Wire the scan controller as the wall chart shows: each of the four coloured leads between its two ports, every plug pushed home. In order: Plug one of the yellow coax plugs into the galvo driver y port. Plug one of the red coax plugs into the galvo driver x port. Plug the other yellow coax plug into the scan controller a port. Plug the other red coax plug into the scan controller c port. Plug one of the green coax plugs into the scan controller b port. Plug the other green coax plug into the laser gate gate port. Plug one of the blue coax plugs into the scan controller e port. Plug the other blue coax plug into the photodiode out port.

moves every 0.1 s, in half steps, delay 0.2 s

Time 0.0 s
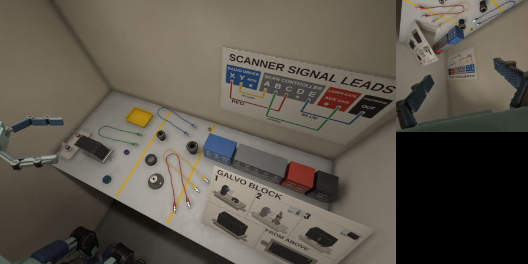C559 R392603312584546528461514591138e332518221

hold
B501499500
B503496500
B506491499
B509487499
B512483499
B514479499
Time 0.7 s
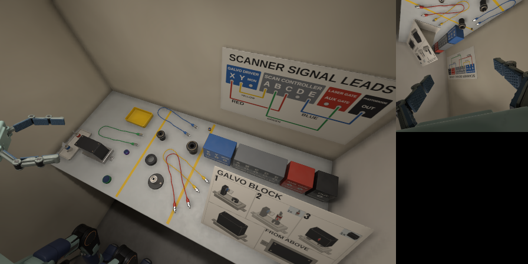C559 R395603312584546528462514591138e336518222

B517475499
B519472498
B521470498
B522468498
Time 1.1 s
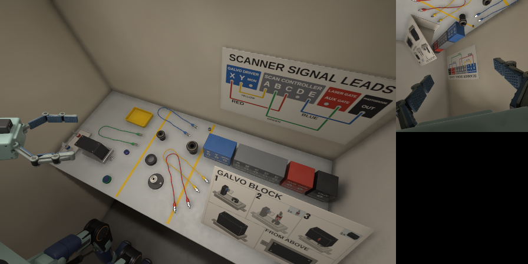C559 R407603315584546528462514591138e348518225

B523466498
B525463498
B526463498
B526462498
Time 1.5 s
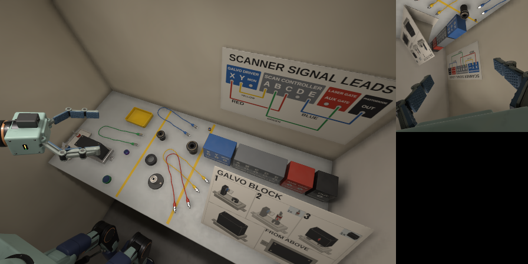C559 R425603318584546527462514592138e366518228

B526461497
B525463497
B525464498
B524465498
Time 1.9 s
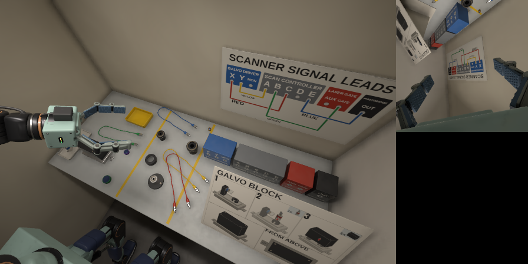C559 R446603321585546527463514592138e386518232

B523467498
B521469498
B519472498
B517475499
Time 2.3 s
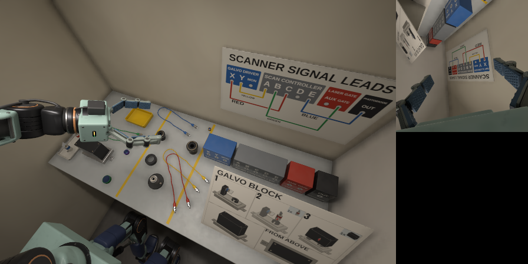C559 R464603324585546526464514592138e403518235

B515479499
B511483499
B509487499
B506491499
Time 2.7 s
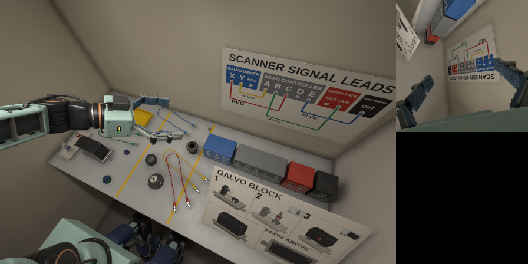C559 R477603326585546526464514592138e414518237

B503495500
hold
hold
hold
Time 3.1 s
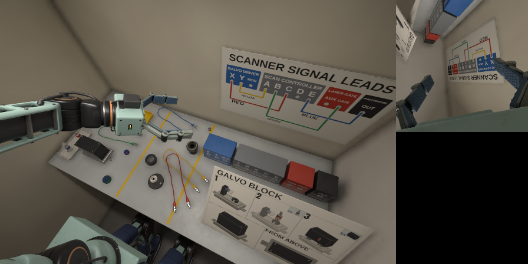C559 R481603326585546526464514592138e417518237

hold
hold
hold
R504498499504504501500
R512496498510510503500
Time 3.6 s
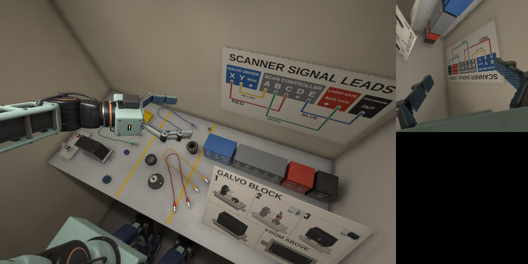C559 R481603326585546526464514592138e417518237

R520494495516518505500
R526494495523526505500
R533492493529532505500
R541490490535538505500
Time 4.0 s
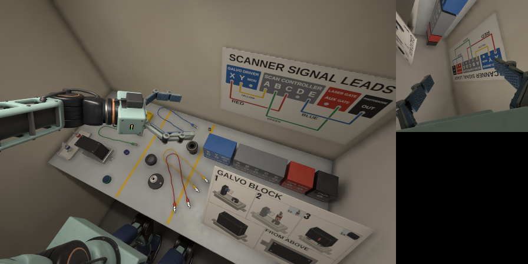C559 R485602325587546520476502597138e417518240

R545490485544544506500
R547492484548550505500
R552492480552556503500e506508542
R558496478558560502500e515508545
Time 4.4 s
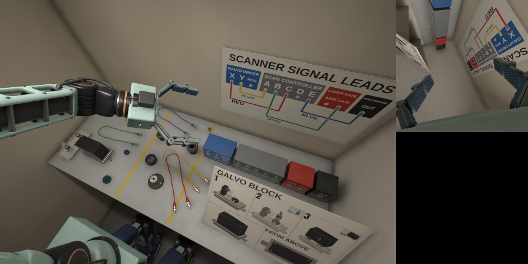C559 R494599322589545506509470595138e416519247

R561500473561562498500e518510547
R560504471563566493500e521512548
R559508467563568491500e527516548
R560514465564570489500e534516543
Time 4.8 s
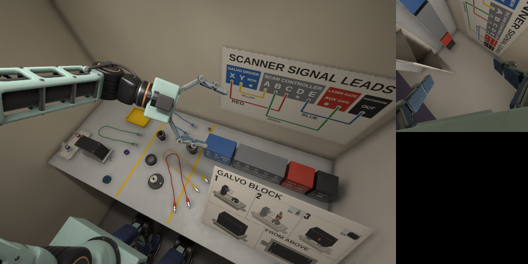C559 R508599317587547484547433558138e420521257

R559518461565572486500e539518541
R556520460560570484500e542520536
R555524458559570480500e548522534
R553528457556570479500e552522529
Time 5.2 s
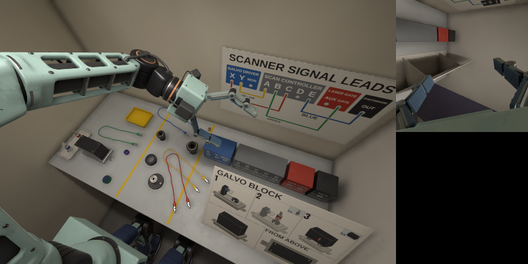C559 R520603308577552463553415492138e428526267

R548528456550568479500e552522522
R545528457548566479500e553522518
R540530461542562479500e551522512
R533528461535558480500e547520507
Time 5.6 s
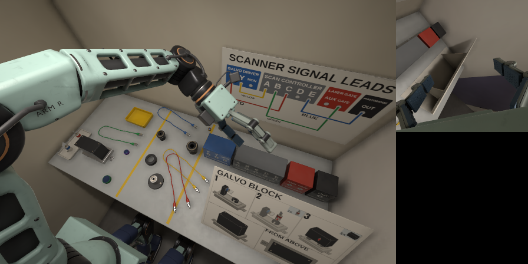C559 R531609299562558448520423439138e439530272

R528526465532550481500e541518503
R525522468526544483500e536516500
R521520474521538487500e532514500
R516516480516530490500e525512500
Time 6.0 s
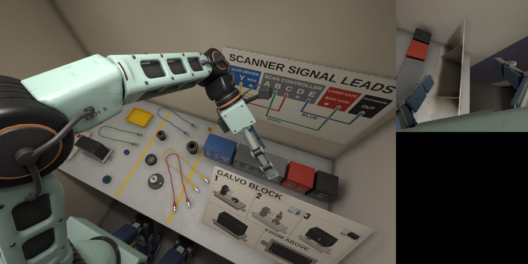C559 R538614291549564440481441422138e449535273

R511510483512522492500e518508498
R505506490506512494500e511504496
Re506502498
R500502500500500500500
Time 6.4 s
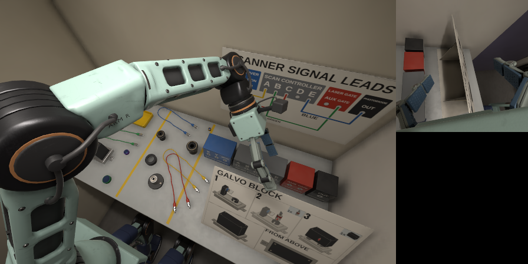C559 R541617287542566439464450421138e453537273

hold
hold
R514530478500500500460
R526560459500500500460
R533570453500500500460
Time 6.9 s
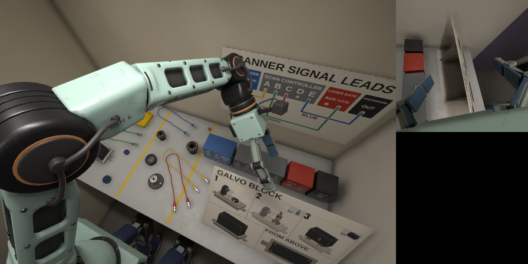C559 R541618287543567439464450421138e454537273

R528562459502500499460
R522550465502500499460
R515536476500500500460
R508520487500500500460
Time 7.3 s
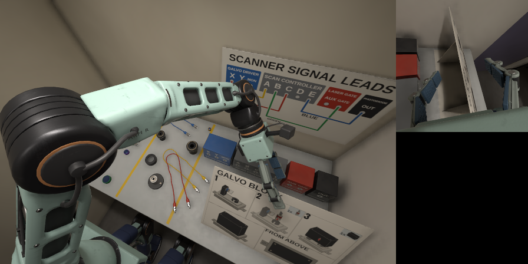C559 R547632277542567438463450421093e459540273

R504508494500500500469
hold
hold
hold
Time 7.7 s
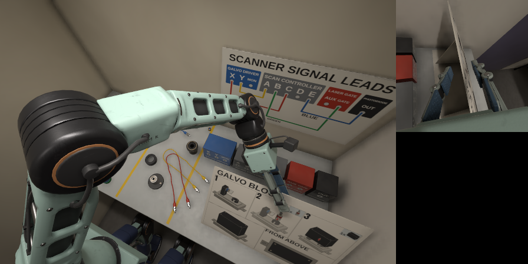C559 R549636274542567438463450421040e460541273

R497498497500500500460
R496496495
R499496496
hold
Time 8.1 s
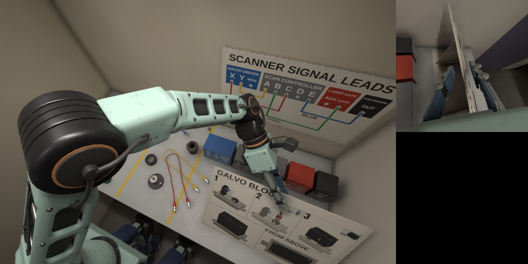C559 R549636274542567438463450421029e460541273

hold
R499498498
R495498491
R492496482
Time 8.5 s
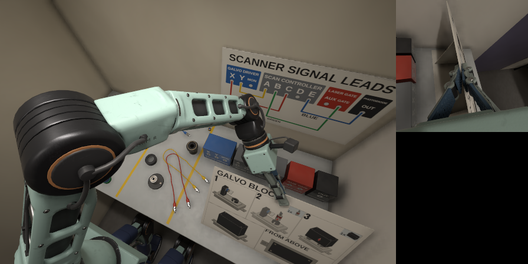C559 R548636274542567438463450421002e460541273

R489498474
R486498471500500500500
R487500475
R491502480
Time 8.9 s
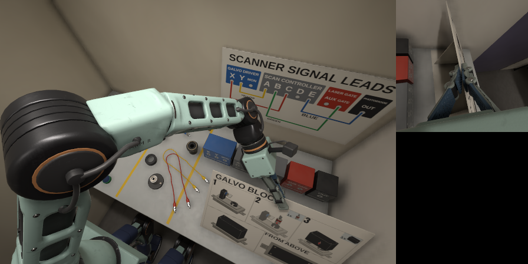C559 R547635269542567439463451421002e457538270

R496502489
hold
hold
R500500500500500500534
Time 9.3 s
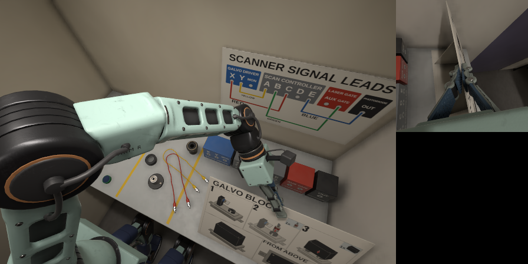C559 R545635266542567439463451421002e457537269

hold
hold
hold
hold
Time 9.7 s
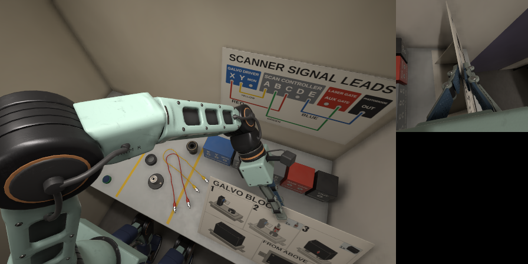C559 R545635266542567439463451421023e457537269

hold
hold
hold
R492482513500500500490
R484464527
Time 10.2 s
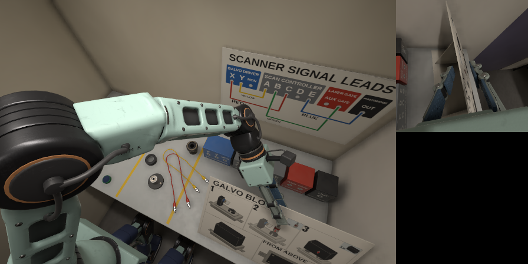C559 R545635266542567439463451421040e457537269

R478456535503502497500
R472462537507504496500
R465472546507506496500
R457482553508508493500
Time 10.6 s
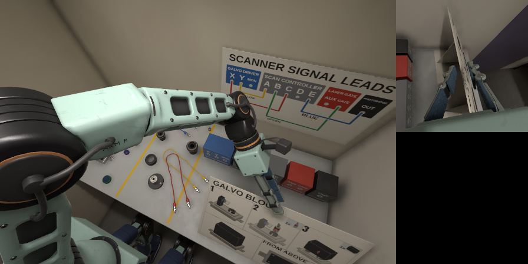C559 R541627273543568440462453420030e452534268

R452502550508508493500
R452518544509506495500
R458528538509506495500
R464532531509506495500e499504511
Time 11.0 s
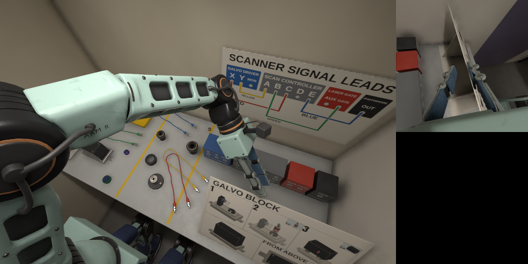C559 R531627283543569442455461420030e447533270

R467534526507506496500
R468536524507506496500
R462538526507506496500
R458540527508506493500
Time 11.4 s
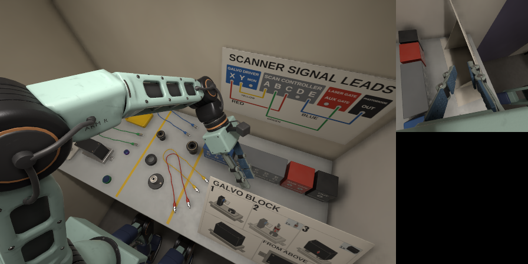C559 R523634290544571444450467420030e447534273

R453546531510506492500
R450550534510508492500
R443558536511510490500
R436566541511510490500
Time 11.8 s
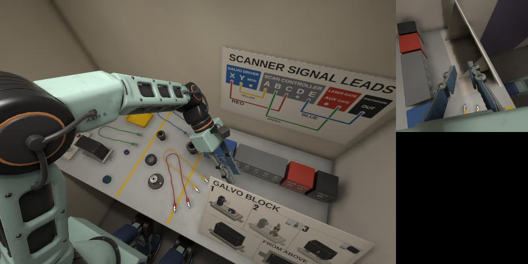C559 R513644296545572447445476420030e444536278

R432570542511510490500
R433574540513512489500e486532547
R440578535513512487500e489536548
R453574529511510490500
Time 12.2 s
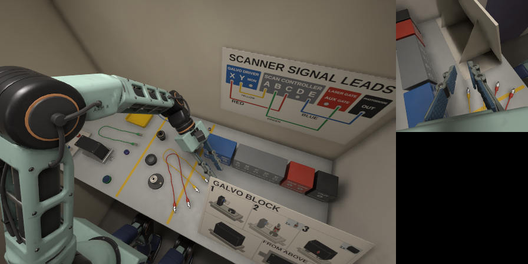C559 R499660306547572450437488424030e441542289

R468550519508506493500
R485522507
hold
hold
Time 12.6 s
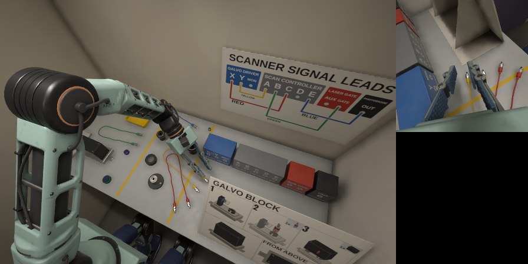C559 R491671310549572451432496426030e439548296

hold
hold
R495528504503504497500
R492552507504506494500
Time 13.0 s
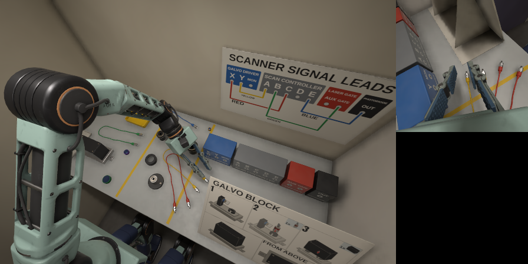C559 R491671310549572452433496426030e439548296

R494542506502504495500
R497518503
R498504501502500499500
hold
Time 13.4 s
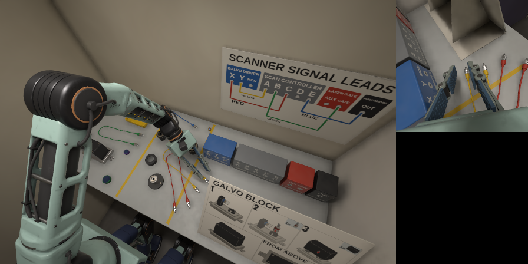C559 R490679311550572451430500428030e438554301

hold
R500528494500504500500
R499554490500506500500
R500556494500504500500
R499544498502504499500e512532517
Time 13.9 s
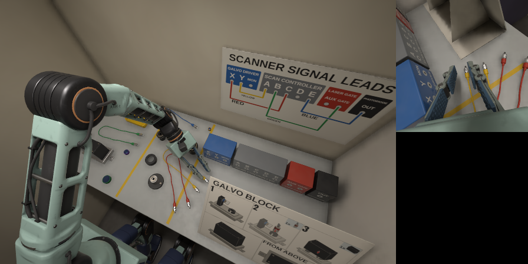C559 R490683310549572451429500430030e439558304

R500534500
R500526500
R499512503
hold
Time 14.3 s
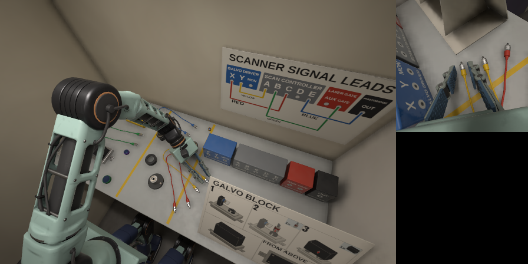C559 R490692309548572450427501431030e441564307

R500502500
hold
R500502500501500502490
R500502500501500502490
R500502500500500500490
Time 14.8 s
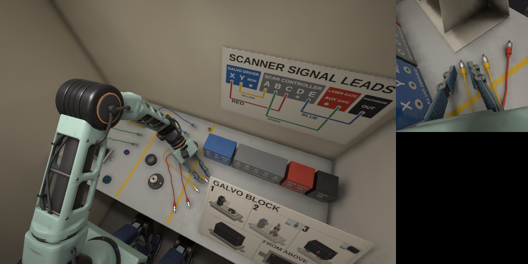C559 R490693310548572450427501431030e441564307

R499502498500500500480
hold
R500500500
hold
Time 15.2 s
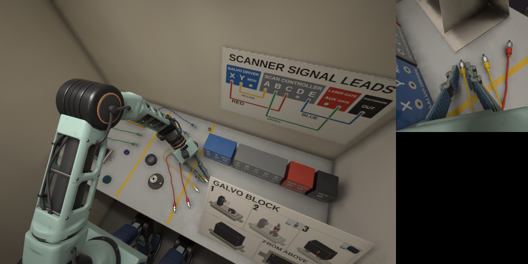C559 R490693310548572450427501431013e441564307

hold
R500496500
R498478501502500499500
R495460504506500498500
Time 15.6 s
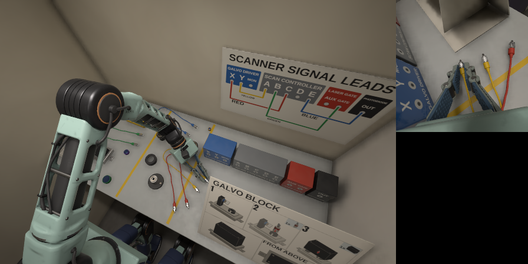C559 R490693310548573450427501431012e441563307

R496458506509492508500
R498470505509484520500
R499476503510478528500
R499478503512476528500
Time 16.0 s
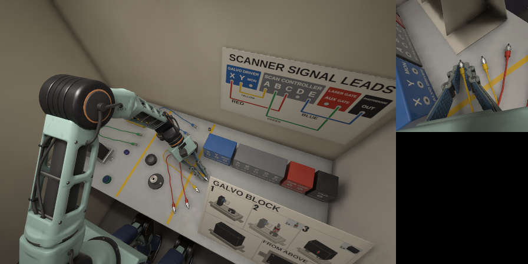C559 R489686310547577456430501428012e441553300

R497476503513474525500
R498476505514474523500
R498474505515472520500
R499474503516470516500
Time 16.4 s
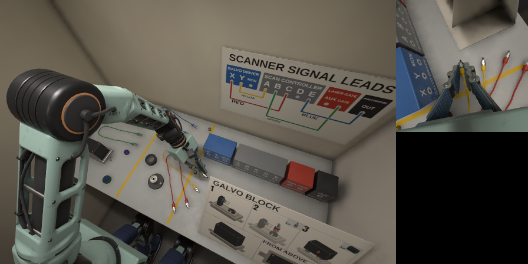C559 R488681311537588471446496416012e445542287

R499474503517468513500
R499476503517468511500
R499476504515468507500
R501474504516468503500
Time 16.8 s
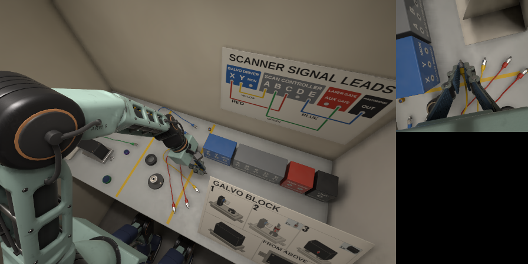C559 R488675312531595491467502406012e446534274

R501472502517466501500
R503472501518466498500
R503474501517468494500
R504476501514468491500
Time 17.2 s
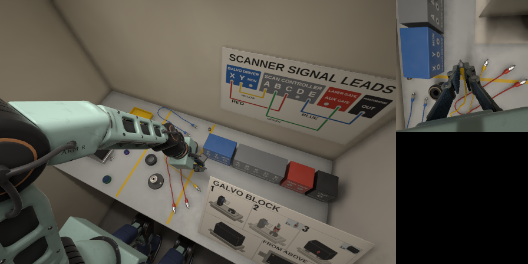C559 R488669313529595510491513401012e443528263

R504480501509474490500
R504486501506484494500
R505490502504488494500
R501494497504490494500e466496518
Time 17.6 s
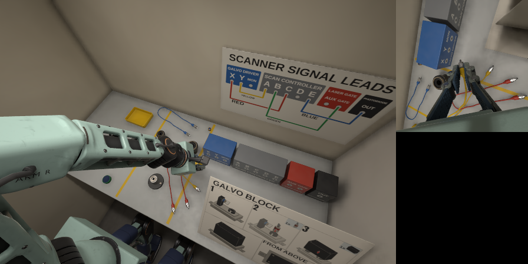C559 R488664313530592526513523404012e438525258

R499494498504488494500e453498529
R504496499504484492500
R515504499504478488500
R522510501505474484500
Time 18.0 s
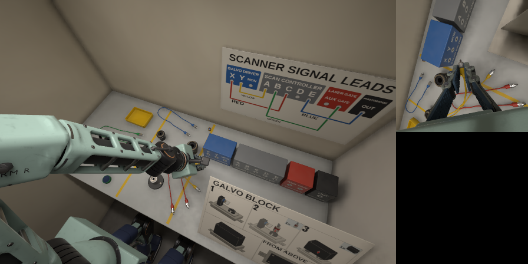C559 R488663313531590532523525406012e430525264

R520516504504470482500
R516522505504468480500
R513524506502468480500
R513526506499470479500
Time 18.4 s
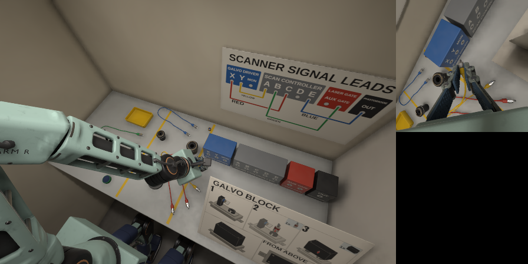C559 R492665313534584542545524414012e426531278

R511526507499470477500
R509526508498470475500
R510524505498472475500
R510524505498472475500
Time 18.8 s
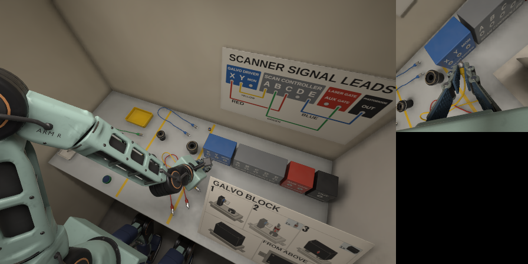C559 R494671315537579550567514428012e425541293

R510524505497472473500
R510524503495474472500e496570556
R510522503495476472500e491570554
R508518504495480479500e493558541
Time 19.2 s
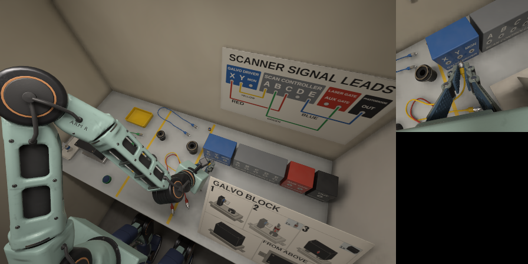C559 R497676316540572556583498444012e426555305

R503510503498490488500e496534520
R500504500501496496500
hold
hold
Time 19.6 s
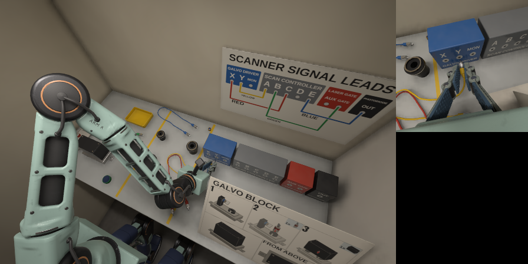C559 R498679317543568559588485454012e425563311

hold
R503510503497494492500
R507520508495488487500
R509514514
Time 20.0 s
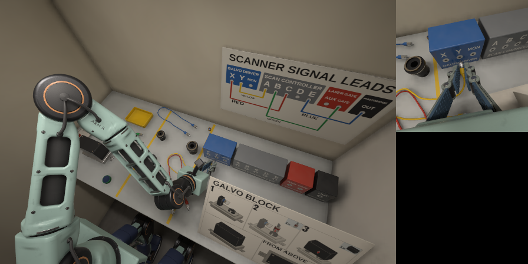C559 R498679317543568560588485455012e425565312

R507504515
R505500509500500500500
R503500509
R505500509
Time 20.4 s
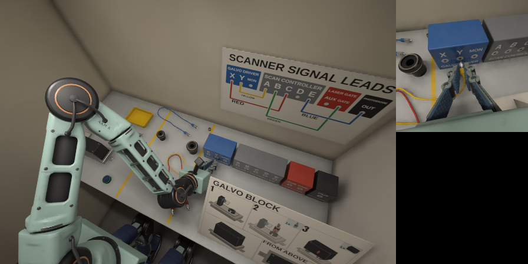C559 R499681319543567561589479459012e425568314

R504498511
R507498515
R509498520
R510498524
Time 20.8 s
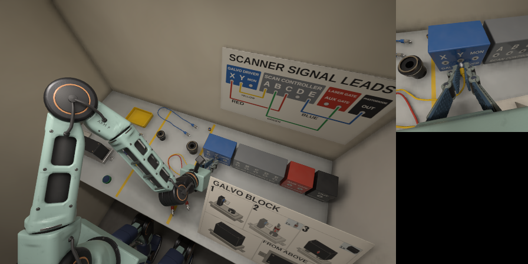C559 R500681321543567560589479460012e424568313

R512498528
hold
R509498520
hold
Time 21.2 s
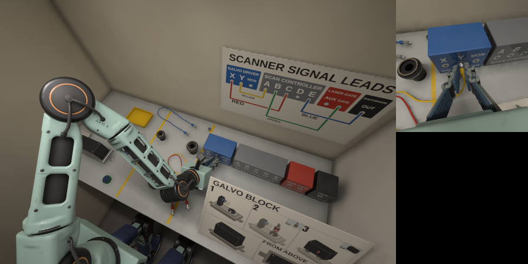C559 R501681322543568559589479460012e424566313

hold
hold
R503500508e498514507
R499500498e497514510
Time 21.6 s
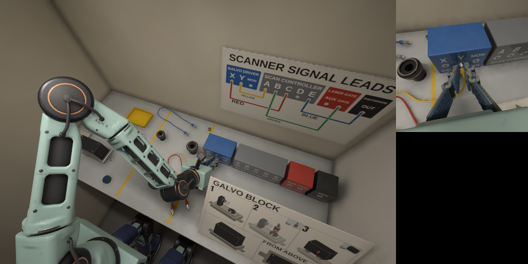C559 R501681322543569559589479460012e424566313

R499502496502500499500e499508504
hold
hold
hold
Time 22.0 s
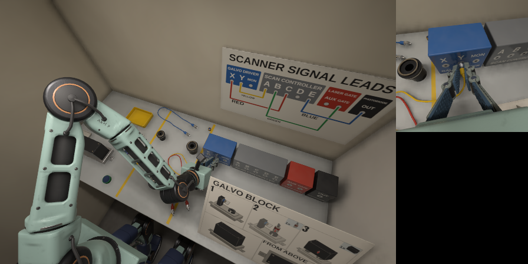C559 R501681322543567560589479460012e424568314

R499500496498500501515
hold
hold
hold
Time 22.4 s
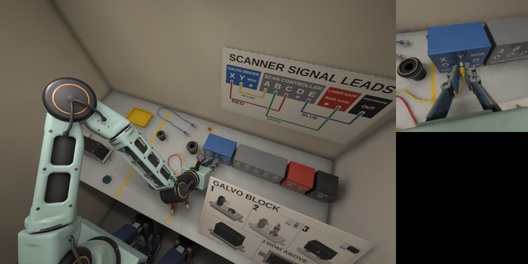C559 R501681322543568560589479460024e424568313

hold
hold
R497478497500500500503
R495456491500502500500
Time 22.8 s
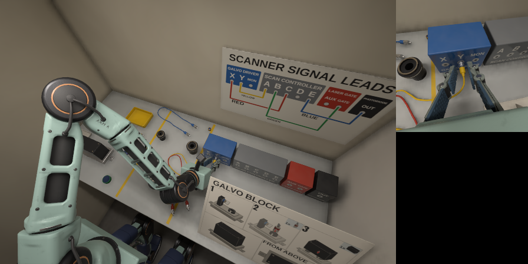C559 R501681322543568560589479460027e424568313

R494456487499516503500
R496468489498530505500
R496476489498538505500e438454468
R497476486498540505500e438460468
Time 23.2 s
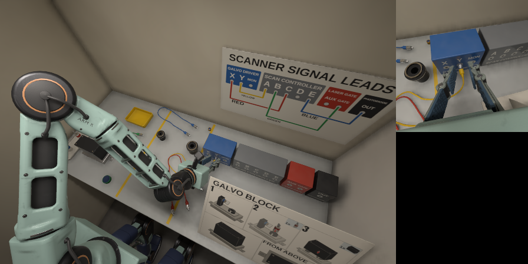C559 R500673320548569554584480450030e417556307

R495478485496538506500e448462465
R494480483496538508500e454464465
R492482482498538507500e461472467
R491484480500538506500
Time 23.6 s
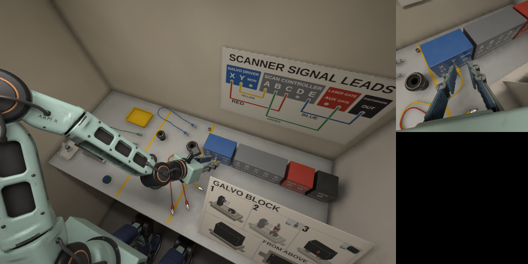C559 R499668316558572537568483428030e406548299

R490488478500538506500
R492490475498538507500
R492490475500538506500
R491494473500538506500
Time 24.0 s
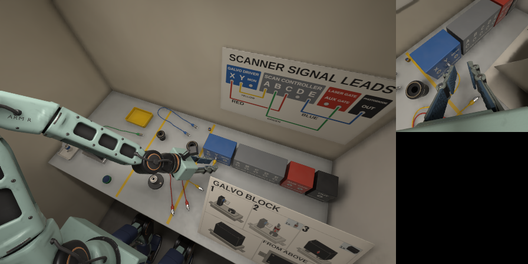C559 R497665311563575520545486412030e400543294

R491498473500538506500
R493498473500538506500
R493500473502538506500
R491502473502538506500
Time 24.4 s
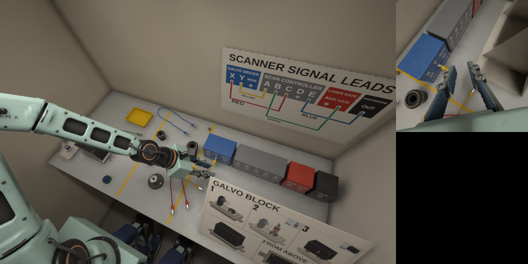C559 R496664306562578503519488403030e396543292

R489504474502538506500
R491504473504538505500
R491506473504538507500
R490506476504536507500
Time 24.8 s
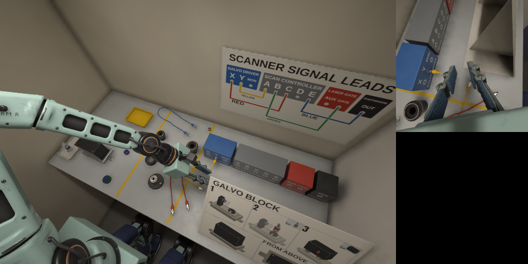C559 R494665300557581487491491401030e394545294

R487508475504536505500
R487508475504538505500
R488510477504538505500
R486512477506538504500
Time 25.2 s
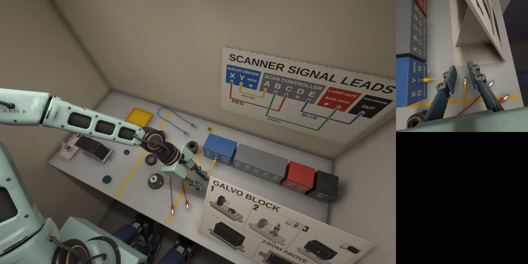C559 R491666294548584476464494407030e396547296

R485512480506536504500
R485512482506536504500
R483516482505538502500
R484518484507538502500
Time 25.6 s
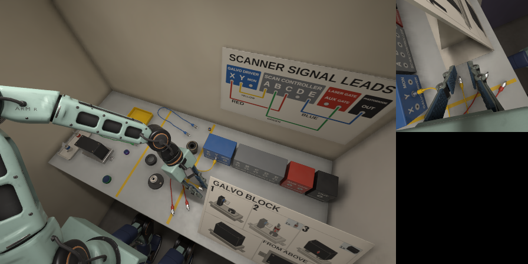C559 R488669289538587467439496421030e398549299

R483516487507538502500
R483518487507538502500
R482520491507538502500
R483520493507538502500
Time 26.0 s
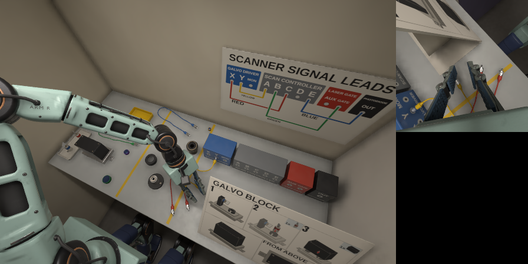C559 R484673286527589463419499441030e401552302

R484520495506536500500
R484518495506532500500
R489512498504520501500
hold
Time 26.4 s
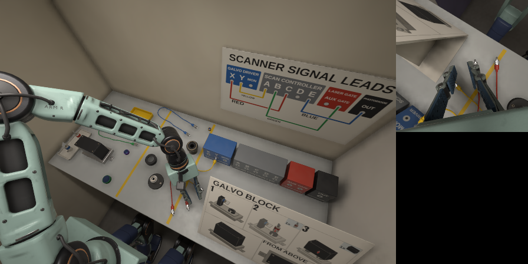C559 R481677285516591462406502465030e404555305

R500502500500502500500
R500500500
hold
hold
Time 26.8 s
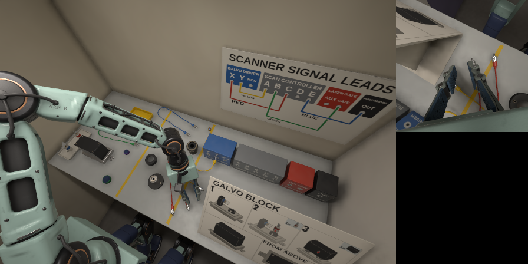C559 R480678285515591462405502468030e405556306

R477512493500502500500
R456526488500506500500
R461536490
R477542495500504500500
R493538498
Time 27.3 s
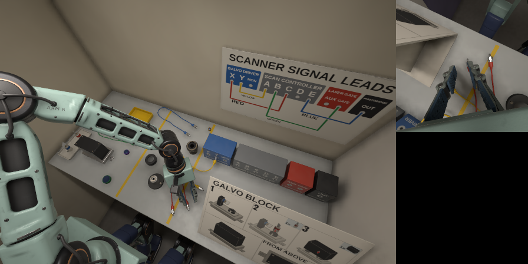C559 R474682283514591461404502471030e402557306

R497532499
R498526501
R500520500
hold
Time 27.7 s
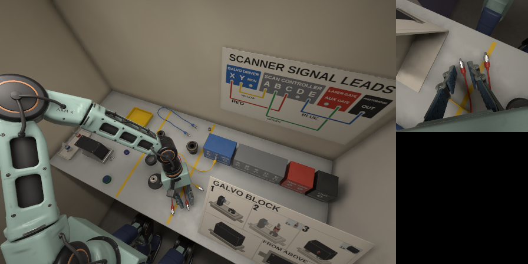C559 R473690283513591461404502472030e404562310

R500502500
hold
hold
R500500500500500500490
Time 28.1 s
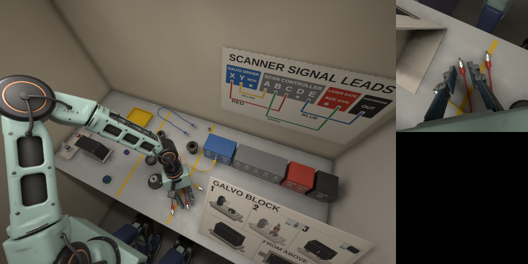C559 R473692283513591461404502472030e405562310

R500500500500500500490
R500500500500500500470
hold
hold
hold
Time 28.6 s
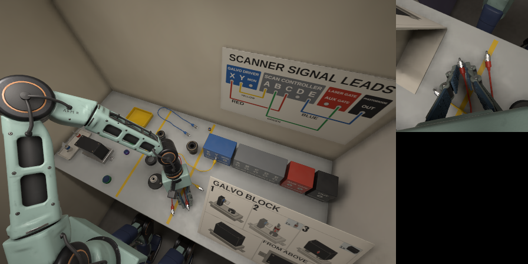C559 R473692283514591461404502472013e405562310

R500496500
R500480500
R501462502500498500500
R501456502500486500500
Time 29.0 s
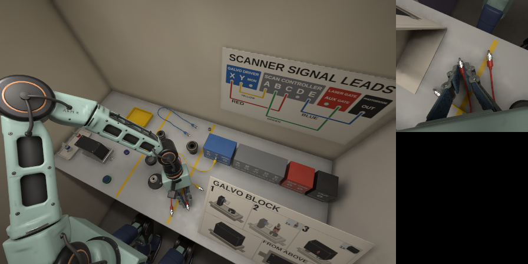C559 R473691283513591461404502472012e404561309

R503458501500474500500
R503462503498466501500
R504464505497462499500
R504464505499462498500
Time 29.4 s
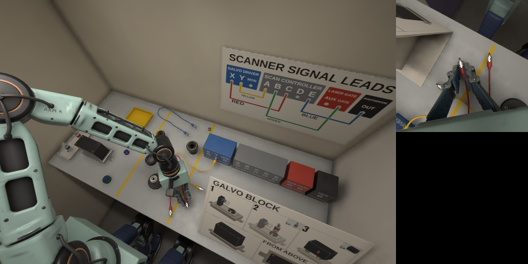C559 R473681283518591464409502460012e400553302

R504464505500464500500
R504466507500464500500
R505468509497464499500
R506468511499464498500
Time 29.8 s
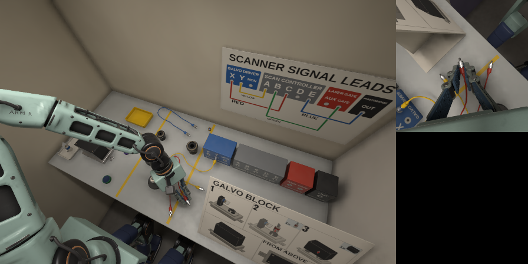C559 R474674284528591470424502436012e395544293

R509468514500464500500
R510470516500464500500
R510472518500464500500
R512474521499464498500
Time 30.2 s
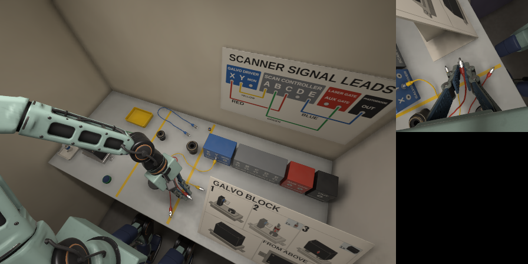C559 R475666287535591479444502417012e394537284

R512476523499464498500
R513482527500462500500
R516486528500464500500
R517490532500464500500
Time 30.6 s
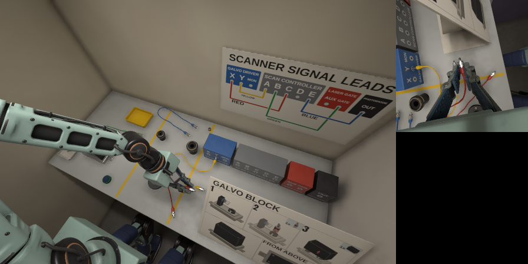C559 R477661292540591488469502405012e396532276

R517494532500462500500
R517500532500462500500
R517502532502464499500
R515506533502464499500
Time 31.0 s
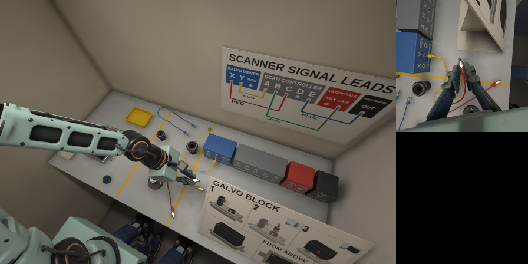C559 R481659299542591499497500400012e403528273

R515508531500462500500
R517510530500462500500
R517512530500464500500
R514516529500464500500
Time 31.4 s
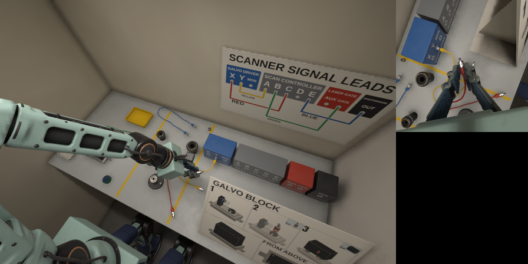C559 R484661306541591510525500403012e413527271

R512520528500462500500
R512520523503462501500
R512520523503464501500
R510522522500464500500
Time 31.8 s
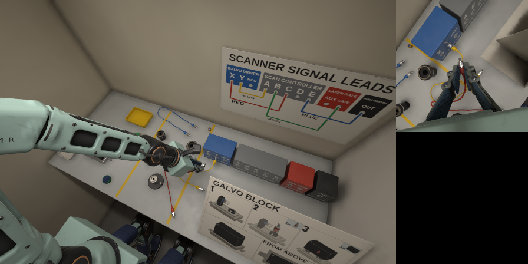C559 R487666312537591520550499414012e427527270

R508526523500462500500
R509528520503462501500
R510528518503464501500
R508530516500464500500
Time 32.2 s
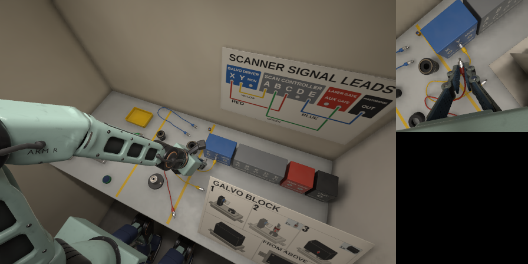C559 R489671317530591529572499431012e442529268

R505532515500464500500
R505532515500472500500
R506530511501482502500
R503520508500492500500
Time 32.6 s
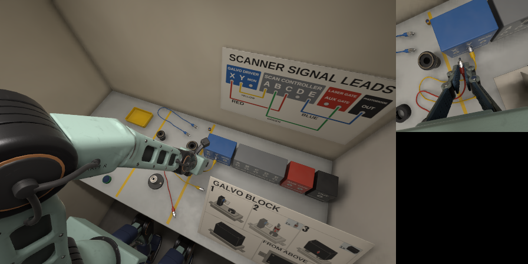C559 R491678320520591536588499452012e456535265

R503508503500496500500
hold
R500500500
hold
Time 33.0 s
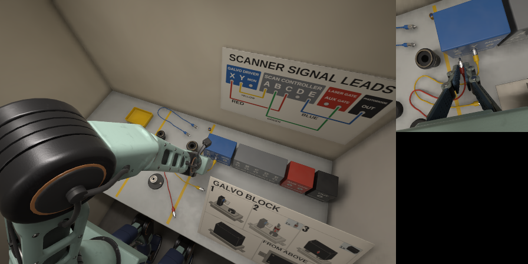C559 R492681322518591537591499458012e460537266

hold
R501500504502500499500
R503500509
R504502511
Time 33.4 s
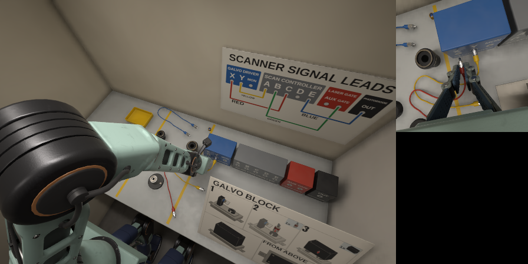C559 R492682322518591537591499458012e460537266

R504502511
R503500509
R505498509
R507498515
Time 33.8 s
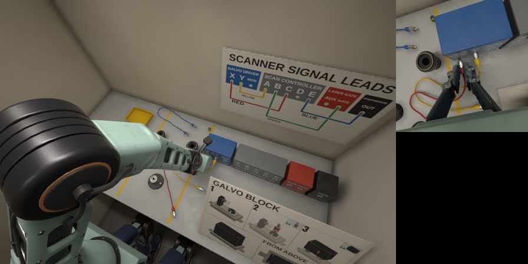C559 R492682324518591538591499458012e461538267

R508498518
R510498522
R510498524
R510498524
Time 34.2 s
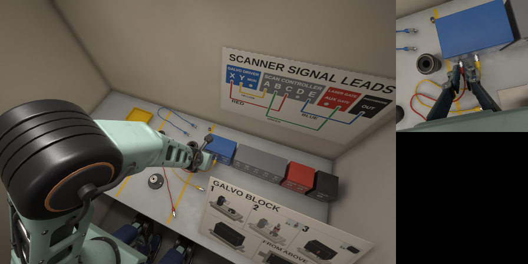C559 R493682325517592536591499458012e461538267

hold
hold
R502500506504500499500
R499502496
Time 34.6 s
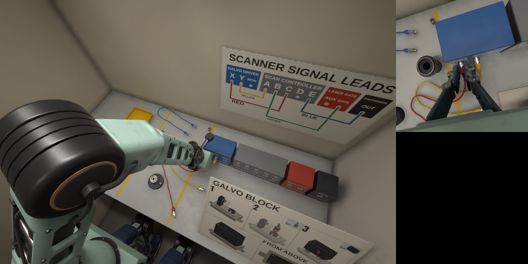C559 R494682326517592536591499458012e462539268

hold
R497500497
hold
hold
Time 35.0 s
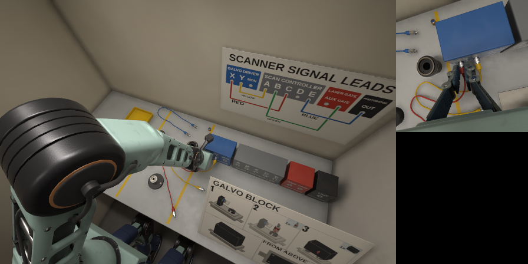C559 R493682326518591538591500458012e461538268

R499500496499500503515
hold
R499500498
hold
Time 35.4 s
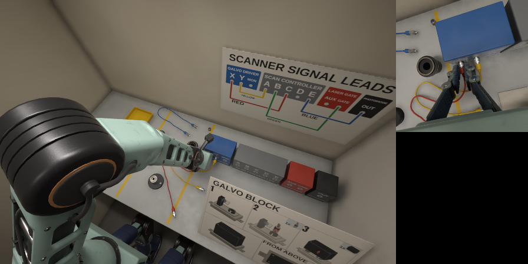C559 R493682326517591537591500458018e462539267

hold
hold
R500496500
R500482500e495482504
R500466500e496464506
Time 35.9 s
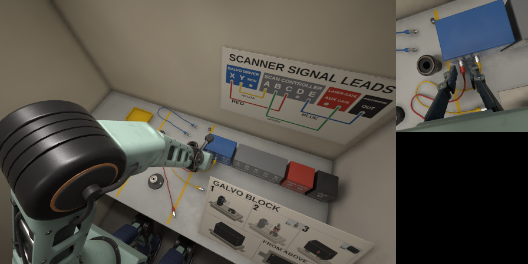C559 R493682326517591537591500458027e462538267

R500454500e497454499
R500448500e499452490
R500450500e499454492
R500458500e500458500
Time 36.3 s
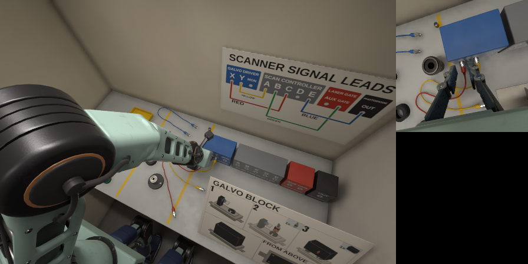C559 R493674326517591537591500458027e461529266

R500462500e501460502
R500470500e503466508
R499484498e504478511
Re503492508
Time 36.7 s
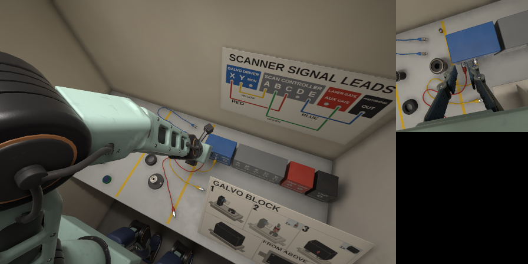C559 R493664326517591537591500458027e461521266

hold
hold
hold
R499502492498514501503
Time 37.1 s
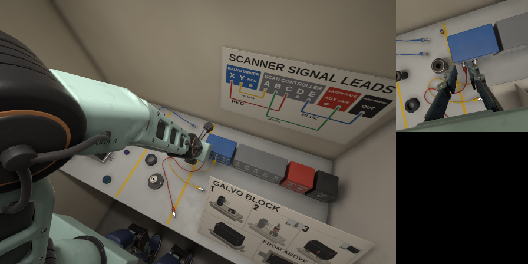C559 R493663326517591537591500458027e461520267

R497506484498530501500
R494506483498536501500
R498506482496536501500
R500508481496536501500
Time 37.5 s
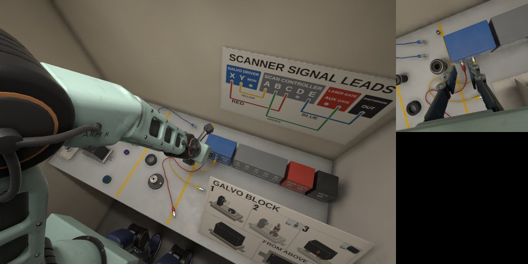C559 R493664324521592534584501446030e454519274

R500510481496536501500
R501510483496536501500
R502510482498536501500
R505510484499536503500
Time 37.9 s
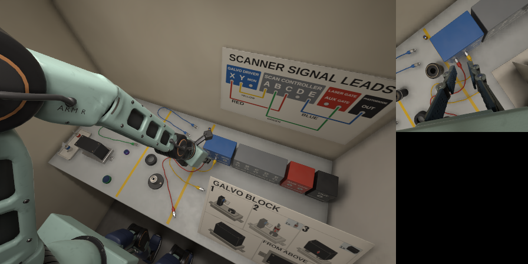C559 R493666320528593525566500425030e445520282

R506512485497536503500
R504514486497536503500
R500516487499536503500
R497514486499536503500
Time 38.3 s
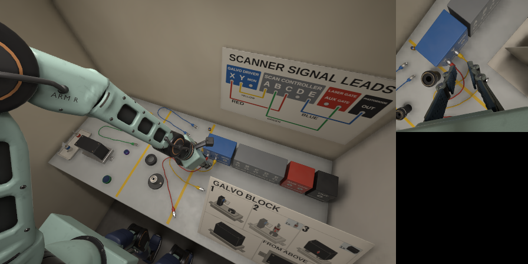C559 R494668316532593516544500410030e440522288

R497514484499536503500
R495514487499534503500
R493516485499534503500
R492514488499534503500
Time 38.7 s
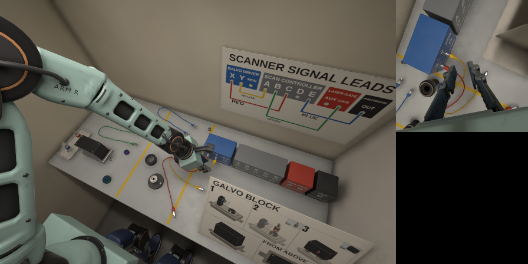C559 R493671313533594506517501402030e435526294

R491514486499536503500
R492512488501536502500
R491512486501536502500
R491514486499536504500
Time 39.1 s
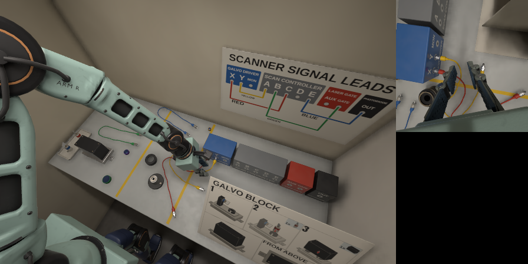C559 R492674310532595498491500400030e431530299

R491514486499534504500
R492512490501532502500
R490510489501530502500
R494508494501520502500
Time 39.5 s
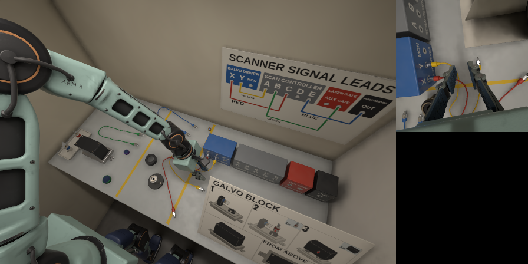C559 R490677307528595490465501406030e429534303

R499504498500508500500
R499500498500504500500
hold
R500500500
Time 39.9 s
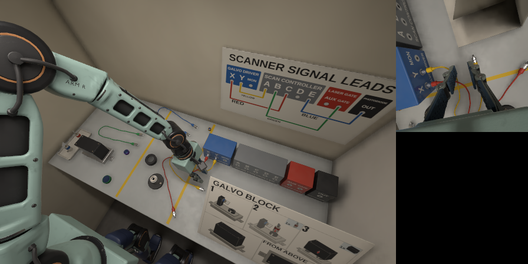C559 R489678306526596487453501412030e428535304

hold
R499502496500498500500
R487510475500494500500
R476522455500492500500
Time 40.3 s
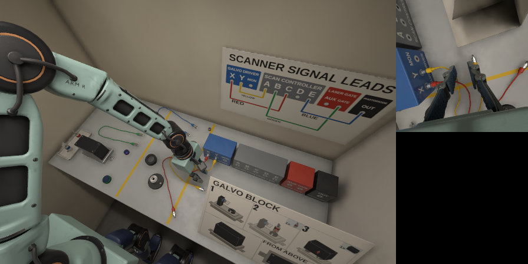C559 R489678306526596487453501412030e428535304

R478536459500490500500
R485542475500492500500
R494540489500496500500
R499534498500498500500
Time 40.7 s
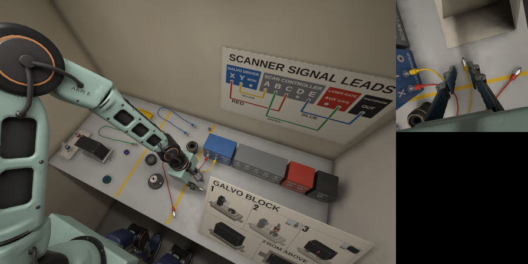C559 R485685298527596489459501409030e433537304

R500528500
R500520500
R500510500
hold
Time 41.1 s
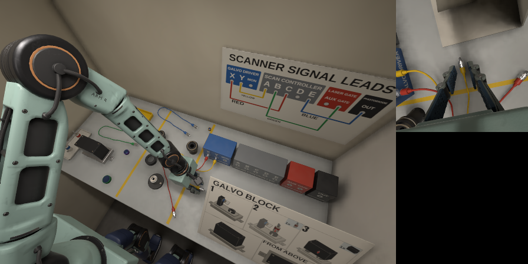C559 R485691298527596489460501408030e437541306

hold
hold
R500500500500500500470
hold
hold
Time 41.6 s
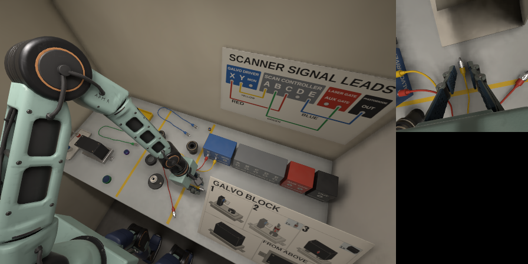C559 R485692298527596489460501408028e437542306

hold
hold
hold
R500488500
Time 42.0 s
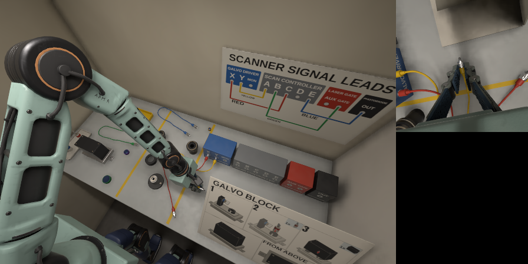C559 R485692298527596489460501408012e437542306

R501468502
R501452504498492501500
R503448503494480502500
R503446503491470503500
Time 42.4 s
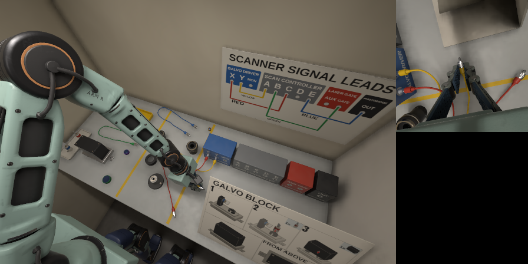C559 R485686298527596489462500407012e434537304

R505446502488466502500
R510448503490464501500
R514450504489464499500
R520452504489464499500
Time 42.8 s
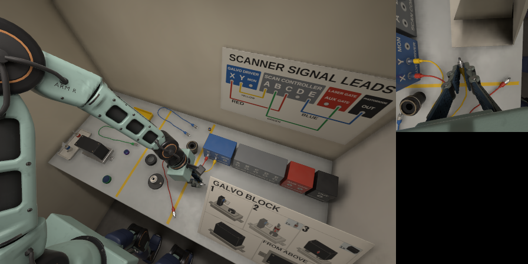C559 R486674299528595489486493401012e429528298

R523456507489466499500
R530460507489464499500
R536466507489464498500
R544474506489466498500
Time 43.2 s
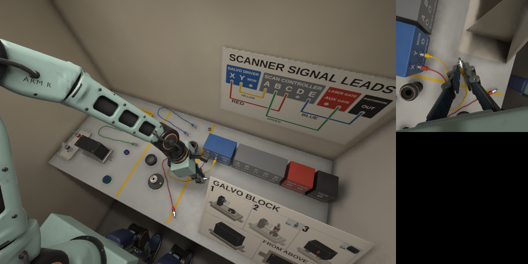C559 R491664300531594489513485402012e426523293

R549486507489466498500
R551494508490464495500
R551504508490464495500
R550510510492464494500
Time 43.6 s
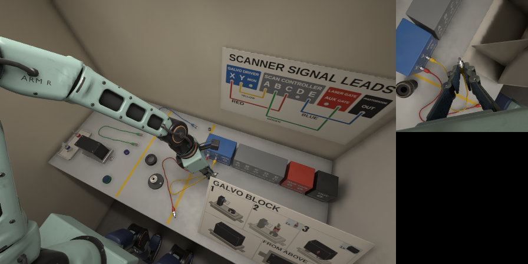C559 R501660302536593490538476411012e430522291

R548518511492464494500
R542524513494464494500
R539530514494464494500
R535536516493464492500
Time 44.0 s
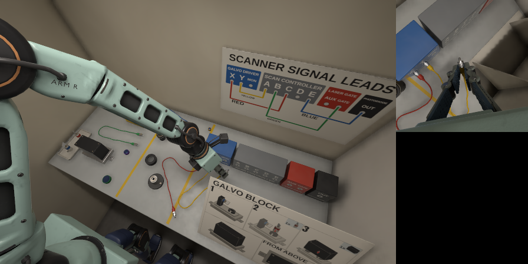C559 R511664304541591494559468426012e437527294

R529540516493464492500
R526540514495464491500
R523542513496464493500
R518542511497468492500
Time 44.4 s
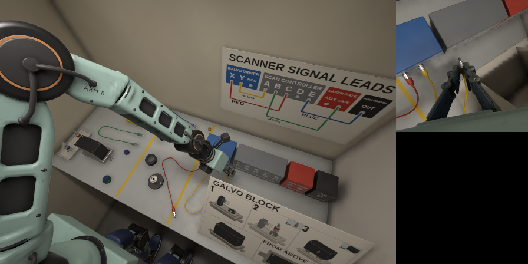C559 R518672307547588501575461447012e441535301

R515540507498476494500
R510528505499486496500
R505516502
R500504500500498500500
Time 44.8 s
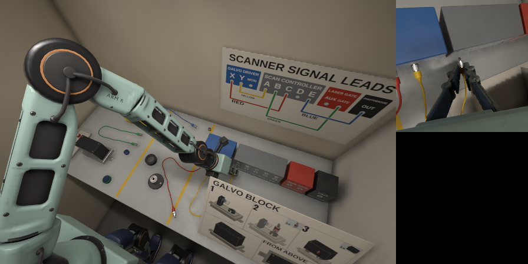C559 R521681309549587508582457462012e443544306

R500500500
hold
hold
hold
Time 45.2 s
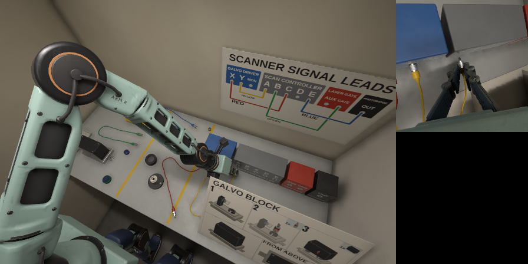C559 R522681309549587509582457463012e443544306

R501500504502500499500
R503500509
R506500511502500499500
R505500509
R505500509
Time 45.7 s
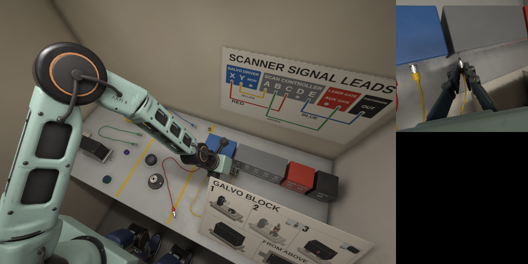C559 R522681311550586510582457463012e443545306

R506498511
R507498515
R509498520
R513498525
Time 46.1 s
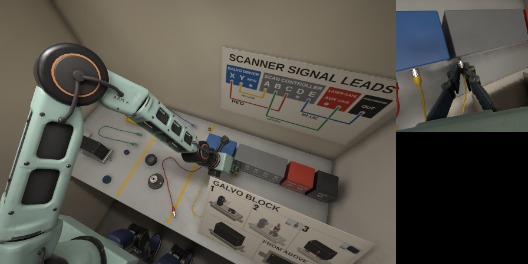C559 R523681312549587509582457463012e444545306

R513498527
hold
R508498518
hold
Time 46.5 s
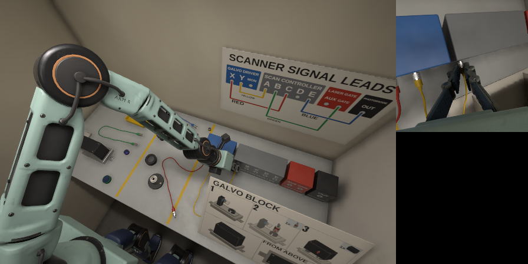C559 R523681314549587508582457463012e445545306

hold
R504500507504498499500
R499500498
R499500496
hold
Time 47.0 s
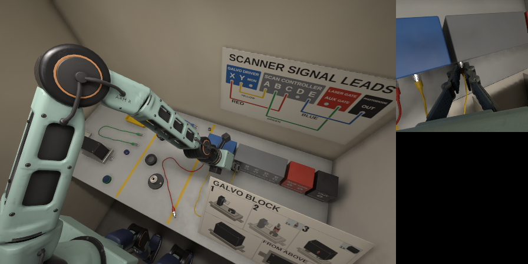C559 R523681314549587509582457463012e445545306

hold
R499500496498500501515
hold
hold
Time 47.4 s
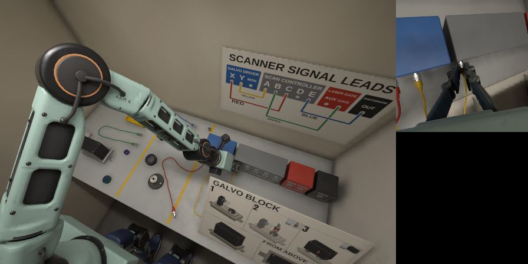C559 R523681314549586510582457463012e445545306

hold
hold
hold
R496478501
R492456501500504500500
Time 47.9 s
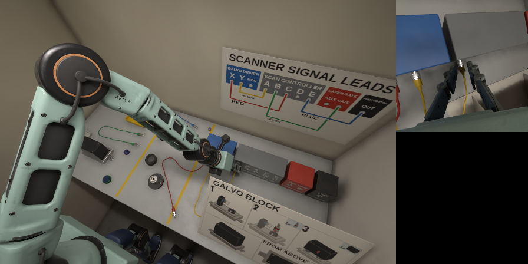C559 R523681313549587509582457463027e445545306

R487448500501514502503
R486454496499528504500
R484458495500534506500
R481460494503536508500
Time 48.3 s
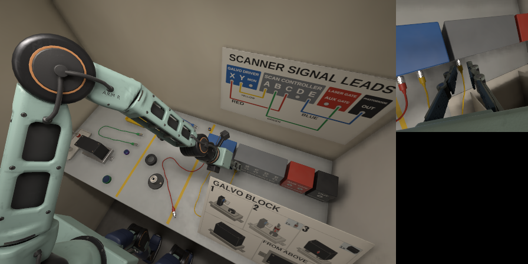C559 R521673313549587506580458457030e441536301

R477464489503538508500
R476470485502538506500
R471474484502538506500
R466482482502538506500
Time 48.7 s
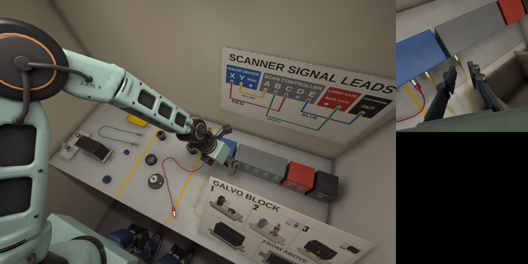C559 R517664311544589494566463435030e437530297

R467488477504536505500
R464496476504538505500
R464500476504538505500
R463502477504538505500
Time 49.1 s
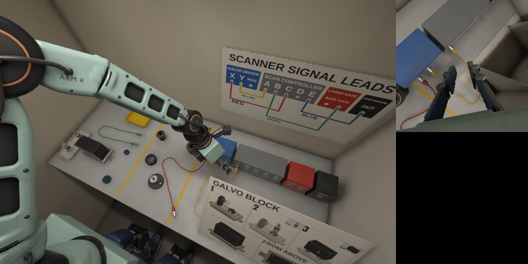C559 R510661306538591485547467418030e433527296

R464502476506536504500
R464504476506536504500
R466504476506536504500
R466504476506538504500
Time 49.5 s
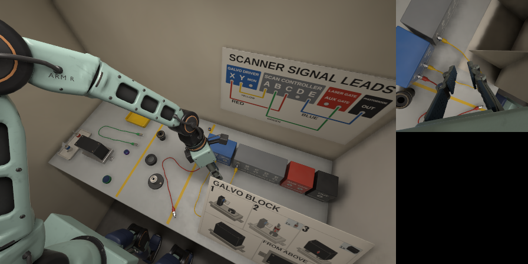C559 R502661301530593480523472407030e431526295

R466504476507538502500
R466504476507538502500
R466504476507536502500
R466506476507536502500
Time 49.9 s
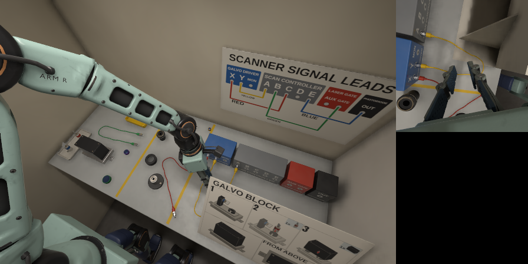C559 R495662296523595477496478403030e430525294

R468506473507536502500
R469506472507538502500
R470508474509538501500
R470510474508538499500
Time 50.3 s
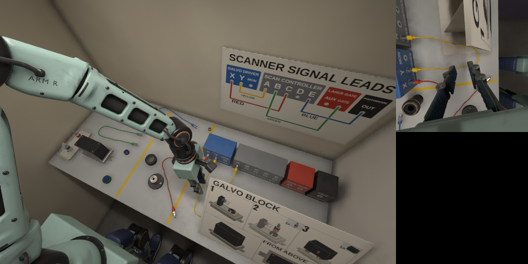C559 R487663290515596478469483406030e429523292

R468512475506536500500
R468514475506536500500
R471518476508536499500
R472520480508538497500
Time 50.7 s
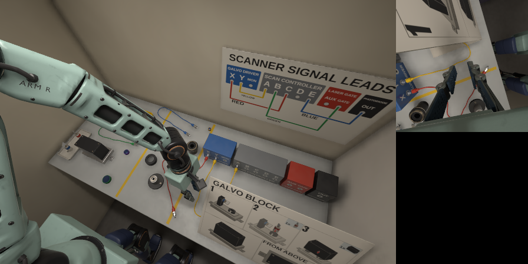C559 R481666285510598481444489418030e430521290

R471522482508538497500
R471526482508536497500
R473528484508536497500
R474528486506538498500
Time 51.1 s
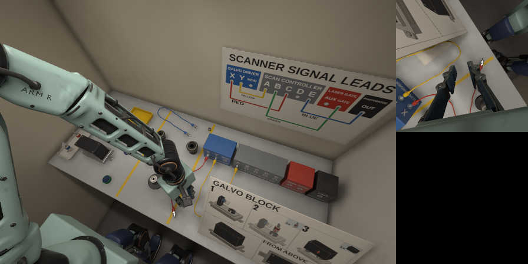C559 R474671280507599484423495436030e434522289

R475530489506534498500
R478528493505532496500
R487518494503520497500
R495506498502508499500
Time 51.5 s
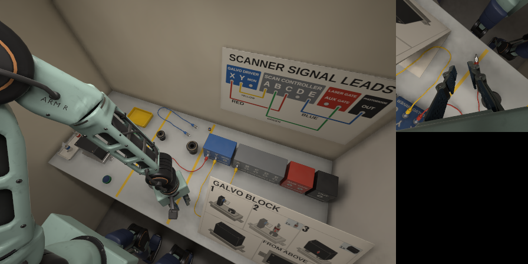C559 R469677277506599487409500459030e441524289

hold
R498500501
hold
hold
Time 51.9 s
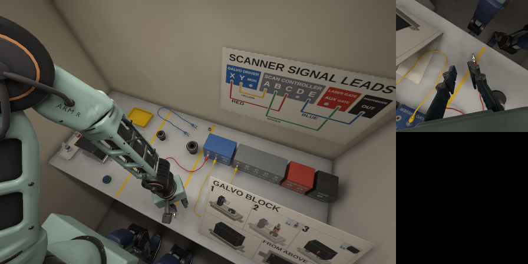C559 R467679276506599488406501465030e443524288

R475512496500514500503
R454524490500528500500
R459534491499530498500
R475540494500526500500
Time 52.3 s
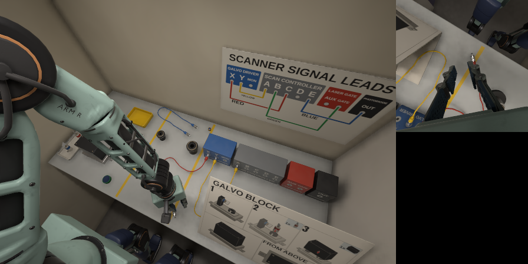C559 R464681276505599488404501472032e446525288

R487540498501516502500
R496534501501506502500
R501526502500502500500
R503520501
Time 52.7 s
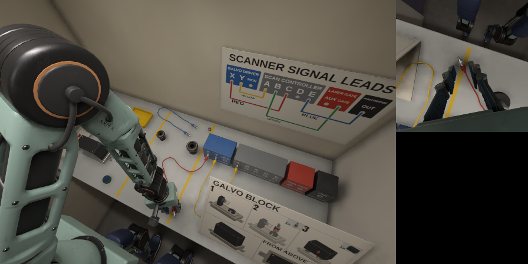C559 R459689275503599487401502487033e460533287

R500510500
hold
R500500500
hold
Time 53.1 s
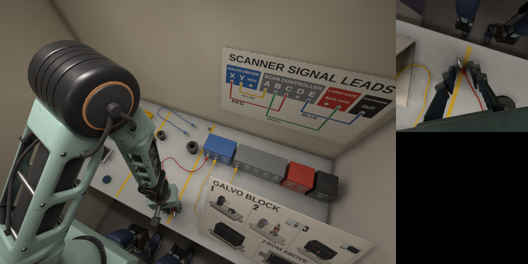C559 R459693275503599486401502488033e463536287

R500500500500500500466
hold
hold
hold
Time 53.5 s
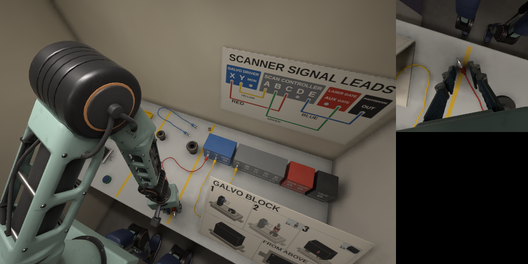C559 R459693275503599487401502488031e463536287

hold
hold
R500498500
R503480501
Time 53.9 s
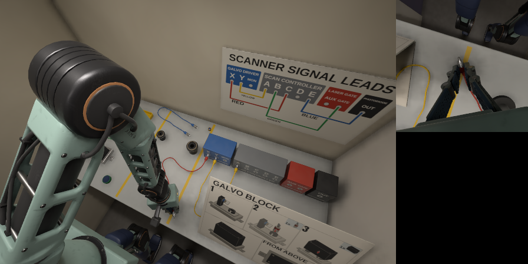C559 R459693275503599487401502488013e463536287

R503460503500498500500
R504448507499486503500
R508446510498472505500
R511446513498464505500
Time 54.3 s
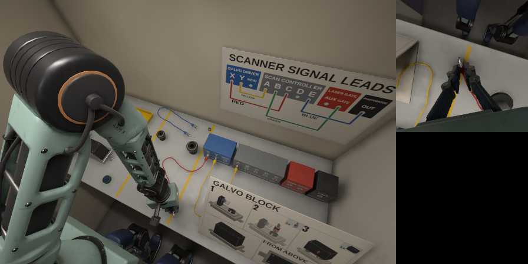C559 R459687275503599487401501486013e451528289

R512446511495462504500
R514448510495462504500
R518448511496462506500
R525452511494464506500
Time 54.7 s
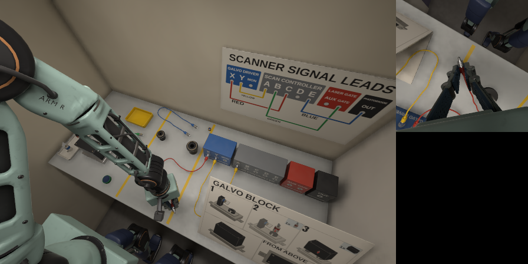C559 R462674278503599486408497461013e430521290

R528454514493464504500
R534460518495462504500
R540464518495462504500
R546472518493464504500
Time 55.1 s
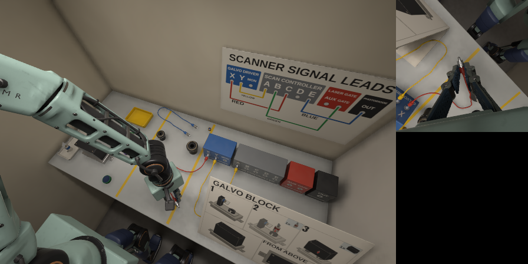C559 R467664281503599483422491438013e423517287

R549480521493462504500
R551490521493462504500
R554498522492464503500
R554502522494464502500
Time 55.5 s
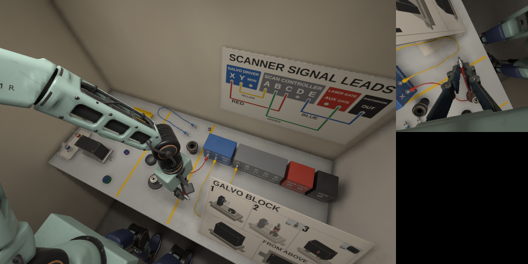C559 R477658285504598479443485419013e426518288

R552504522494464502500
R553504520494464502500
R553504520494464502500
R555502519494464502500
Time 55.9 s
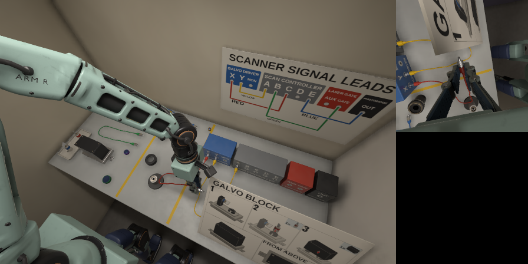C559 R489659290508597475467479408013e431523292

R555502517494464502500
R554502515494464500500
R556502515494464500500
R558502516496464499500
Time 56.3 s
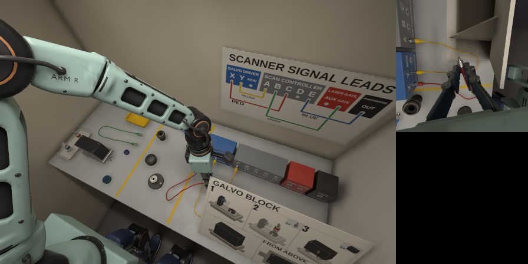C559 R501659294513595473494473404013e437527295

R560502514496462499500
R559502512495462498500
R558500514495462498500
R557502512493464498500
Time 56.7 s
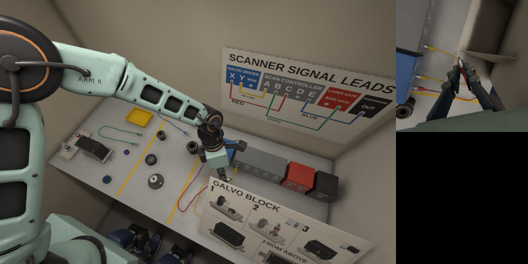C559 R513660297520594473521469407013e443530295

R556506510493464498500
R556514510495462498500
R552520510497464497500
R547528507497464497500
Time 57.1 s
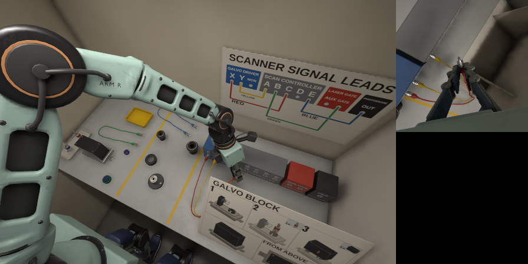C559 R526661299529592474545463419013e449534296

R542536507497462497500
R533540504499462496500
R525544500498464494500
R518544498498464494500
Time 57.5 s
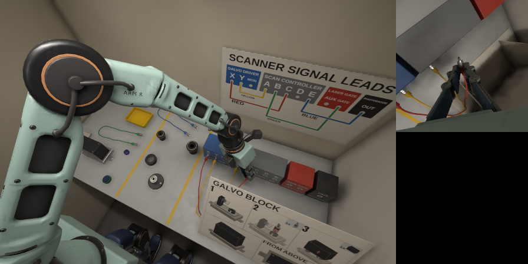C559 R536667301536591480565460436013e455539296

R512546498499464496500
R508542497501470496500
R505538496501478497500
R504522499501488497500
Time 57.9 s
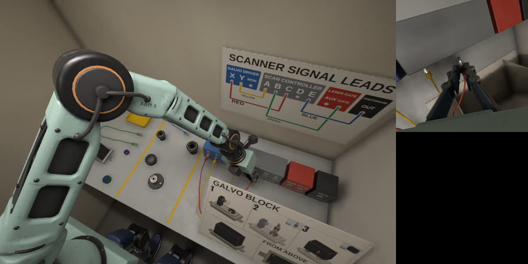C559 R539677301543590489579457456013e459544297

R502510499500496500500
hold
R500500500500500500500
hold
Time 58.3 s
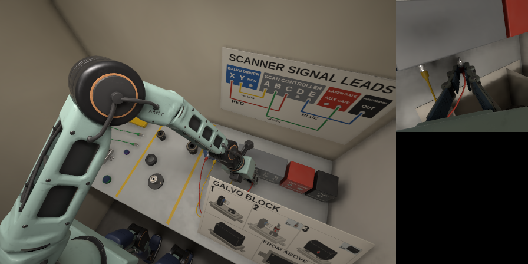C559 R540682301545589493582456462013e461546297

hold
hold
R504498507
R506498513502498499500
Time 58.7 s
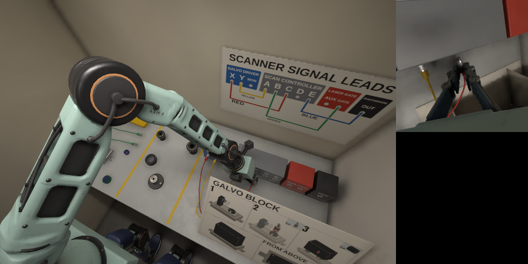C559 R540682301545589493582456462013e461546298

R505500513
R503500509
R503500509
R506500511
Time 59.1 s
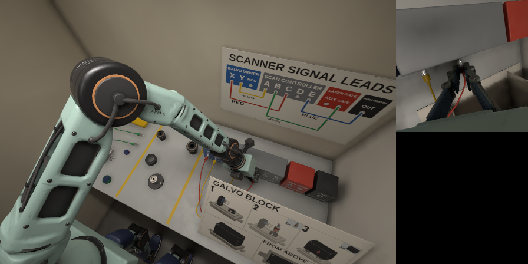C559 R541682303545589494582456463013e461546298

R508498516
R512498521
R513498525
R513498527
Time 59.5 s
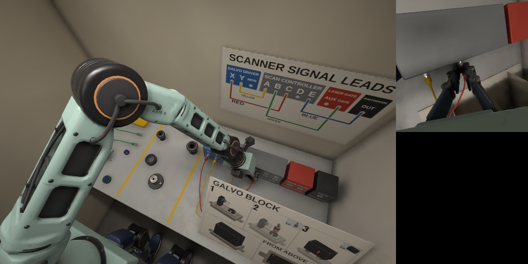C559 R541682304544589493582457463013e462547298

R513498527
hold
hold
R505500509504498499500
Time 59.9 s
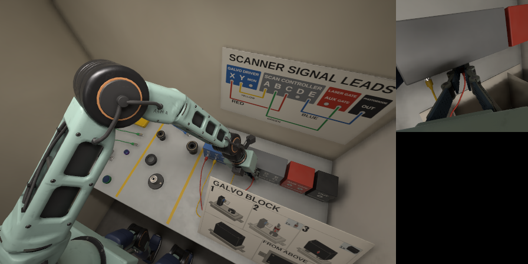C559 R542682305544590492582457463013e462547298

R501500497
R499500496
R499500498
hold
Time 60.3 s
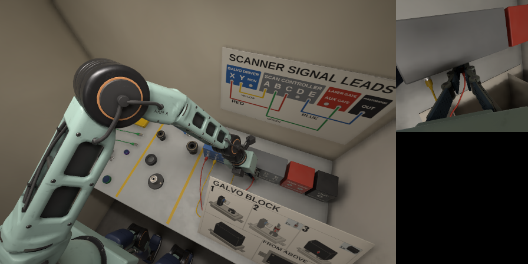C559 R542682305544589494582457463013e462547297

hold
hold
R499500498498500501514
hold
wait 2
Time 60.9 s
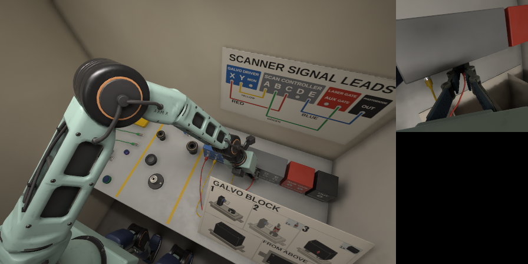C559 R541682305544590493582457463021e462547298

hold
hold
R496478501500500500503
R491456503
R482446508503506501500
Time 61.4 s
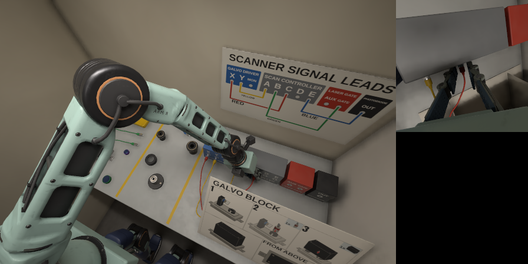C559 R541680305544590493582457463027e461545297

R476450510501514504500
R469456515501516504500
R462462517502516506500
R454468520502518506500
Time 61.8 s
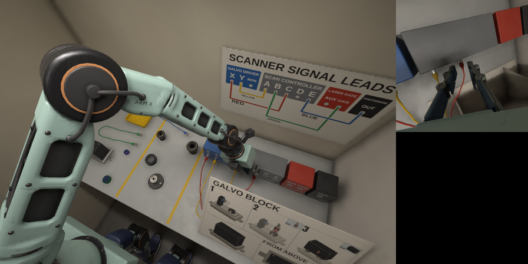C559 R536669307542590491580459456030e455537295

R451476523502518506500
R443482526502520506500
R438486529502522506500
R433492531502522506500
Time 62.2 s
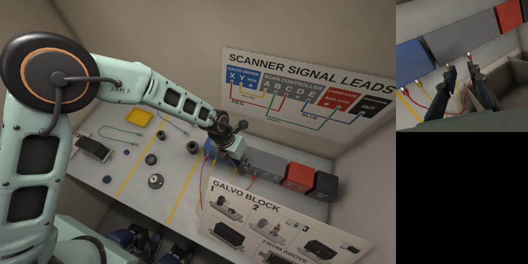C559 R525664312537592488574463444030e448532295

R431498532502520506500
R431500532504522507500
R434502531504522507500
R435504533504520505500
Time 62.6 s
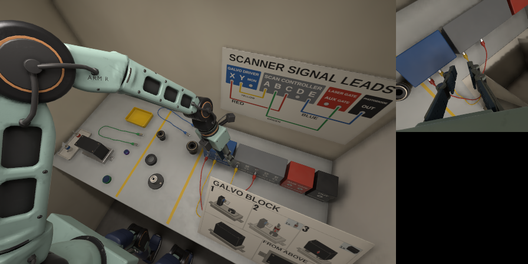C559 R511663319531594485565467432030e439531298

R436504530504520505500
R438504529504520505500
R440504529504520505500
R436504530504520505500
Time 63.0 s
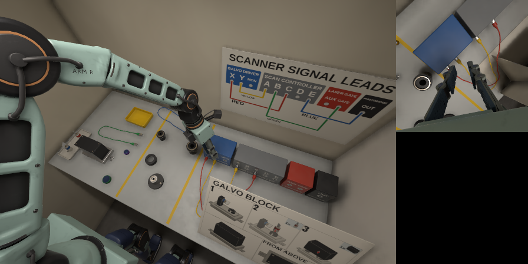C559 R497663326526595484555472421030e433532300

R433502533506520504500
R422504539506524506500
R411504543506528506500
R404506546508530506500
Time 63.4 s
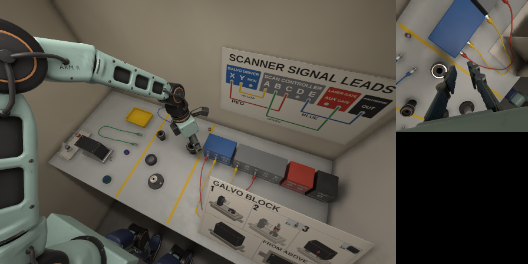C559 R482664333520597484542477412030e426532302

R402506546508530506500
R400506549510532505500
R400506549510532505500
R402506546510530503500
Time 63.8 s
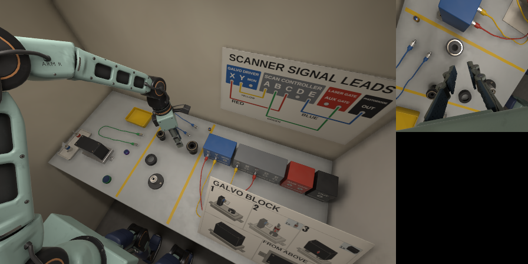C559 R461665344513598487521485403030e416533303

R402508546510530503500
R402514548510532503500
R404520547510532503500
R404530547510532503500
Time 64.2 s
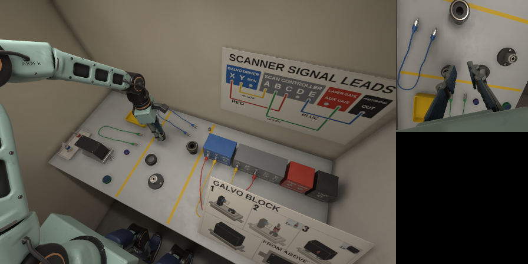C559 R439667355509599492498492400030e405535305

R411536543511530501500
R427540535510526499500
R448538526506520500500
R472526516504512501500
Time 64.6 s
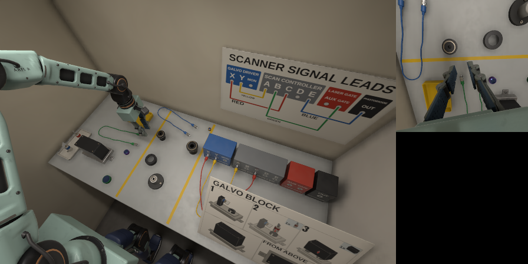C559 R420675364508600498475500403030e394543307

R487512506
R496502501503500501500
hold
hold
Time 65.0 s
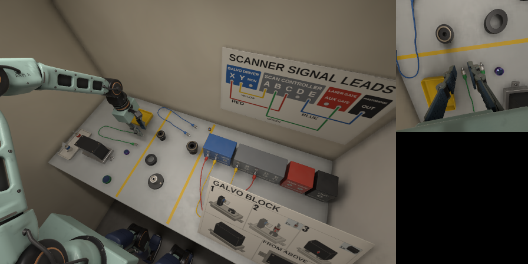C559 R416679366507600500470502405030e392546308

hold
R473510513
R449522524
R450536521
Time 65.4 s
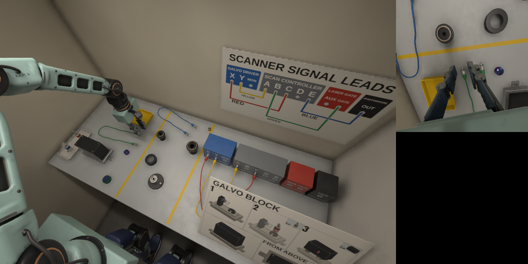C559 R414679367507600500470502405030e391547309

R471542514
R487542506
R494538502
R500528500
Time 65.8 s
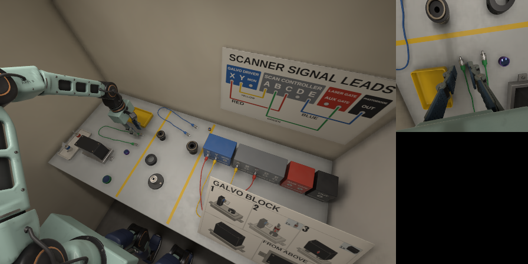C559 R407688371507600500471502404030e387555311

R501520502
R500512500
R500506500500502500500
hold
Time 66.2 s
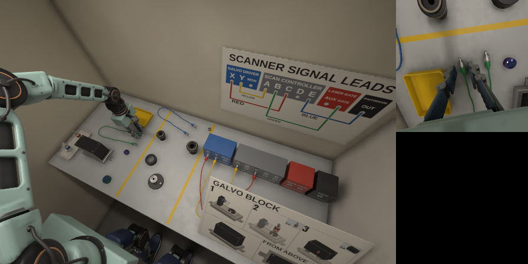C559 R407693371507600500471502404030e387558313

hold
R500498500500500500470
hold
hold
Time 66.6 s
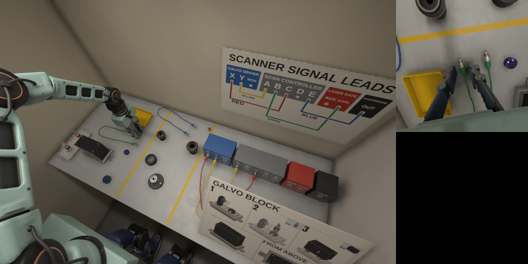C559 R407693371507600500470502405027e387558313

hold
hold
hold
R500496500
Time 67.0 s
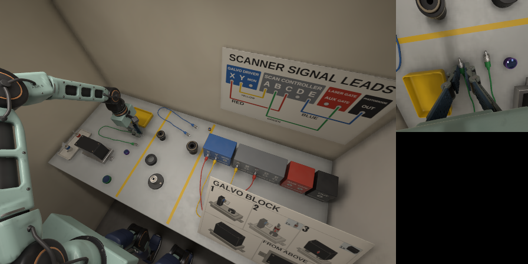C559 R407693371507600500470502405013e387558313

R500478500
R498454501500498500500
R496428501500494500500
R493408504500490500500
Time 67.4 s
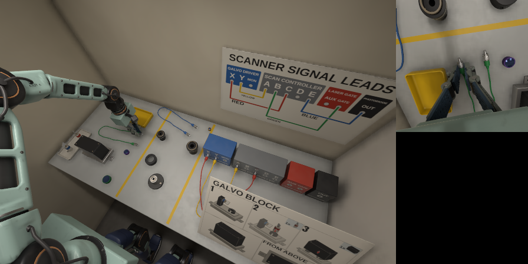C559 R407688371507600500470502405013e387555311

R491398505498486501500
R488390508498484501500
R488390508497484499500e496450463
R487390511497484499500e497456465
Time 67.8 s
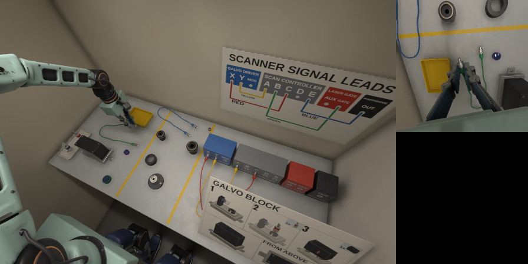C559 R404666372507600501479502402013e388541304

R485390511498484501500e502458468
R485392511498486501500e507462470
R483390512498484501500e507466472
R483390512498484501500e509472476
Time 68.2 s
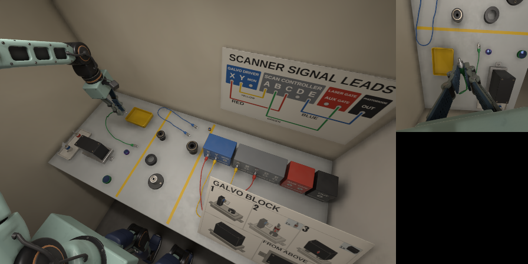C559 R401642375507600501491502400012e388531296

R483388512500484500500
R485392511500484500500
R494392506497486499500
R507392502497486499500
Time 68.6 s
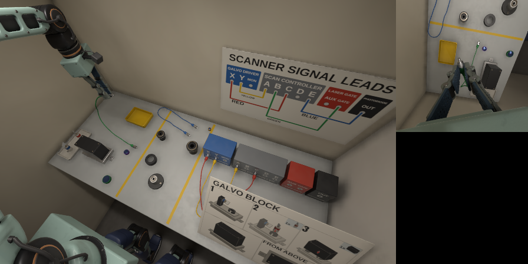C559 R398618377506600502503502400013e390525291

R527396493498484501500
R547408482499484503500
R571426472498484501500
R586448462498484501500
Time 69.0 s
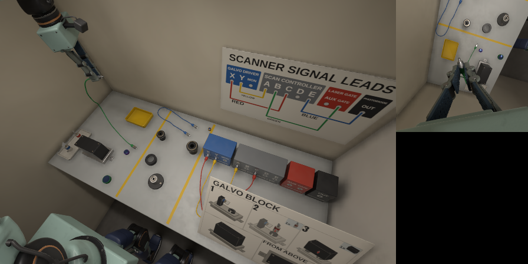C559 R403595376506600501514500401013e395520287

R595470457500484500500
R598486454500486500500
R600500453497486499500
R602508453497486499500
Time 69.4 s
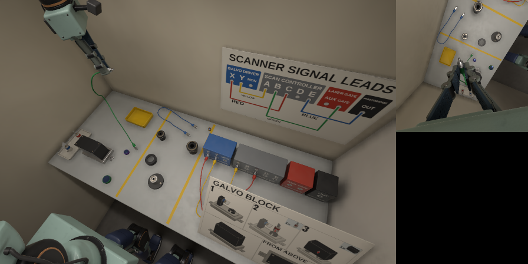C559 R423588366506600502525500403013e404512279

R600516453498484501500
R598520452498484501500
R598526454500486500500
R598530454499486498500
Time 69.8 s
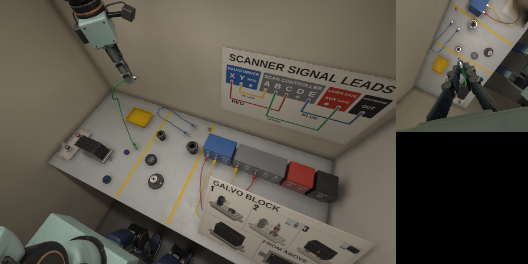C559 R444591355505600500537499407013e412509273

R596530454499486498500e522498497
R595532455498484501500
R595534455498484501500
R598536452500486500500
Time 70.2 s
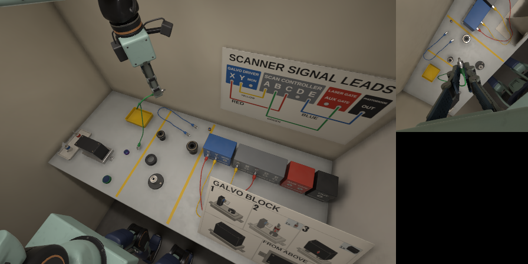C559 R466597345505600500547498412013e418508272

R596536453500486500500
R594538453497484499500
R592538454497484499500
R592540454500486500500
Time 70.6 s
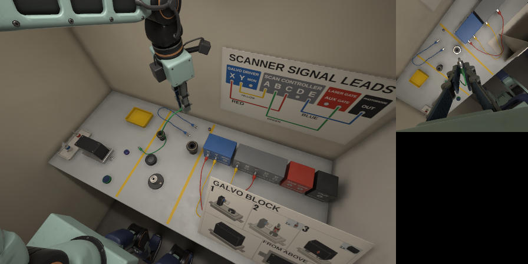C559 R487605334504600499557497418013e426510274

R593542451500486500500
R594544453498486501500
R588546455498486501500
R586550454498484501500
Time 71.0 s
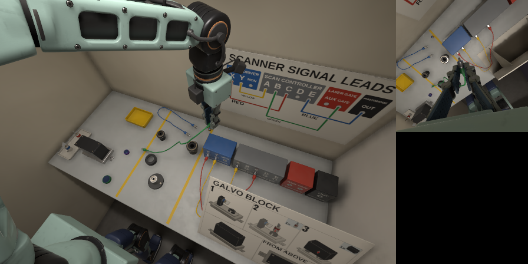C559 R507615324503600498566497425013e437514278

R584556450500484500500
R577562453500486500500
R563576455497486499500
R546588461497486499500
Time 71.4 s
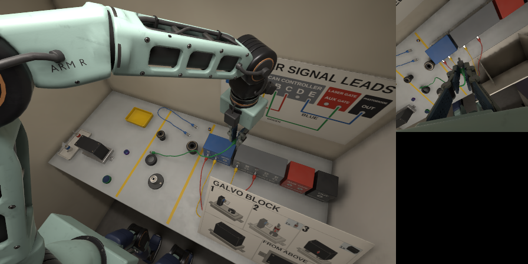C559 R525627313501600496574497433013e451522281

R526600470498486501500e540542518
R513606477500486500500e539544521
R507608485500486500500
R505606490500486500500
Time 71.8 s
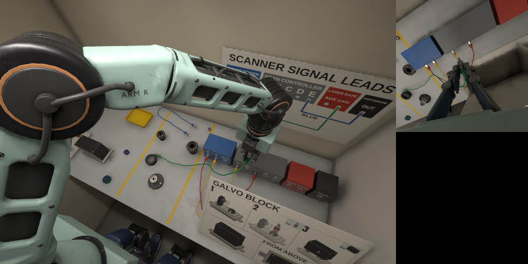C559 R532648306501600495581496441013e461531284

R504594494500486500500
R503580497502488499500
R500568500506490498500
R500562500508490497500
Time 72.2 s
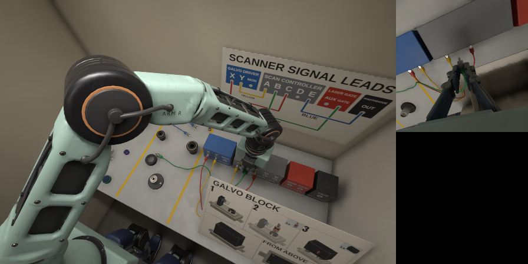C559 R533669304500600494587497450013e469541287

R500554500511490496500
R500544500513490495500
R499526498509494495500
R500510500
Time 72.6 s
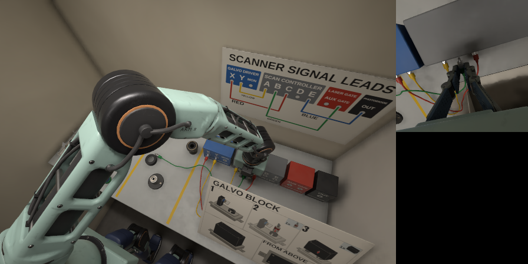C559 R533681304503600502590498457013e475545284

R501502502502498499500
hold
hold
hold
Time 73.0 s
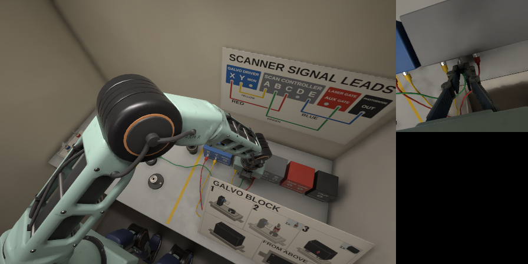C559 R533683304504600504591498459013e476545283

hold
hold
R501498504
R503496509
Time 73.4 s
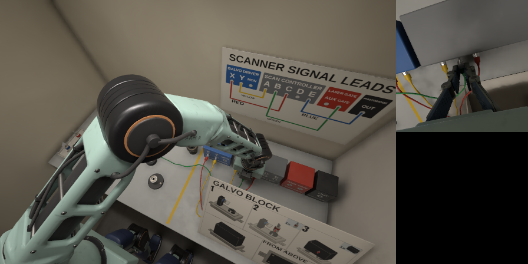C559 R533683304504600504591498458013e476545283

R504498511
R505500509
R505500509
R506500511
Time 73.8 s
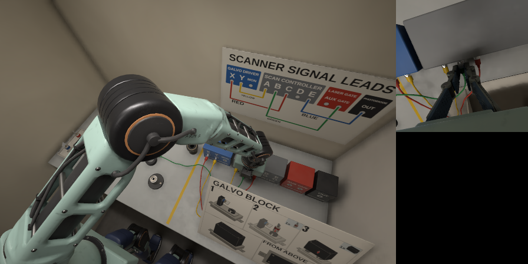C559 R534682306504600504591498458013e476546284

R508500516
R509500520
R510500524502502499500
R512500528
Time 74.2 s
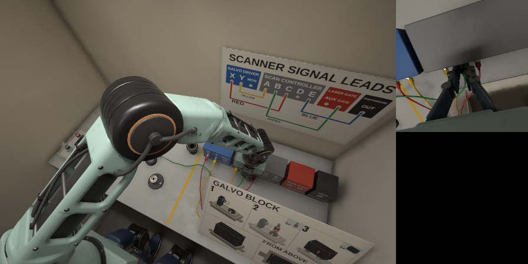C559 R534682307503600503591498458013e476547285

hold
hold
hold
R503500508
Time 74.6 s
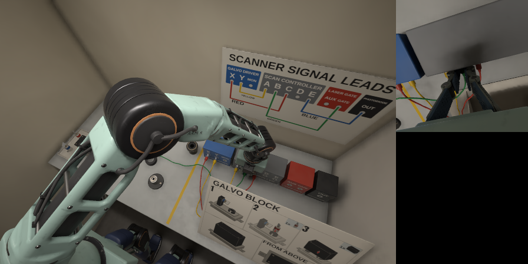C559 R535682308502600502591499458012e476549286

R499502498503500497500
R499502496
hold
hold
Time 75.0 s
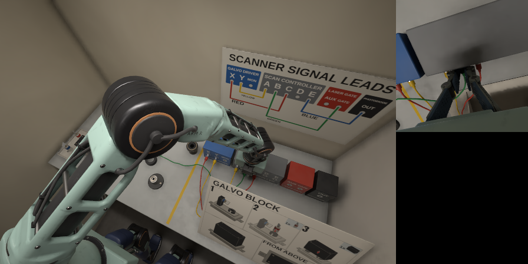C559 R535682308504600504591498458012e476547285

hold
R499500496498500501514
hold
hold
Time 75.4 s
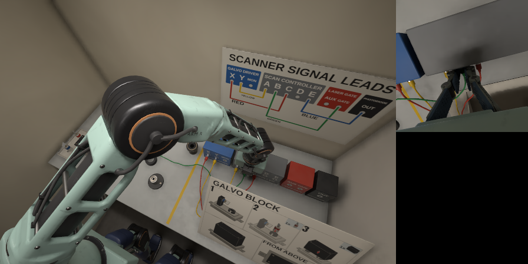C559 R535682308504600503591498458013e476547285

hold
hold
hold
R498480501500500500503
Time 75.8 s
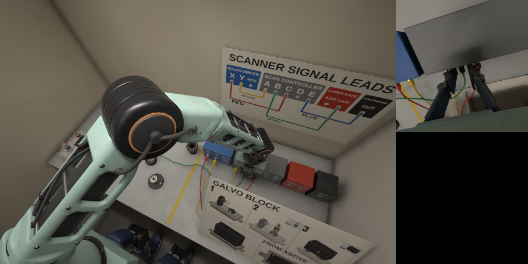C559 R534682308504600503591498458027e476547285

R494458500501498502500
R487444500500490500500
R480446505500482500500
R467448509500478500500
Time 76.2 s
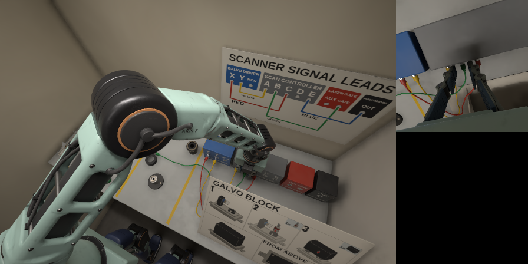C559 R533675308503600503592498461030e473542284

R456454513502474499500e465458491
R442462522502470499500e460460495
R427472529501466502500e461462496
R416486533501464502500
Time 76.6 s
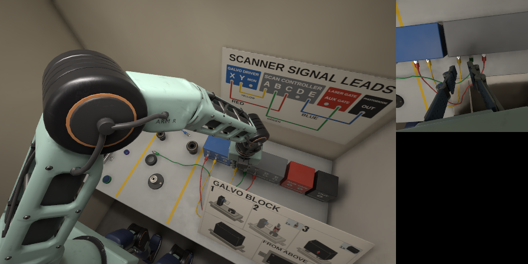C559 R524665311503600505598498479030e465532281

R412496534503462501500
R413502536503462501500
R414504538503464501500
R415506535501464502500
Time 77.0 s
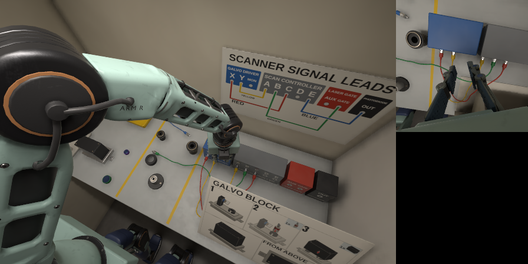C559 R505663318501600507600499507030e458526281

R421506533501466502500
R422506533503466501500
R422504531503466501500
R417504535503466501500
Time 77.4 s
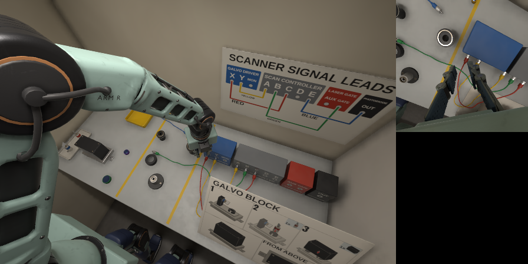C559 R488664326498600508594499533030e453524282

R411506537503464501500
R413506536503464501500
R413506536501462502500
R414508533501462502500e470506523
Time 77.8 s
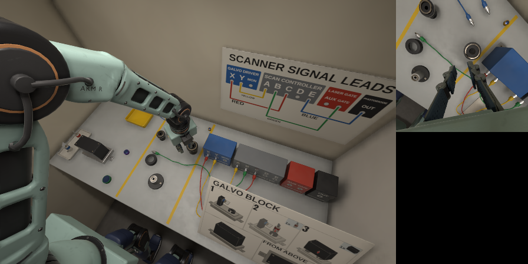C559 R469666334496600509582499557030e447523285

R413514536503462501500
R416524533503464501500
R421534529501464502500
R441546518501466502500
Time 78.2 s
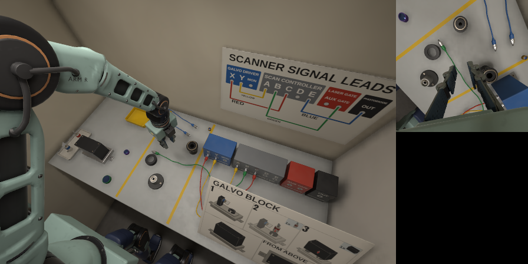C559 R450669342493599507563499578030e441525291

R465552510503472501500
R485538501503484501500
R496516499501494502500
R498502501501498502500
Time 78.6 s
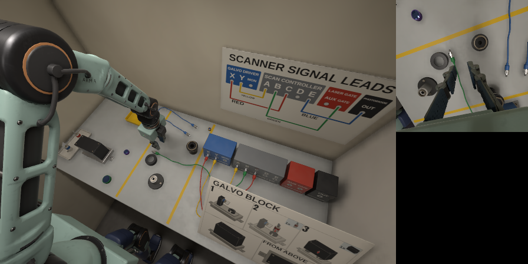C559 R442679345491599506546499589030e441532298

hold
hold
hold
R502512474500498500497
R502524451
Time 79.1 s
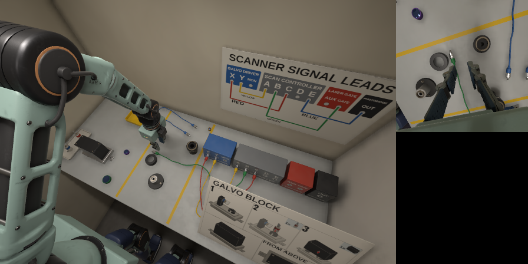C559 R441679345490599506545499589030e442532298

R503538459499498498500
R501546485499496498500
R499546496
R500536500
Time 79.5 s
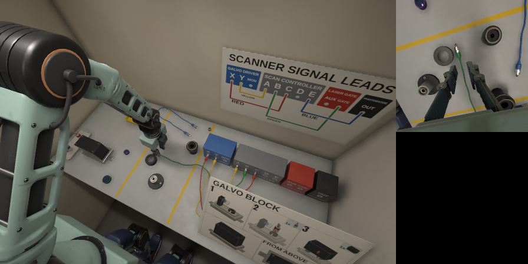C559 R442685337490599506543499590027e445536299

R500526500
R500520500
R500512500
hold
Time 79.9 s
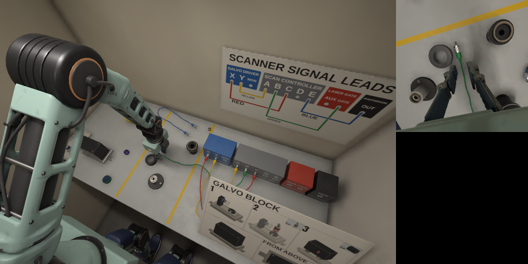C559 R441692337490599505542499591027e446541302

hold
hold
R500500500500500500473
hold
hold
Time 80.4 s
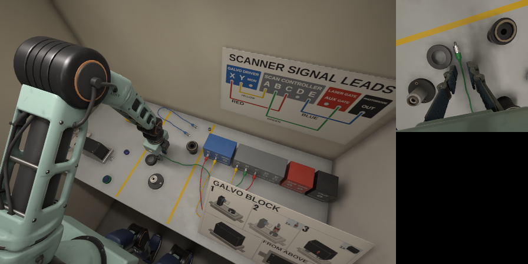C559 R442693337490599505542499591027e446541303

hold
hold
hold
R506494500
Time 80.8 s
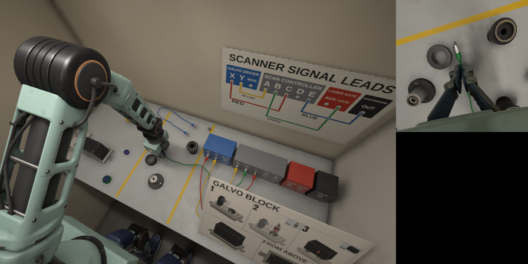C559 R442693337490599505542499591003e446541303

R515486501500502500500
R527484504
R536492507500504500500
R536504507
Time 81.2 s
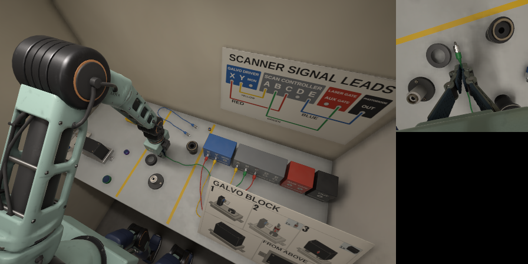C559 R444691337491599505543499590003e448540301

R527514504500502500500
R515514501
hold
hold
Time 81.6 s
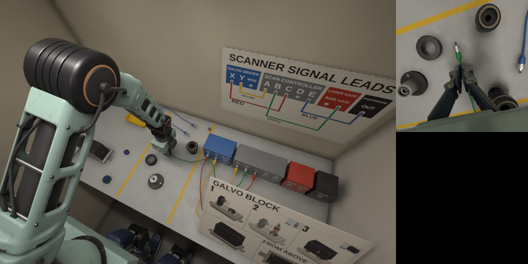C559 R450693338490599505545500589003e452542301

hold
hold
hold
R500500500500500500527
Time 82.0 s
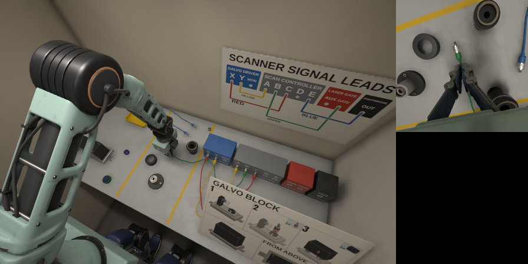C559 R451693338491599505545499589003e452542301

hold
hold
hold
hold
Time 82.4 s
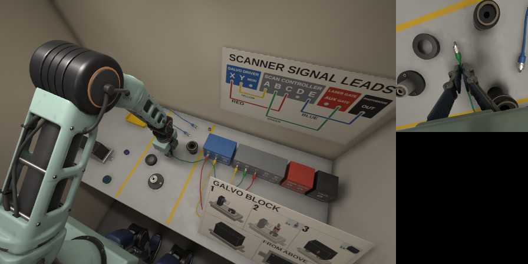C559 R451693338491599505545499589016e452542301

hold
R494496502
R480484509
R468474517
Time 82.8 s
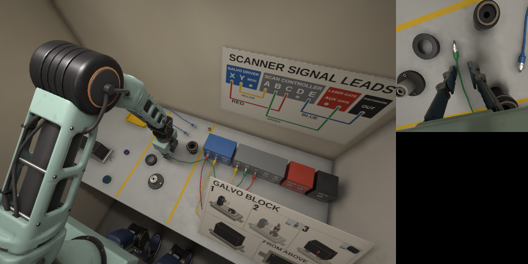C559 R451693338491599505545499589030e451542301

R462472519
R469478515
R484488508
hold
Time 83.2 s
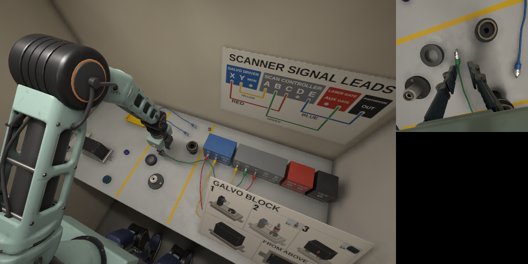C559 R444688342491599506545499589030e445538301

hold
R500500500
hold
R498500501500502500500
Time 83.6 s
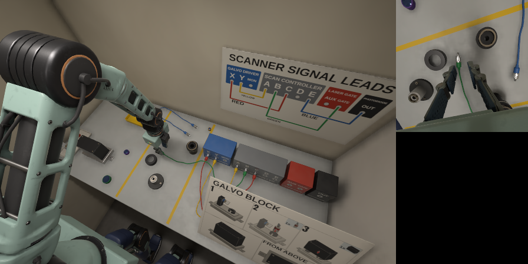C559 R443687342491599506545499589030e445538301

R491506499500512500500
R484514495498522501500
R484520495498526501500
R491522499500522500500
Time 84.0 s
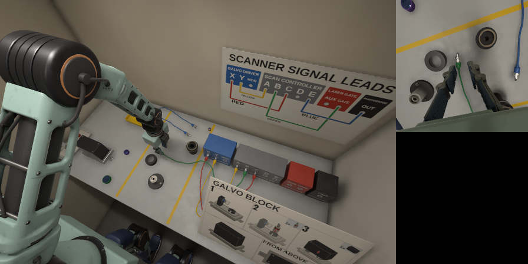C559 R442688342491599506550499587030e443538302

R500520500500512500500
R500518500500504500500
R500510500
hold
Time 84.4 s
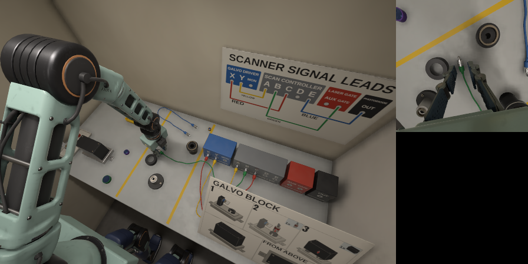C559 R440692342492599507561500579030e442541304

hold
R500500500500500500470
hold
hold
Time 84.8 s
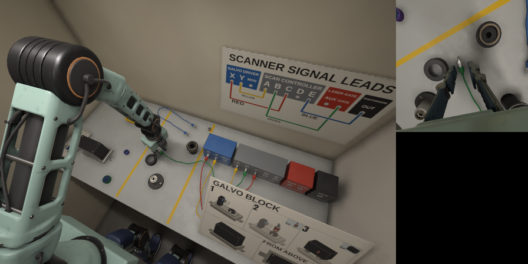C559 R440693342492599507561500579030e442542305

hold
hold
hold
R500496500
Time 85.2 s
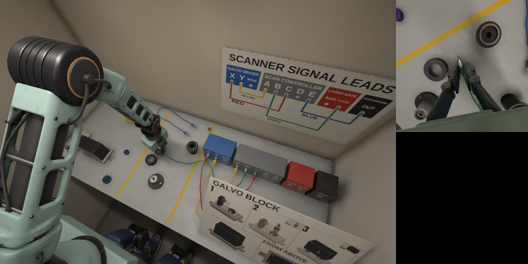C559 R440693342492599507561500579013e442542305

R507478496
R515456493500502500500
R526434489500510500500e493448462
R536418488499518498500e486436452
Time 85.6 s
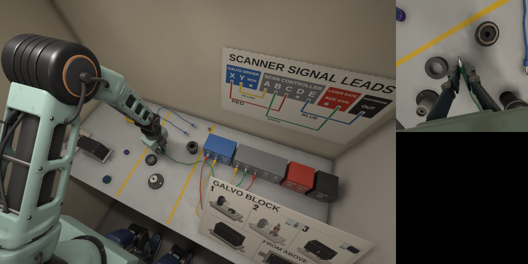C559 R441688341492599507561499579013e443538302

R543406483499522498500e484432442
R550406479499522498500e483434436
R557410476501522497500
R565412474499524496500
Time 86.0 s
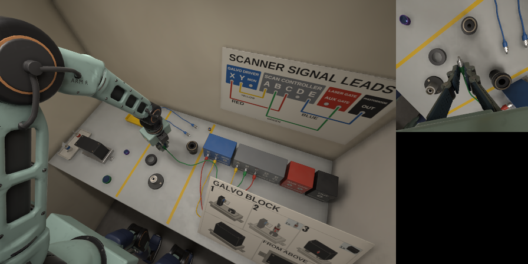C559 R450669338494599509573498569013e439523289

R574422470499524496500
R580432469498524494500
R589446463498524494500
R595458461498524494500
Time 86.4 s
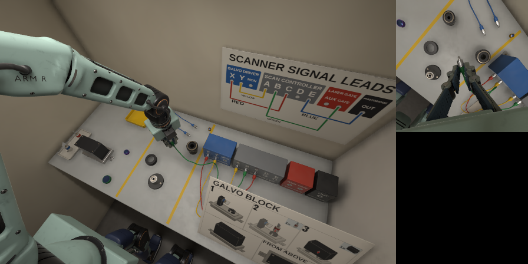C559 R466652331499599510584495554013e437514276

R600478460498524494500
R604490458498524494500
R602502457498522494500
R603506456498524494500
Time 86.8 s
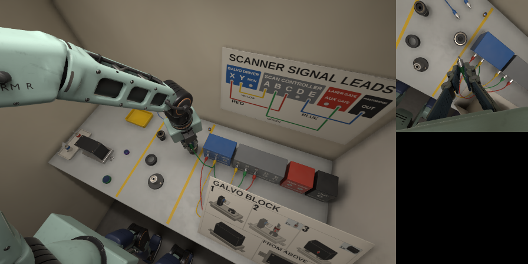C559 R487645322504600509592493538013e442512272

R605510456496524493500
R605508456496524493500
R600508458497522492500e532524514
R603510454496524493500e536528517
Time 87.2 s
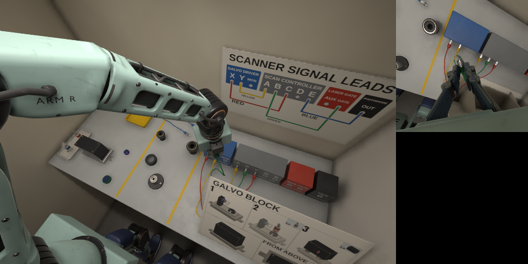C559 R510647312509599505597490521013e450517273

R602510457495524491500
R604510458495524491500
R602510457493524492500
R603510456493522492500
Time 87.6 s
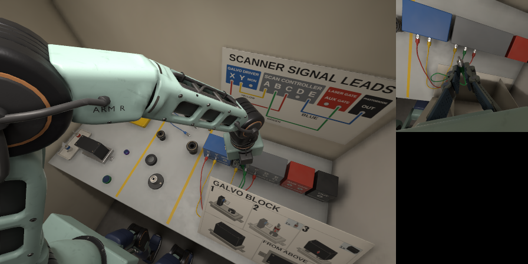C559 R532649302515599499599485504013e459523276

R602514457493522492500
R603518456493524492500
R600530458493524492500
R592542460493522492500
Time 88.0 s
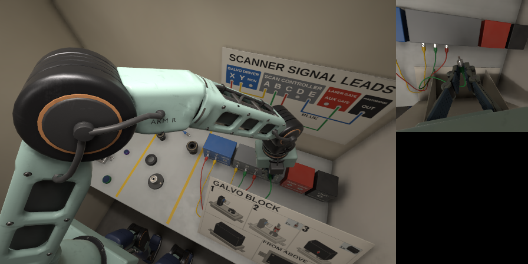C559 R554652292519598491597480488013e471535279

R581556466494520489500
R569566472496518489500
R550566479499516490500
R535562486501512491500
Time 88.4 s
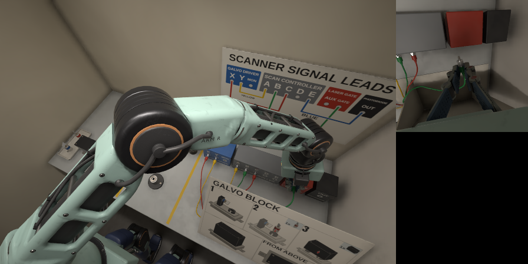C559 R572663285522596483593474474013e482552281

R526558489507510489500
R518556490511508488500
R510552492519506487500
R505542496523502486500
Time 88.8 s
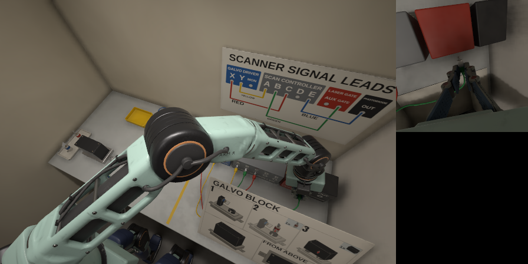C559 R578676282527595485589469466013e487561280

R503522497518500490500
R499508498
R500502500
hold
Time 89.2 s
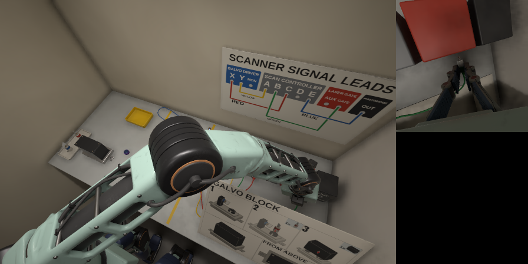C559 R579682281534594496586467461013e489559275

hold
R500500500502500499500
hold
hold
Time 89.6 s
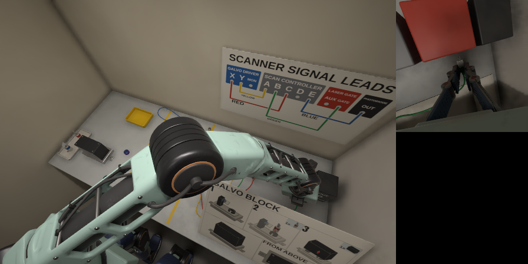C559 R579682281534594496586467461013e490559275

R503498508
R505496515502500499500
R505496515
R504498511
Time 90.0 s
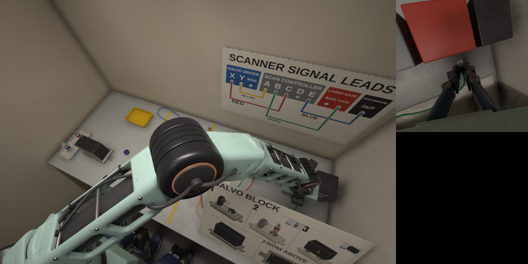C559 R580682282534594497586467461013e489559275

R505500509
R505500509
R507500515e497508510
R509500520e499512511
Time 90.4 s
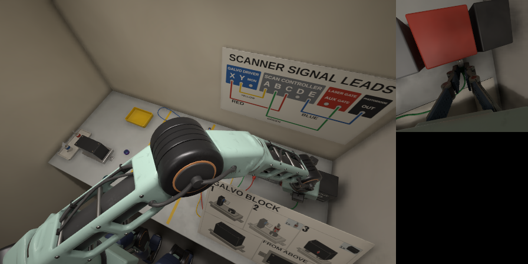C559 R580682284534594497586468461013e489560276

R513500525e499512509
R513500527e499512509
R513500525
hold
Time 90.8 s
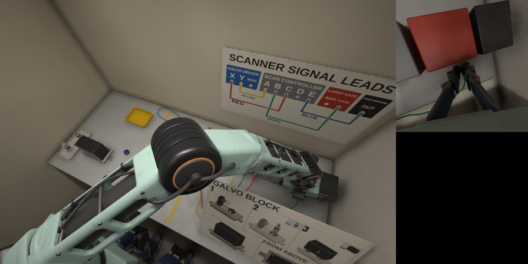C559 R581682286533594496586468461013e489563278

hold
R504500507503498497500
R499500498
R499500496
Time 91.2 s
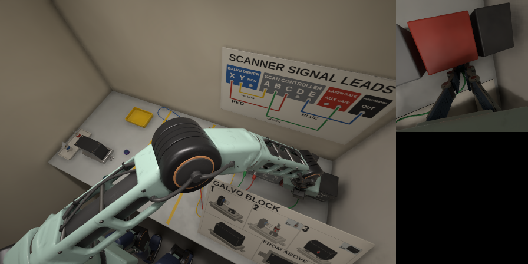C559 R581682286533594496586468461013e489562278

hold
hold
R499500498500500500514
hold
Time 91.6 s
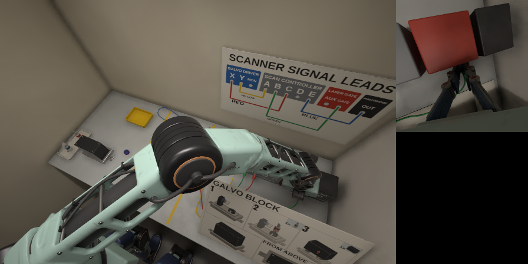C559 R581682286534594497586467461013e489561277

hold
hold
hold
hold
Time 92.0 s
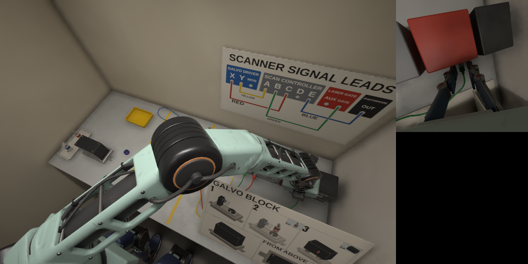C559 R581682285534594497586467461027e489561277

R499478503498500501503
R498456505498502501500
R494446508501508502500
R492448507501514504500
R488454508499516504500
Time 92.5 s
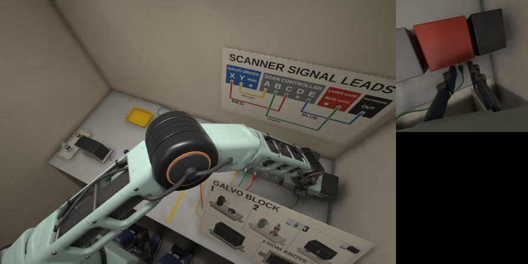C559 R581674286534594496585467459030e487557278

R485454511499518503500
R478450516501522504500
R469448521501524504500
R452448533502528506500
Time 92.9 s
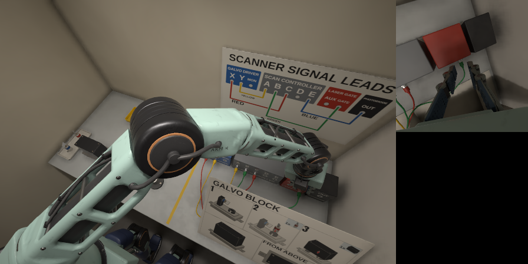C559 R577663289531595492579470447030e482551281

R435452545502532506500
R425466553502536506500
R420482557502536506500e443490549
R417496560503536508500
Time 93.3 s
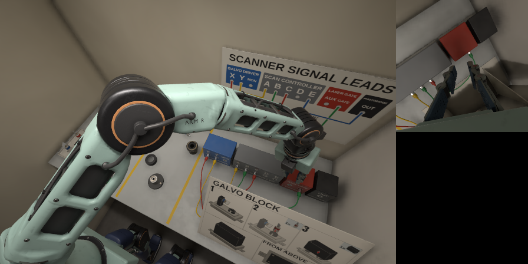C559 R565653298526596488565473429030e471545288

R415502561504536507500
R414506559504536505500
R416506558504536505500
R413508561504536505500
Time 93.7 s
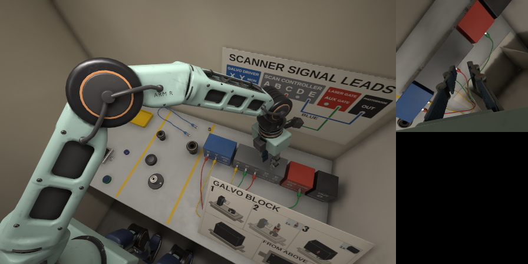C559 R547653311519597485544478413030e459544297

R417506560506536504500
R417504560506536504500e448504528
R417504560505536502500
R415506561505536502500
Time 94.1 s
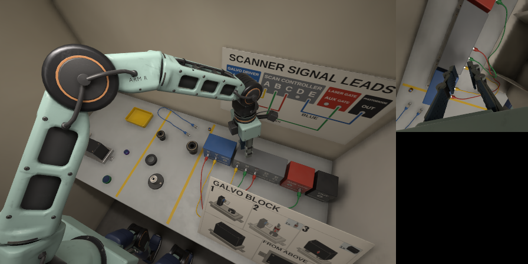C559 R529654324513598486519483403030e448544304

R416506558507536502500
R416506558507536502500
R417508560507536502500
R418514562507536502500
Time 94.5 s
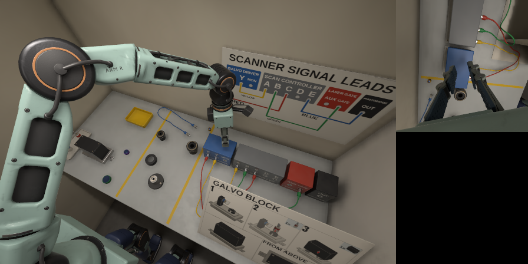C559 R510655337509599488492489401030e437544308

R417522560507536502500
R420532557506536500500e450524521
R424544556506536500500e453532522
R431556551506536500500e461536522
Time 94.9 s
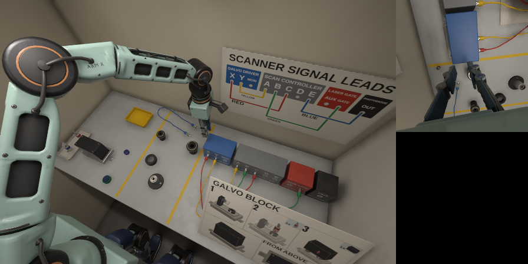C559 R493660350506599492466494406030e426547312

R441566543506534500500e467540522
R456564532506530498500
R467556522506524498500
R482534510504514499500
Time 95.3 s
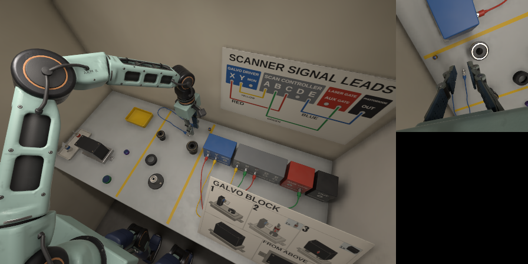C559 R480673360506600495443499418030e418556317

R493514504
hold
hold
hold
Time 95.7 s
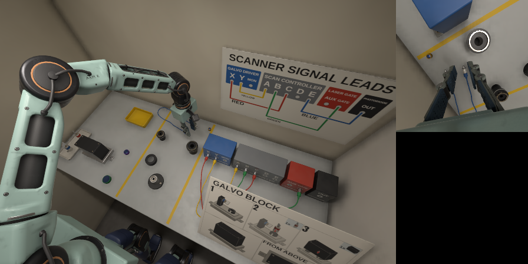C559 R477678362506600496438501422030e417559318

R477512518500502500500
R457524536502504499500
R460538533502504499500
R479544518
R490544508500502500500
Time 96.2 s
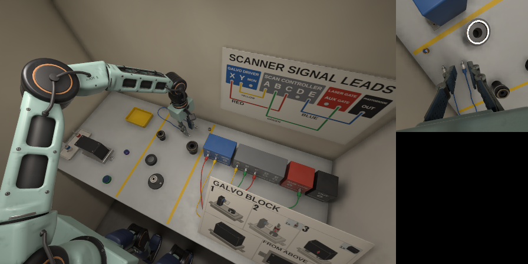C559 R472681367506600497437502423030e414563319

R497536503
R500526500
R500520500
R501512502502500499500
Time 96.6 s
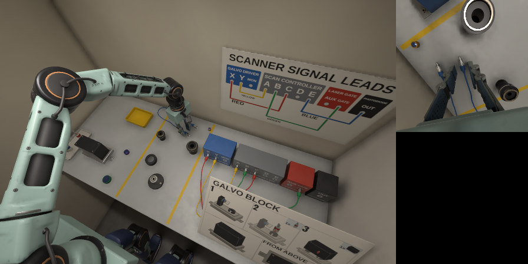C559 R470690368507600496436501423030e415569321

hold
hold
hold
R499500498500500500470
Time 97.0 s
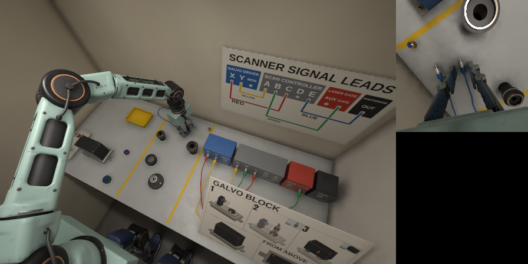C559 R470692368507600497436502423030e415570321

hold
hold
hold
hold
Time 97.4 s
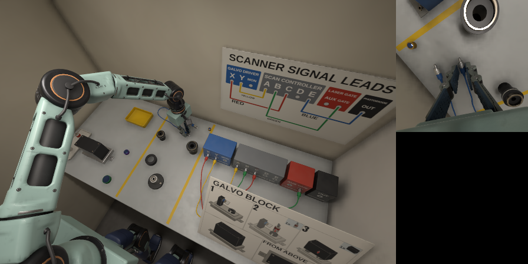C559 R470692368507600497436502423013e415569321

hold
R500496500
R500478500
R500454500
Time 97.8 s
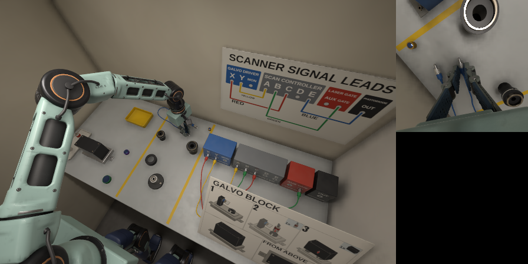C559 R470692368507600497436502423012e415569321

R497428497500494500500e483454487
R496410495498488501500
R494396494498484501500
R494392494498482501500
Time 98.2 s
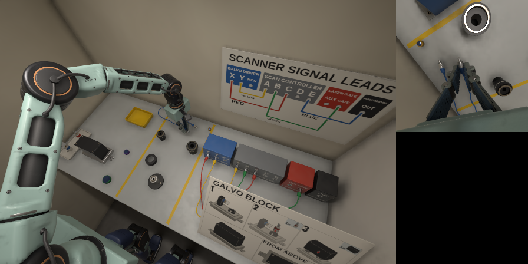C559 R469678368507600498439502421012e412559318

R493390492498482501500
R492388490498482501500
R490390491498482501500e483442463
R490392491498482501500
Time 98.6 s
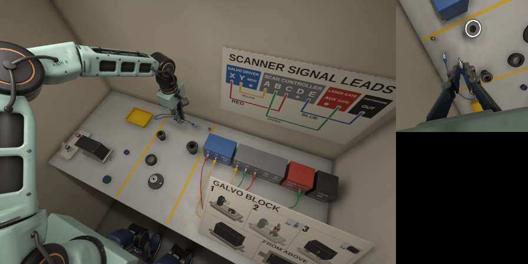C559 R467654366507600498450502413012e409543310

R489390491498480501500
R490390489498480501500
R490390489498482501500
R490390489498482501500
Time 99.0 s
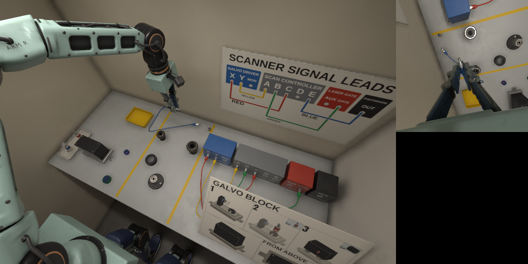C559 R465630364507600499463502407012e407531301

R490392489498482501500e496464463
R490392489498482501500
R487392487498482501500
R489392485498482501500
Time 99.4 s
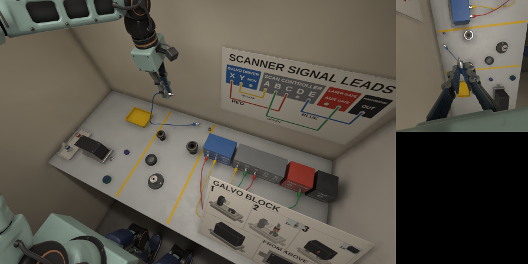C559 R463606361507600499476501403012e406522292

R490392482500482500500
R489396480498482501500
R488394479498482501500
R489398474499482503500
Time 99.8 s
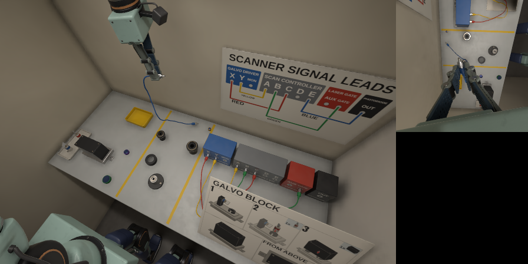C559 R460582357507600500489501401012e408515284

R488400466499482503500
R489404455498482501500e505480466
R495428434498482501500e501472447
R505462420498480501500
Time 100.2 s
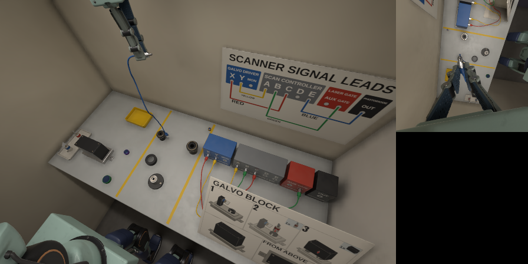C559 R458561350507600500502500400012e410510276

R530510422498482501500
R554548435498482501500
R566572452498482501500
R570576464498484501500
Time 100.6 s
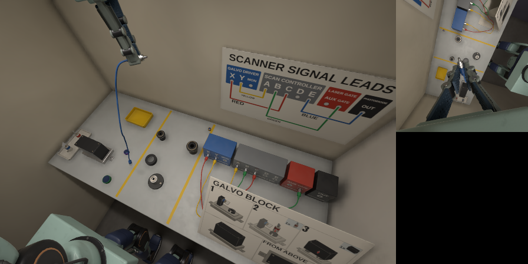C559 R463561334506600500517499401012e412504261

R571578472498484501500
R570578476500482500500
R573582477500482500500
R571582480499482498500
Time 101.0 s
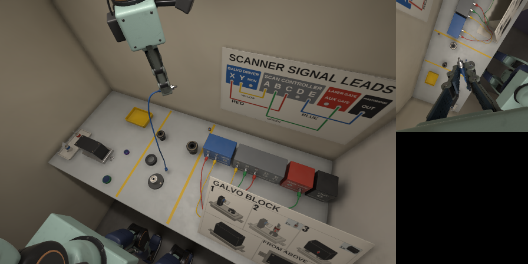C559 R479578327504600499530498405012e416504262

R571582484499482498500
R571580484500482500500
R572578482500482500500
R574578481500482500500
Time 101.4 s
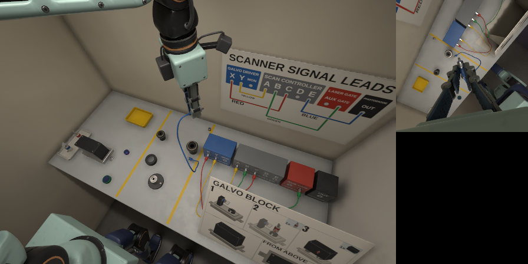C559 R494596322504600498543497410012e422508272

R575580479500482500500
R575578479500484500500e550536542
R576576476500484500500
R576572474500482500500
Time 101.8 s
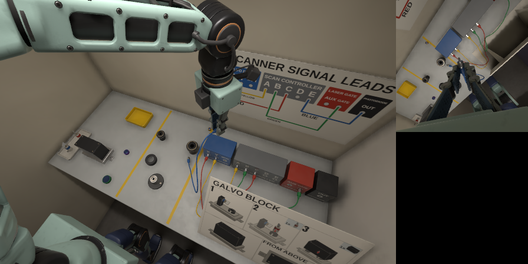C559 R511613317503600497555496416012e434516282

R576570470500482500500
R578568467500482500500
R581564464500482500500
R581560460500484500500
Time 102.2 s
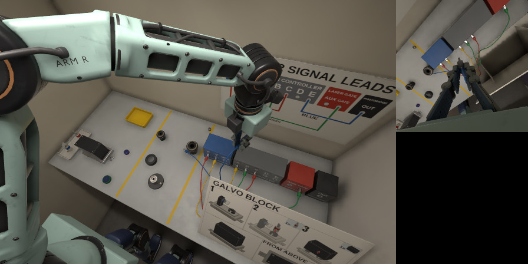C559 R527629310502600496566496425012e449525287

R581558453500484500500
R580558450500482500500
R572566452500482500500
R562578460498482501500e559562495
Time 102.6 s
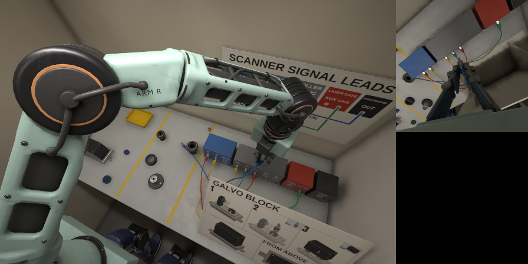C559 R545642300501600495575496434012e466536286

R547588471499484498500e552564499
R535592480499484498500e546560497
R526586485502484499500e538552493
R518576490504486499500
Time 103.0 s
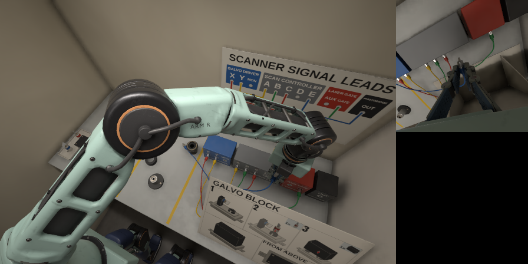C559 R556661293500600494583496444012e478551285

R511566496506488498500
R508560499507488496500
R504552499509488495500
R501544497511490494500
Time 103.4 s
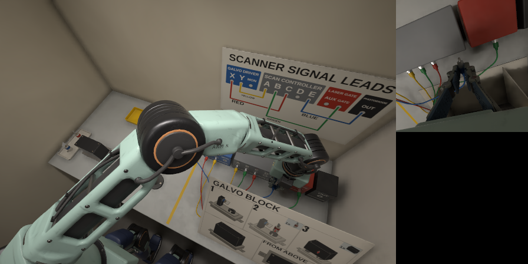C559 R559676291501600497588498453012e484559283

R500524500509494497500
R500510500
hold
hold
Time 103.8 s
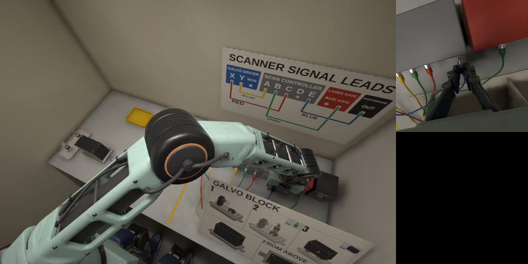C559 R559682291503600503591498458012e487560280

hold
R503498508500498500500
R506496513
R506498513
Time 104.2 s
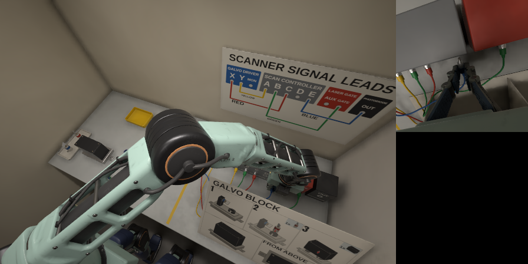C559 R559682292503600503591498458012e487560280

R505500509
R503500509
R506498511501500497500
R508498516
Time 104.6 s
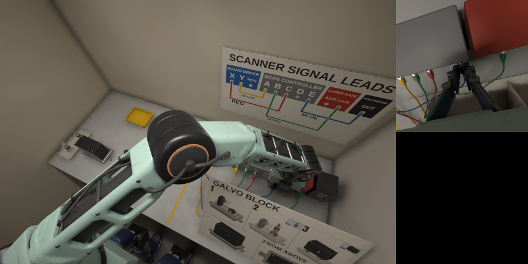C559 R560682294503600503591498458012e487561281

R509498520
R511498526
R512498528
R511498526
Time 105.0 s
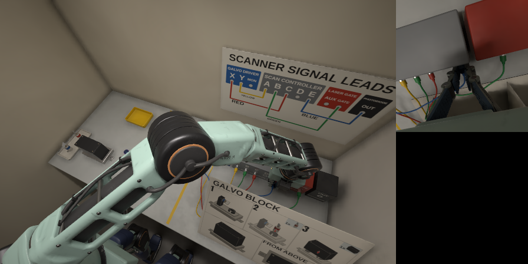C559 R561682295503600502591498458012e487563281

hold
R509498520
hold
R508498518
R503500508504498499500
R499500498
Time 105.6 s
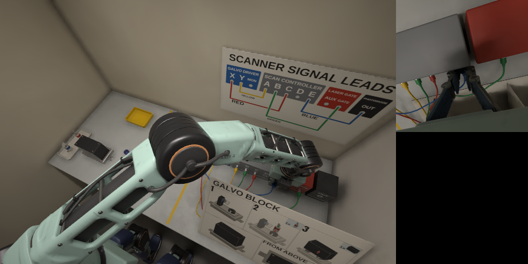C559 R561682296503600502591498458012e487564282

R499502496502500499500
hold
hold
R497500499500500500514
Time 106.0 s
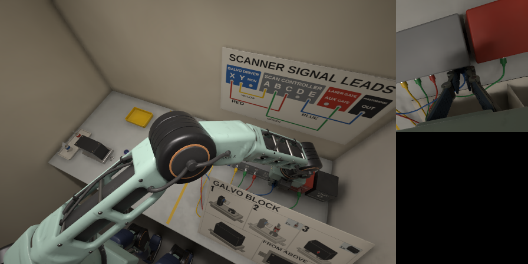C559 R561682296504600503591498459012e487563281

hold
hold
hold
hold
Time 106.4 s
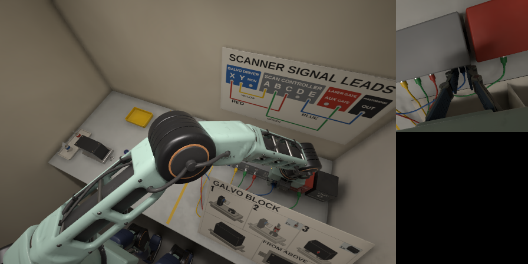C559 R561682295504600503591498459027e487562281

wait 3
R498480501
R494458502
R489450506498496501500
R482452510498492501500e476466510
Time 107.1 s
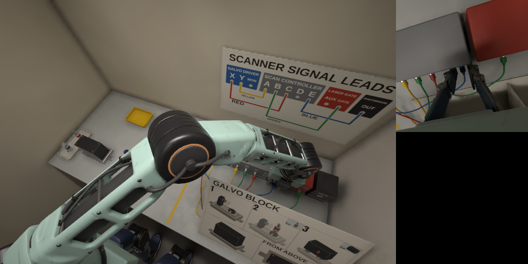C559 R560679296504600503591498459026e486559281

R475460515498490501500
R468464519500488500500
R461472522500488500500
R456476526498486501500
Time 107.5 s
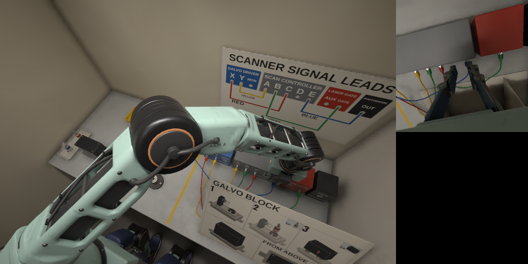C559 R556670298503600502593498464026e480551283

R447482531499484503500
R442486535499484503500
R438492536498484501500
R435498539498484501500
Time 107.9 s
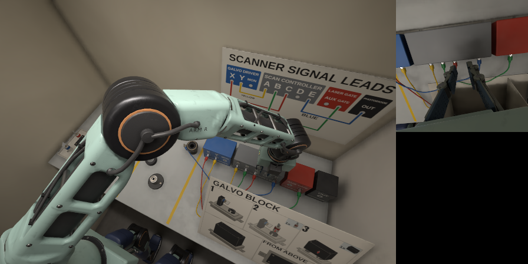C559 R546665304503600503597498474026e473543285

R436502536498484501500
R436502536498482501500e462484519
R438502536500482500500e464486519
R438502536501484502500
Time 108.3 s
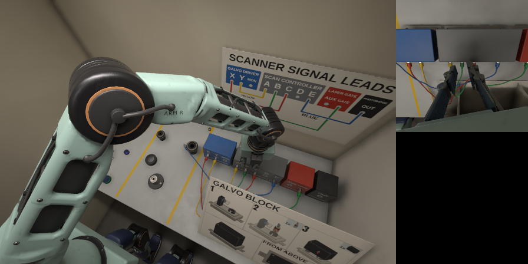C559 R532664312503600502599497486026e465539289

R442502535499484503500
R439502533498484501500
R440502535498484501500
R442500535498486501500
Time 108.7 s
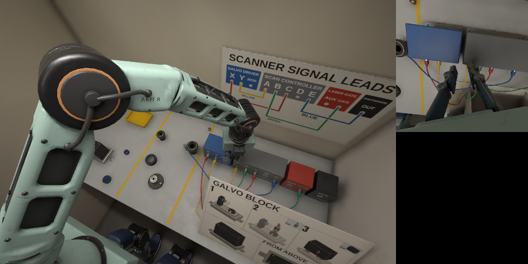C559 R519665320502600502600498499026e458535292

R445502531500486500500
R445504531500484500500
R447502531500484500500
R447504531498486501500
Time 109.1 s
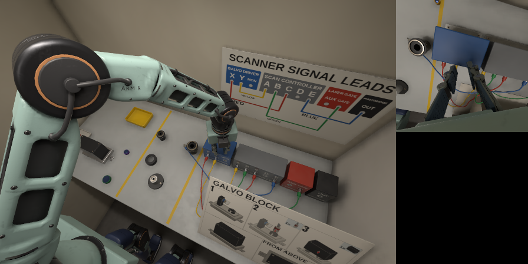C559 R507665328502600501599498510026e451533294

R449504530498486501500
R451506529500488500500e472500516
R455506528500488500500e473502513
R454506526498488501500e477504512
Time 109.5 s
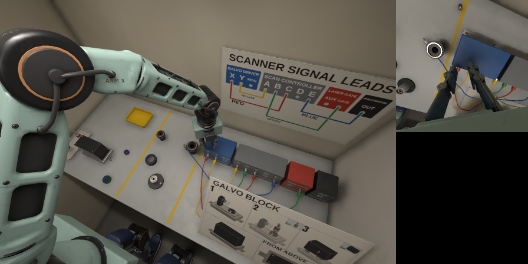C559 R496666334502600501598498521026e445533297

R454508526498488501500e479504512
R452512527500486500500e477504514
R442520535500484500500e475510519
R435526539500482500500e472516522
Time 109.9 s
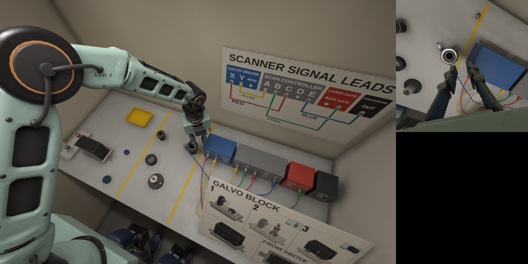C559 R486668341502600500595498530026e440534300

R435534539500480500500e472522524
R440540535500482500500
R454544526500484500500
R472542516500488500500
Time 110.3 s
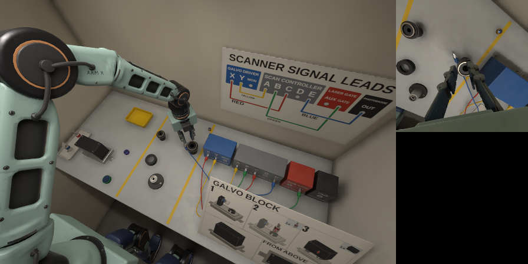C559 R472674349502600500590498544026e434538305

R486530509501492502500
R495512504
hold
R497500499500500500500
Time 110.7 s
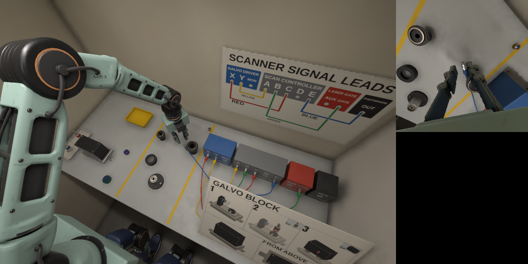C559 R467682352502600500586499550026e434543308

R500500500
hold
R500504500
R501522502500502500500
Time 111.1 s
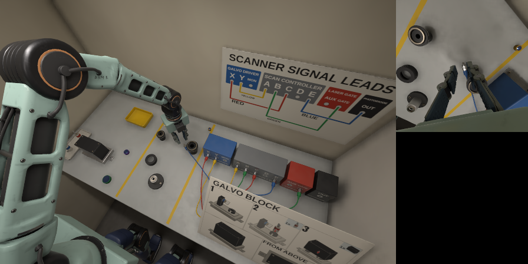C559 R467682352502600500586499551026e434543308

R501540504500506500500
R503544501
R500536500502504499500
R500526500
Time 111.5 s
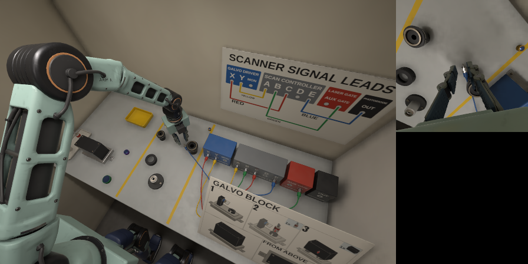C559 R467688353502600499587499548026e435548311

R500520500
R500512500
hold
hold
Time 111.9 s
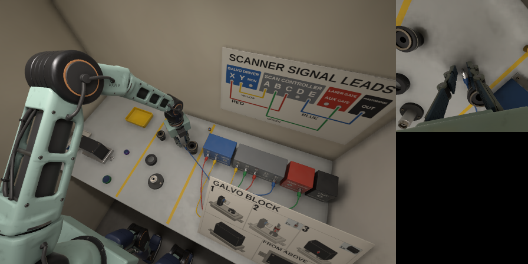C559 R467693353502600500588498547026e436551312

R500500500500500500473
hold
hold
hold
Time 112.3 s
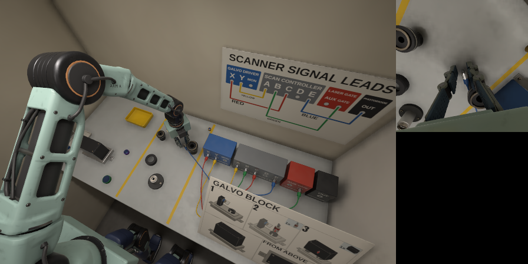C559 R467693353502600500588498547015e436551312

hold
hold
R499498498500498500500
R489494487500492500500
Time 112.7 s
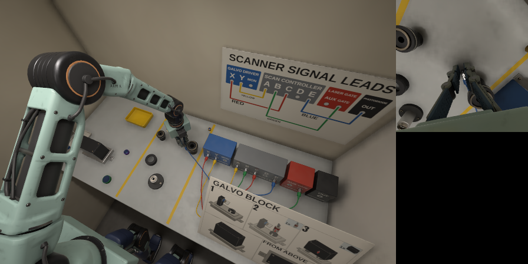C559 R467693353502600500588498547012e436551312

R477490476500484500500
R465492465500476500500
R460496457498468501500
R457500453498464501500
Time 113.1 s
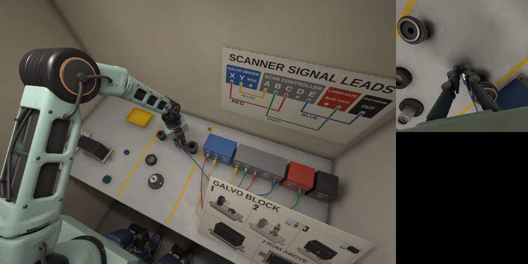C559 R462692348502600500582498557012e435546310

R457500453498466501500
R458500457500468500500
R461502460500470500500
R469506466498476501500
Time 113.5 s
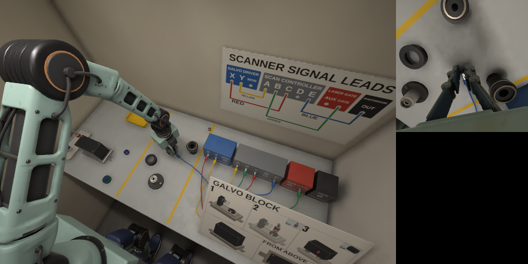C559 R453692338502600500565499576012e434541307

R477508476498484501500
R487506487498490501500
hold
hold
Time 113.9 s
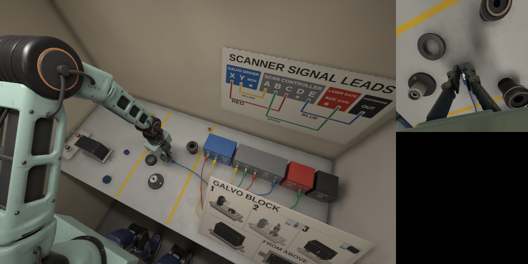C559 R448693333502600500554499584012e433540306

hold
R500500500502502499517
hold
hold
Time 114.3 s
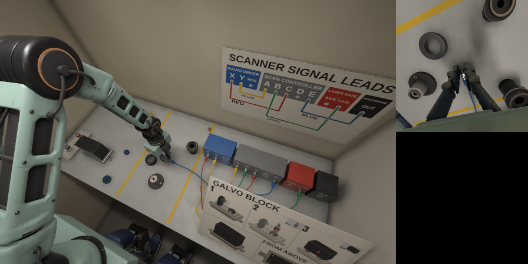C559 R448693333502600500554499584013e434540306

hold
hold
hold
R507494496501500504500
R518482490504498507500
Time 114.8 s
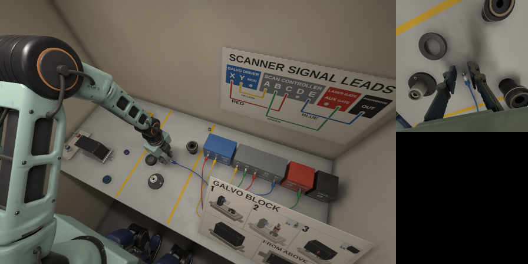C559 R448693333502600500554499584029e434540306

R526472485505500509500
R528470482505500509500
R521478487505500509500
R510490492
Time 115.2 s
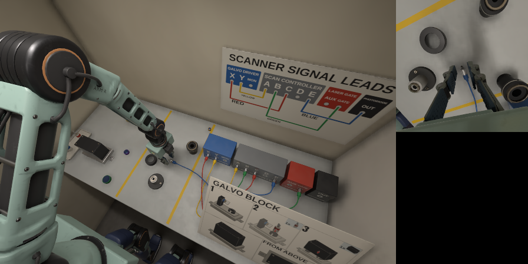C559 R452689330497600503554499584029e444535299

R502498499
hold
hold
R508514497501490502500
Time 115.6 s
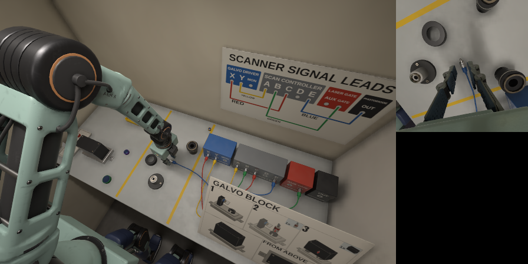C559 R453687329494600504554500584029e448534297

R514528497501482502500
R510530499501486502500
R502524499
R500514500
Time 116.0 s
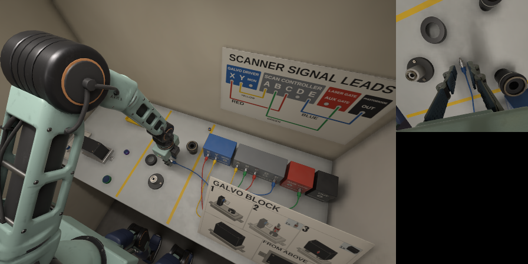C559 R455691328492600504547500588029e452538298

hold
hold
hold
R499500498500500500470
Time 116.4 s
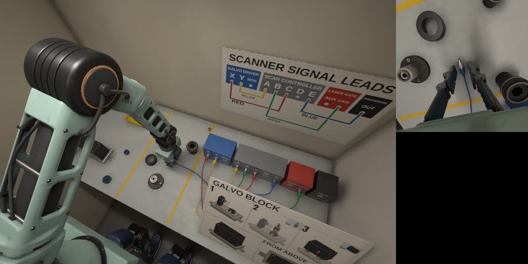C559 R455693328492600504546500589029e453540298

hold
hold
hold
hold
hold
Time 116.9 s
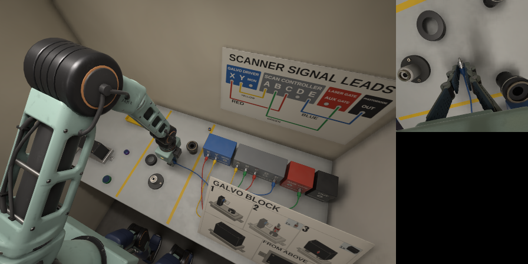C559 R455693328492600504546500589013e453540298

R501488502
R501466502e483474489
R504442501500504500500e475454475
R510420499500514500500
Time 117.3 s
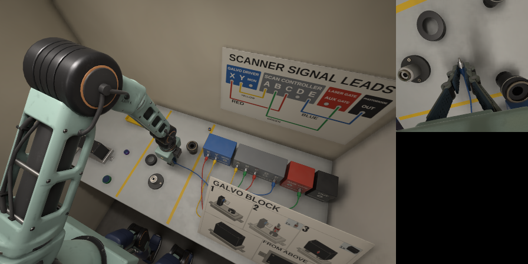C559 R455691328492600504546500589012e451537297

R523410499502522499500
R538406500501526497500
R558416495499528498500
R577430491501528497500
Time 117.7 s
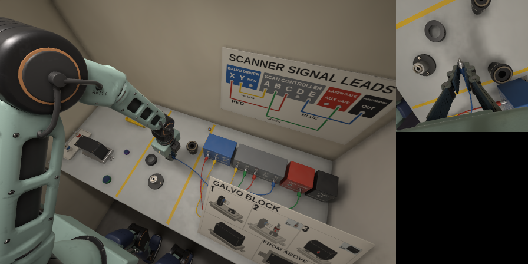C559 R459674328494600507556498583012e446524287

R593452483501528497500
R602470476501528496500
R604482471501528496500
R603490467501526496500e525506492
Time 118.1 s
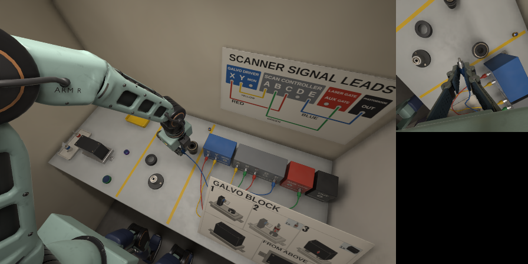C559 R476660325497600509572496569012e447519279

R604494465500526494500e527510497
R602496463498526494500e528512497
R605498460498528494500
R605500460500528494500
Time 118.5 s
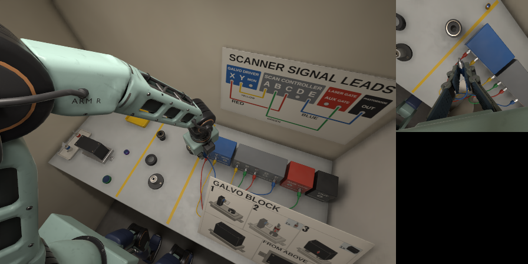C559 R498658318502600509585493553012e454521277

R601504461499528492500
R602504463497528492500
R601504461497526492500
R602504459497526492500
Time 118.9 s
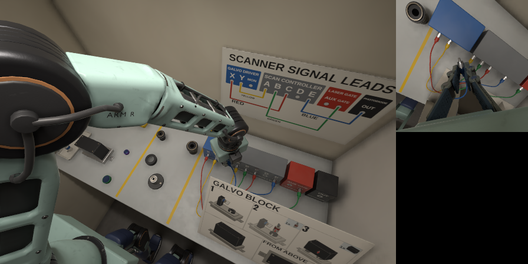C559 R521658309508599506593490534012e462526277

R602504459496526493500
R602504459495528491500e534542514
R602504459495528491500e534546514
R598504458495526491500e537548511
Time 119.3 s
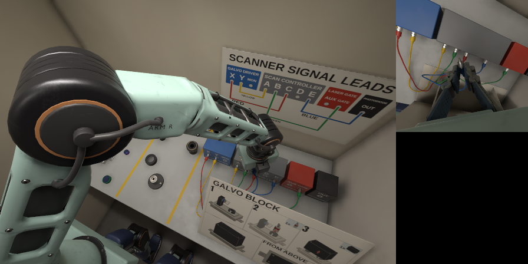C559 R543659300514599501598486515012e471534278

R599504456495526491500
R601506455495526491500
R598506454495526491500
R594508453495526491500
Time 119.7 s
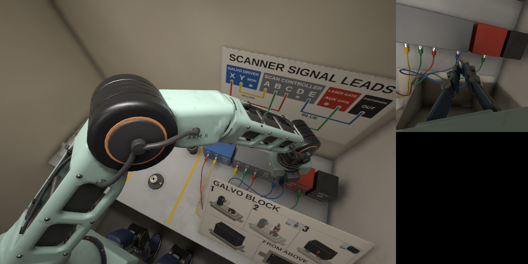C559 R565659290519598494598481496012e480546279

R588514455495524491500
R581528458496522489500
R563540468499518490500
R547546478501514491500
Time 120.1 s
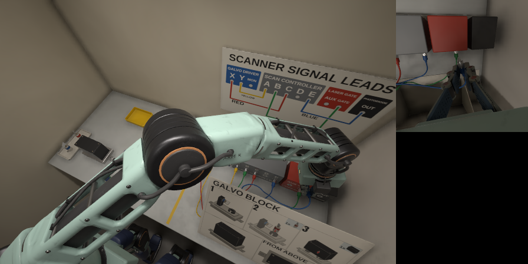C559 R585662281522597486594475479012e490563276

R533552487505512490500
R522556490509512489500
R512552492513510487500
R507546496515506489500
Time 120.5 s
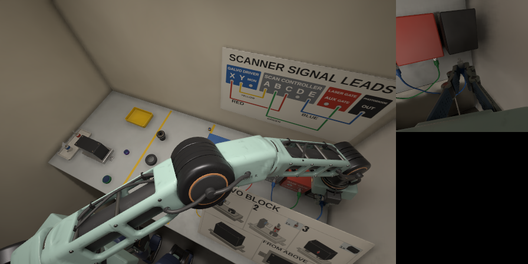C559 R594673276527595485590470468013e495574273

R503532497514502491500
R501518497509500495500
hold
R499500503
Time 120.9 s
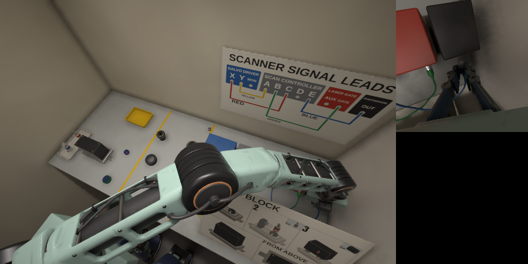C559 R596681275533594493586467461012e496573271

R501500502
hold
hold
hold
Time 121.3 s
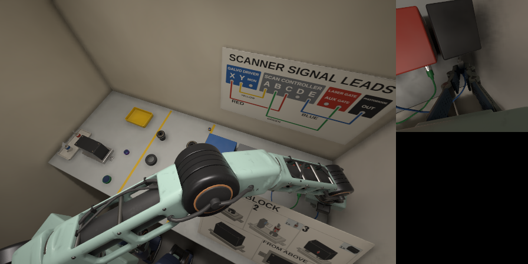C559 R596682275534594494586467461012e496573271

R501500504503500501500
R503500509504500501500
R504500511
R503500509
R505500509
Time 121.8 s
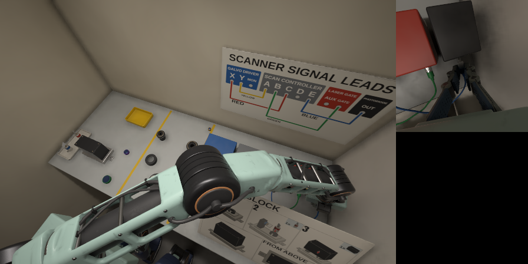C559 R596682276533594496586468461012e496573270

R506500511
R507498515
R509500520
R512500523
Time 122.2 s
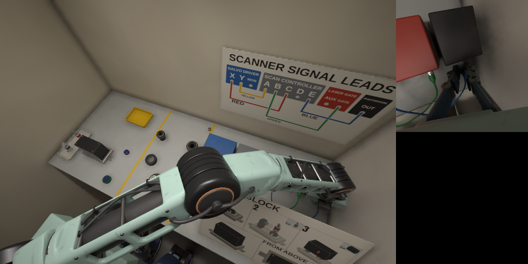C559 R597682278533594495586468461013e497575270

R513498527
hold
hold
R508498518
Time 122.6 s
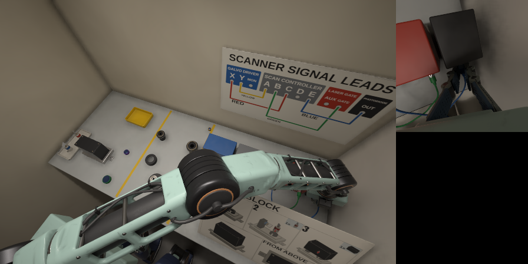C559 R597682279532595494586468461013e497578271

hold
R508498516
R504500507
R499500498501498497500
R499500496
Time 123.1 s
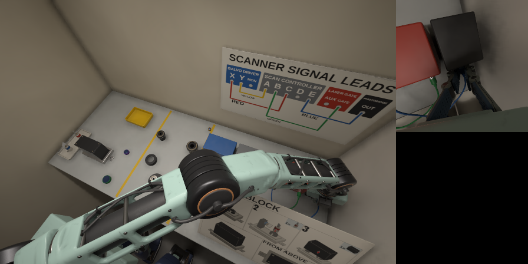C559 R597682279532594495586468461013e497577271

hold
hold
R497500497500500500514
hold
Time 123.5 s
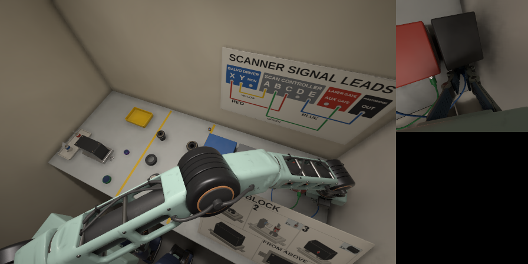C559 R597682279533594495586467461013e497576271

R500500500
hold
hold
hold
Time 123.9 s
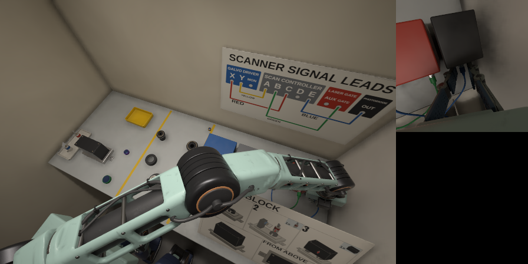C559 R597682279534594495586467461027e497576271

R498480501
R497458503499502503500e487478513
R494448506e486472515
R490452508498500501500e485464511
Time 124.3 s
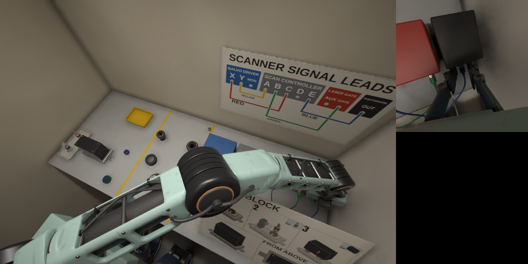C559 R597679279533594495586468461027e496573272

R486452503498500501500
R479450501
R470446498
R459442491
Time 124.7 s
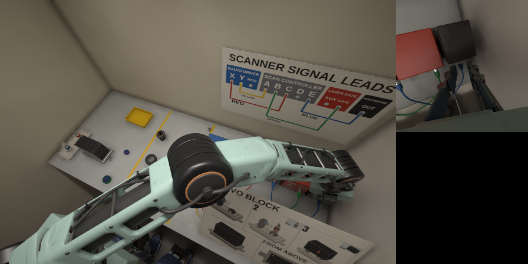C559 R595668280533594494586468461027e492564274

R446436485
R433436478
R429442478500500500500
R435454476502500499500
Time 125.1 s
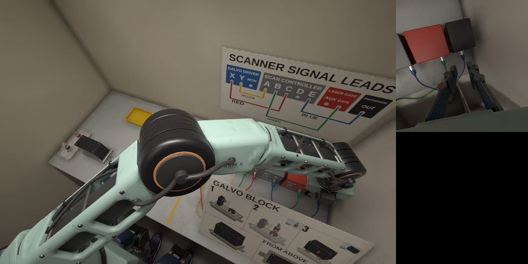C559 R584655277533594494586467461027e482545274

R459474484
hold
hold
R502502499499500503500
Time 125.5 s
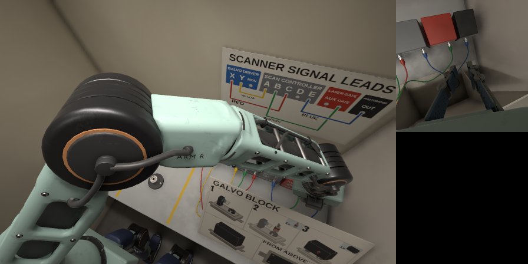C559 R573647273534594496586467460027e475534272

hold
hold
hold
hold
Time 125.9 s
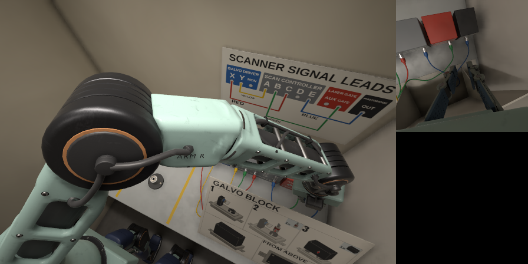C559 R573647273533594495586468460027e475535272

hold
hold
hold
hold
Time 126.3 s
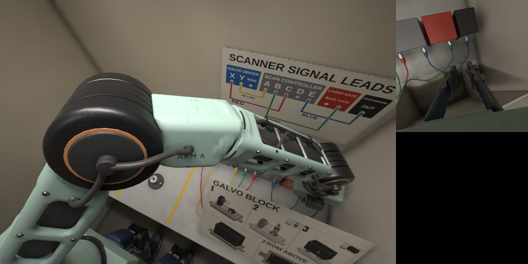C559 R573647273533594495586468460027e475535272

hold
hold
hold
hold
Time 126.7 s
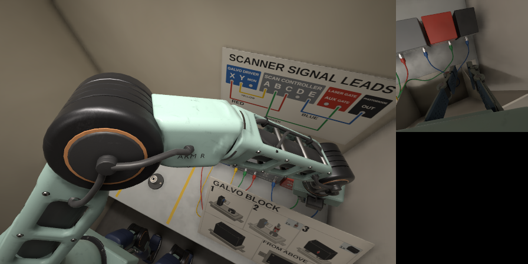C559 R573647273533594495586468460027e475535272

done
